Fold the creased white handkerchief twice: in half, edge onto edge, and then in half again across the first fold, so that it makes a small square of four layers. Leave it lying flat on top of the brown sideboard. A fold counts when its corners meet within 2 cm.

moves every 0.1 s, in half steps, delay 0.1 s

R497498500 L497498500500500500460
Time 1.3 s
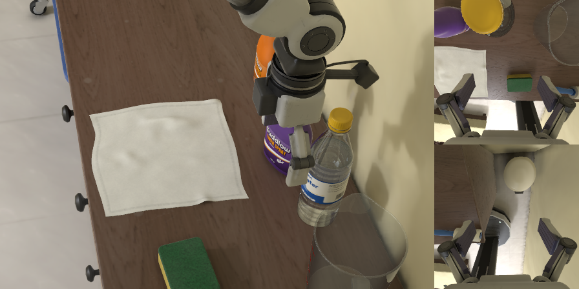C548 R557671286500600500524500403096e491576270 L528675406500600500524500403096e462578390

L474502511500494500460
L437506532500484500460
L409510552500476500460
L402512559500472500479
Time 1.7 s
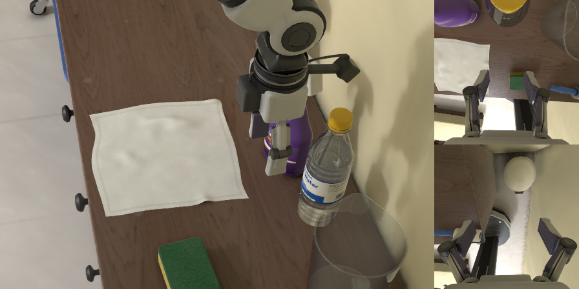C548 R558671286500600500524500403096e491576270 L521676410500600500530500405050e460575393

L403516561500472500500
L407520563501472502500
L410522564501472502500
L413524567501472502500
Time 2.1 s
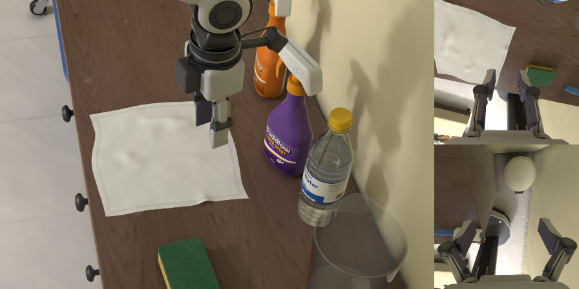C548 R557671286500600500524500403096e491576270 L502680423501600499548499412036e450568406

L414526568501474502500
L415528570501474502500
L418530571501472502500
L418532571502472503500
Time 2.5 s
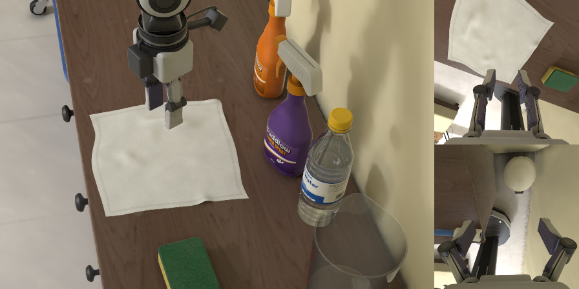C548 R557671286500600500524500403096e491576270 L486685436501600499563498422036e438568424

L419536572502472503500
L422538573504472502500
L422540573504472502500
L423542572504472502500
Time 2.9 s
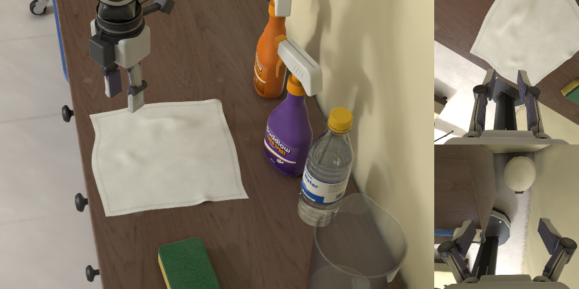C548 R557671286500600500524500403096e491576270 L468694452501600499578499437036e418578446

L431540566503474500500
L444536552503478500500
L463524534502486503500
L482510516502494503500
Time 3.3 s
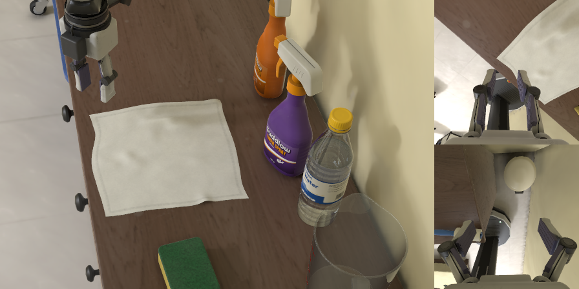C548 R557671286500600500524500403096e491576269 L458701462501600499586498449036e406586454

hold
hold
hold
hold
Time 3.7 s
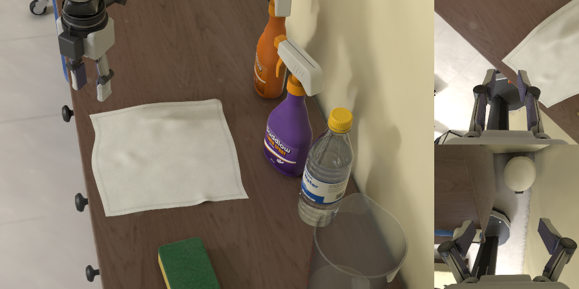C548 R557671286500600500524500403096e491577269 L457702463500600500587500450036e405588455

hold
L495496496
L495494496
L495494496
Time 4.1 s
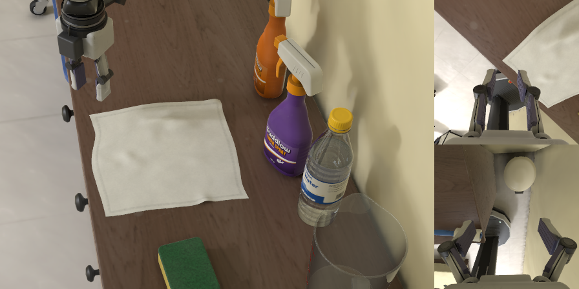C548 R557671286500600500524500403096e491576270 L457702463500600500587500450036e405588455

hold
hold
hold
L497516500
L497538500
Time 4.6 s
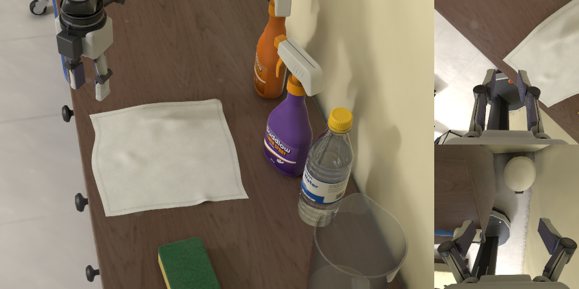C548 R557671286500600500524500403096e491576269 L457702463500600500587500450036e404588456

L499554498
L499556498
L499548498
L498536497
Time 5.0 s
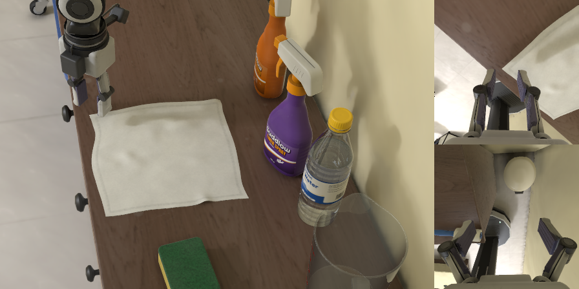C548 R557671286500600500524500403096e491576270 L457713464499600500587500450036e412592454

L498524497
L496516498
hold
L496504498
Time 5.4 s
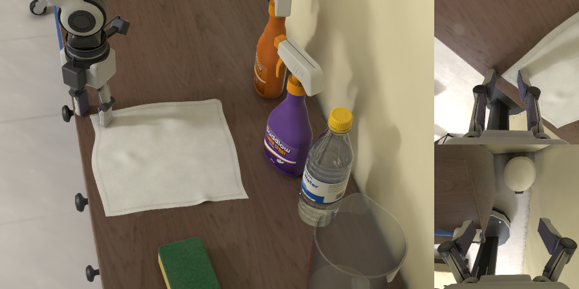C548 R557671286500600500524500403096e491576270 L457717464500600500587500450036e417595454

hold
hold
L507502493501500502463
L517500486
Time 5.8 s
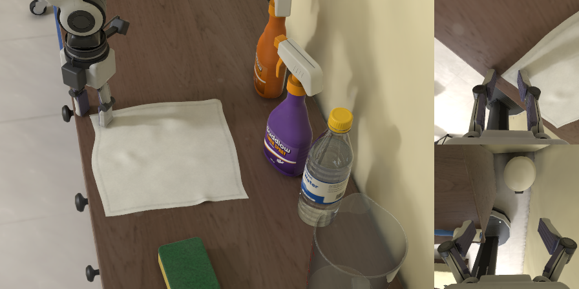C548 R557671286500600500524500403096e491577270 L457717463501600500587499450033e417595453

L514500488
hold
L498500497
hold
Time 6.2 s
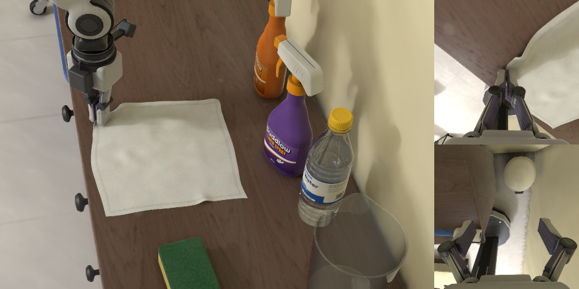C548 R557671286500600500524500403096e491577270 L459717462500600500587500450002e420595452

hold
hold
L498484494502502499500
L499468488503508500500
L500452483506520501500
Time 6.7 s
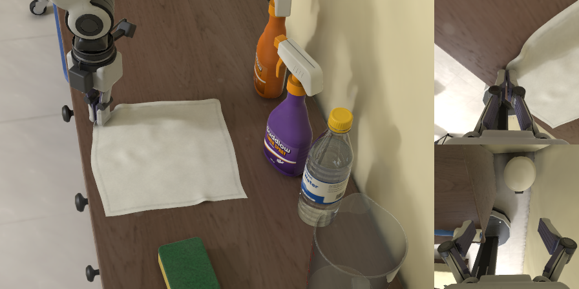C548 R557671286500600500524500403096e491577270 L460717462500600500586500449002e420594452

L501444477510532503500
L500444473512538504500
L502446472512540504500
L502448469512540504500
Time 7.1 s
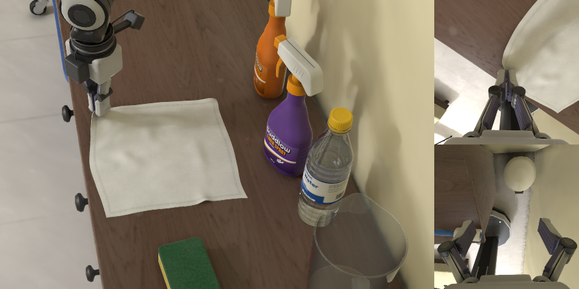C548 R557671286500600500524500403096e491576269 L460707458500600506575504434002e416587451

L503450466510538503500
L503454463510538503500
L504460458511538502500
L505466452512538504500
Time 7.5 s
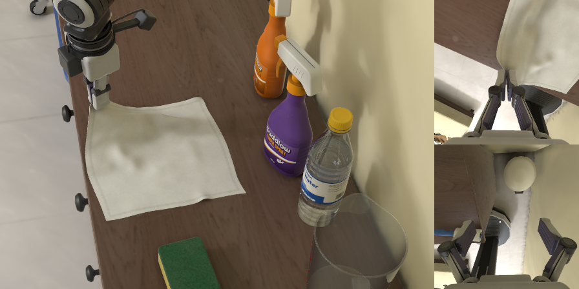C548 R557671286500600500524500403096e491576270 L462697452500599514555511417002e415579448

L506470449512538504500
L506480447510538503500
L507488444510538503500
L508500443510538503500
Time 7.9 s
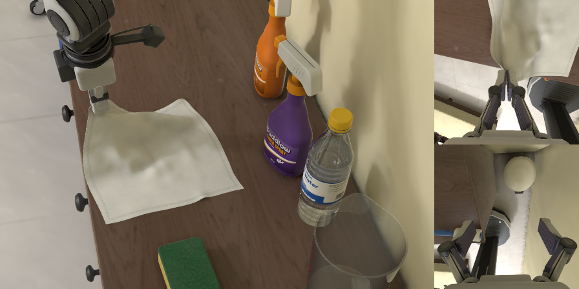C548 R557671286500600500524500403096e491576270 L463691442503597522531520407002e421571440

L507508444511540502500
L507518444511540502500
L506524449510538500500
L505532452510538503500
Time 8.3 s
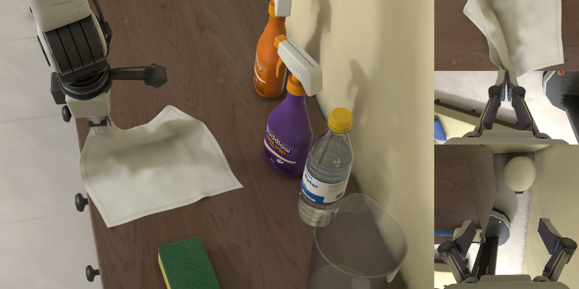C548 R557671286500600500524500403096e491576270 L465694430508595529501529404002e438568424

L505536455510540503500
L504540458511540502500
L504542460510540500500
L503544466510538500500
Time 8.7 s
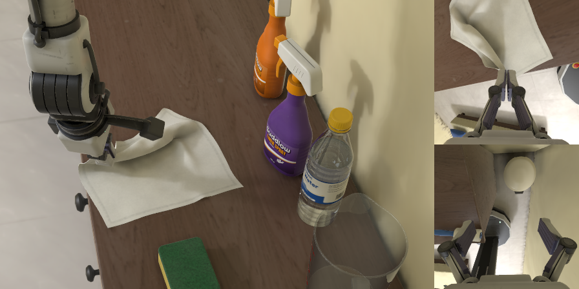C548 R557671286500600500524500403096e491576270 L467700423514593533478535409002e448572414

L502544469510538500500
L501540474508534501500
L502536479508526501500
L501530484504516499500
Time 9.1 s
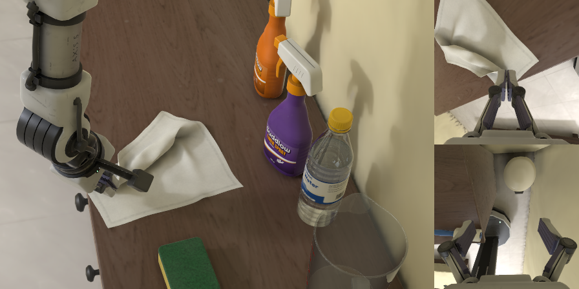C548 R557671286500600500524500403096e491576270 L468709416521591535455541420002e459581405

L501524487
L499512491
L498504497
hold
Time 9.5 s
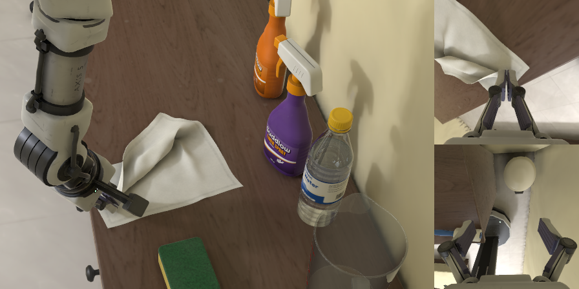C548 R557671286500600500524500403096e491576270 L468714414524591535450542425002e463587401

hold
hold
hold
L500500500
hold
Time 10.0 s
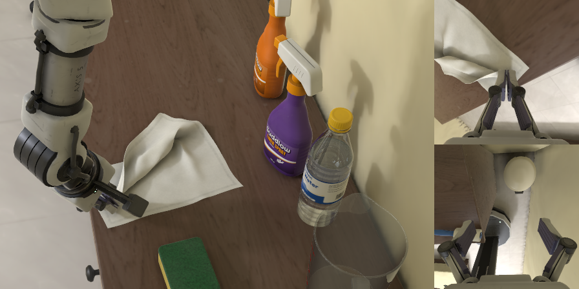C548 R557671286500600500524500403096e491576270 L468714414524591535450542424002e463587402

hold
hold
L500498490500488500500
L503498483500478500500
L505498479501474502500
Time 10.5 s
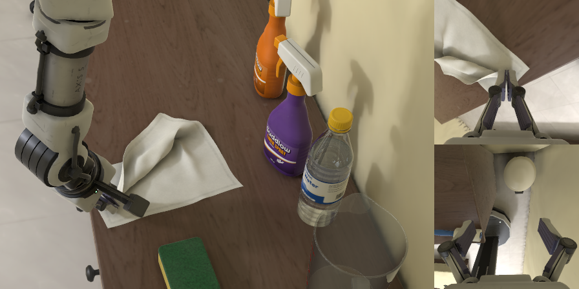C548 R557671286500600500524500403096e491576270 L468714414523591535452542423002e463587400

L504498482500480500500
L500498490500488500500
L498498497
hold
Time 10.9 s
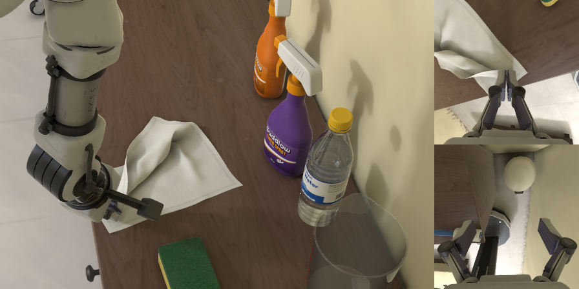C548 R557671286500600500524500403096e491576270 L469714410517591539463542417002e466587391

hold
hold
hold
L497494492500500500534
L495486489
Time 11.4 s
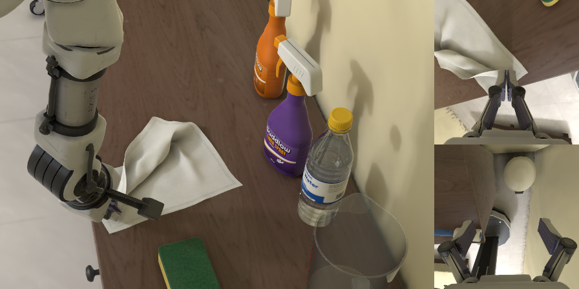C548 R557671286500600500524500403096e491576270 L469714410517591539463542417002e466587391

L498460497500498500500
L501438512496494501500
L511428539488484501500
L515436563482474503500
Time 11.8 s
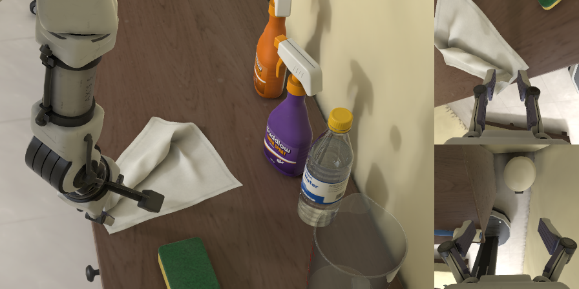C548 R558671286500600500524500403096e491576270 L470707410516591538465542416036e463579390

L523454584480470502500
L526470592477468502500
L525484595477468502500
L525492595480468502500
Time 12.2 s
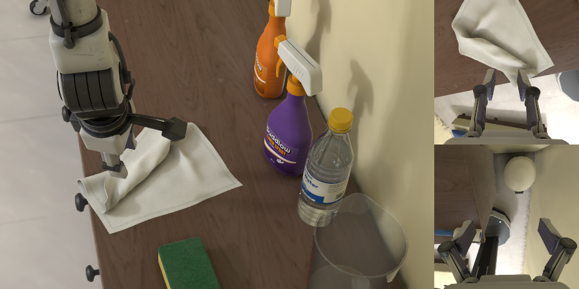C548 R557671286500600500524500403096e491576270 L474698425509596527481529406036e447570414

L527500596481468504500
L527506596480468502500
L525514595480468502500
L524520593481470501500
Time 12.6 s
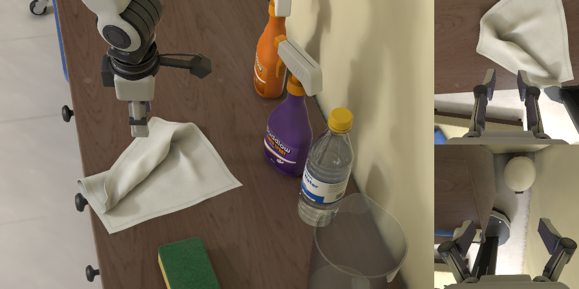C548 R557671286500600500524500403096e491576270 L480698447502599511505511401036e435579435

L521520578484474502500
L516518560488480501500
L509510533494488502500
hold
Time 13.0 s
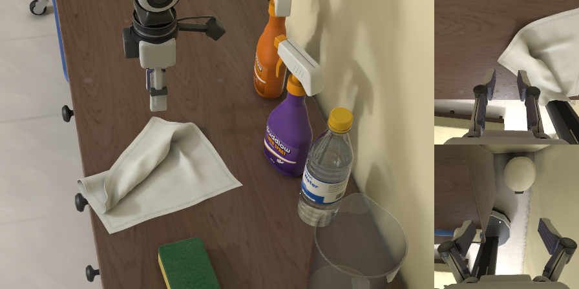C548 R557671286500600500524500403096e491576270 L484702461500600500520500402036e436587439

hold
L498496497502500499500
hold
L496508498500498500500
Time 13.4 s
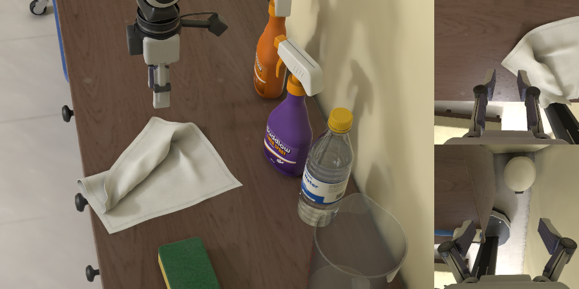C548 R557671286500600500524500403096e491576270 L484702462500600500522500402036e436588439

L494526499500496500500
L494542499500494500500
L496552498502492499500
L496550498
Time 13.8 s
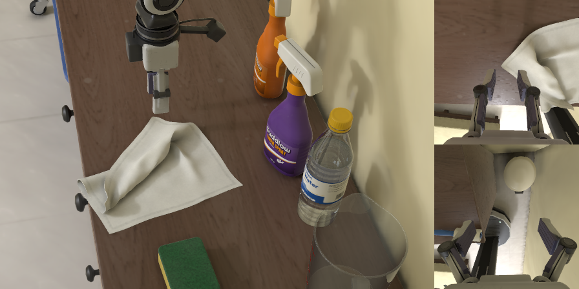C548 R557671286500600500524500403096e491576270 L484707463500600499524500403036e438592439

L498540497
L496528498500498500500
L496520498
L498510497
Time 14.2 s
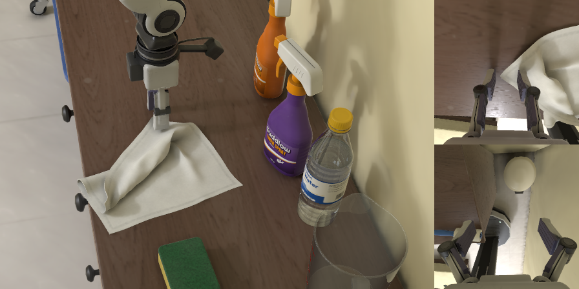C548 R557671286500600500524500403096e491576270 L484716463500600500527500404036e442598438

hold
L499502498
hold
hold
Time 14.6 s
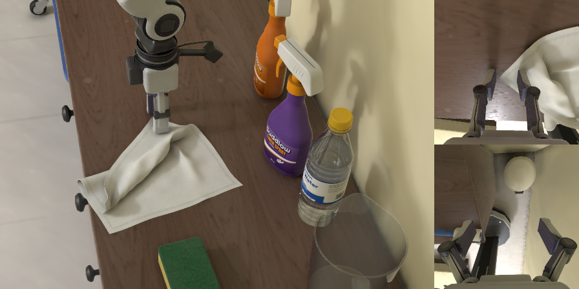C548 R557671286500600500524500403096e491576270 L484717462500600500527500404036e442600438

L501502487502500499464
L503502476
L504502478
L500502490
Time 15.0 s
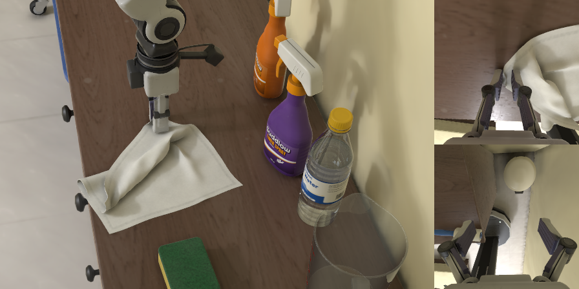C548 R557671286500600500524500403096e491576270 L484717460500600500527500404005e443599437

hold
hold
L498498497
L501484494500496500500
L505464489500490500500
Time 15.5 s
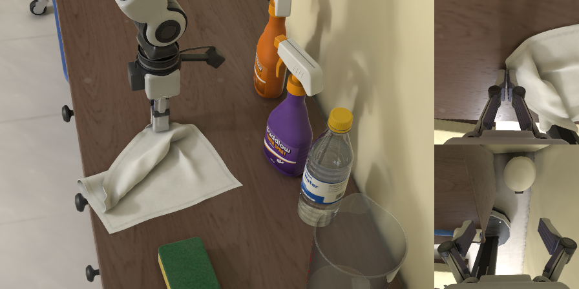C548 R557671286500600500524500403096e491576270 L485717459500600500527500404002e443599437

L508442480500478500500
L510428469500468500500
L516426460500462500500
L520432452500460503500
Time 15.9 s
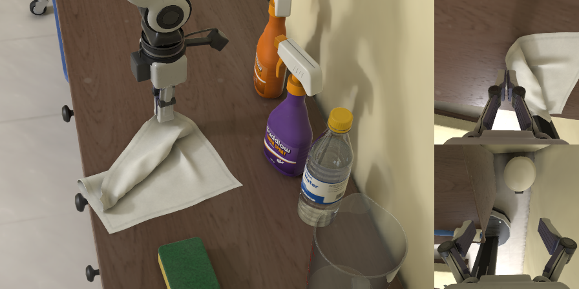C548 R557671286500600500524500403096e491576270 L487706455501600500543500410002e441591436

L527444444498458501500
L535456439498458501500
L546476440500460500500
L554496445500460500500
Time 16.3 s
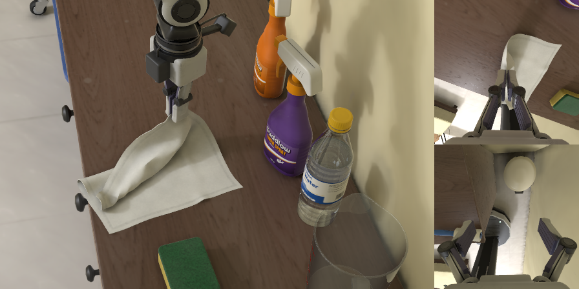C548 R557671286500600500524500403096e491576270 L493696444500600500567500426002e444581428

L559518451499460498500
L559536458499460498500
L556550468499460498500
L549558473499460498500
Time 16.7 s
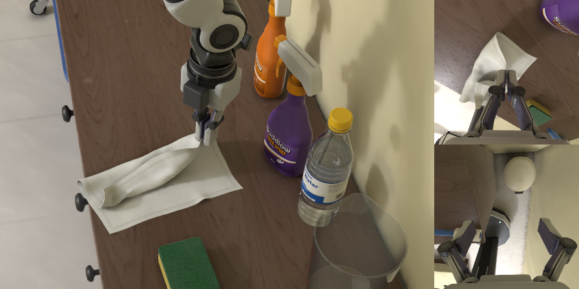C548 R557671286500600500524500403096e491576270 L505700436499600501585501447002e454586417

L535556477498466497500
L526550482499472496500
L515538487500482497500
L510528490
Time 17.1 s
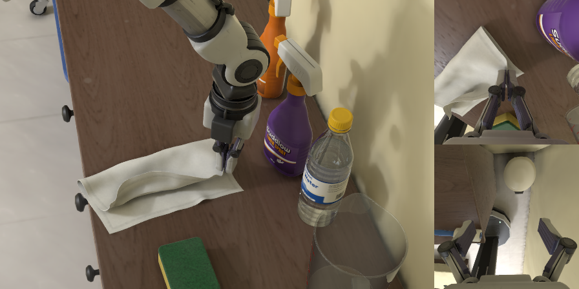C548 R557671286500600500524500403096e491576270 L513711432500600500595500467002e461597412

L504516495
hold
hold
hold
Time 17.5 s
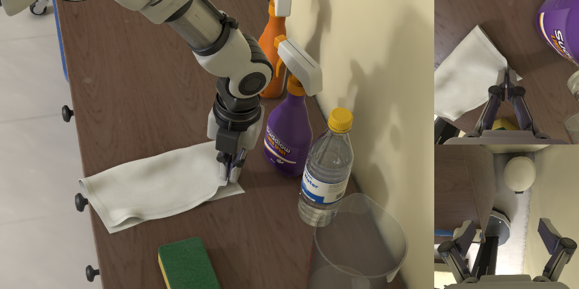C548 R557671286500600500524500403096e491576270 L514714431500600500595500469002e463602411

hold
hold
L500498490
L502498482
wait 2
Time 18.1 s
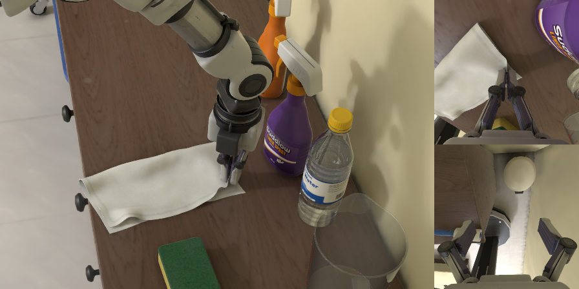C548 R557671286500600500524500403096e491576270 L514714429500600500595500469002e464601410

hold
hold
L504498495500498500539
L509500491
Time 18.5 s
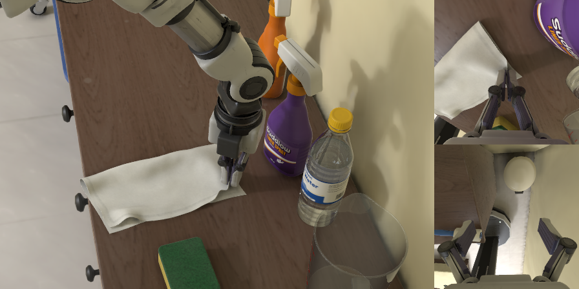C548 R557671286500600500524500403096e491576270 L514714429500600500595500469002e464601409

L518504487
L521502485
L515486487
L500466493
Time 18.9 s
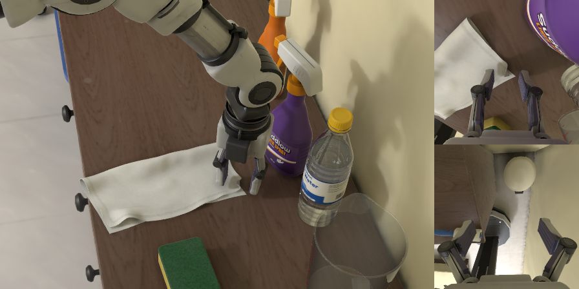C548 R557671286500600500524500403096e491576270 L518715427500600500595500470041e465604407

L478442493500492497500
L455432492500482500500
L430434488500470500500
L411446485500464500500
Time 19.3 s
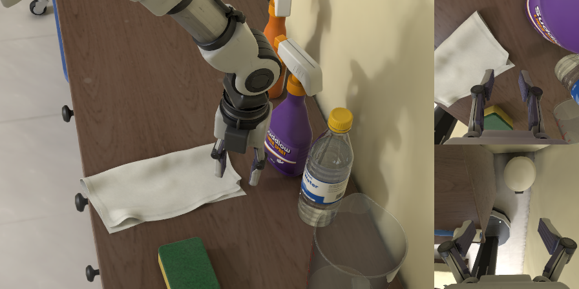C548 R557671286500600500524500403096e491576270 L515706425501600500597499475041e463593407

L397462482498460501500
L390476483500460503500
L388490484500460503500
L386500485500460503500
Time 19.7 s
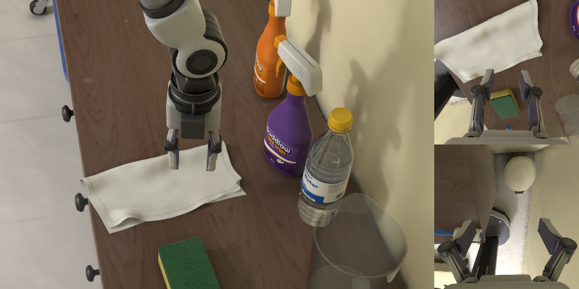C548 R557671286500600500524500403096e491576270 L496698422501600500600499500041e453577412

L386510485500460503500
L390518483500462503500
L405522484501466502500
L424520486501474502500
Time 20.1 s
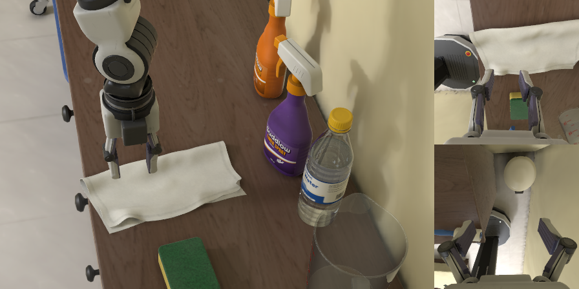C548 R557671286500600500524500403096e491576270 L475699419501600500596499527041e444572420

L456512490500484500500
L479504495
hold
hold
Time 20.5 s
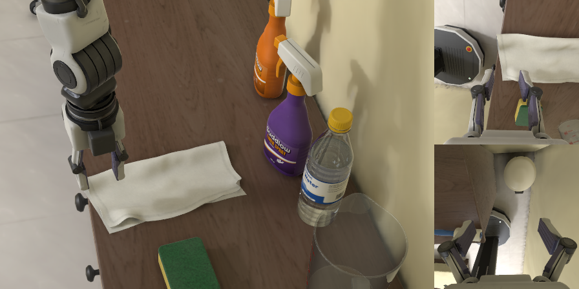C548 R557671286500600500524500403096e491576270 L465702417501600500592499539041e440573425

hold
hold
hold
L493500497
hold
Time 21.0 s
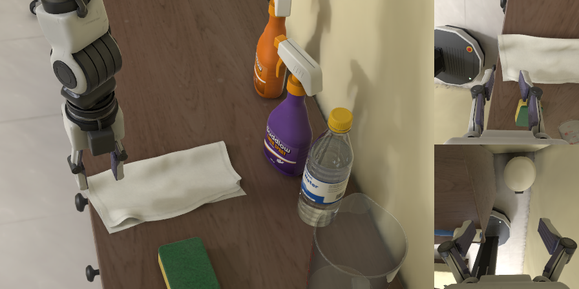C548 R557671286500600500524500403096e491576270 L465702417501600500592500539041e440573425

L493500497
hold
hold
hold
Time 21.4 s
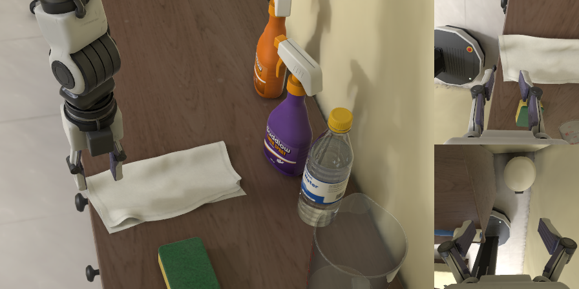C548 R557671286500600500524500403096e491576270 L465702417501600500592500539041e440573426

L498518497
L499538496
L499554496
L500554497500500500500
L498548497
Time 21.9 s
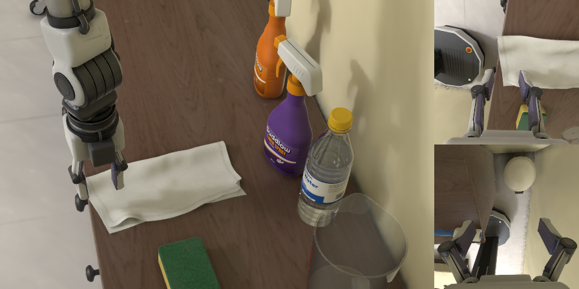C548 R557671286500600500524500403096e491576270 L465708417500600500592500539041e445578425

L497536500
L496524498
L496516498
hold
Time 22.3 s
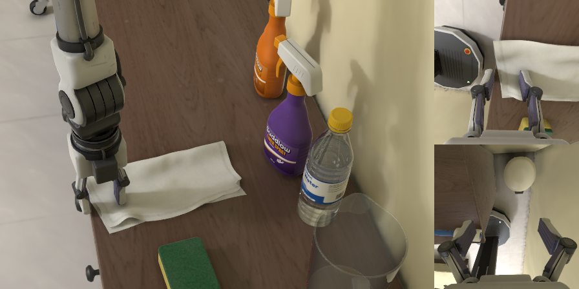C548 R557671286500600500524500403096e491576270 L465717417500600500592500539041e450585424

hold
L495504496
hold
hold
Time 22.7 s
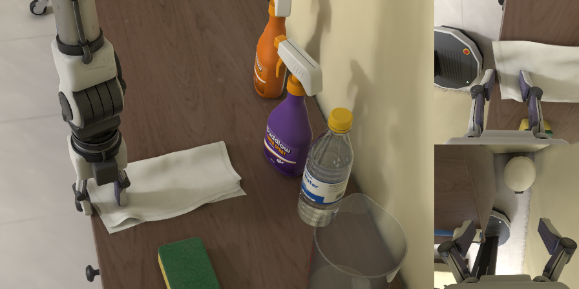C548 R557671286500600500524500403096e491576270 L465717417501600500592499539041e450586424

L508504501500500500460
L519504506500500500460
L516504506498500501462
hold
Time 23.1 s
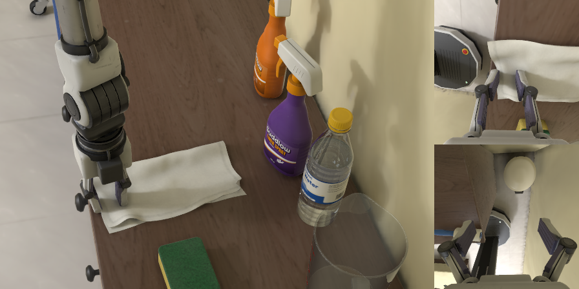C548 R557671286500600500524500403096e491576270 L468717418501600500592499539019e451586423

hold
L496506498
hold
hold
hold
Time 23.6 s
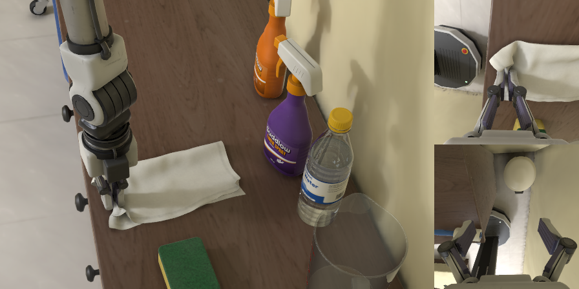C548 R557671286500600500524500403096e491577270 L469717418500600500592500539004e451586423

hold
L501488502
L508466504
L519440509
L530422511
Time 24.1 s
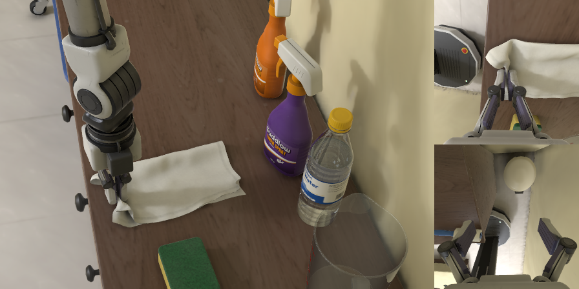C548 R558671286500600500524500403096e491577270 L471713419500600499592500539003e450584423

L543418516
L554428521501502502500
L567446526
L580466529
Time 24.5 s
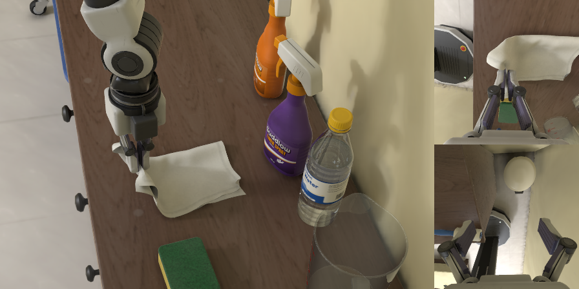C548 R557671286500600500524500403096e491576270 L480698423500600500592500538003e445574421

L585496533
L584520531
L575544530
L566556527
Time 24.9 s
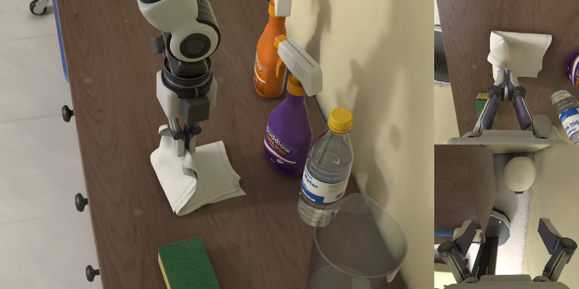C548 R557671286500600500524500403096e491576270 L499700430499600499592501538003e453582416

L551560520
L538554515
L523542508
L512530506
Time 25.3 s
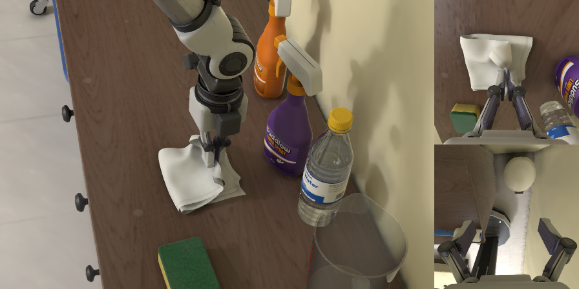C548 R557671286500600500524500403096e491576270 L508711434499600499592501538003e460596415

L504516502
hold
hold
hold
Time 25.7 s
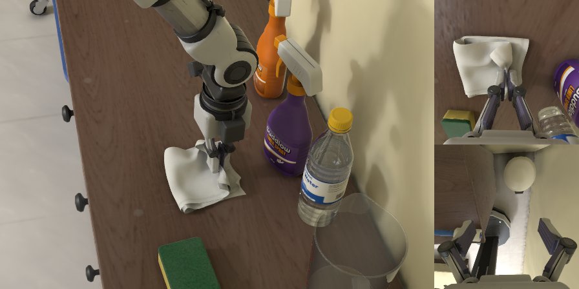C548 R557671286500600500524500403096e491576270 L509713434500600500592500538003e460598415

hold
hold
hold
L500496500
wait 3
L503500500500500500528
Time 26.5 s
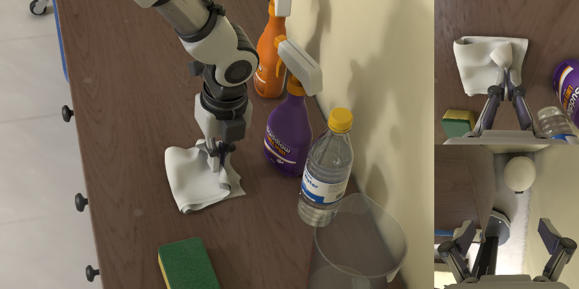C548 R557671286500600500524500403096e491576270 L509713435500600500592500538003e460599415

L512502504
L522504507
L527502510
L517490507
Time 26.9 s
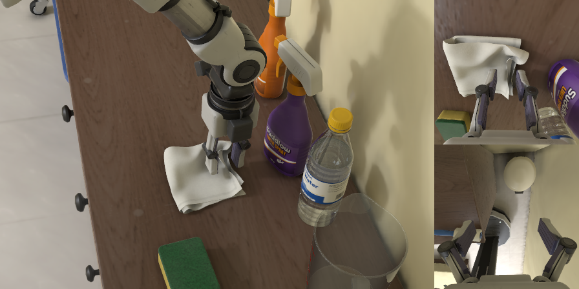C548 R557671286500600500524500403096e491576270 L513714436499600500592501538032e462603414

L504472502
L488462494
L479464491
L481476491
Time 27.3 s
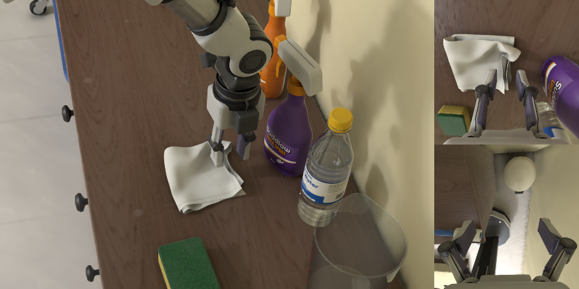C548 R557671286500600500524500403096e491576270 L513709436500600500592500538032e461600414

hold
hold
hold
hold
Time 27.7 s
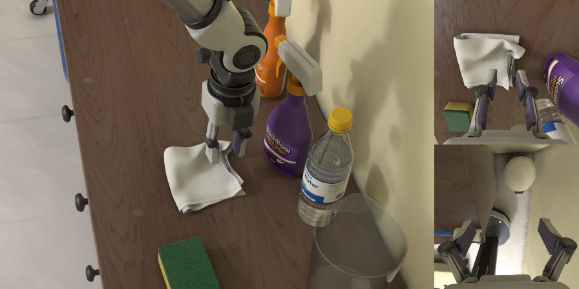C548 R557671286500600500524500403096e491576270 L512707435500600500592500538032e460596414

L479504508500500500468
L462512519
L459524524
L469530522
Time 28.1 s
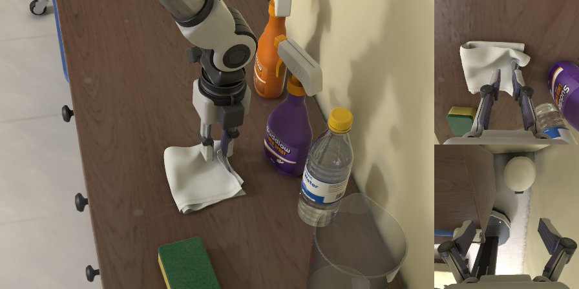C548 R557671286500600500524500403096e491576270 L507709438500600500592500538009e458595417

L489528515
L508520511
L527510510
L533506511
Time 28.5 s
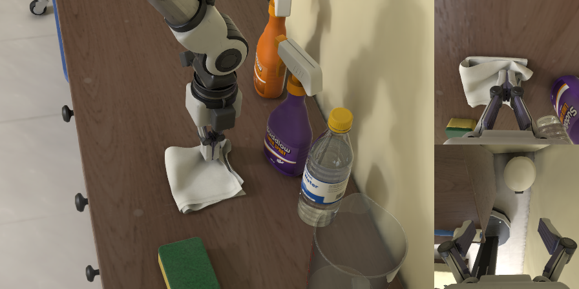C548 R557671286500600500524500403096e491576270 L507715442499600499592501538000e459602419

L523508508
L511512505
hold
hold
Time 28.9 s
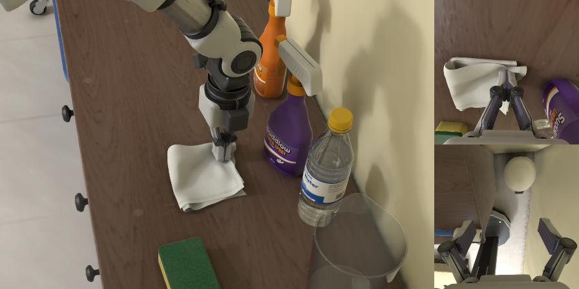C548 R557671286500600500524500403096e491576270 L511717443499600499592501538000e460606418

hold
hold
L499478496
L499456488
L504442468
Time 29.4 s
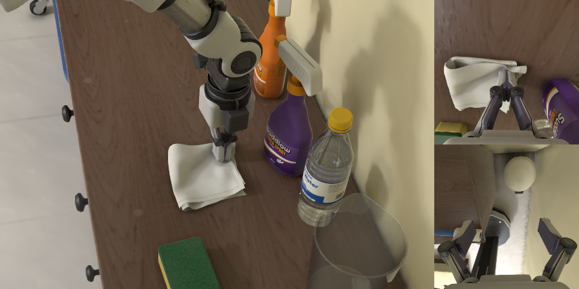C548 R557671286500600500524500403096e491576270 L511714443500600500592500538000e459603418

L508450443
L517482427
L518520428
L516542447
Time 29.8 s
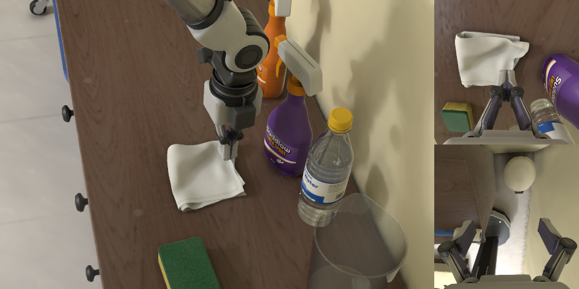C548 R557671286500600500524500403096e491576270 L513707434500600500592500538000e461596413

L510542473
L505532489
L500522497
hold
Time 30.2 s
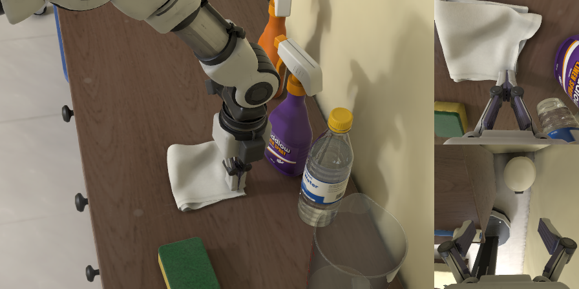C548 R558671286500600500524500403096e491576270 L516715427499600500592501538000e465603408

hold
hold
hold
hold
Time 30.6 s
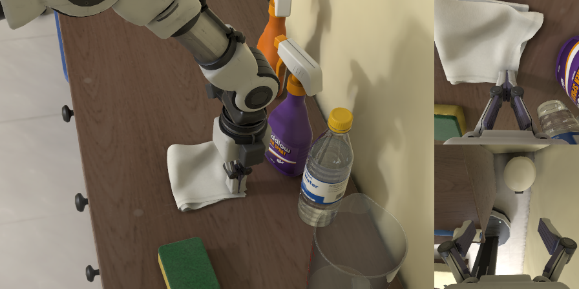C548 R557671286500600500524500403096e491576270 L516717427500600500592500538000e465604408

L497480500
L492460503
L471444521
L447442540
L423458554
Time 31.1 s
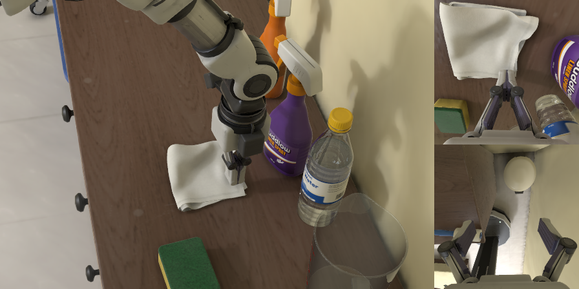C548 R558671286500600500524500403096e491576270 L513709430500600500592500538000e461594412

L414484556
L427516542
L450536523
L471546508
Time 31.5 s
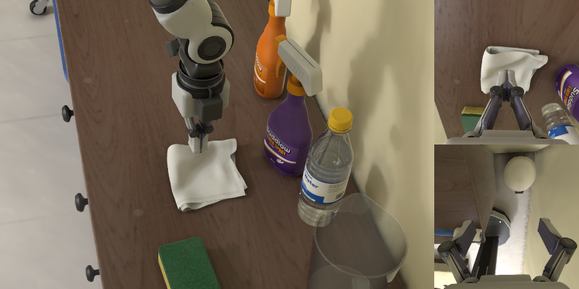C548 R557671286500600500524500403096e491576270 L498708439501600499592500538000e453591422

L483542500
L489532495
L492520496
hold
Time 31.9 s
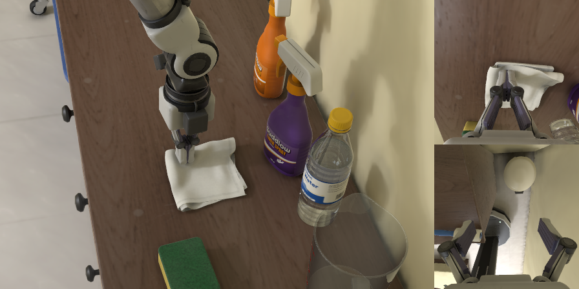C548 R558671286500600500524500403096e491576270 L496715439500600499592501538000e454595423

hold
hold
hold
L499480498
L496458498
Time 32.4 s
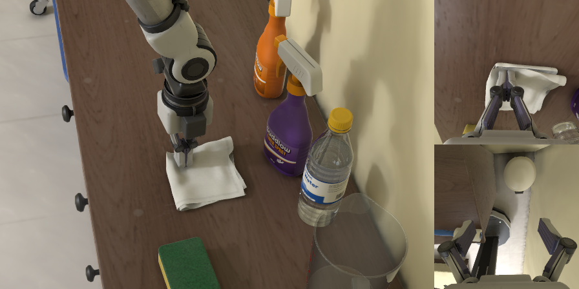C548 R557671286500600500524500403096e491576270 L495716439500600500592500538000e454595423

L489432495
L482424488
L486444490
hold
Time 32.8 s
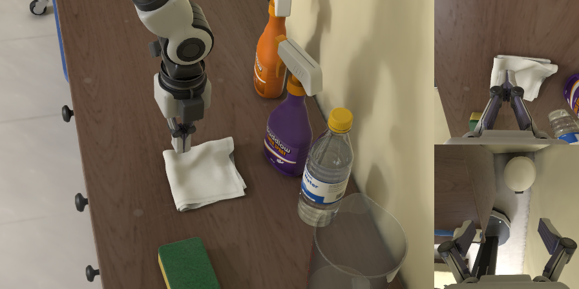C548 R557671286500600500524500403096e491576270 L494706439500600500592500538000e450586424

hold
L499500498
hold
L511498505502500499500
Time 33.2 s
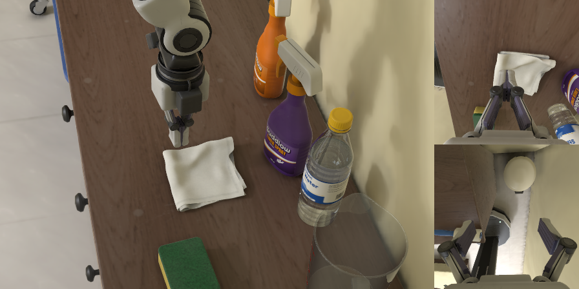C548 R558671286500600500524500403096e491576270 L493703438500600500592500538000e449584424

L535500519502500496500
L559506532503500493500
L576514542503500493500
L571526538503500493500
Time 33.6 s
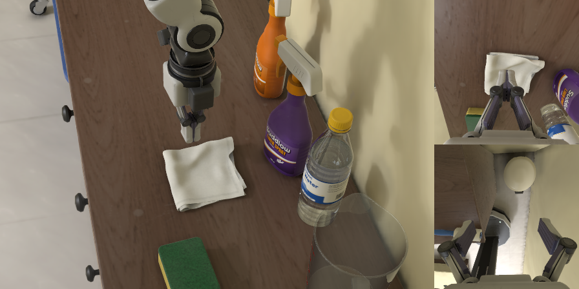C548 R557671286500600500524500403096e491576270 L500703442502600500592498538000e451588423

L554534528504500492500
L533540516504500492500
L513542505
L502538499
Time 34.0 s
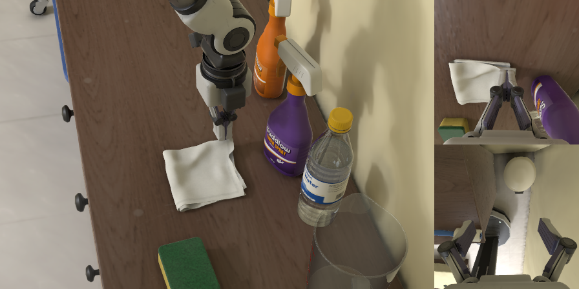C548 R558671286500600500524500403096e491576270 L511710448505600502592494538000e457600421

L496528498
L497516500
hold
hold
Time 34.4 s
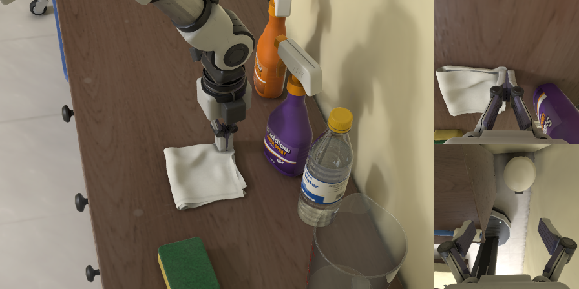C548 R557671286500600500524500403096e491576270 L512717448506600503592493538000e458606421

hold
hold
L498482497498500501500
L497464492498500504500
L492448474
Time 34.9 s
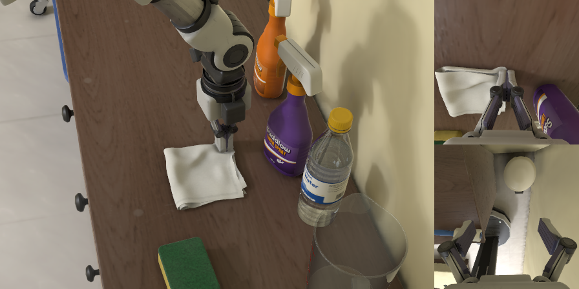C548 R557671286500600500524500403096e491576270 L512716448506600502592494538000e458605421

L487446450499500506500
L487458423499500506500
L490476406499500506500
L492496410497500507500
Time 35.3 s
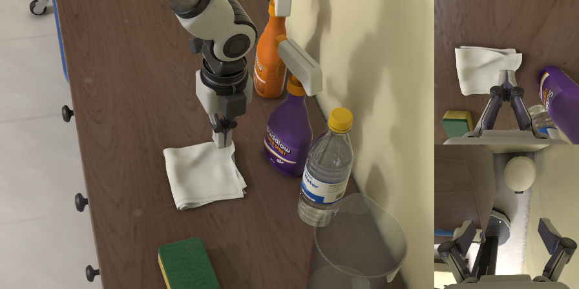C548 R557671286500600500524500403096e491576270 L510707440503600501592496538000e458595417

L495506427
L497508458
L497504482
hold
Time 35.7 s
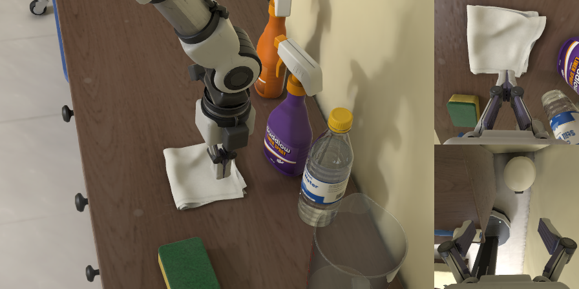C548 R558671286500600500524500403096e491576270 L510707426500600501592499538000e461591409

hold
hold
L498498511503524500540
L500496524506552498540
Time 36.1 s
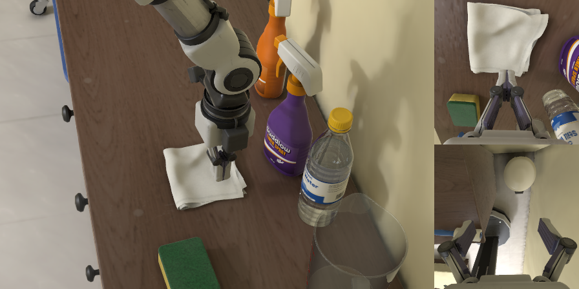C548 R557671286500600500524500403096e491576270 L509707425500600500592500538000e461591409

L502498530509576496540
L506500530511588495540
L508504526512594496534
L512504524514600495500
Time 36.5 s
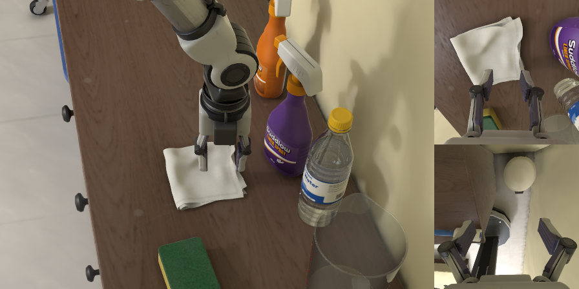C548 R557671286500600500524500403096e491576270 L511707432504600505599497485063e460592412

L514508520514602495500
L514508517514602495500
L515510514514592495500
L516510513511580495500
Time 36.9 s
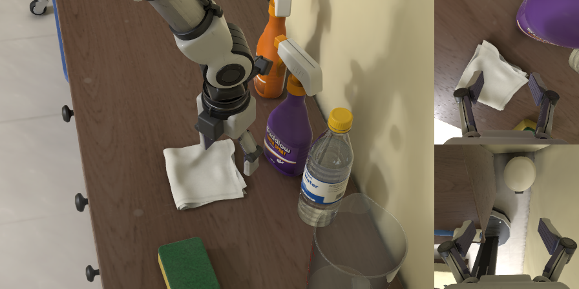C548 R557671286500600500524500403096e491576270 L513709435511599508572498431073e460594413

L516512508508556497500
L515512507505538497500
L508508501
L503502500502506499500
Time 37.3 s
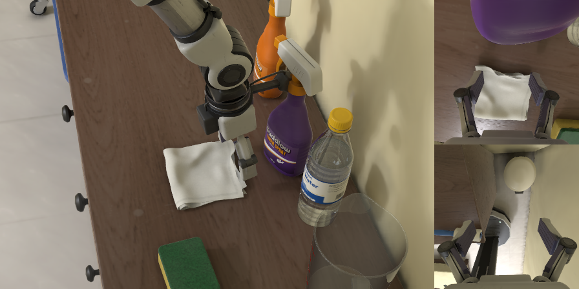C548 R557671286500600500524500403096e491576270 L517712438517598508536501407073e460597414

hold
hold
hold
L497508500
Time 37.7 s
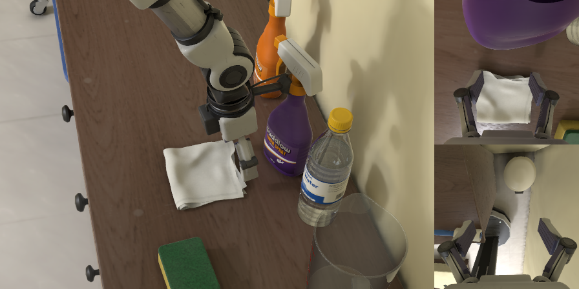C548 R557671286500600500524500403096e491576270 L517713438518598508533502406073e460598414

L498520501
L498526501
L500520500
L499514498
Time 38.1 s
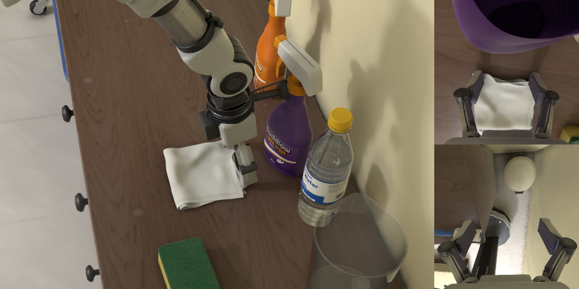C548 R557671286500600500524500403096e491576270 L518717438517598508534502406073e461602414

L499508498
hold
hold
hold
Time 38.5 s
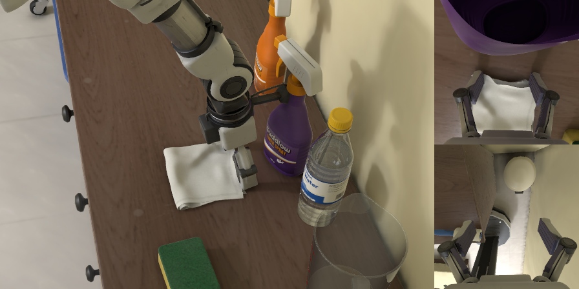C548 R557671286500600500524500403096e491576270 L518718438518598508534501406073e462603414

L497506500500500500508
L497508500
hold
hold
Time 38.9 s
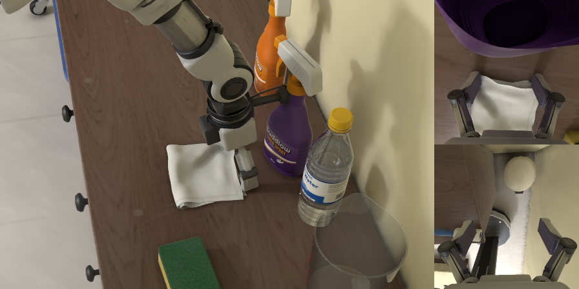C548 R557671286500600500524500403096e491576270 L518719438518598508533501406082e462604414

hold
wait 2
L499506498500500500505
L499508498
hold
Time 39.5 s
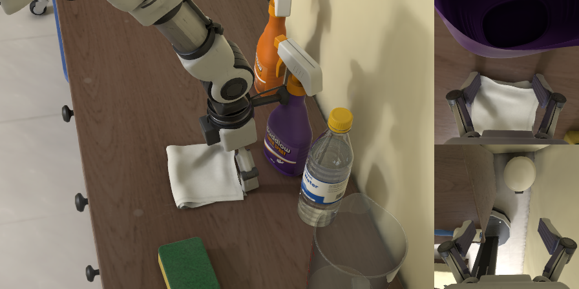C548 R557671286500600500524500403096e491576270 L518719438518598508533501406086e462604414

hold
hold
L497502500
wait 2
L497504500
L496506498503500500500
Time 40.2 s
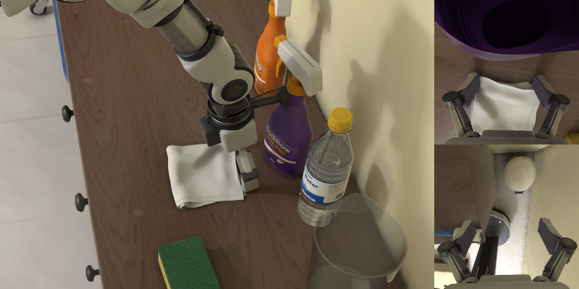C548 R557671286500600500524500403096e491576270 L518719438518598508533501406088e462605414

hold
hold
hold
L497506500500500500506
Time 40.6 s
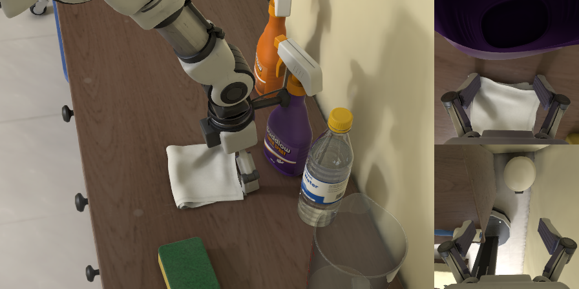C548 R557671286500600500524500403096e491576270 L518720438517598509533503406088e462605414

L497508500
hold
hold
hold
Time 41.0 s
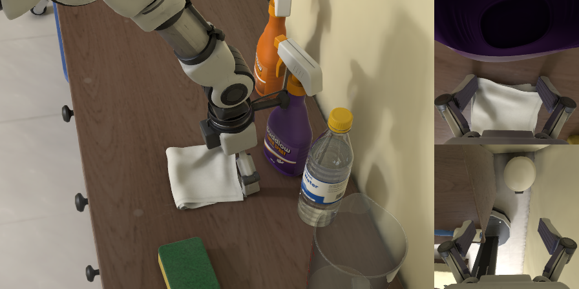C548 R557671286500600500524500403096e491576270 L518721438517598509533502406096e462605414

hold
hold
L497488500
L497472500
L494456495
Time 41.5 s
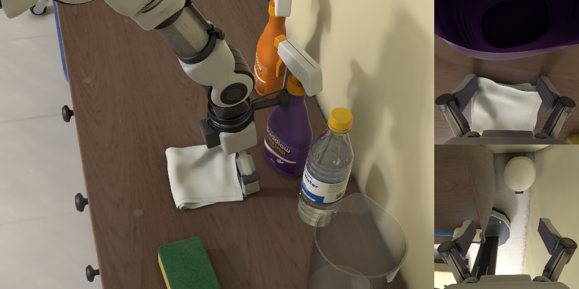C548 R557671286500600500524500403096e491576270 L518719438517598509533503406095e462605414

L489450491
L490462490
hold
hold
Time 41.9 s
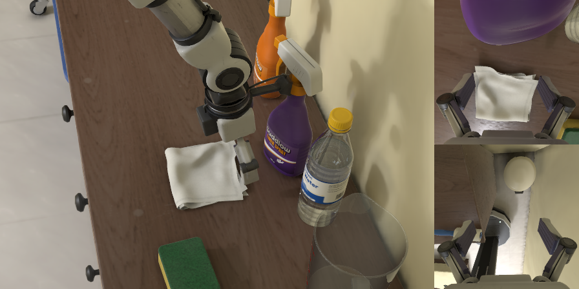C548 R557671286500600500524500403096e491576270 L517712437518598509533503406096e460597414

hold
hold
L492488499496474501460
L489482498492444503460
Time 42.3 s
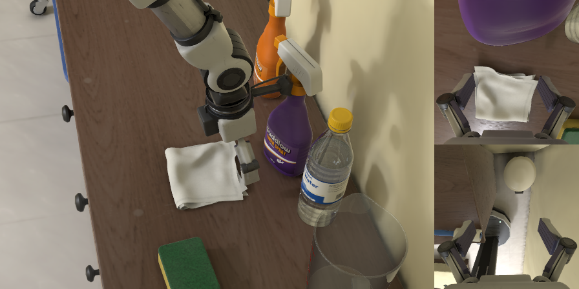C548 R557671286500600500524500403096e491576270 L517712437517598509538502408094e460596414

L487480499489416505460
L488486501487402506460
L491490504486394505472
L491494504486392505500
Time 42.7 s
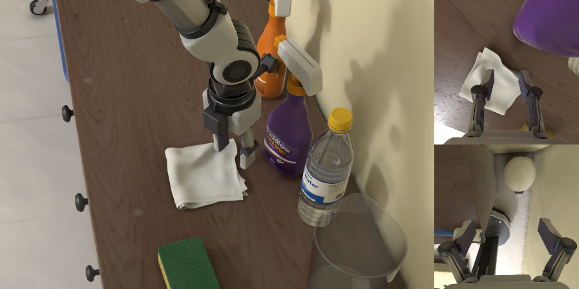C548 R557671286500600500524500403096e491576270 L515709437509599508581498441033e460595413

L492498506486396505500
L495502506486400505500
L498506504489420505500
L501508502492442503500
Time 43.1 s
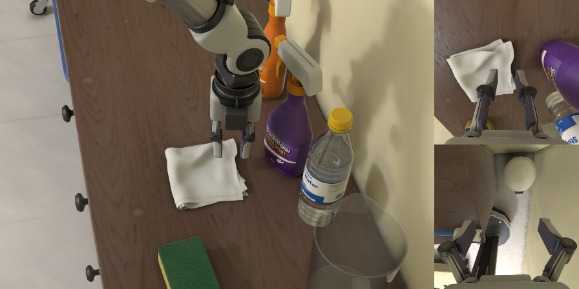C548 R557671286500600500524500403096e491576270 L514709439501600502600499508029e461598414

L500506500496468501500
L499502498
hold
hold
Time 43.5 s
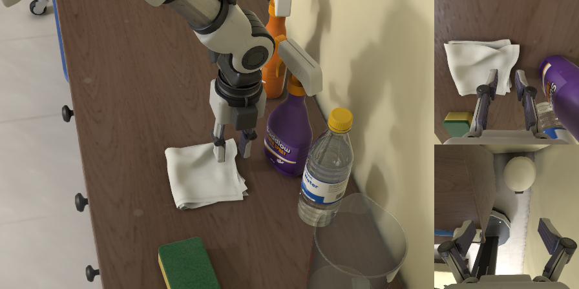C548 R557671286500600500524500403096e491576270 L514710439500600499596500528029e461602415

hold
L499514498
L500528500
L500532500
L499520498
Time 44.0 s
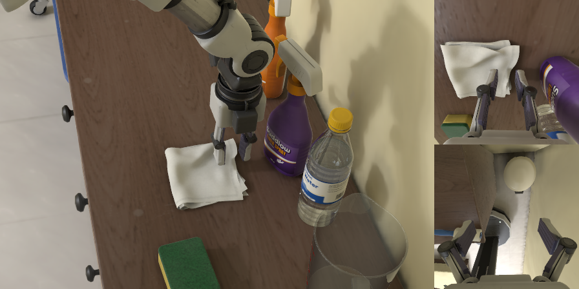C548 R557671286500600500524500403096e491576270 L515713439500600499596500527029e462604415

L498508497
hold
hold
L497498500
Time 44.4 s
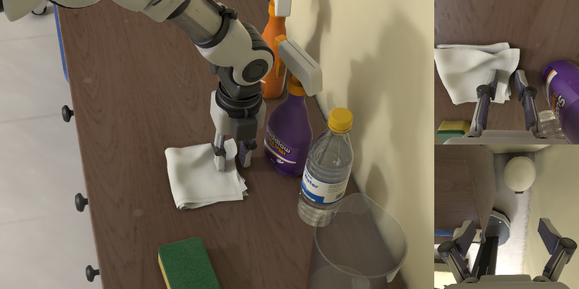C548 R557671286500600500524500403096e491576270 L515716439500600499596500527029e462607415

hold
L494498499500500500471
L489498495
L487496495
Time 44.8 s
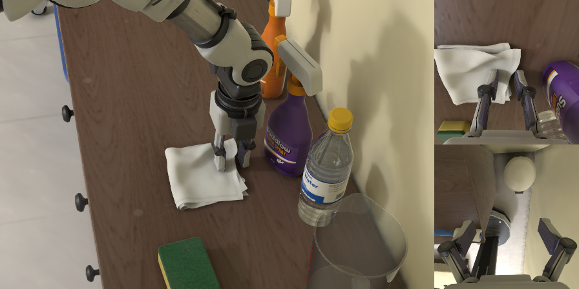C548 R557671286500600500524500403096e491576270 L515716439500600499596500527019e462607415

hold
hold
hold
L484466494
L467434489
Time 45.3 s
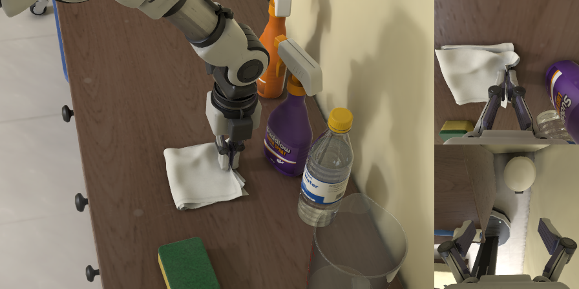C548 R557671286500600500524500403096e491576270 L513716438500600499596500527002e461604415

L453414482
L441422478
L431436475501498502500
L423452474
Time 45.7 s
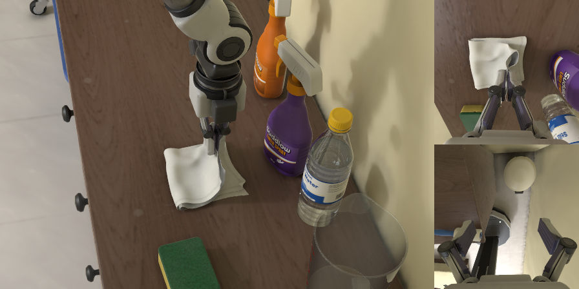C548 R557671286500600500524500403096e491576270 L505703436501600500596499527002e456588417

L416474471
L412492469
L412514469
L415532470
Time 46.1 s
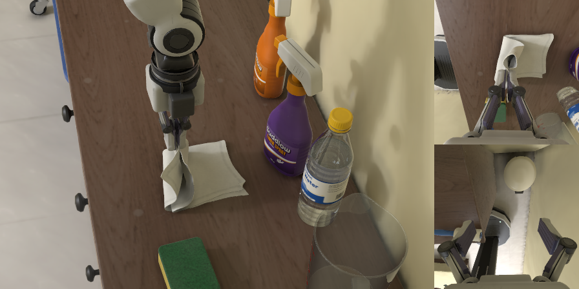C548 R557671286500600500524500403096e491576270 L490697430501600500596499528002e447576421

L422548472500498503500
L431556475
L443554479
L454548484
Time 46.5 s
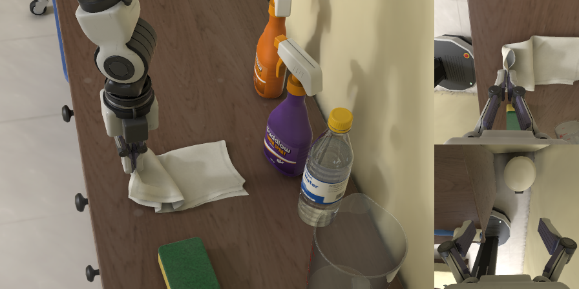C548 R557671286500600500524500403096e491576270 L475706425500600500596500529002e444578425

L467536489
L477526492
L485514493
hold
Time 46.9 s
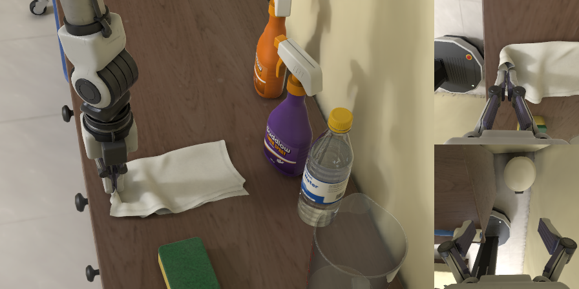C548 R557671286500600500524500403096e491576270 L468714423500600500596500529002e446584427

hold
hold
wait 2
L495498496
hold
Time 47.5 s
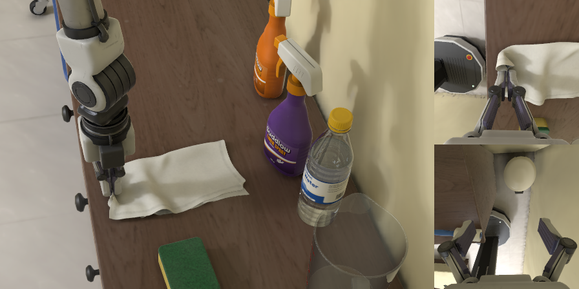C548 R557671286500600500524500403096e491576270 L468714422500600500596500529002e447584427

hold
hold
L489500495500500500530
L483502493
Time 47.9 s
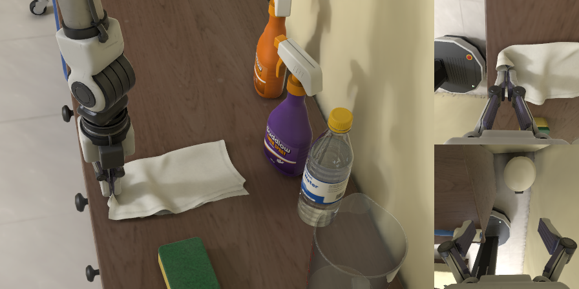C548 R557671286500600500524500403096e491576270 L468714422500600500596500529002e447584427

L473504490
L467504489
L469506490
L476506490
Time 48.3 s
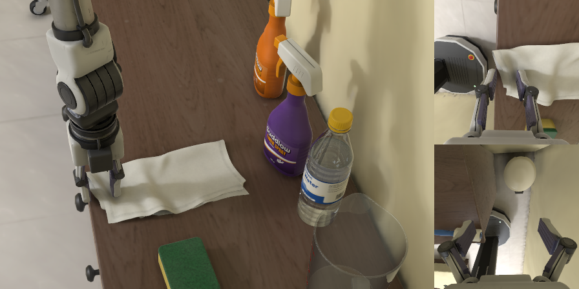C548 R557671286500600500524500403096e491576270 L463715421500600500596500528032e445584428

L485506493
L492504496
L496492498
L499476498
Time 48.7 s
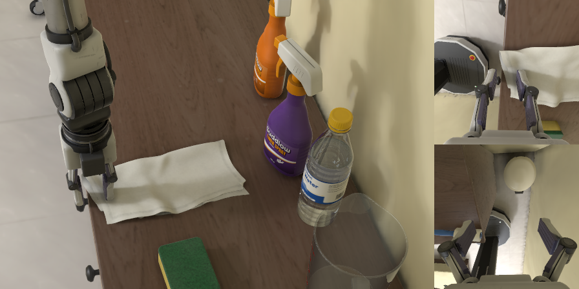C548 R557671286500600500524500403096e491576270 L461716420499600500596501529032e445585429

L511458502
L522452504
L518466502
hold
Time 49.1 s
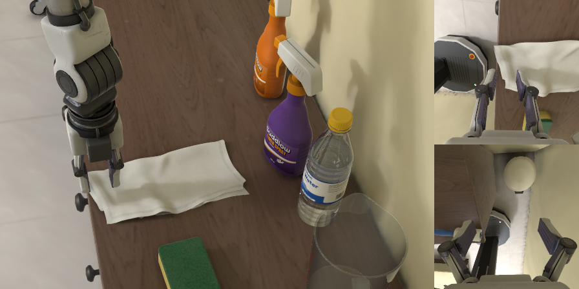C548 R557671286500600500524500403096e491576270 L465709421500600500596500529032e442580429

hold
hold
hold
hold
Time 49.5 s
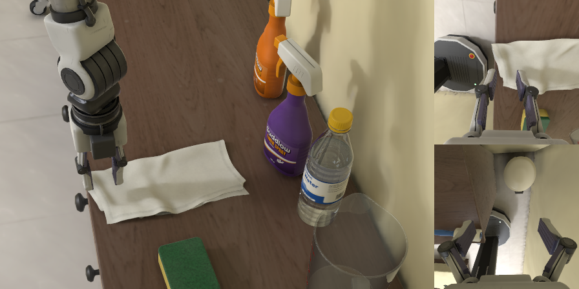C548 R557671286500600500524500403096e491576270 L465708421499600500596501529032e442579428

L521494505500508497468
L550488511502518499500
L579486518500528500500
L596490518500534500500
L606496518499536498500
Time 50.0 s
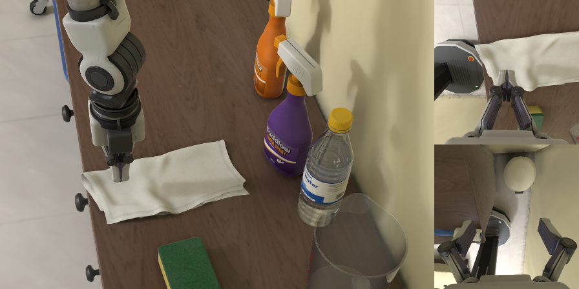C548 R557671286500600500524500403096e491576270 L474707424499600500598500518000e446579424

L606502518500538500500
L605508516499538498500
L602512513500536497500
L589518511500532497500
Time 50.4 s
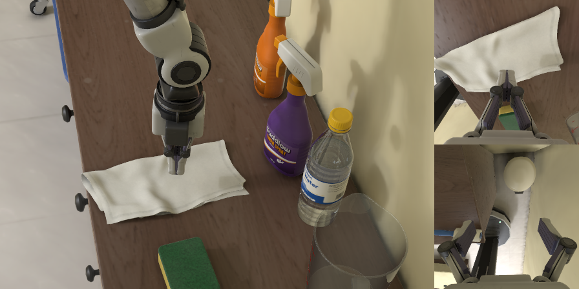C548 R557671286500600500524500403096e491576270 L496707428499600500600501493000e455586416

L567518509500526497500
L535512505500514497500
L511504502
hold
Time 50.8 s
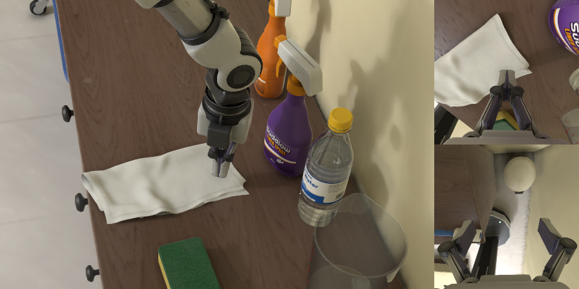C548 R558671286500600500524500403096e491576270 L510711430500600500597500476000e461596412

hold
hold
L500498500
L502500499500502497518
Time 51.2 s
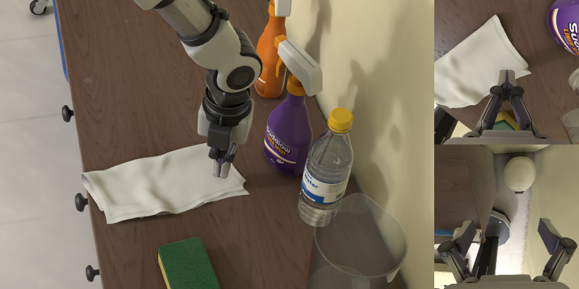C548 R557671286500600500524500403096e491576270 L510711430500600500597500476000e461596412

L515504494501502487500
L531510488501504477500
L534514489502504472500
L523518491502504472500
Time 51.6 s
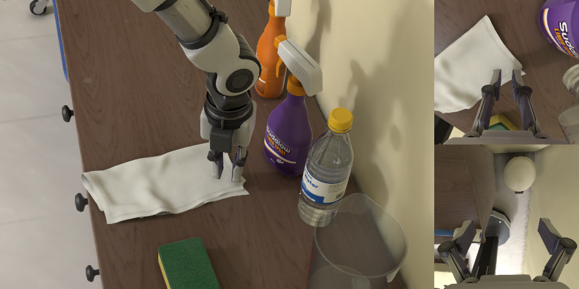C548 R557671286500600500524500403096e491576270 L515713429510599500596490474018e462597411

L511516495501504480500
L506512498
L503506498
hold
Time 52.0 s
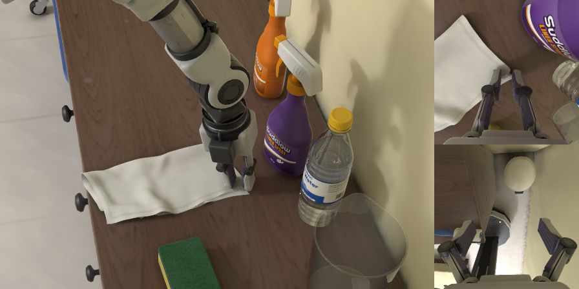C548 R557671286500600500524500403096e491576270 L518716428521598500594480471018e462598411

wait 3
L497498500
hold
L498498501
hold
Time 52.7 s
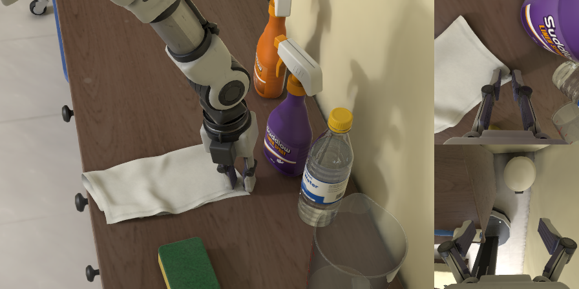C548 R557671286500600500524500403096e491576270 L518716428521598500594480471018e462598411

hold
L499498498
hold
L500498497
L508498497
L515498494
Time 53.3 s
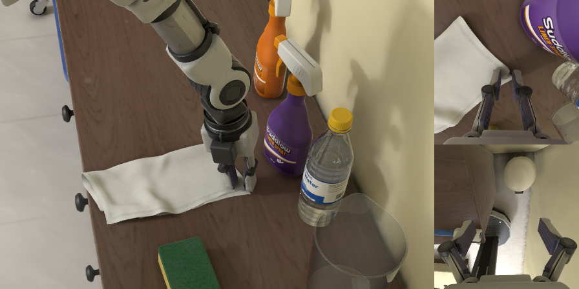C548 R557671286500600500524500403096e491576270 L518716428521598500594480472018e462599411

L521498492
L520498491
L515500494
L505504497
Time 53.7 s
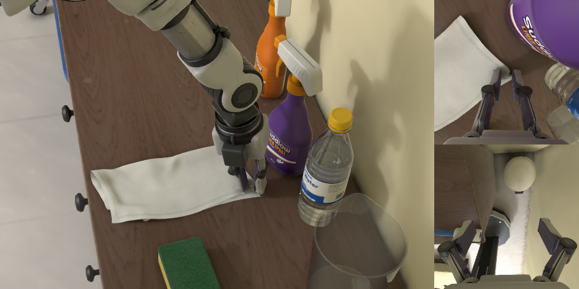C548 R557671286500600500524500403096e491576270 L522716427521598500594480472018e464601409

hold
L497502500
L497490500
L489478498
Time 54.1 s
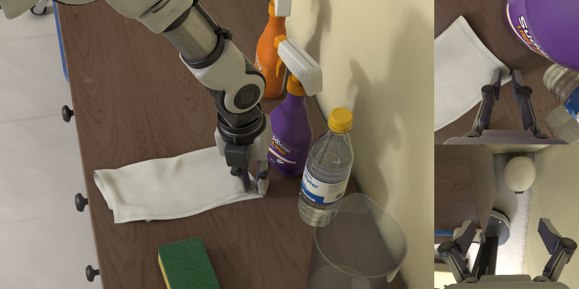C548 R557671286500600500524500403096e491576270 L523716427521598500594480471018e464601409

L459464497
L432462494
L442472494
L472486495
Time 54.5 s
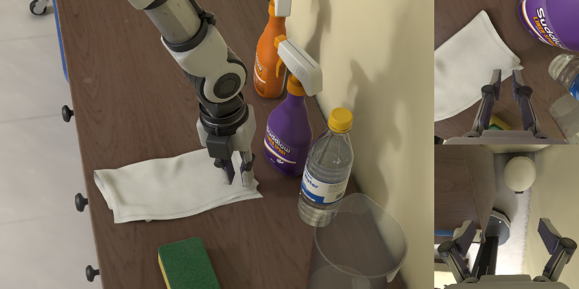C548 R557671286500600500524500403096e491576270 L514710426522598500594479472018e461593411

hold
hold
hold
L497498500
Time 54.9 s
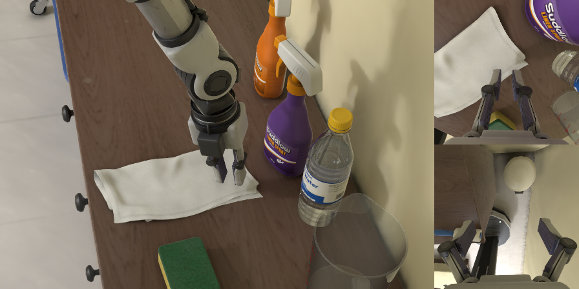C548 R558671286500600500524500403096e491576270 L513709426521598500594480472018e459590412

L498500501500500503482
L512512514497500510500
L528526522496500518500
L530532515494500516500
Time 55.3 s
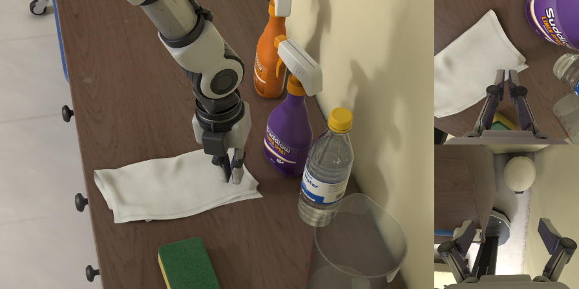C548 R557671286500600500524500403096e491576270 L515711428517599499594483472000e460592412

L524528503497500510500
L512520496
L504512495501500502500
hold
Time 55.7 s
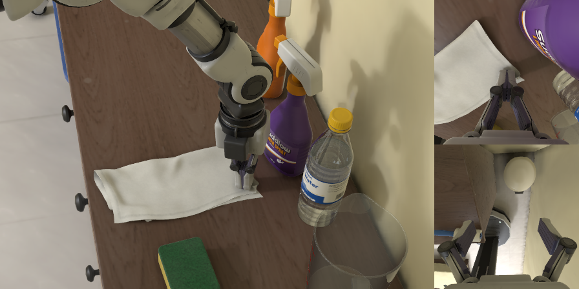C548 R557671286500600500524500403096e491576270 L519717429510599497595490472000e464604410

hold
hold
hold
hold
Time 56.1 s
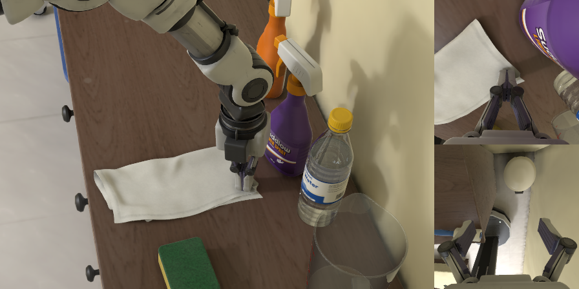C548 R557671286500600500524500403096e491576270 L519717428510600497595490472000e464604410

L497500500499500498513
hold
hold
hold
hold
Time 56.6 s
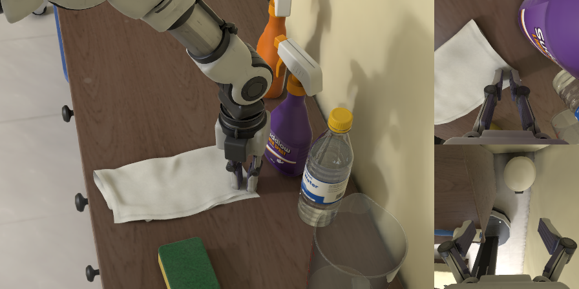C548 R557671286500600500524500403096e491576270 L520717428510599497595489472012e464604410

hold
L494502499502500503511
L492502499504500509500
L486502498505500514500
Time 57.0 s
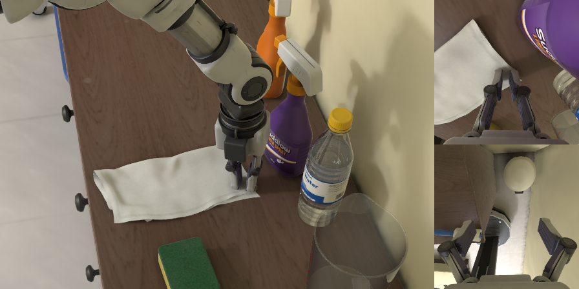C548 R557671286500600500524500403096e491576270 L519717429510599497595490472017e464604410

L482504498503500515500
hold
L492500499
L494490499501500502500
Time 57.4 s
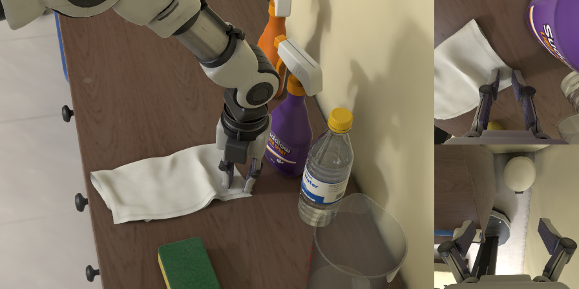C548 R557671286500600500524500403096e491576270 L517717428502600499596498472023e465605409

L493476500
L474458499
L456450500
L460464499
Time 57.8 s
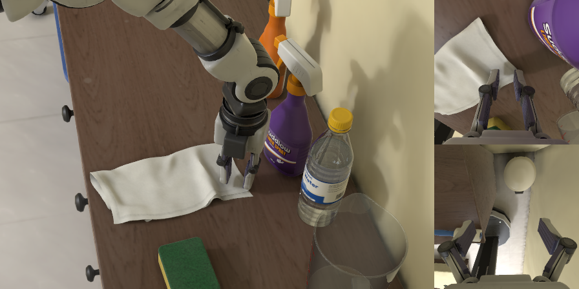C548 R558671286500600500524500403096e491576270 L514712429501600500596499472024e462597410

hold
hold
hold
L499498498
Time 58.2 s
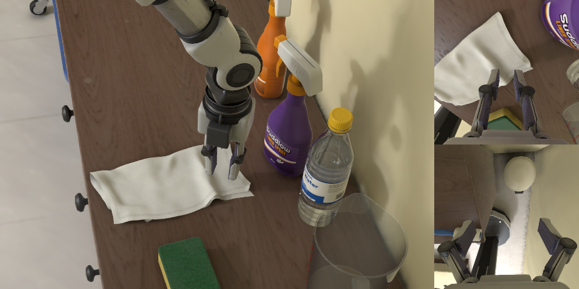C548 R557671286500600500524500403096e491576270 L511709429501600500596499472024e461594411

L502500499502494496476
L510506497505484487500
L519518496506478481500
L524528495507474478500
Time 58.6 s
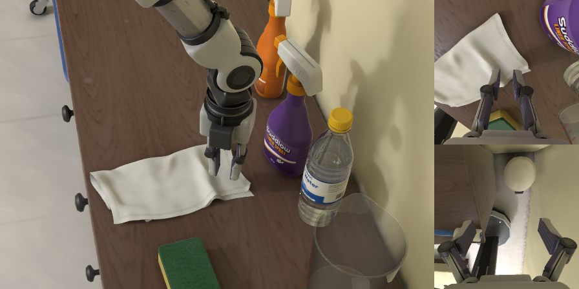C548 R557671286500600500524500403096e491576270 L512710428506600502597494478001e462595410

L525528494507476478500
L529520492506482484500
L529508492505488489500
L527504493
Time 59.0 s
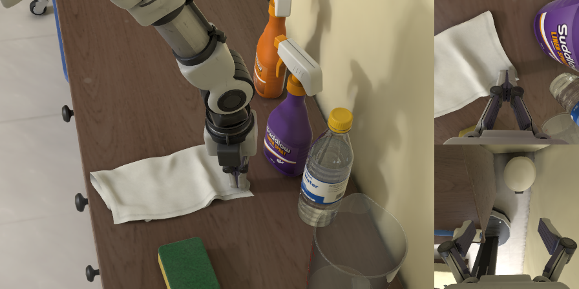C548 R557671286500600500524500403096e491576270 L518715428517598508598483492000e464598407

L521502495
L510506497
L502506499
hold
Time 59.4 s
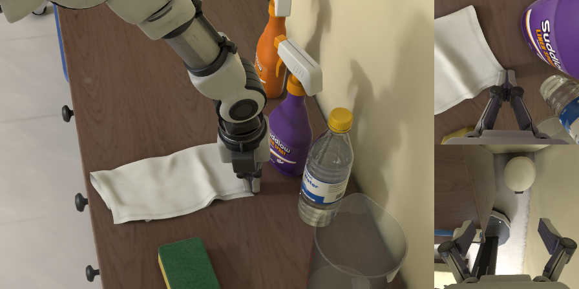C548 R557671286500600500524500403096e491576270 L522716427518598509598482494000e465601406

hold
hold
L488474501498498501500
L475450503497496502500
L450434506494490509500
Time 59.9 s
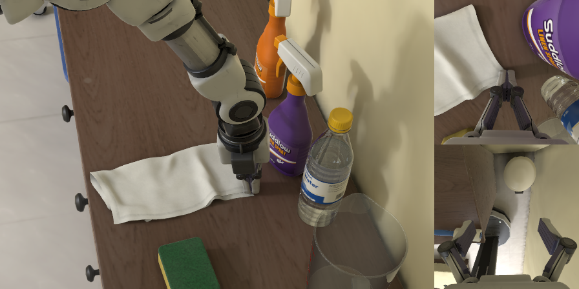C548 R558671286500600500524500403096e491576270 L521714427518598508598482494000e464596407

L427438505492484516500
L413448505491482519500
L410462500489482520500
L419478496491484519500
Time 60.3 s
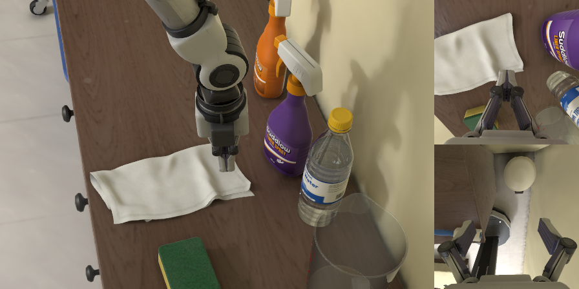C548 R557671286500600500524500403096e491576270 L509704428510599505599490504000e458586411

L434488493493486515500
L459496494497492510500
hold
L495498496
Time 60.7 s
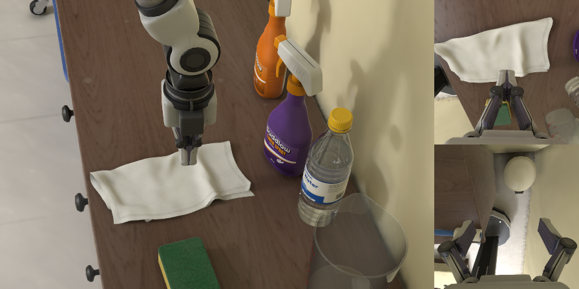C548 R557671286500600500524500403096e491576270 L496701427501600500599499513000e453581415

hold
hold
L521504502500502497500
L547514504501506494500
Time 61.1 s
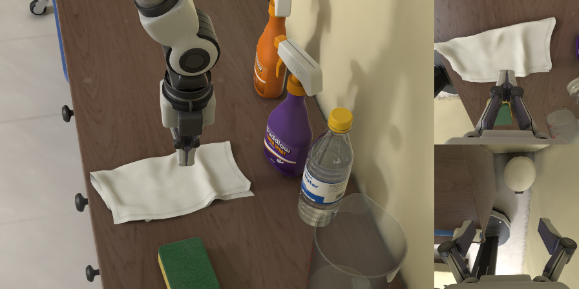C548 R557671286500600500524500403096e491576270 L496701427500600500599500513000e453581415

L571530504504510492500
L580544502506510491500
L575554498506510488500
L562554498505510489500
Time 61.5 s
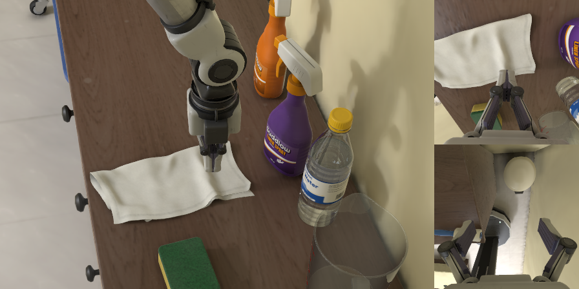C548 R557671286500600500524500403096e491576270 L508707428504600502600496508000e460590411

L545540498503508490500
L535522497
L525510497
L518506497
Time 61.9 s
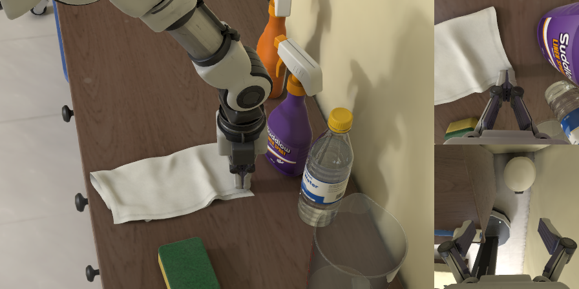C548 R557671286500600500524500403096e491576270 L519715428509600504600491503000e465601408

L509508499
L503512500
L499510498
hold
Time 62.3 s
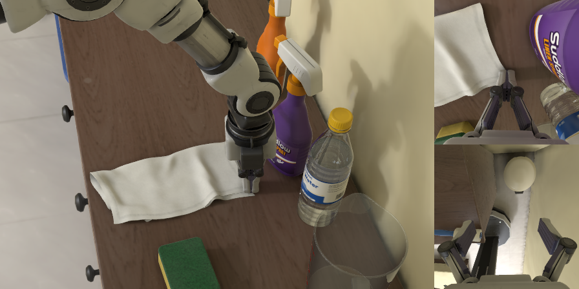C548 R557671286500600500524500403096e491576270 L522717428509599504600490503000e466605407

hold
hold
L488480501
L474454501500498500500
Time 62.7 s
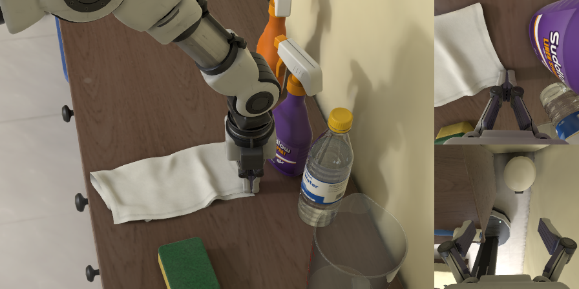C548 R557671286500600500524500403096e491576270 L522717428510599504599490503000e466605407

L451434503498494504500
L426432503496488508500
L408442501495484511500
L403458498495484511500
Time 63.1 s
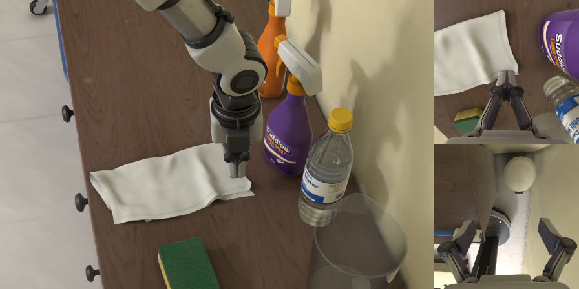C548 R558671286500600500524500403096e491576270 L514707428508600503599492506000e461592410

L411474492495486511500
L430486491495490511500
L457494494
hold
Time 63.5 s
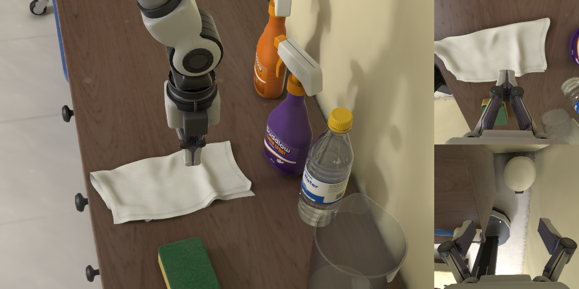C548 R557671286500600500524500403096e491576270 L497701427502600500599498516000e453581415

hold
hold
L455498495500492500537
L413500491500486500500
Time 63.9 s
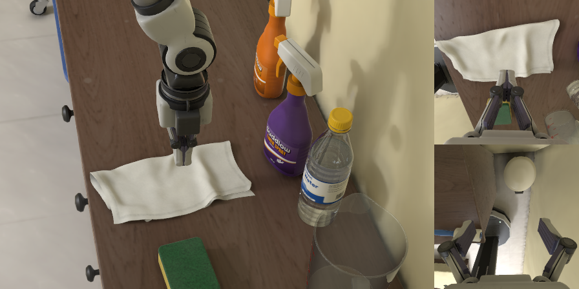C548 R557671286500600500524500403096e491576270 L495701427500600500599500516000e453580416

L386502488500482500500
L386504488501482502500
L403508488501486502500
L427510490500488500500
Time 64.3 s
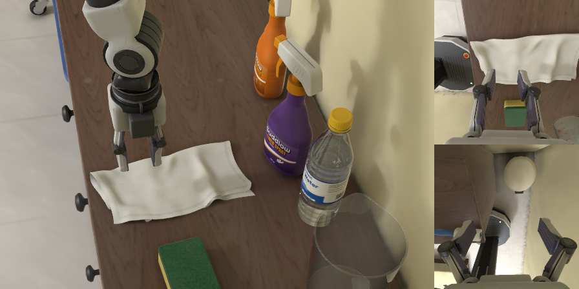C548 R557671286500600500524500403096e491576270 L474702425500600500596500528037e441575427

L458508493
hold
L493500497
hold
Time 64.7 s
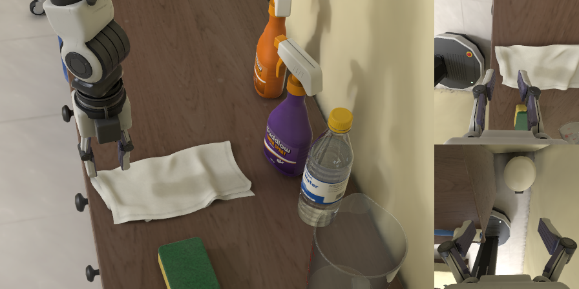C548 R557671286500600500524500403096e491576270 L467703424501600500595499532037e438575430

hold
L493516497501496502500
L492534496500494500500
L494546495500490500500
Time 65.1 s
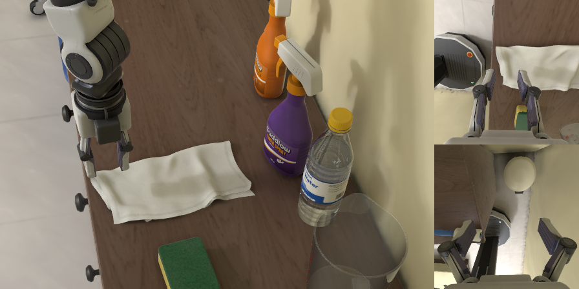C548 R557671286500600500524500403096e491576270 L467704424500600500594500533037e439576430

L495548496500490500500
L496542498
L496534498
L496522498
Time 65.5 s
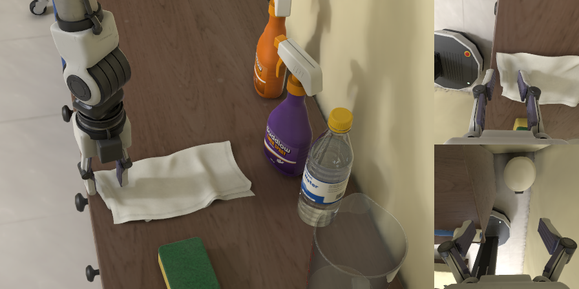C548 R557671286500600500524500403096e491576270 L466714424499600500592501538037e444584429

L496514498
L496506498
hold
hold
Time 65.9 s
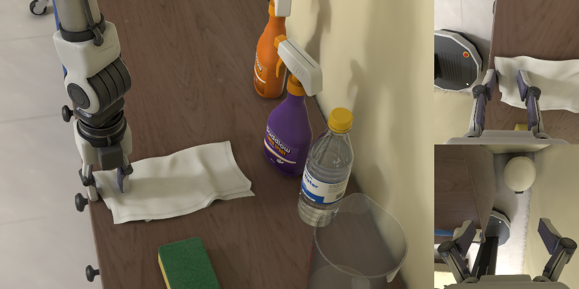C548 R557671286500600500524500403096e491576270 L466717424500600500592500538037e446587429

L506504501500498500490
L516504506500500500490
L513502505500500500490
L503504500500500500490
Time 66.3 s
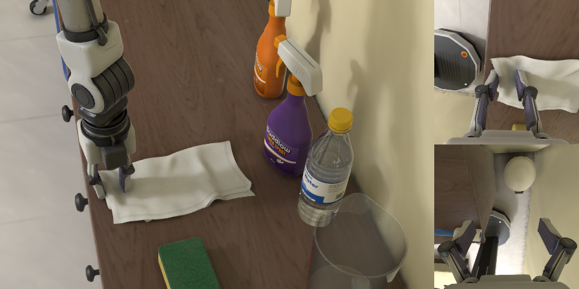C548 R557671286500600500524500403096e491576270 L468717425501600500592500539027e447587428

L499502498500500500490
L495504496500500500490
L495504496500500500491
L492504496498500501494
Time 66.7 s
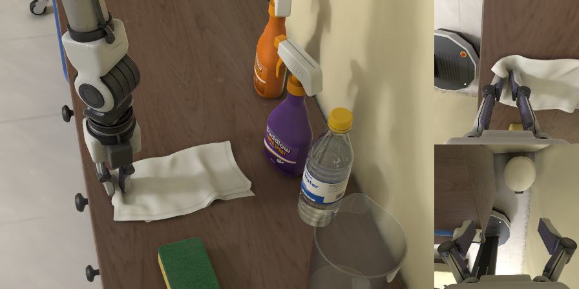C548 R557671286500600500524500403096e491576270 L470717425501600500592499539011e447587428

L493504497498500501495
hold
hold
L494492499
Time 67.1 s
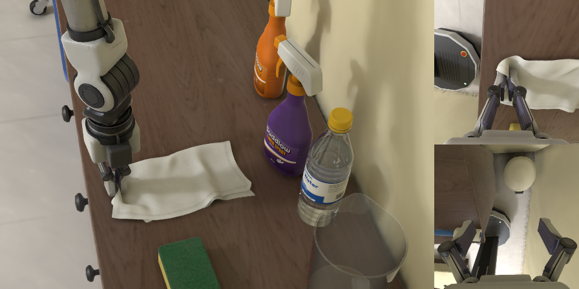C548 R557671286500600500524500403096e491576270 L469717425500600500592500539004e447587428

L494478499
L496454498
L495434496
L495428496
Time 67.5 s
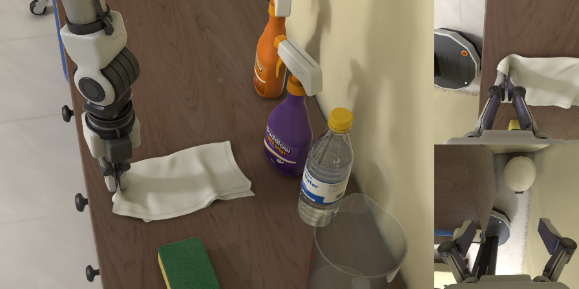C548 R558671286500600500524500403096e491576270 L470711425500600499592500539003e443580429

L493434497501500502500
L496458498
hold
hold
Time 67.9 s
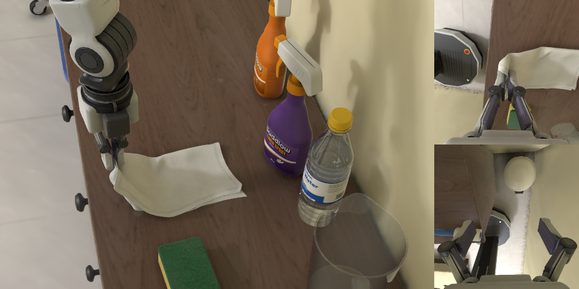C548 R557671286500600500524500403096e491576270 L469701425500600500592500539003e438574429

hold
hold
hold
hold
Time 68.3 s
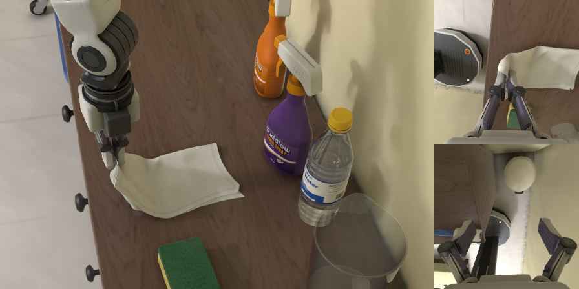C548 R557671286500600500524500403096e491576270 L469701425500600500592500539003e438574429

L495498496
hold
hold
hold
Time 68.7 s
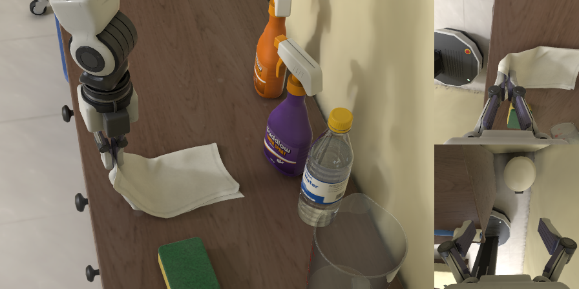C548 R557671286500600500524500403096e491576270 L469701425500600500592500539003e438574429

L529482509
L561470520500496500500
L585472526500494500500
L587486526500492500500
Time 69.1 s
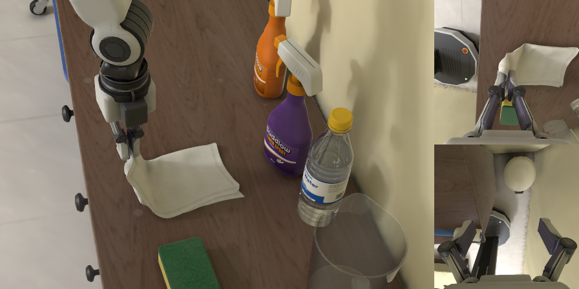C548 R557671286500600500524500403096e491576270 L479697428499600500591501541003e441573425

L587506526502492499500
L585520526500490497500
L579540525500490497500
L571550524500492497500
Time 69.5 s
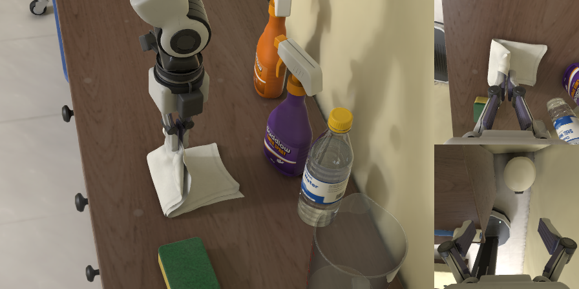C548 R557671286500600500524500403096e491576270 L495699433499600500589501546003e449579420

L554554518502494499500
L535548512500496497500
L519540506500496497500
L510530503
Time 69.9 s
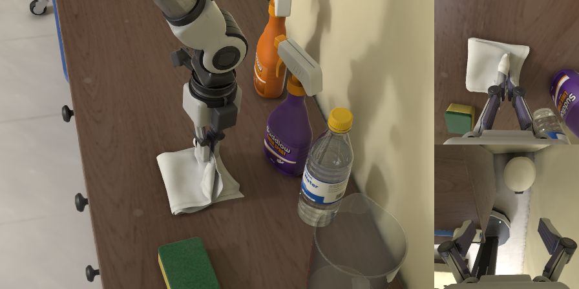C548 R558671286500600500524500403096e491576270 L505710437499600499587501549003e457593417

L504516502
hold
hold
hold
hold
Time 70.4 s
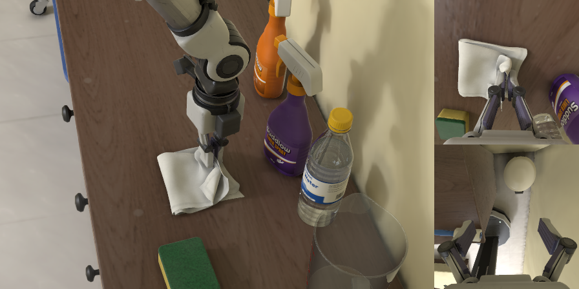C548 R557671286500600500524500403096e491576270 L506713437500600500587500550003e459598417

hold
hold
L500496500
hold
L499498498
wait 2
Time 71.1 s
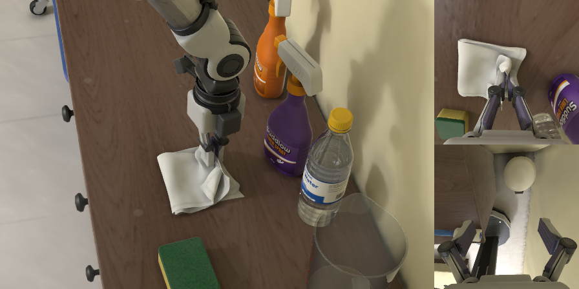C548 R557671286500600500524500403096e491576270 L507713437500600500587500550003e459598417

hold
L499484498
L500472500500498500500
L504478502500494500500
L506496501500494500500
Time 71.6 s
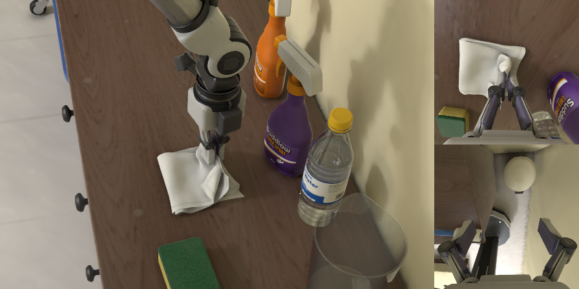C548 R557671286500600500524500403096e491576270 L507710437500600500587500550003e458596417

L506514501
L503518500
L499514498
hold
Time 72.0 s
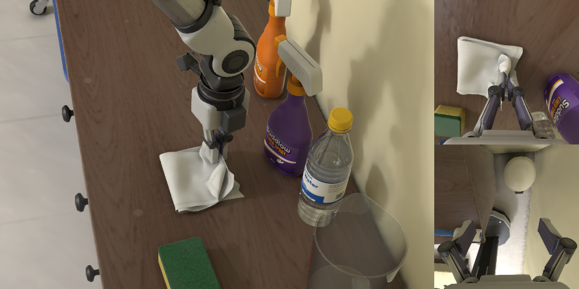C548 R557671286500600500524500403096e491576270 L508712438500600499585500552003e459598417

hold
hold
hold
L505500504500500500527
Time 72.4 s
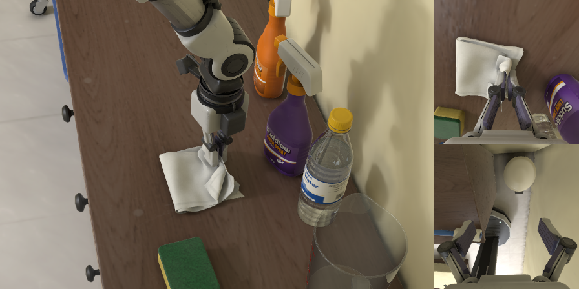C548 R557671286500600500524500403096e491576270 L508713438500600500585500552003e459599417

L515502507
L526506513
L533504516
L524490513
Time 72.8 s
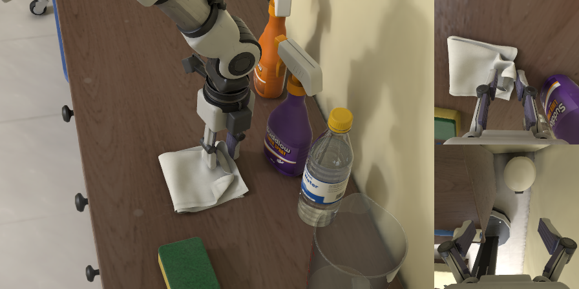C548 R557671286500600500524500403096e491576270 L511714439500600499585500552030e460602416

L507470503
L484454492
L472452485
L476466487
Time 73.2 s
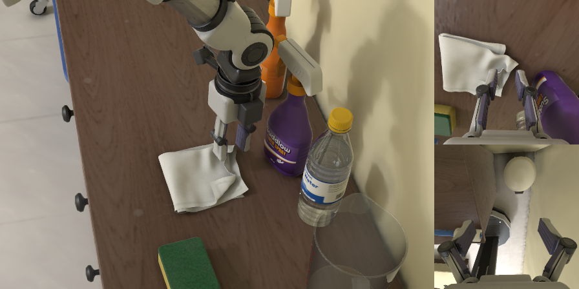C548 R558671286500600500524500403096e491576270 L514710441500600499585500552030e460601416

hold
hold
hold
hold
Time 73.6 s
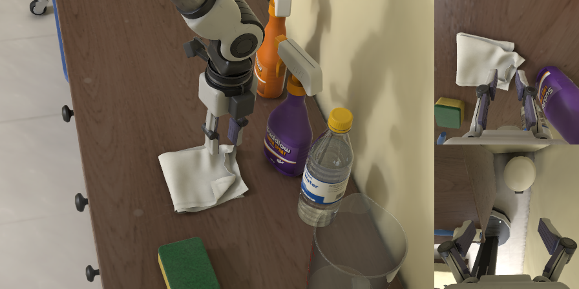C548 R557671286500600500524500403096e491576270 L511706439500600500585500552030e458595417

L499496491500526497506
L501496484501556492500
L504496478500584486500
L505498477498598484500
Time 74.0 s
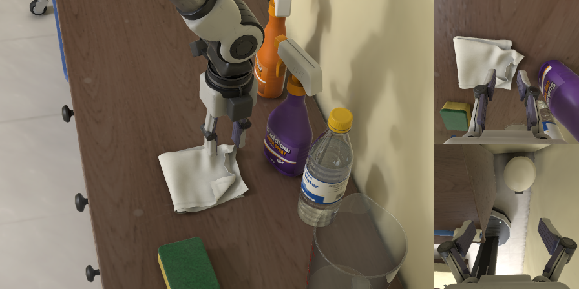C548 R557671286500600500524500403096e491576270 L511706438502600500593498536036e458594416

L504500475498606484500
L504504475498604484500
L505510479500594486500
L503518483499576488500
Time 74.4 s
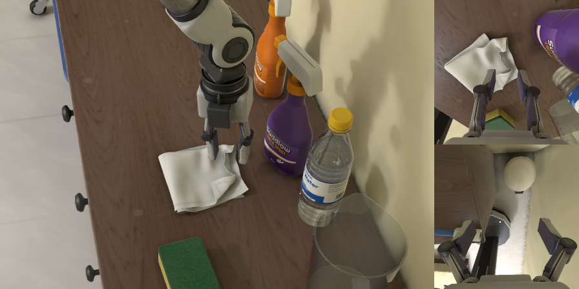C548 R557671286500600500524500403096e491576270 L513706433511599494594487469036e457593417

L502530489500546493500
L500536493
L498534497499504498500
L497522500
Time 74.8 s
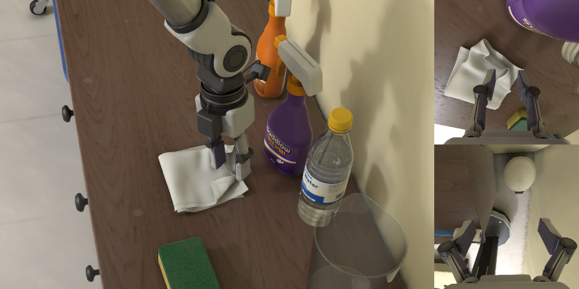C548 R557671286500600500524500403096e491576270 L514713431513599489576483438036e459599417

L497510500500500500500
hold
hold
hold
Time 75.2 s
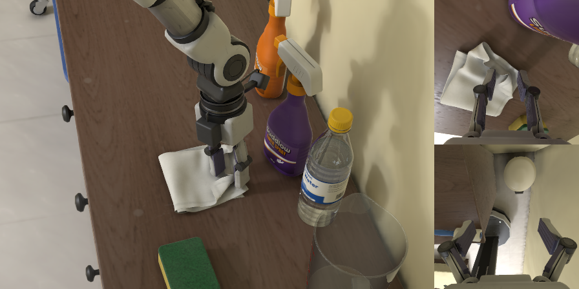C548 R557671286500600500524500403096e491576270 L513715431513598489576483438036e460600417

L504498495
L509500491
L512500489
L510498490
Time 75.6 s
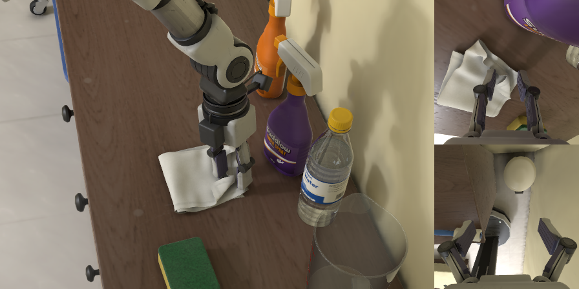C548 R557671286500600500524500403096e491576270 L515715430513598489576483438036e460601416

L507492493
L504488495
L505486494
L507486493
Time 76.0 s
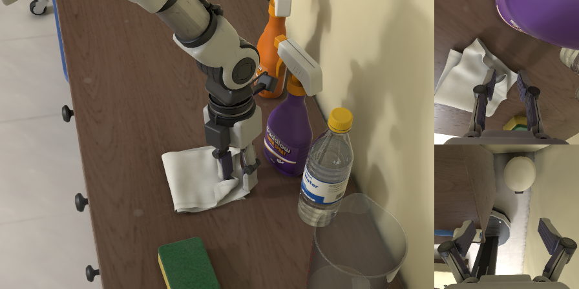C548 R557671286500600500524500403096e491576270 L517714429513598489576483438036e461601415

L510488490
L512492489
L509496491
hold
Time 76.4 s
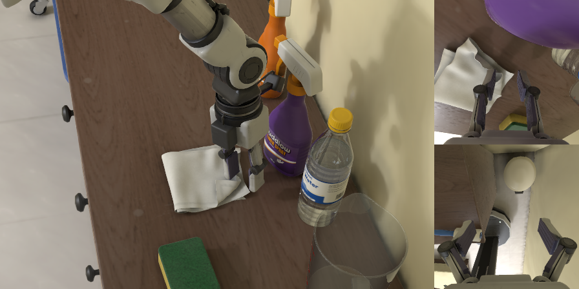C548 R557671286500600500524500403096e491576270 L519713427513599489576483438036e462600413

hold
hold
L488498504500500500506
L480498507
L469502505
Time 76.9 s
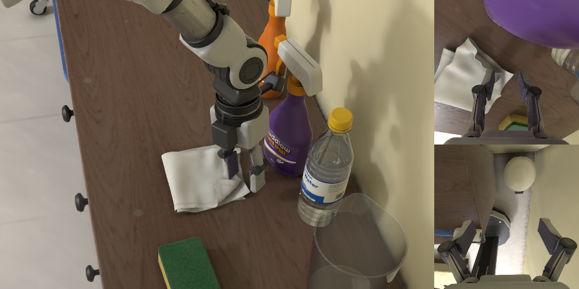C548 R557671286500600500524500403096e491576270 L518713428513599489576483438041e462600413

L466504497
L469504488
L476504483
L492502481
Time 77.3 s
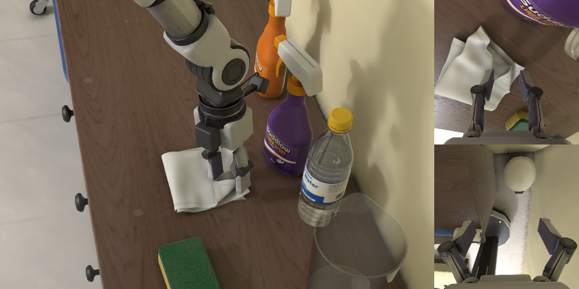C548 R557671286500600500524500403096e491576270 L513714427513598489576483438042e460598415

L507498483
L514494485
L511490487
L507488490
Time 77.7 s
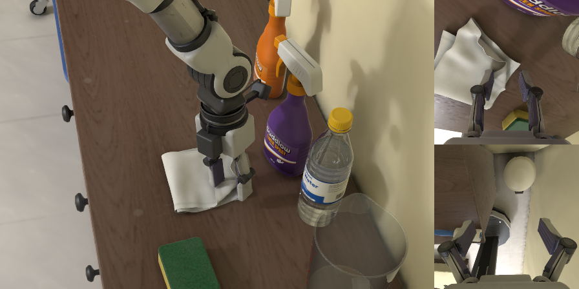C548 R557671286500600500524500403096e491576270 L514713424513599489576483438042e461597413

L507488493
L504492495
hold
hold
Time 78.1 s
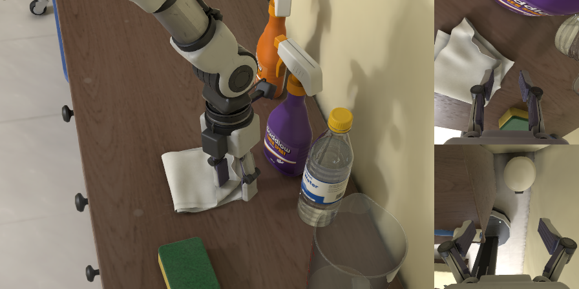C548 R557671286500600500524500403096e491576270 L515712423513599489576483438042e461596412

L499498498
hold
L491494504494500492500
L476490515484500482500
L466490521483500480500
L466498521491500487500
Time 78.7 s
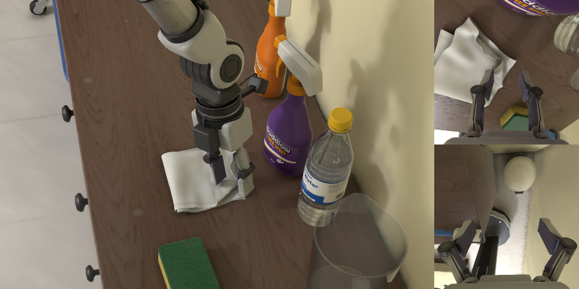C548 R558671286500600500524500403096e491576270 L513711425520596483575473439042e459595415

L476508515497500495500
L487516506
L497516500
L505508494
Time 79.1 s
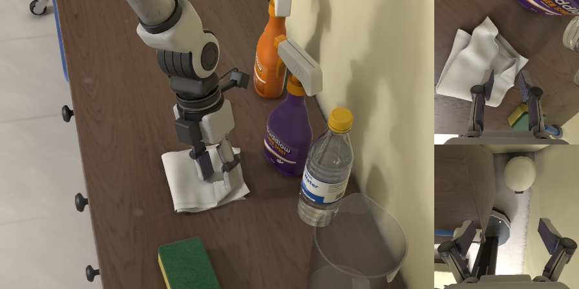C548 R557671286500600500524500403096e491576270 L509713428524595480574469440042e455595422

L511502487
L511498485
L510496486
L507490490
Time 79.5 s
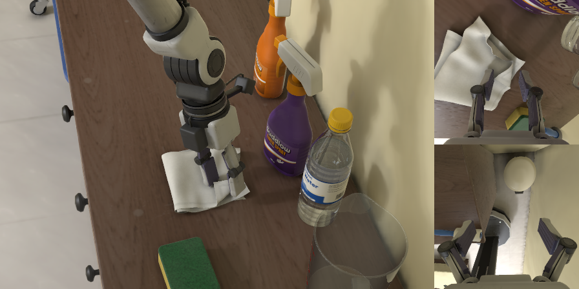C548 R557671286500600500524500403096e491576270 L511714426524595480574469440042e457597420

L507488493
L505486494
L506488491
L507490490
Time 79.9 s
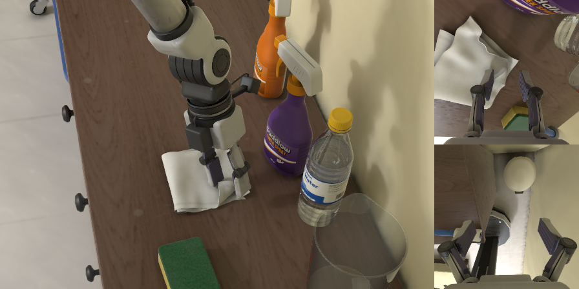C548 R557671286500600500524500403096e491576270 L513712424524595480574469440042e457596419

L507492490
hold
hold
hold
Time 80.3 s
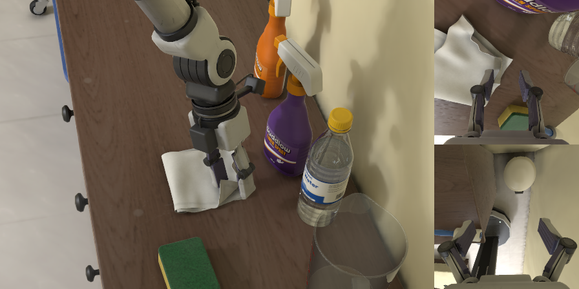C548 R557671286500600500524500403096e491576270 L514711423524595480574469440042e458595417

L505496494
L512496489
L518500484
L518504484
L517508486
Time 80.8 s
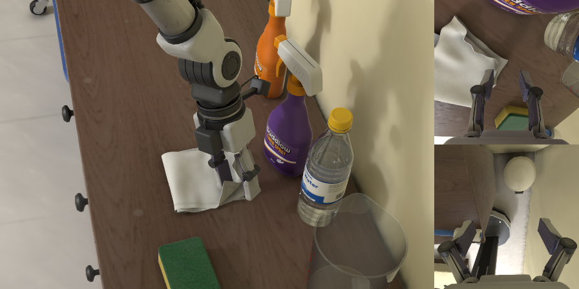C548 R557671286500600500524500403096e491576270 L517711422524595480574469440042e459596415

L515508487
L510508490
L505508494
L500508497
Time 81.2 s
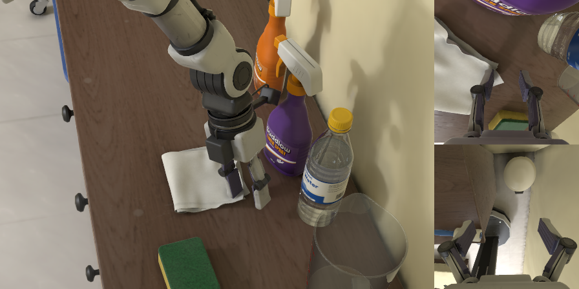C548 R557671286500600500524500403096e491576270 L520713419524595480574469440042e462599412

L499508498
hold
hold
hold
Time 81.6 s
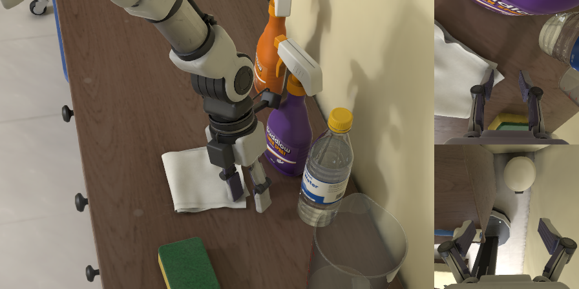C548 R557671286500600500524500403096e491576270 L521715419524595480574469440042e462600412

L499490498500500500484
L497476500500498500500
L496462505501482504500
L492456516503462510500
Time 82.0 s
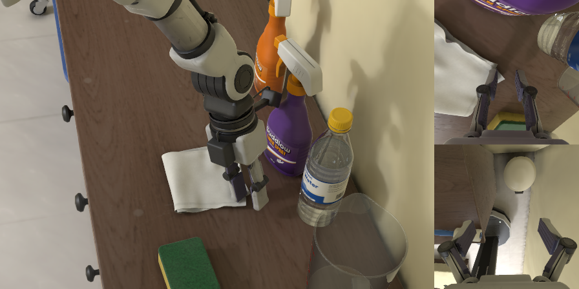C548 R558671286500600500524500403096e491576270 L521713419524595481574469440026e462599412

L483458532504438519500
L479466547503422525500
L476476559504408529500
L475488565505406531500
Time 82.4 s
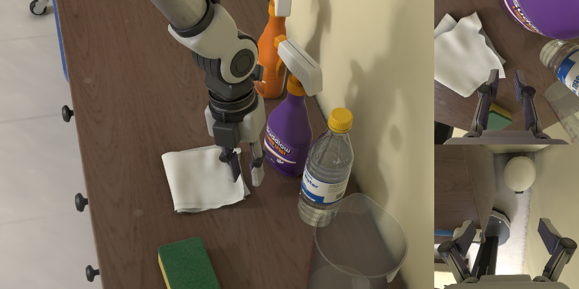C548 R557671286500600500524500403096e491576270 L518705425518598490594479471026e459592412

L475496562505412528500
L478500552506426523500
L485500530506454515500
L491498511503480508500
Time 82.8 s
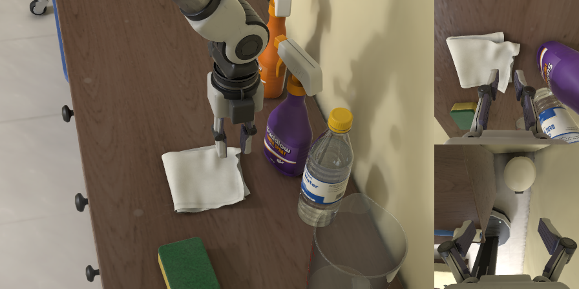C548 R557671286500600500524500403096e491576270 L514704437503600498596497529026e459595415

hold
L497498500
hold
L502508496500506500500
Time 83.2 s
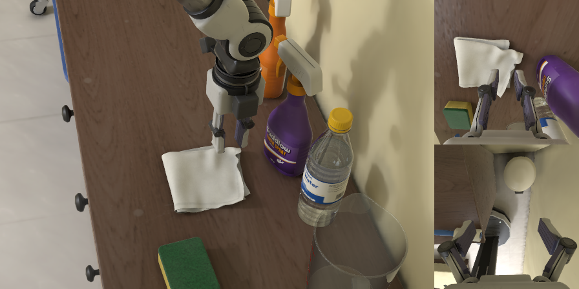C548 R557671286500600500524500403096e491576270 L513704438500600500593500537026e459596415

L510522490500512500500
L514536488500514500500
L512544489
L505540494
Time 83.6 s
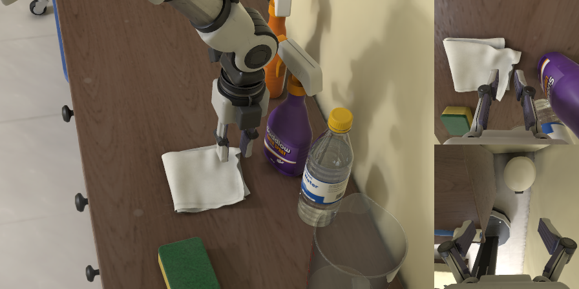C548 R557671286500600500524500403096e491576270 L515709437499600500595501531026e461600414

L500530497
L497516500
hold
hold
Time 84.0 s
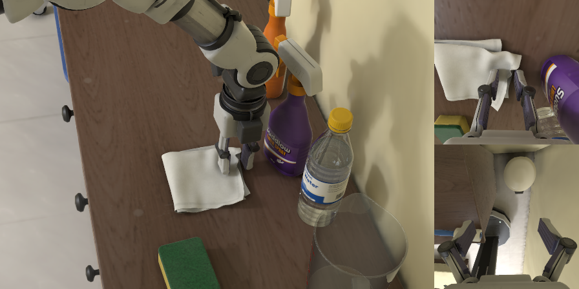C548 R557671286500600500524500403096e491576270 L516715437500600500595501531026e463606413

hold
L496498498502500499474
L493498497
L495498496500500500500
hold
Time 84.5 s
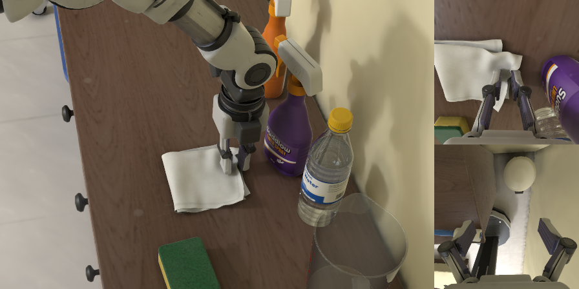C548 R557671286500600500524500403096e491576270 L516715437500600500595500530006e463606413

hold
hold
L496492501
L495486503
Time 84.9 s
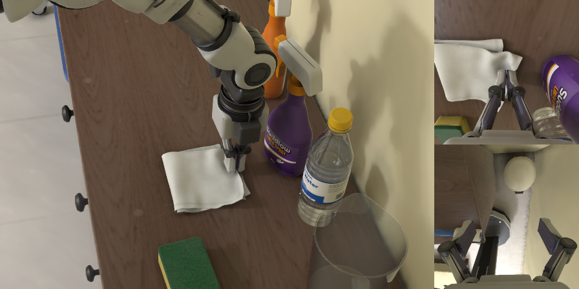C548 R557671286500600500524500403096e491576270 L516715437500600500595500531002e463606413

L493484510500494500500
L489488515500486500500
L487496519500482500500
L487502516500484500500
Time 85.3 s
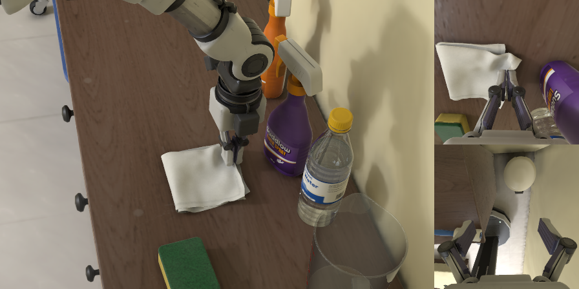C548 R557671286500600500524500403096e491576270 L514713439500600500593500536002e462604415

L490502510500490500500
hold
hold
hold
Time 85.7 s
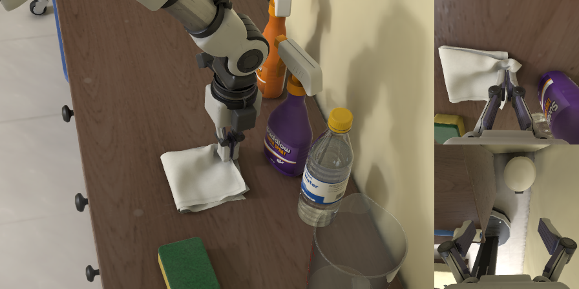C548 R557671286500600500524500403096e491576270 L513714441500600499591500542002e461605417

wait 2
L498504501
L498508504
L497508502
L497504500
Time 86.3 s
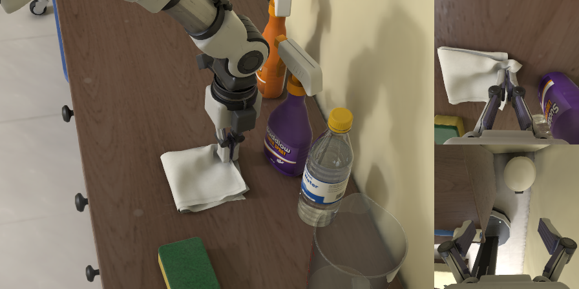C548 R557671286500600500524500403096e491576270 L513715441500600499591500541002e461606417

hold
hold
L499498498
hold
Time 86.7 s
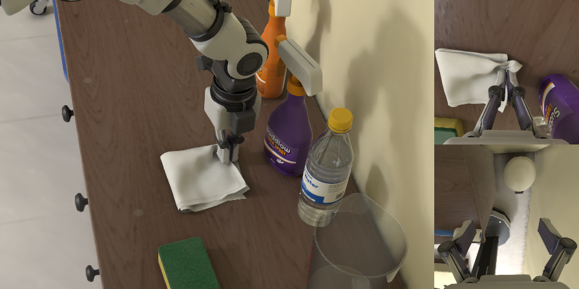C548 R557671286500600500524500403096e491576270 L513716442500600500591500541002e461606417

hold
L496498498500500500518
hold
L499498498
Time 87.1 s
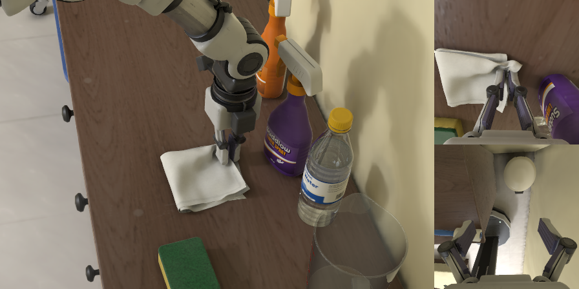C548 R557671286500600500524500403096e491576270 L513716442500600499591500541015e461607417

hold
L499496498
L500488500
L500476500
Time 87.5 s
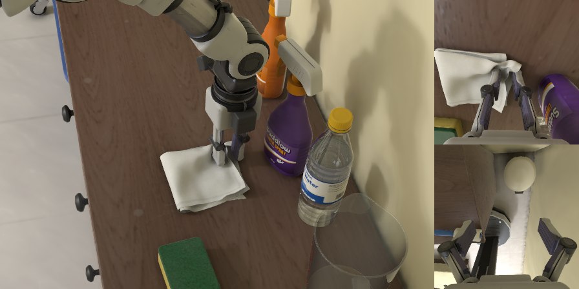C548 R557671286500600500524500403096e491576270 L513716442500600499591500541020e461607417

L499462498
L495454496
L490454497
L488462496
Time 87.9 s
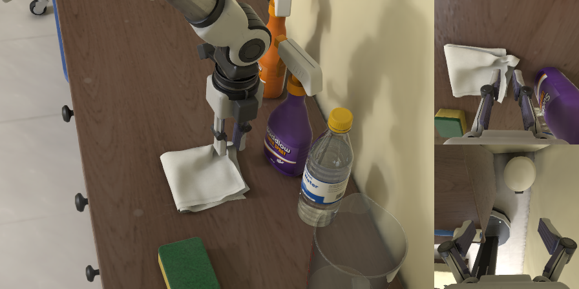C548 R557671286500600500524500403096e491576270 L513709442500600499591500541020e460602417

L489474498
L494488499
hold
hold
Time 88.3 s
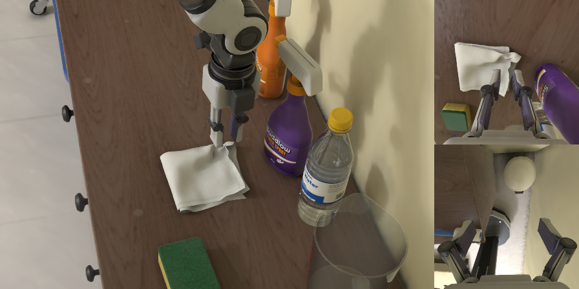C548 R557671286500600500524500403096e491576270 L512705442500600499591500541020e458596418

hold
L511516495500512503505
L522536489499522506500
L522550489499522506500
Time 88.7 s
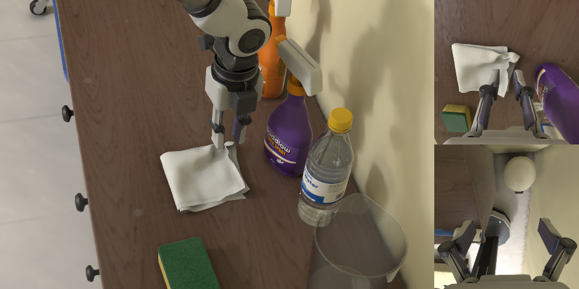C548 R557671286500600500524500403096e491576270 L514708441498600499594502535025e461602416

L514548492500514503500
L504538495
L500526497
hold
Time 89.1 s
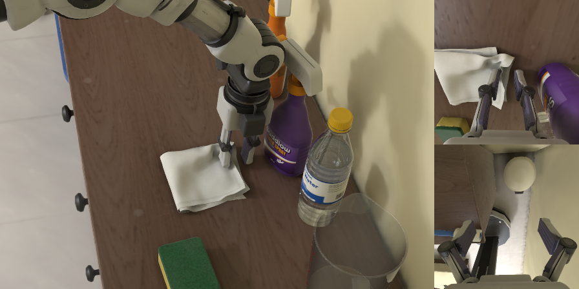C548 R557671286500600500524500403096e491576270 L516717440496600499596504529025e463611414

L497502500
hold
hold
hold
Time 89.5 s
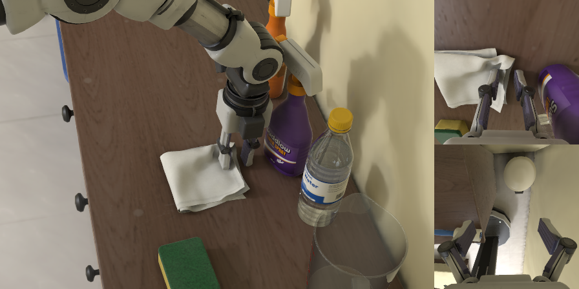C548 R557671286500600500524500403096e491576270 L516717440496600499596504529025e463612414

L488500496500500500475
L480500492
L481500494
hold
hold
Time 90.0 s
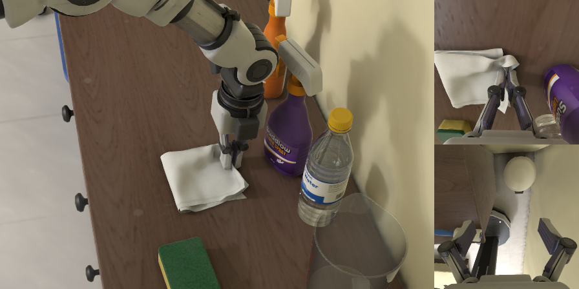C548 R557671286500600500524500403096e491576270 L514717439496600499596504529002e462609415

hold
L496492498
L493482497
L487466495500500497500
L477450492
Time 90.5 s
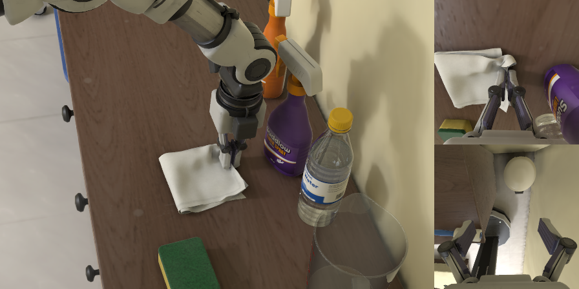C548 R557671286500600500524500403096e491576270 L513715439496600499596504529002e462605415

L462436488500498497500
L446430482500498497500
L428438478500498497500
L415450474502498499500
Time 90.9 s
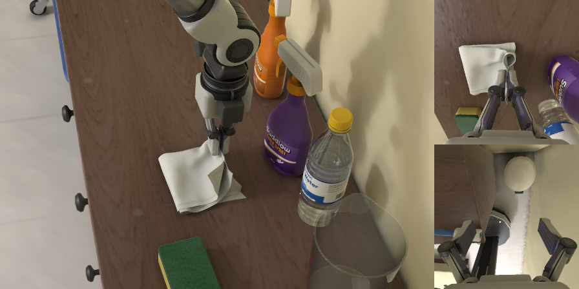C548 R557671286500600500524500403096e491576270 L507705437499600499596501530002e457592417

L409468471
L409482471
L419496476
L435502480
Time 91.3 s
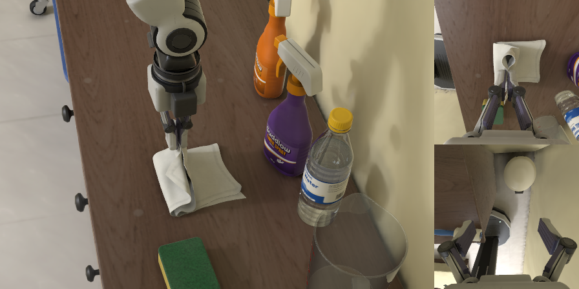C548 R557671286500600500524500403096e491576270 L490698432501600500595499530002e447577421

L462504488
hold
hold
hold
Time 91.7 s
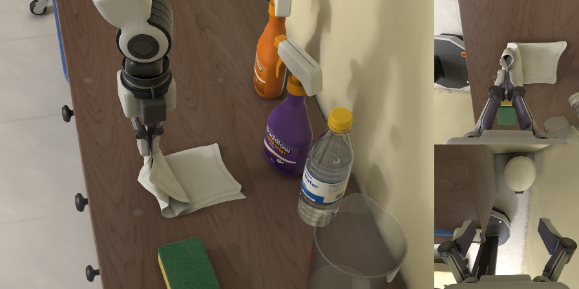C548 R557671286500600500524500403096e491576270 L482698429500600500595500530002e443575424

hold
hold
hold
hold
hold
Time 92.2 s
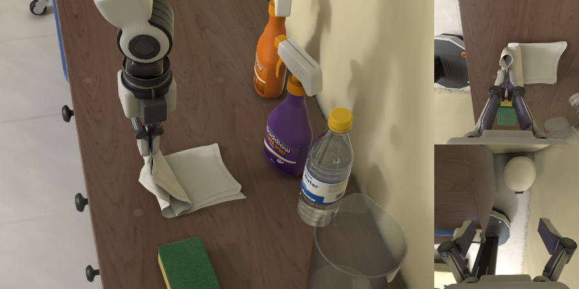C548 R557671286500600500524500403096e491576270 L482699429500600500595500530002e443575424

L517496507
L540496516500498500500
L565502523500496500500
L578514523
L581528524500496497500
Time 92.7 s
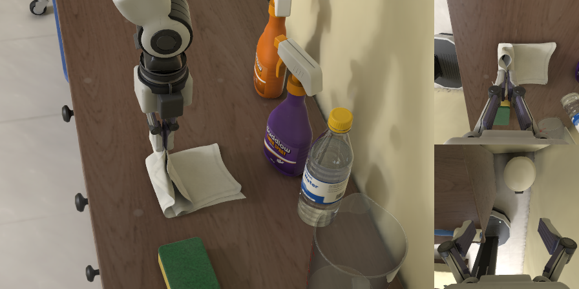C548 R557671286500600500524500403096e491576270 L489699432499600500595501532002e447578422

L575540523
L561550520
L547552518
L531548512
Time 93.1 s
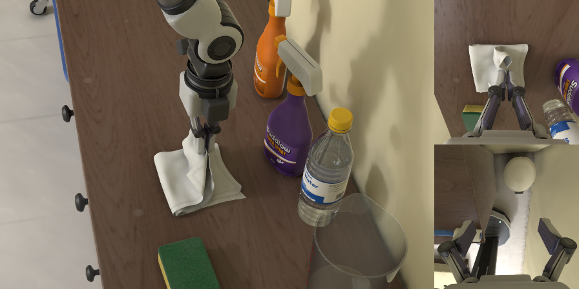C548 R558671286500600500524500403096e491576270 L504706437499600499594501533002e456592418

L519538506
L508522501
hold
hold
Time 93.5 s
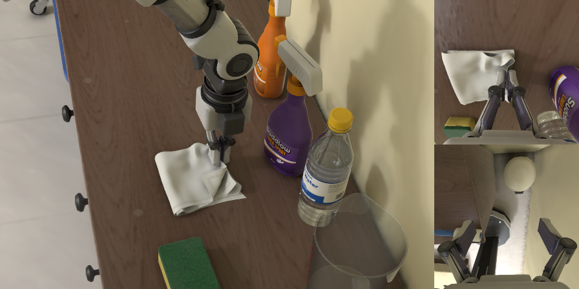C548 R557671286500600500524500403096e491576270 L510714439500600500594500533002e460602417

hold
L503500500500498500518
L510502503
L518504504
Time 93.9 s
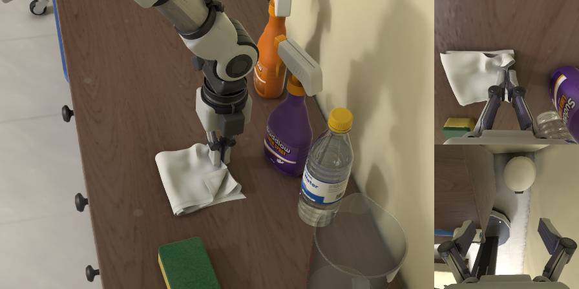C548 R557671286500600500524500403096e491576270 L510714439500600500594500534002e460602417

L521504505
L518504504
L515502504
L508502501
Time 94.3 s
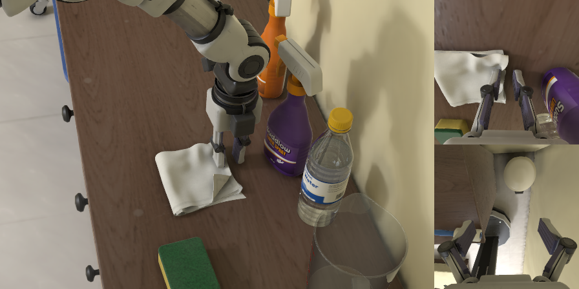C548 R557671286500600500524500403096e491576270 L514716441500600500594500534020e461607416

L503502500
L499492498
L497478500
L490462497
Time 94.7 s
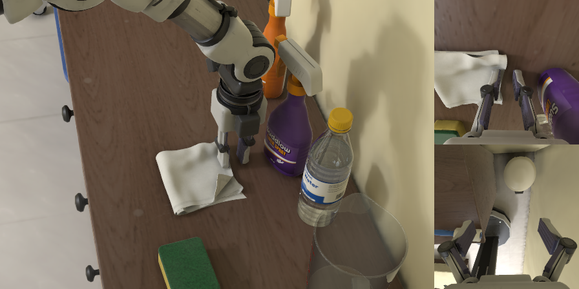C548 R557671286500600500524500403096e491576270 L515716441500600500594500534020e462608416

L481452494
L474452491
L471462491
L480478492
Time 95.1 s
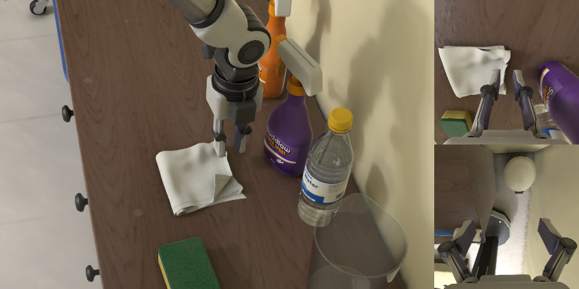C548 R557671286500600500524500403096e491576270 L513708440501600500594499534020e459599417

hold
hold
hold
hold
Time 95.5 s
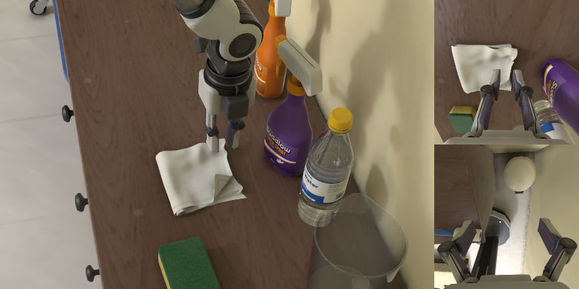C548 R557671286500600500524500403096e491576270 L510706440500600500594500534020e458595417

L502514499500500500480
L506532498
L508544501
L506540505
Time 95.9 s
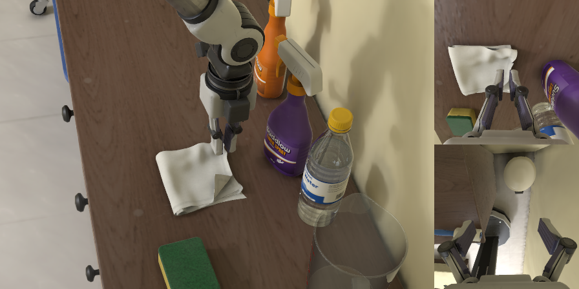C548 R557671286500600500524500403096e491576270 L511709440500600499594500534000e459599417

L501526512
L496512518
L493502525
L490502527
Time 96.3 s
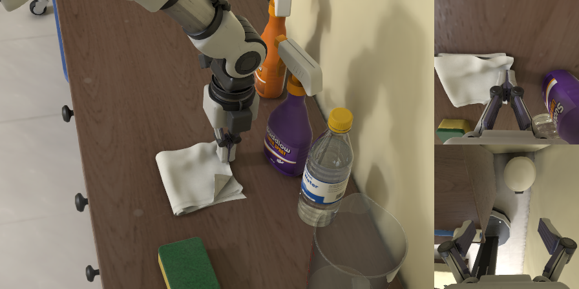C548 R557671286500600500524500403096e491576270 L512715443500600499594500534000e460606418

L492504523
L495506513
L497494502
L494478495
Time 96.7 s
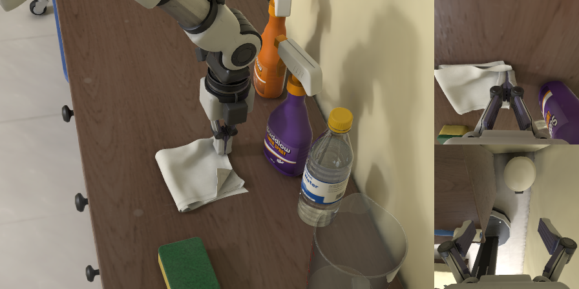C548 R557671286500600500524500403096e491576270 L511716447500600499594500534000e459608420

L486466483
L474468474
L470484472
L472504478
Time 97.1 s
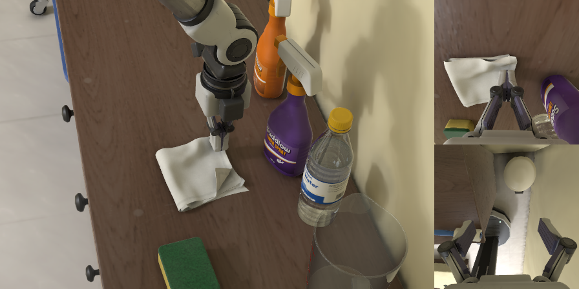C548 R557671286500600500524500403096e491576270 L509712444501600500594500534000e458601420

L479518491
L485522503
L489520508
L492514506
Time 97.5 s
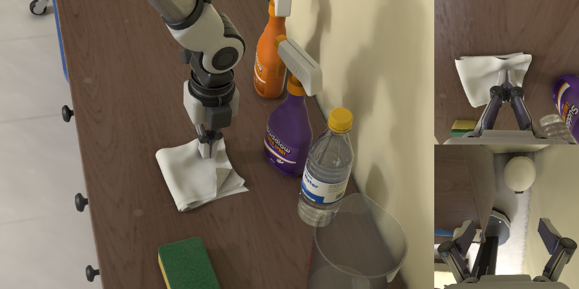C548 R557671286500600500524500403096e491576270 L505714442500600500594500534000e457600420

L496494501
L498474494
L501452480
L502446469
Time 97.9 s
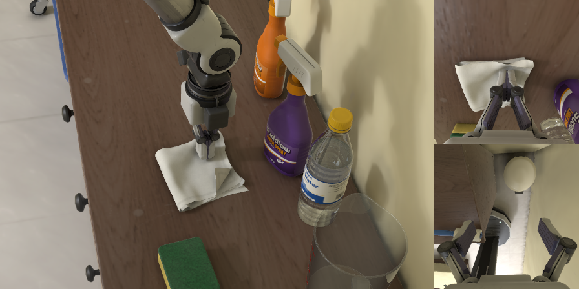C548 R557671286500600500524500403096e491576270 L504713442500600499594500534000e456597421

L503460473
hold
hold
hold
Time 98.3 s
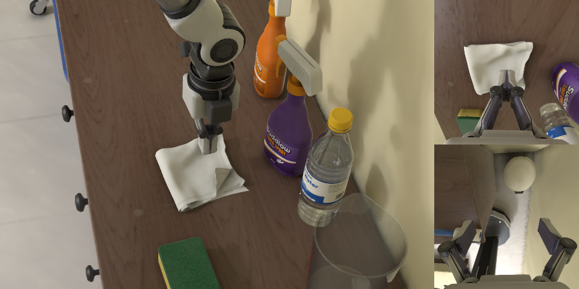C548 R557671286500600500524500403096e491576270 L505707438500600500594500534000e456593419

hold
L500490493500524500532
L504482485500548500500
L513482474500572500500
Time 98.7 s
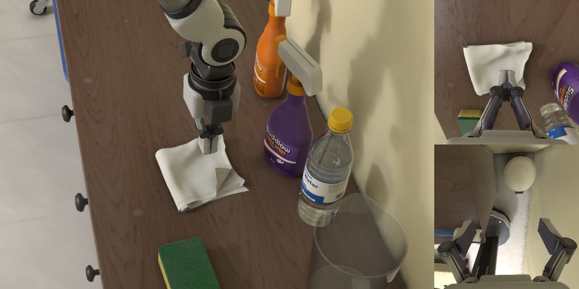C548 R557671286500600500524500403096e491576270 L505707438500600499596500529000e456592419

L520488466500584500500
L522498462502588499500
L522506465502580499500
L513520476500552500500
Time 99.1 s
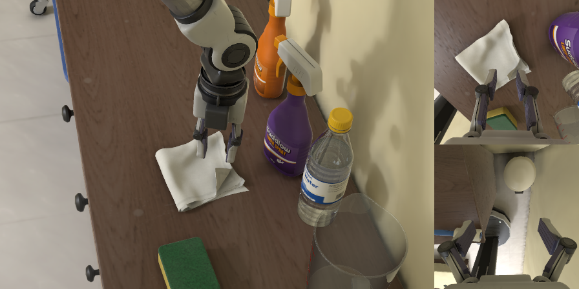C548 R557671286500600500524500403096e491576270 L509705433500600500597500476032e459591414

L503532490
L496538498
L497534500
L496520498
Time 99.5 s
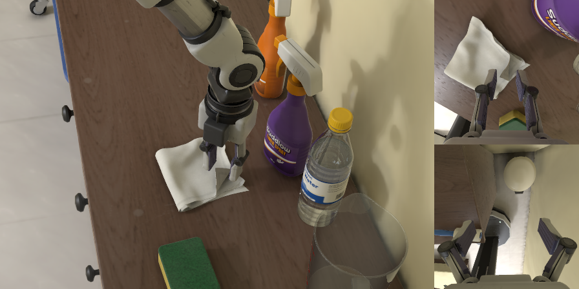C548 R557671286500600500524500403096e491576270 L510712430500600500589500454032e462598411

hold
hold
hold
hold
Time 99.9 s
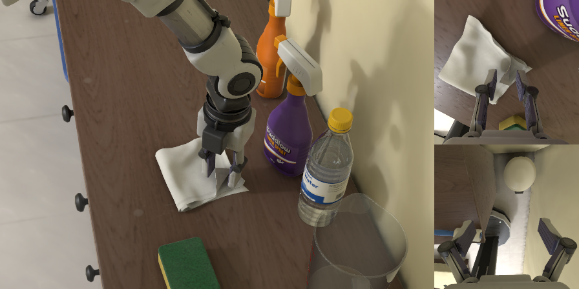C548 R557671286500600500524500403096e491576270 L510713430500600500589500455032e462598411

L500498500500502500468
hold
L499500498
hold
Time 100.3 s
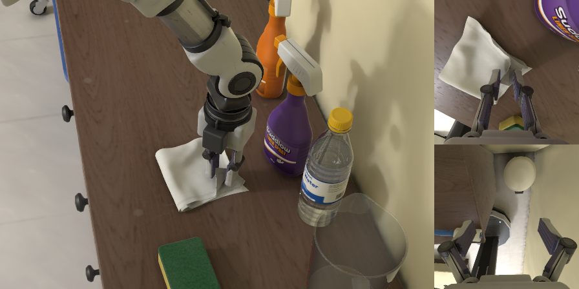C548 R557671286500600500524500403096e491576270 L511713430500600500589500454009e462599411

hold
hold
hold
hold
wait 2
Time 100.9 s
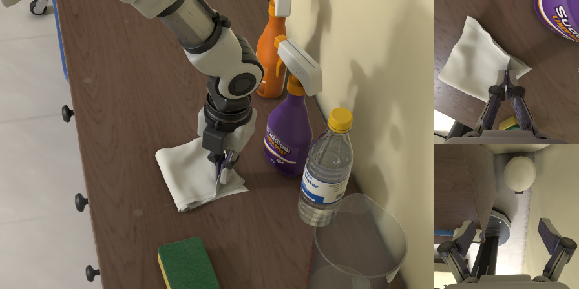C548 R557671286500600500524500403096e491576270 L510714430500600500589500454002e462599411

L494498499506500508500
L490500503511500519500
L488504504514498527500
L488504504514498527500
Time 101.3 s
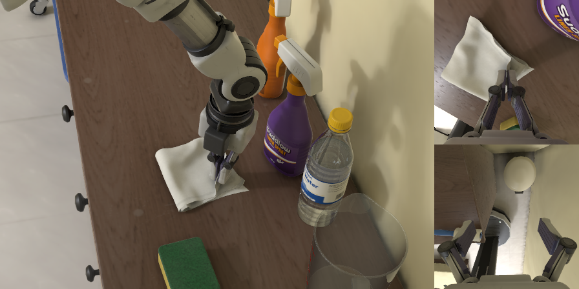C548 R557671286500600500524500403096e491576270 L509714430492600504588509454002e464602409

L491502501510500517500
hold
L502494496498500494500
L510490493492500486500
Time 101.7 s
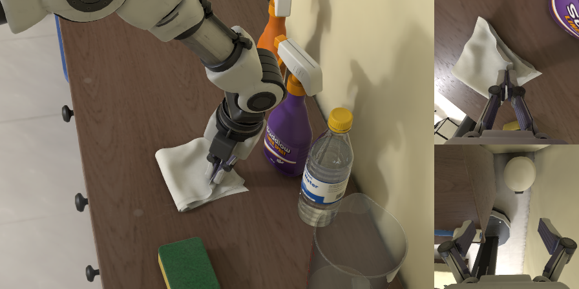C548 R558671286500600500524500403096e491576270 L509715431481598509587521455002e466605406

L513488491489500478500
L511490492488500476500
L507492495493500483500
hold
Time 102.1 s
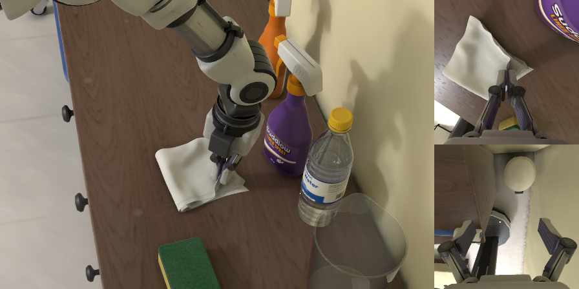C548 R557671286500600500524500403096e491576270 L511713429495600503589505454002e463599409

L499498498499500498500
hold
hold
L497498500495500489534
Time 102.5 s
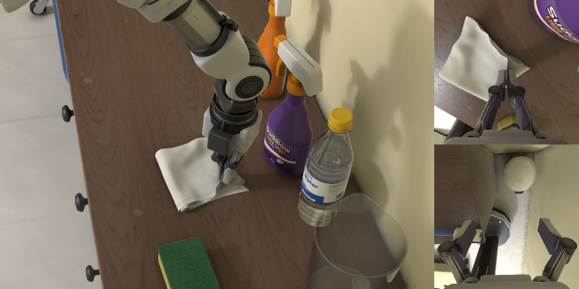C548 R557671286500600500524500403096e491576270 L512713429497600502589504454002e463599410

L498500497488500479500
L504500495486500473500
L511502492487500475500
L519500489492500481500
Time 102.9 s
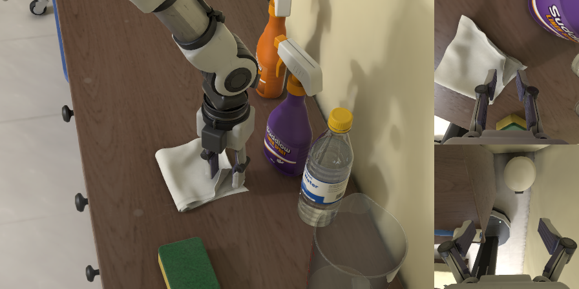C548 R557671286500600500524500403096e491576270 L512713429508600496589491454036e461597413

L522500487
L520502486
L515506490
L507508493
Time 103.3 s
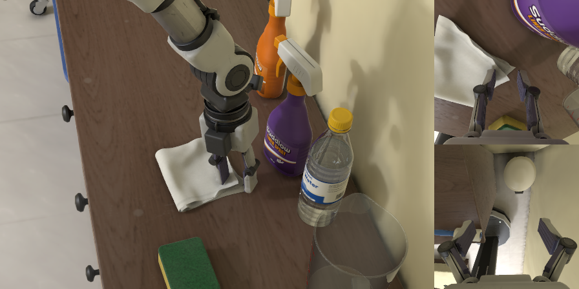C548 R557671286500600500524500403096e491576270 L516714427516598492587482455036e461598413

L502506496
L499492498500500500500
L496478501
L490462503503500508500
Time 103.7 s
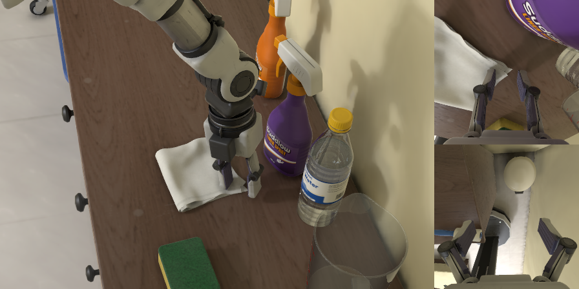C548 R557671286500600500524500403096e491576270 L517715426515598492588483455036e462600412

L479452505508500514500
L462456502512500521500
L448466495513500522500
L439480490510500517500
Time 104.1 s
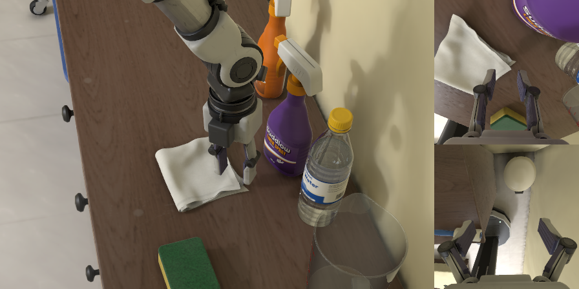C548 R557671286500600500524500403096e491576270 L513707427506600497589493454036e460591411

L441488490504500509500
L461494493
L483496497
hold
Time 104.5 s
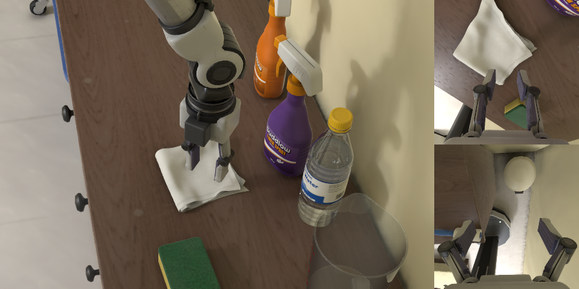C548 R557671286500600500524500403096e491576270 L504705425501600500589499454036e458586411

hold
hold
L500498514500476500464
L503496532500452500500
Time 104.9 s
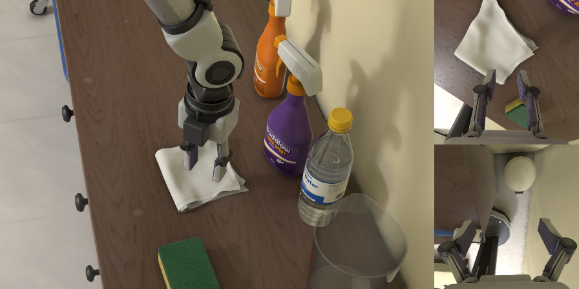C548 R557671286500600500524500403096e491576270 L504705425500600500589500455036e458587411

L508498560500430500500
L511502578500418500500
L514506588500410500500
L514512586500416500500
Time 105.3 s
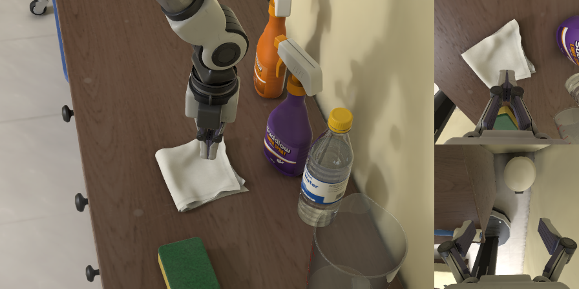C548 R557671286500600500524500403096e491576270 L505705436500600499600500495000e456590417

L511520568502444499500
L506528547
L503536522
L500540507502500499500
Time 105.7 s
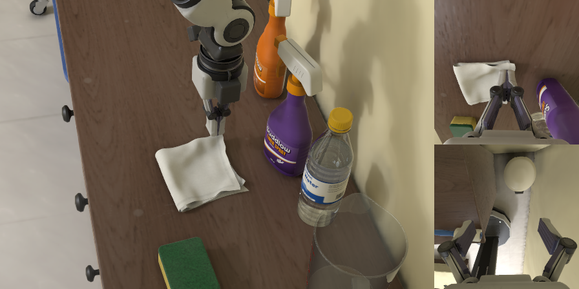C548 R557671286500600500524500403096e491576270 L508709450500600499594501535000e456601423

L499536498
L499526498
L499502498
L498480497
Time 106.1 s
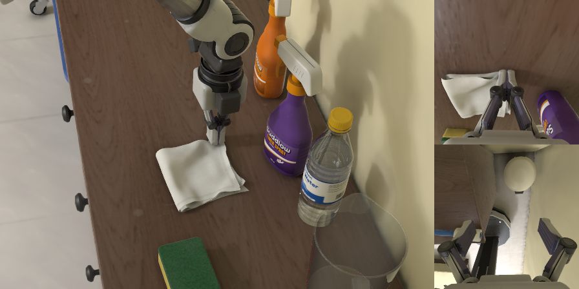C548 R557671286500600500524500403096e491576270 L508717451500600499593500536000e457608423

L502454486
L508444470
L521448446
L526466430
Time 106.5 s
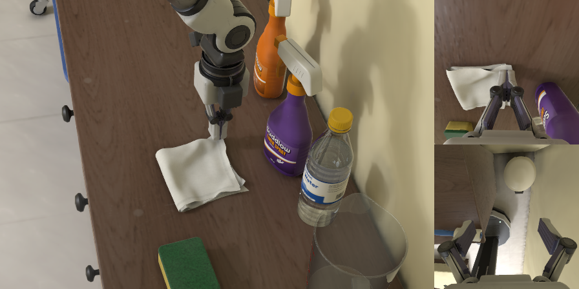C548 R557671286500600500524500403096e491576270 L510708448501600500594500535000e457599420

L526484433
L520494449
L509498471
hold
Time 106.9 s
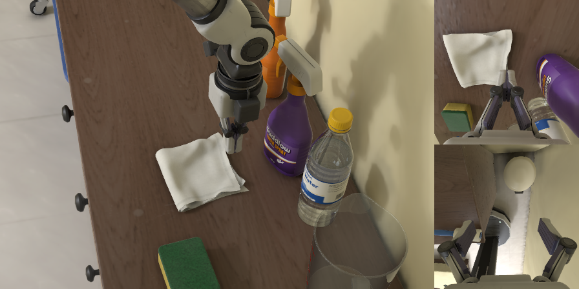C548 R558671286500600500524500403096e491576270 L515706437500600500594500535000e460597414

hold
L497498500
hold
L497506500500502500521
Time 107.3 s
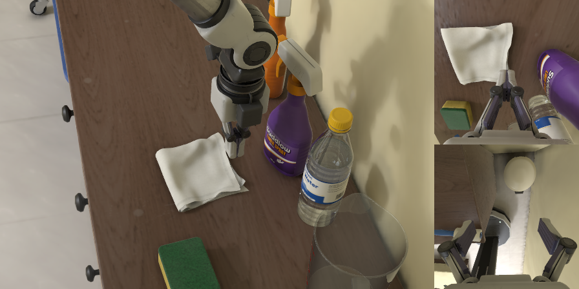C548 R557671286500600500524500403096e491576270 L515706436500600500594500535000e461597413

L493520505
L493532507500502500500
L493538507
L498534504
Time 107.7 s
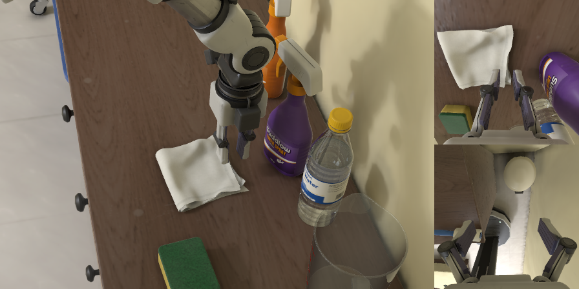C548 R557671286500600500524500403096e491576270 L514709437500600499594500534021e461600414

L497526500
L498514497
L496504498
hold
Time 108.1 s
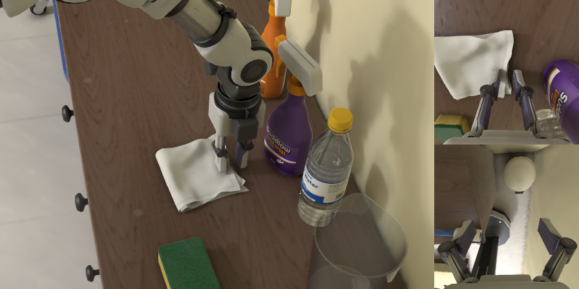C548 R557671286500600500524500403096e491576270 L514715437500600499594500534021e462605414

hold
L492496496500500500479
L485496493
hold
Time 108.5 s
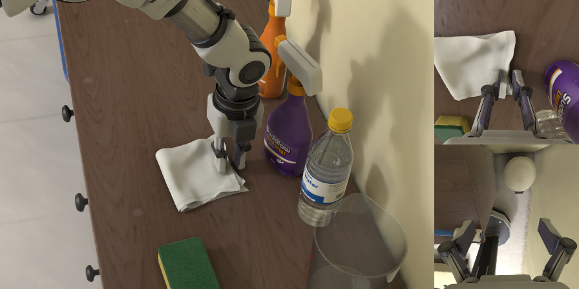C548 R557671286500600500524500403096e491576270 L513715437500600499594500534002e462604414

L492498496
hold
hold
hold
hold
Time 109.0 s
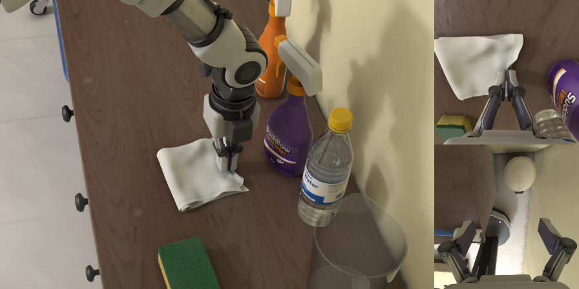C548 R557671286500600500524500403096e491576270 L512715437500600499594500534002e462604415

L498496501
L498494504
L500494510502496499500
L501496512502490499500
L501500509
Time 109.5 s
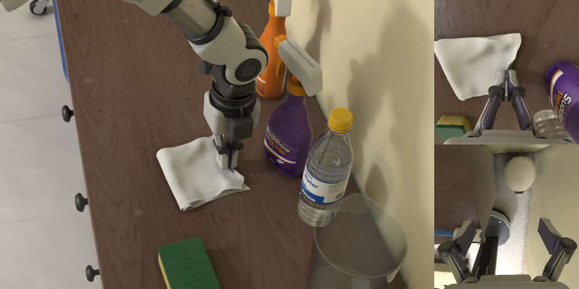C548 R557671286500600500524500403096e491576270 L513715438500600500593500537002e461604415

L500504503500496500500
hold
hold
hold
L503498500500500500522
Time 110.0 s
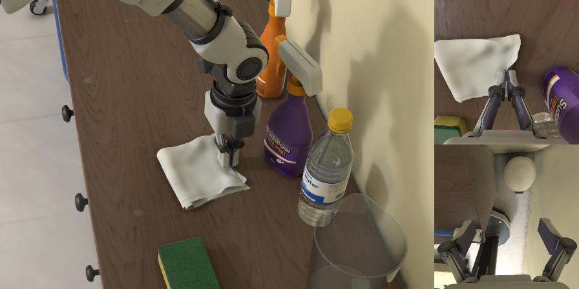C548 R557671286500600500524500403096e491576270 L513715439500600500592500538002e461605415

L505498504
L505498511
L502498516
L499500513
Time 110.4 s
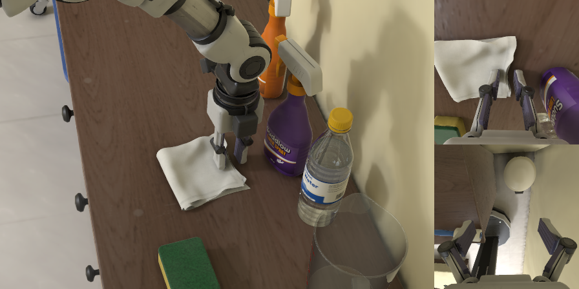C548 R557671286500600500524500403096e491576270 L514715440500600500592500538024e461606416

L498504504
L499504498
hold
hold
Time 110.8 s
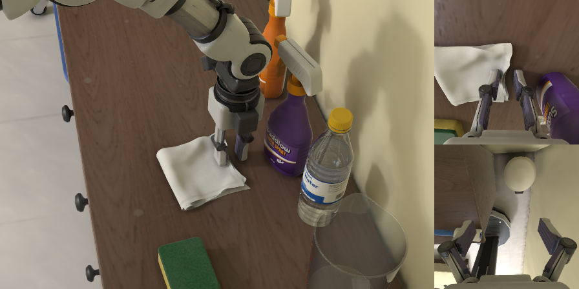C548 R557671286500600500524500403096e491576270 L514716442500600500592500538024e461608416

hold
L489498495500500500476
L481498491
L483498493
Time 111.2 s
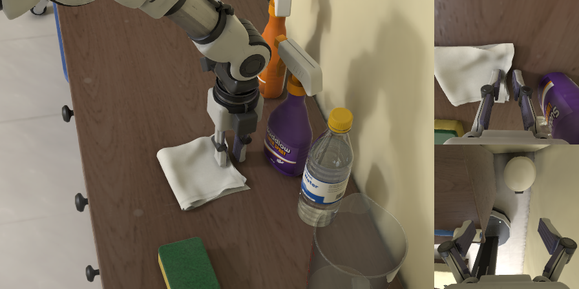C548 R557671286500600500524500403096e491576270 L514716441500600500592500538010e461608416

hold
hold
hold
L498488497
L497480495
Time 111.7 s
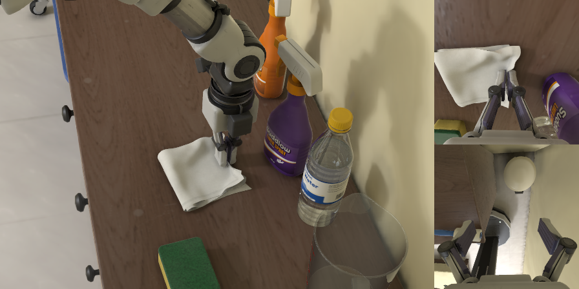C548 R557671286500600500524500403096e491576270 L512716441500600500592500538002e461606417

L500482493500506500500
L500492490500510500500
L499506491500508500500
L499512496
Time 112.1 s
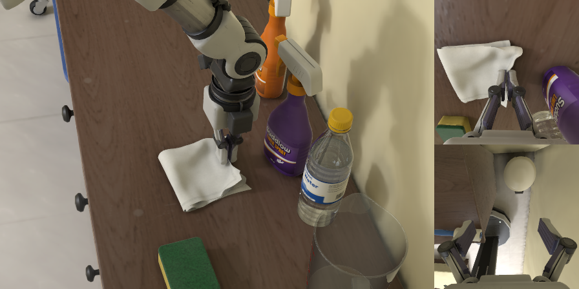C548 R557671286500600500524500403096e491576270 L512714440500600500594500534002e461604416

L498510497
hold
hold
L497498500
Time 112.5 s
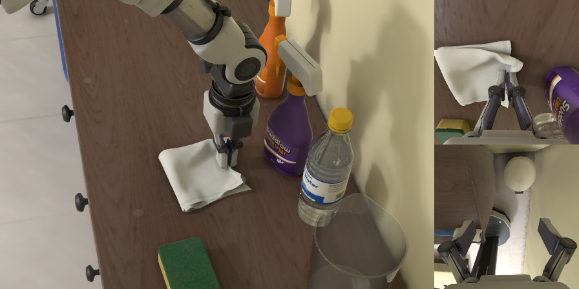C548 R557671286500600500524500403096e491576270 L512716439500600500594500534002e461605416

hold
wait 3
L499492498500498500500
L499488498500494500500
L502494499
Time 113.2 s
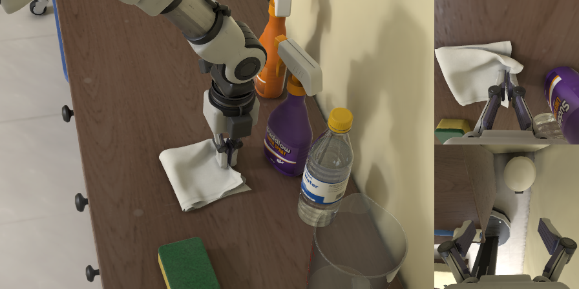C548 R557671286500600500524500403096e491576270 L512716439500600499594500534002e461605416

L502504499
L502508499
hold
hold
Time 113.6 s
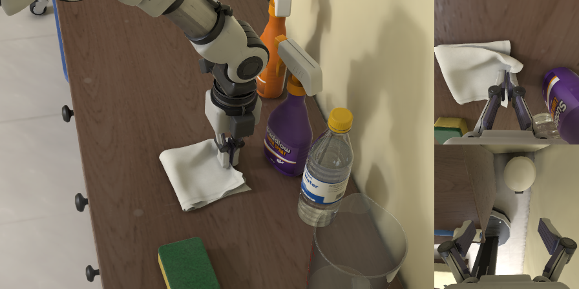C548 R557671286500600500524500403096e491576270 L513716440500600499593500537002e461606416

hold
L500498500500498500516
L506496501
L512498504
L516498506
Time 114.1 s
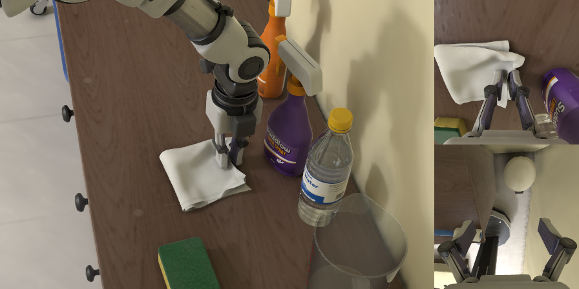C548 R557671286500600500524500403096e491576270 L514716440500600499593500537017e462606416

L513498505
L512498504
L506502501
L502504499
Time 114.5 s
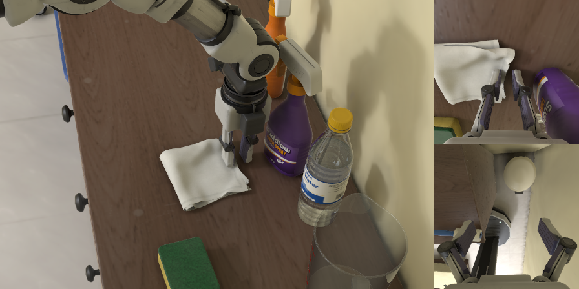C548 R557671286500600500524500403096e491576270 L517716441500600499593500537018e462610415

L499492498
L496478498
L490462497
L484452494
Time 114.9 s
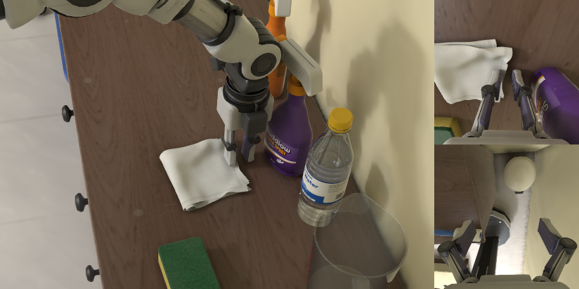C548 R557671286500600500524500403096e491576270 L518715441500600499593500537018e462609415

L480450492
L477460489
L483478493
hold
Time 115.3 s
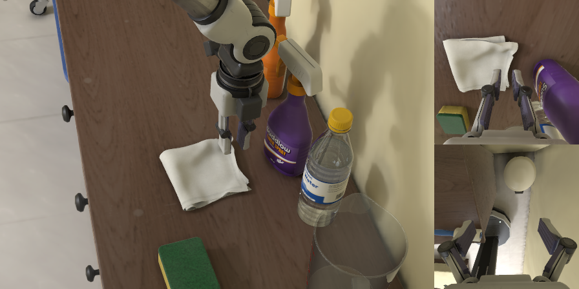C548 R557671286500600500524500403096e491576270 L514706440501600499593500537018e460599416

hold
hold
hold
L501498519504500492482
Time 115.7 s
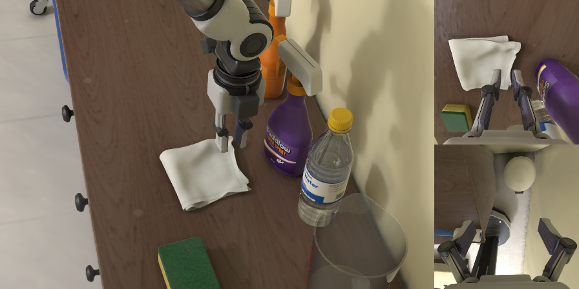C548 R557671286500600500524500403096e491576270 L514706440500600499593500537018e459598416

L503502542507500483500
L506514560508500480500
L504526561507500483500
L502538545
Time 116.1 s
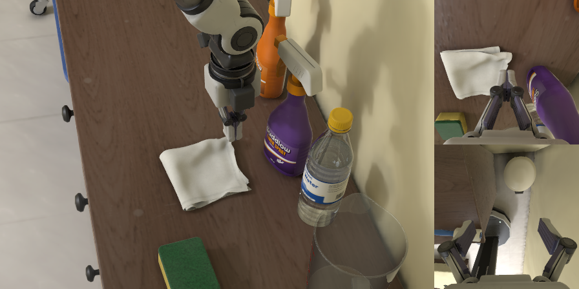C548 R557671286500600500524500403096e491576270 L515707447509600503592491537000e457599420

L500540524
L497538507
L497528500
L491516494
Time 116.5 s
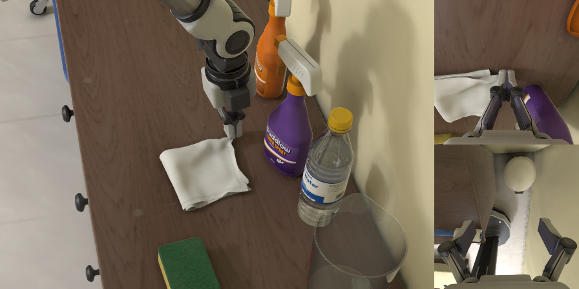C548 R557671286500600500524500403096e491576270 L515715454513599504592487537000e457607423

L487504495
L481500494
L482500496
L487492495
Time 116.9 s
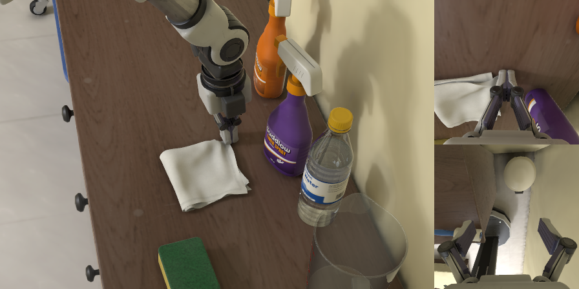C548 R557671286500600500524500403096e491576270 L513717453513599505592486537000e457606423

L492480496
L496462488
L497448475501506502500
L502446462504536502500
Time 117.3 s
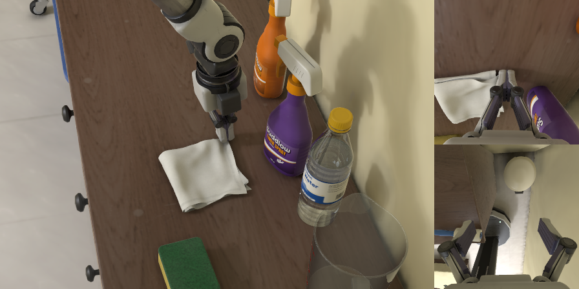C548 R557671286500600500524500403096e491576270 L512714452513599505592486537000e456602424

L507454451506570505500
L512468440507598507500
L516482432509612509500
L517492427511622509500
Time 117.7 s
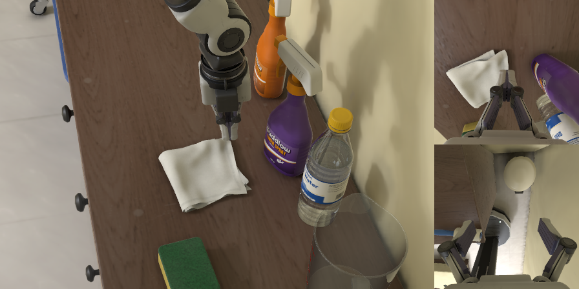C548 R557671286500600500524500403096e491576270 L513705443512599504599488497000e456594419

L517500427511624509500
L514504434510622510500
L511506446509610509500
L505504469505572504500
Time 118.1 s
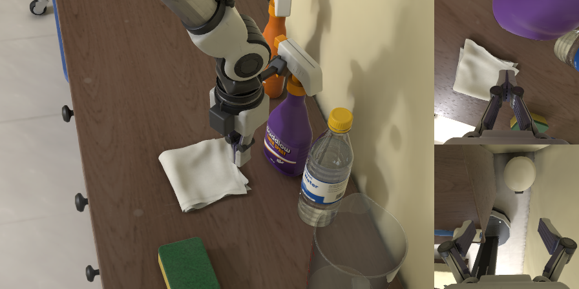C548 R557671286500600500524500403096e491576270 L517705429508600503564497423000e461593409

hold
L497498500
hold
hold
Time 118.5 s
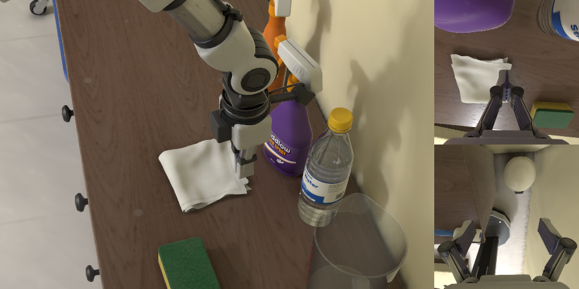C548 R557671286500600500524500403096e491576270 L518706426507600503537500407000e463593407

L488496504498466501521
L478496511497430502500
L473496521494398502500
L478500531494386502500
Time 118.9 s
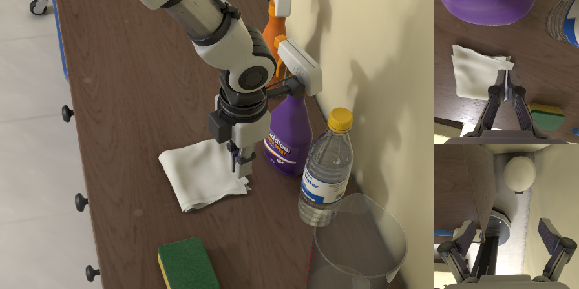C548 R557671286500600500524500403096e491576270 L516705427505600503556499417012e462592407

L488506538495378503500
L496512542495376503500
L504518537495386503500
L509520530497404502500
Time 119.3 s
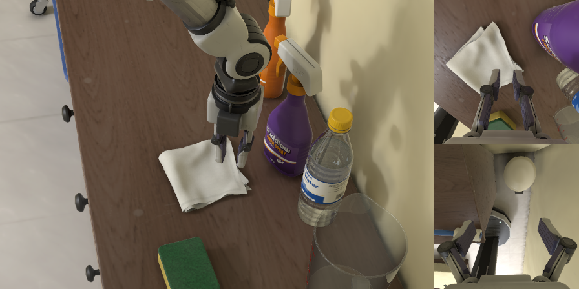C548 R557671286500600500524500403096e491576270 L514707435501600501600499495021e461598413

L509518520498436501500
L506512513500468500500
L501506504500490500500
hold
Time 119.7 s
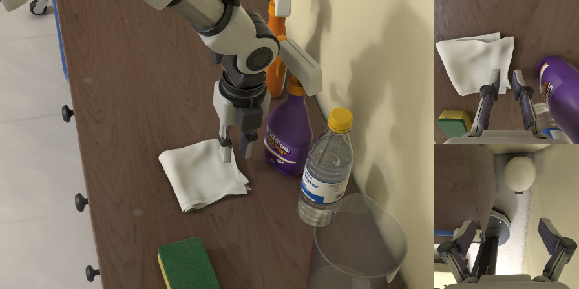C548 R557671286500600500524500403096e491576270 L516711439499600500594501533021e462604415

hold
hold
L499510498
L499520498
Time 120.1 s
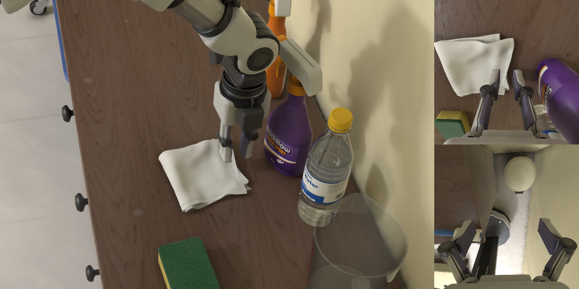C548 R557671286500600500524500403096e491576270 L516712439500600500594501534021e462604415

L498522497
L499512498
L496506498
hold
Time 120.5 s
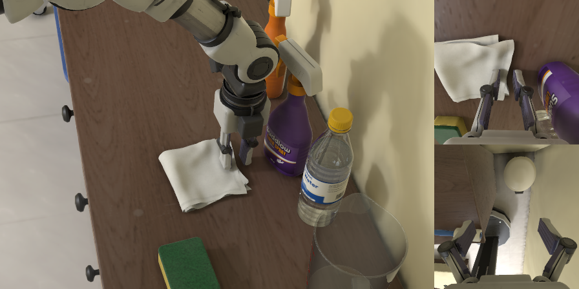C548 R557671286500600500524500403096e491576270 L516715439499600500594501533021e462607414

hold
hold
hold
L494498495502500499479
L489498491
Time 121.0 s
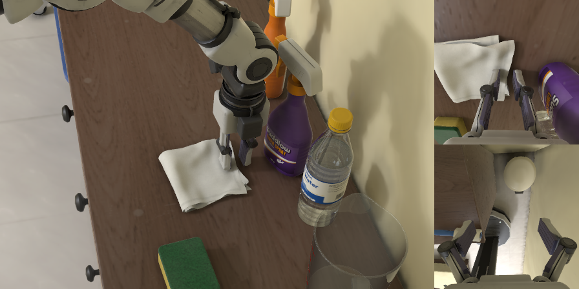C548 R557671286500600500524500403096e491576270 L516715439499600500594501533021e462608414

hold
hold
hold
hold
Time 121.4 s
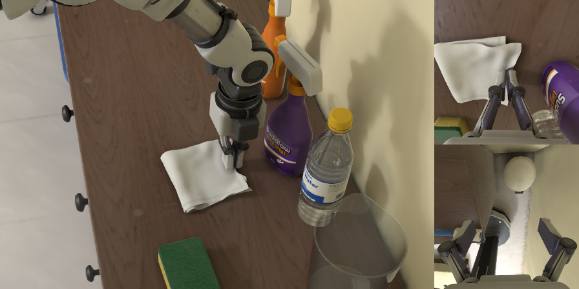C548 R557671286500600500524500403096e491576270 L515715438500600500594500533002e462606414

L494494499
L493488500500498500500
L492486503500494500500
L492488506500490500500
L493494505500492500500
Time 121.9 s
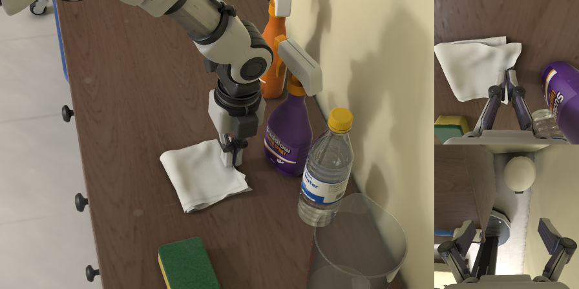C548 R557671286500600500524500403096e491576270 L514714439500600500594500535002e462604415

hold
hold
hold
L497502495500504500500
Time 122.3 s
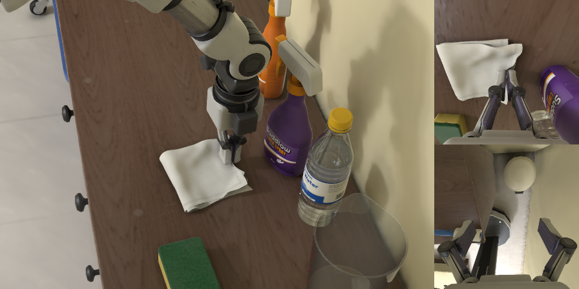C548 R557671286500600500524500403096e491576270 L514714439500600500592500538002e461604415

L497508492500508500500
L497508490500510500500
L502506489500508500500
L501500492500506500500
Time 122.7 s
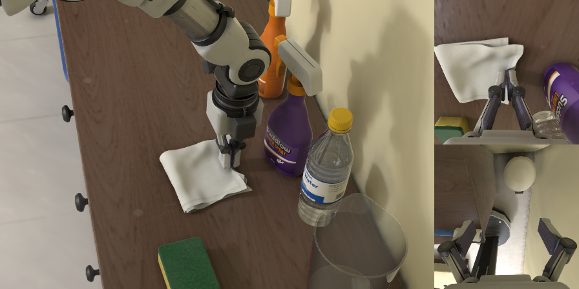C548 R557671286500600500524500403096e491576270 L514715438500600500594500534002e462605415

hold
hold
hold
L496490498
L497482495500502500500
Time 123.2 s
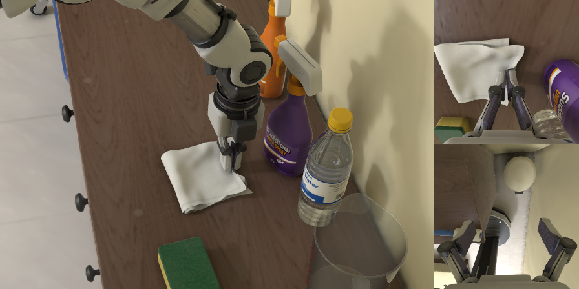C548 R557671286500600500524500403096e491576270 L514715438500600500595500532002e462605414

L496482491500508500500
L497492485500512500500
L498506487500510500500
L500514493
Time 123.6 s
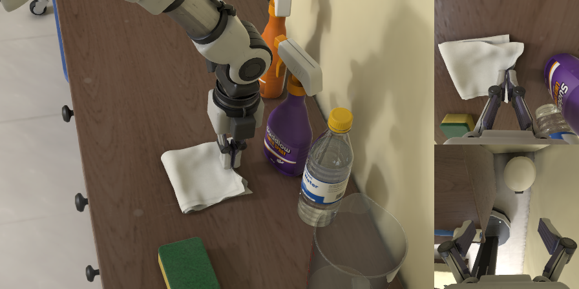C548 R557671286500600500524500403096e491576270 L514713436500600500596500528002e462602414

L498512497
hold
hold
hold
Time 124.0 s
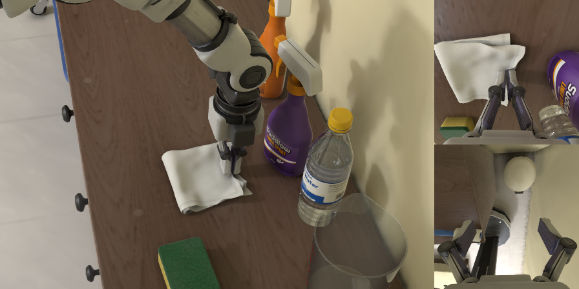C548 R557671286500600500524500403096e491576270 L514715435500600500597500526002e462604413

L497498500
L497498500500502500520
L497496500
L497492500
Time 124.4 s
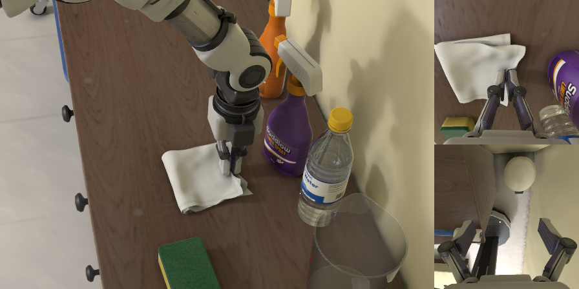C548 R557671286500600500524500403096e491576270 L514715435500600500597500525012e462604413

L498478497
L497460495
L496452488504530502500
L497458478509572509500
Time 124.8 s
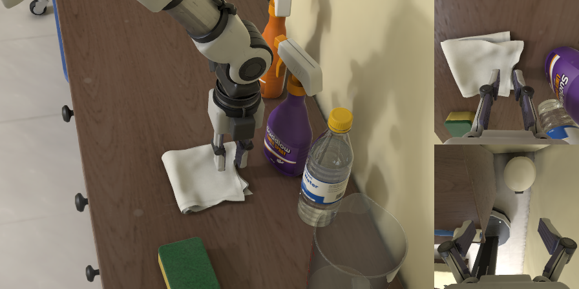C548 R557671286500600500524500403096e491576270 L514709435500600501598500519022e461598413

L499470464514604512500
L504480453516616516500
L507488448518620514500
L512498448516620516500
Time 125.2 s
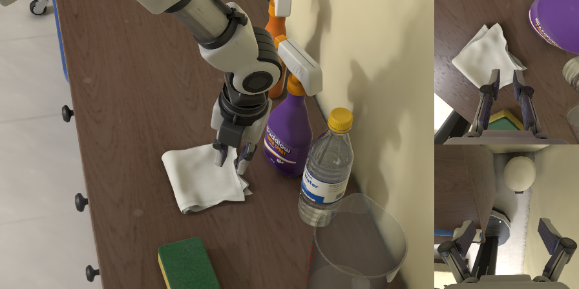C548 R557671286500600500524500403096e491576270 L514705428495599511589509455022e463594406

L512506455515614514500
L510510466513600511500
L506506481507570507500
L501502492503532505500
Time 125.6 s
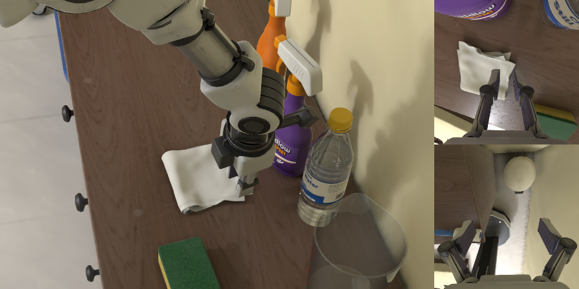C548 R557671286500600500524500403096e491576270 L517707420500597523534522408022e467593395

hold
hold
hold
L495498521494500495538
L492502545487500492500
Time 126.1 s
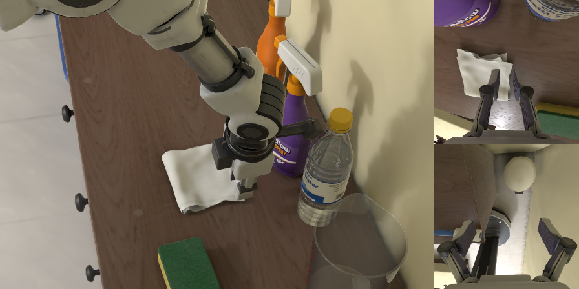C548 R557671286500600500524500403096e491576270 L517707419500597524527523406022e467593394

L494510568479500488500
L498520577476498487500
L504526571476498487500
L506526550482500488500
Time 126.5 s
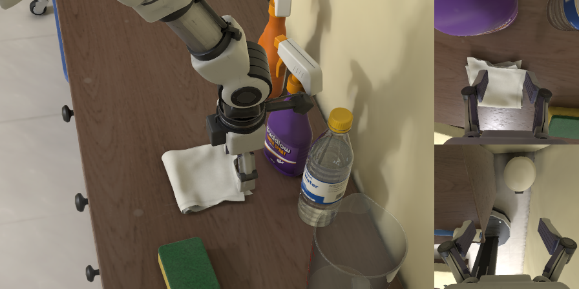C548 R557671286500600500524500403096e491576270 L517709431507599512528510405060e463595407

L505516524490500493500
hold
L498498497
hold
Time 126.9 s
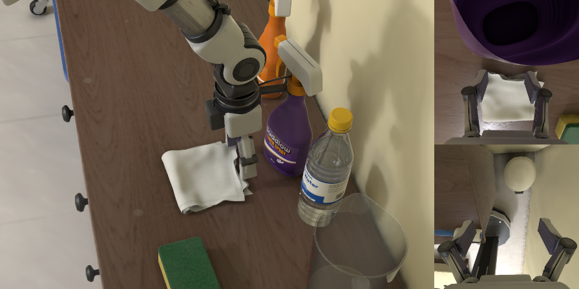C548 R557671286500600500524500403096e491576270 L518713438512599503529500404060e461601414

hold
hold
hold
L498498497
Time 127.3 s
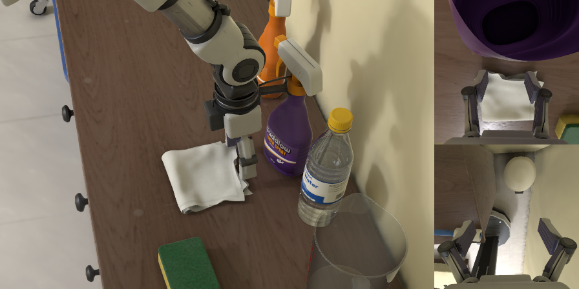C548 R557671286500600500524500403096e491576270 L518713438512599503529500404060e461601414

hold
hold
hold
L502508499
L503516498
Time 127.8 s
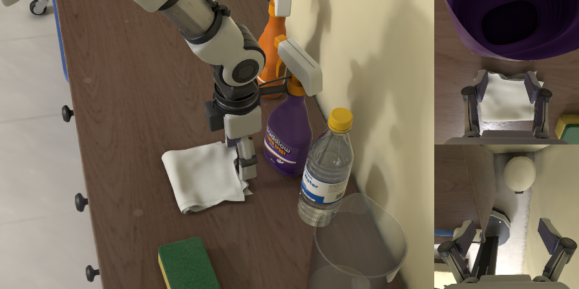C548 R557671286500600500524500403096e491576270 L518713438512599503529500404060e461601414

L503518498
L503512498
L500510497
L500506497
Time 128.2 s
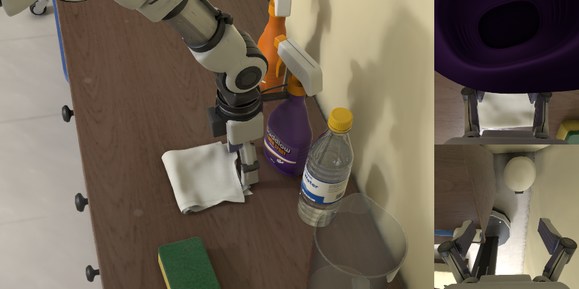C548 R557671286500600500524500403096e491576270 L519716437511599503529500404060e462605414

L499502498
hold
hold
L497502500
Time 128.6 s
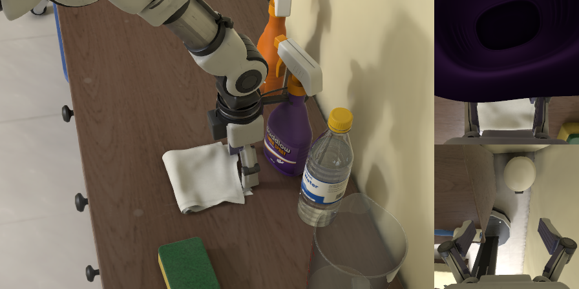C548 R557671286500600500524500403096e491576270 L519717437512599503529500404060e463606413

L497504500
hold
hold
L497506502500500500507
L496508505
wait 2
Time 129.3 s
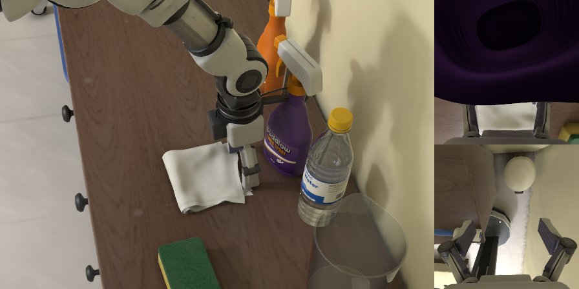C548 R557671286500600500524500403096e491576270 L519718438512599503529500404067e463606414

hold
hold
hold
L496504501499500498500
L496506501497500500500
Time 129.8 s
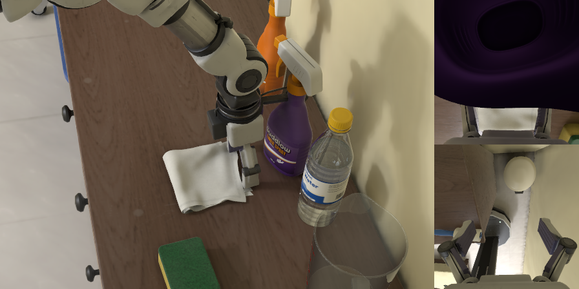C548 R557671286500600500524500403096e491576270 L519718438512599503529500404068e462606414

L496506501497500500500
hold
hold
hold
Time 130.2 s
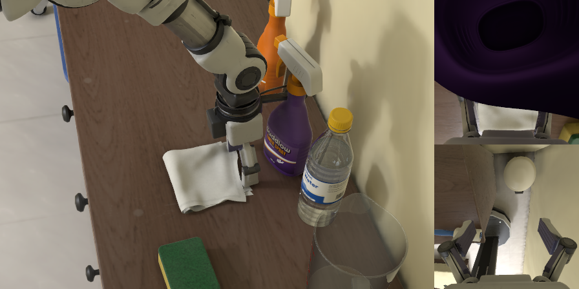C548 R557671286500600500524500403096e491576270 L519718438512599502529498404068e462607415

L496508501500500500505
L495508503
L495508503
hold
hold
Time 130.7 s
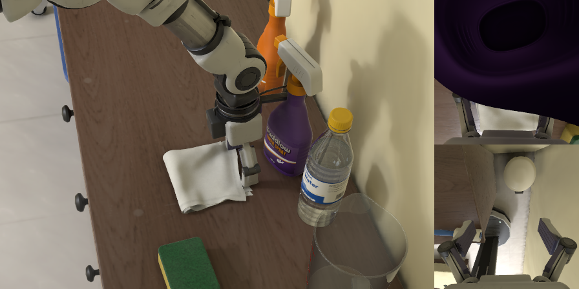C548 R557671286500600500524500403096e491576270 L519718439512599502529498404074e462607415

hold
hold
L498496501
L498482501
L496462498
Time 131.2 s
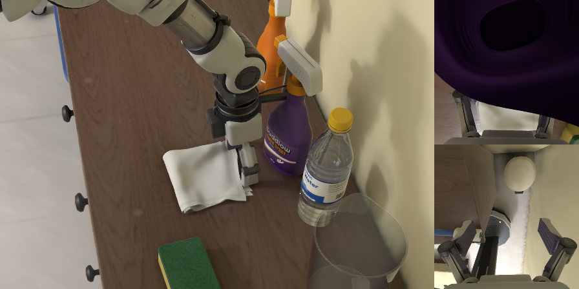C548 R557671286500600500524500403096e491576270 L519718439512599502529498404074e462607415

L493444490501502502500
L488442469506510508500
L483452446509518516500
L482476427509520520500
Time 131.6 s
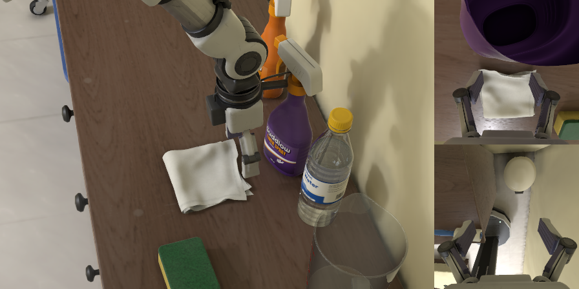C548 R557671286500600500524500403096e491576270 L518710437510599503526500404074e461598414

L483496424509520520500
L486506449506512513500
L492502479
hold
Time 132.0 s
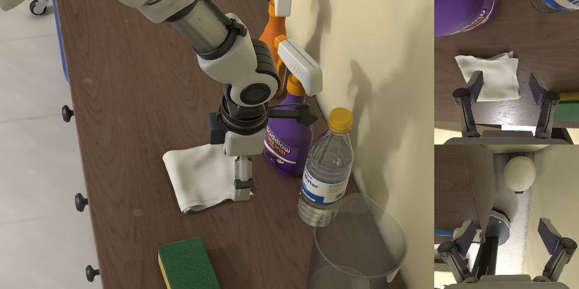C548 R558671286500600500524500403096e491576270 L515707424500600509514509401074e464594403

hold
hold
L505522497506502501468
L511544495511504502500
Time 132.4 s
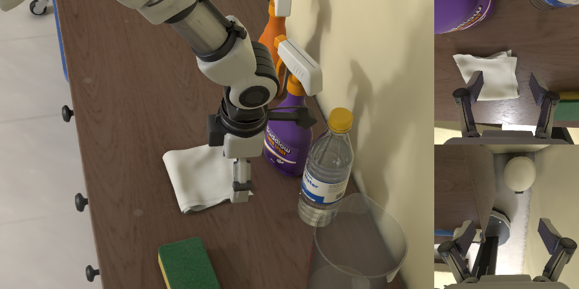C548 R557671286500600500524500403096e491576270 L515707424499600508514508401074e464594403

L509548499510504503500
L504532502
L499516506
L496506505
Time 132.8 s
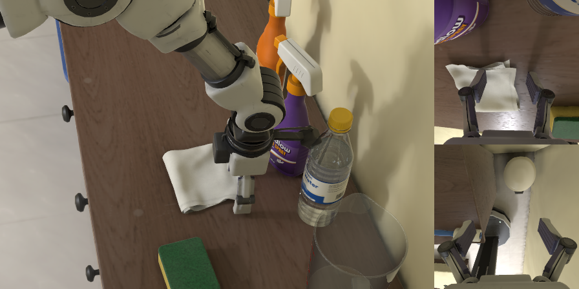C548 R558671286500600500524500403096e491576270 L517715424497599513512514402054e467602401

L496500508499498498500
L495498511497496500500
L497496517493494497500
L497496520488492496500
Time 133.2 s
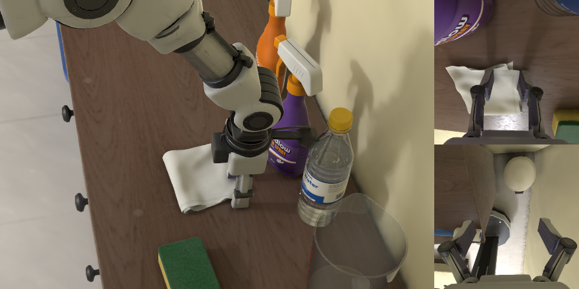C548 R557671286500600500524500403096e491576270 L517716425498599513513513402042e467603402

L497496520485490496500
L497496517486490498500
L497496510492494499500
L498496504
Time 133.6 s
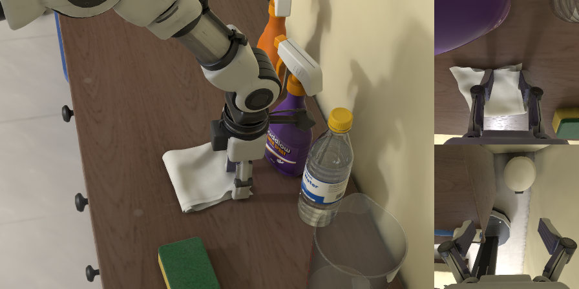C548 R557671286500600500524500403096e491576270 L517716429499600504519504402042e465604408

hold
hold
hold
L497492500500500500512
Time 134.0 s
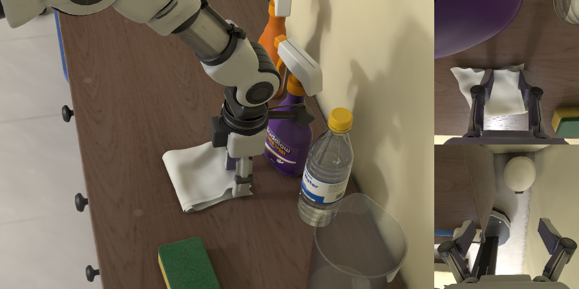C548 R557671286500600500524500403096e491576270 L517716430500600502520502402042e465604409

L498484497
L497464492
L497450482
L499450457
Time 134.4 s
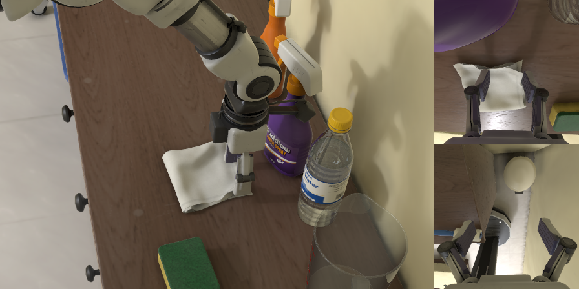C548 R557671286500600500524500403096e491576270 L516712429500600502520502402054e464602408

L499464437
L499480450
L498490477
hold
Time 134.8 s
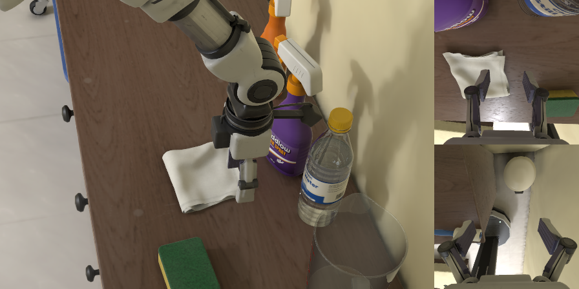C548 R557671286500600500524500403096e491576270 L517705420500600503520503402054e465593402

hold
hold
L497498500
L498502501503500500488
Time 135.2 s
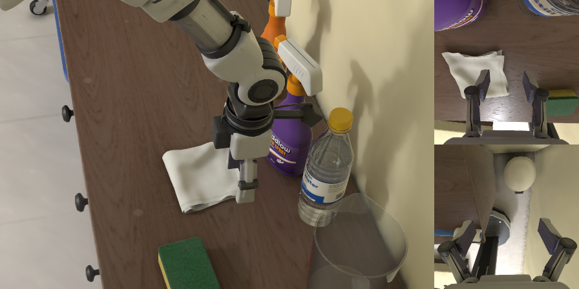C548 R557671286500600500524500403096e491576270 L517705420500600502520502402054e465593402

L499524516511508502500
L501546529520514503500
L500554527517512503500
L500542517
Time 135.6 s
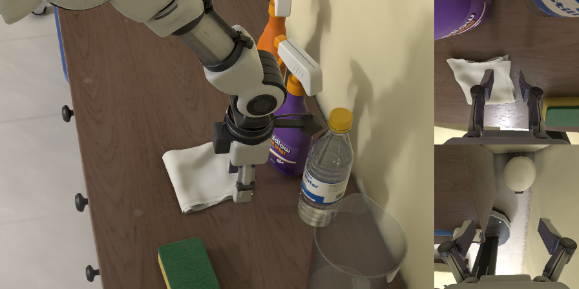C548 R557671286500600500524500403096e491576270 L517711424498599510514510402042e466597402

L497524510502500499500
L496510508499500498500
L495502511496498498500
L496498515493496497500
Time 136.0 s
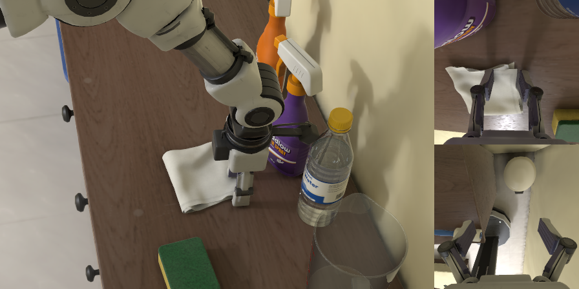C548 R557671286500600500524500403096e491576270 L517716426498599511513511402042e467603403

L499496520486494498500
L499494520480492497500
L498494518480490497500
L499494516485490496500
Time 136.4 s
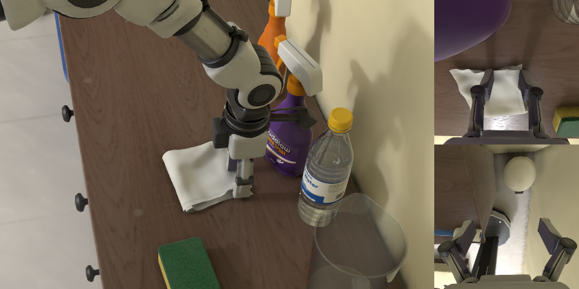C548 R557671286500600500524500403096e491576270 L517716430500600501518501402042e465605408

L499496508490494497500
hold
hold
hold
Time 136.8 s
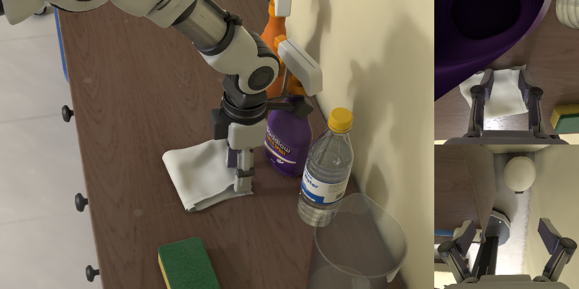C548 R557671286500600500524500403096e491576270 L517716432501600495522495403042e463606412

L499492498500500500512
L498482497
L496464491503500500500
L494448477507502503500
L496448449511502502500
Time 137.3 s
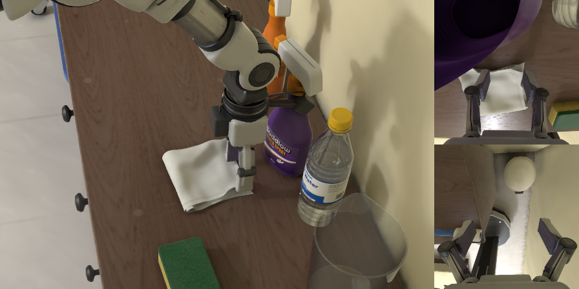C548 R557671286500600500524500403096e491576270 L517713431501600495522495403054e463603411

L495462427511502502500
L497480441508502501500
hold
hold
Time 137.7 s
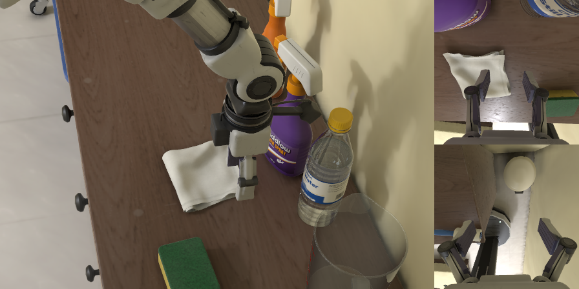C548 R557671286500600500524500403096e491576270 L517705420500600503520502402054e464593403

L497500502498500501500
hold
hold
L496478498500500500496
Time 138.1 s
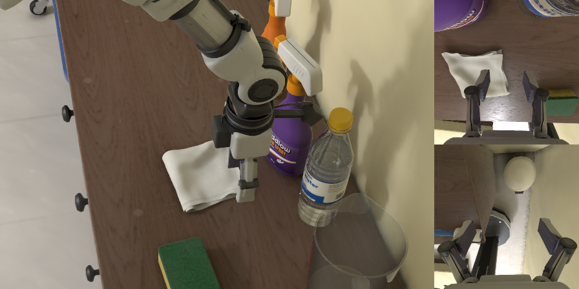C548 R557671286500600500524500403096e491576270 L517705420500600502520502402054e464593402

L496456498
L488428496
L476412490
L458406486
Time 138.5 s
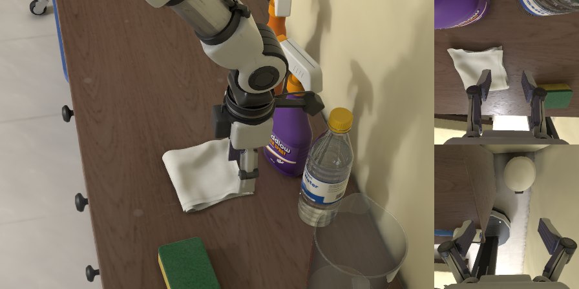C548 R558671286500600500524500403096e491576270 L516698420500600502520502402050e462586402

L443412479
L427426473
L416440469
L408454467
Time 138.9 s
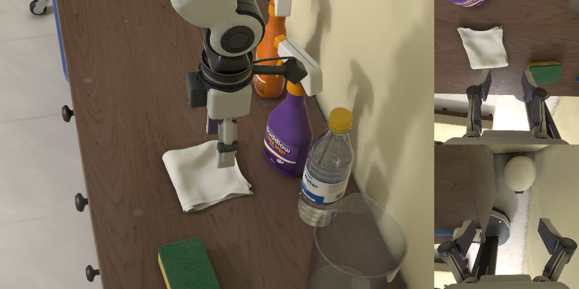C548 R557671286500600500524500403096e491576270 L506681416500600503520502402050e453568401

L405464467
L415476470
L432484477
L461492486
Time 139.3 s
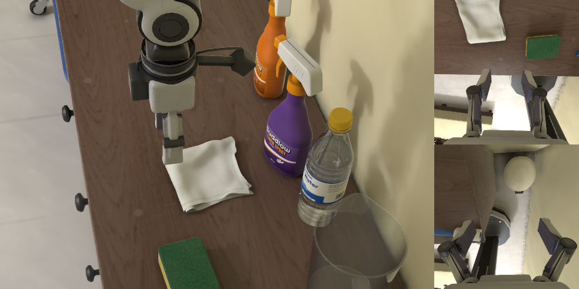C548 R557671286500600500524500403096e491576270 L489673410501600503520502402050e442555399

L484496494
hold
hold
hold
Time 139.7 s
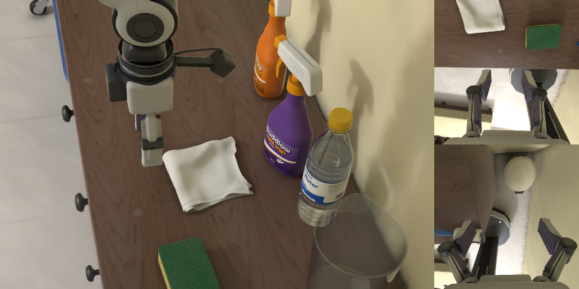C548 R557671286500600500524500403096e491576270 L484672408500600502520502402050e439552399

hold
hold
L496498501
hold
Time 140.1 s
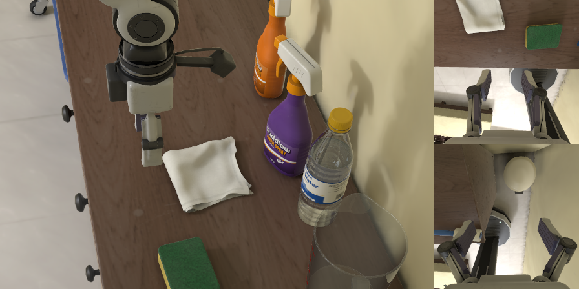C548 R557671286500600500524500403096e491576270 L484672408499600502520502402050e439552399

hold
hold
hold
hold
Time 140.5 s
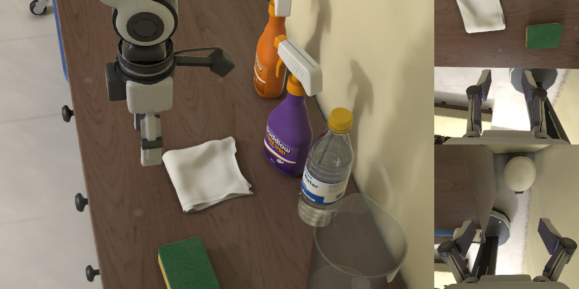C548 R557671286500600500524500403096e491576270 L484672408499600502520502402050e439552400

hold
hold
hold
hold
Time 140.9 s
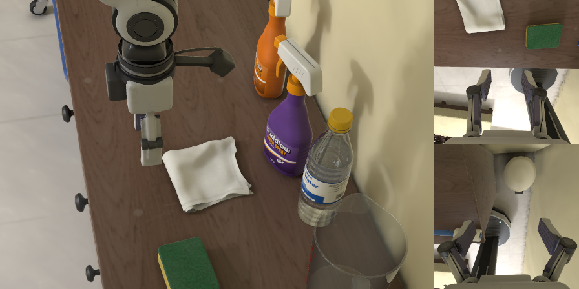C548 R557671286500600500524500403096e491576270 L484672408499600502520502402050e439552399

hold
hold
hold
hold
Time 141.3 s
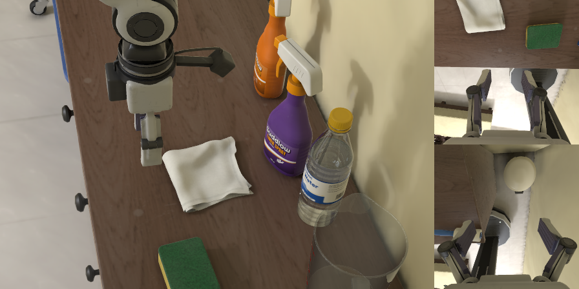C548 R557671286500600500524500403096e491576270 L484672408499600502520502402050e439552399

done
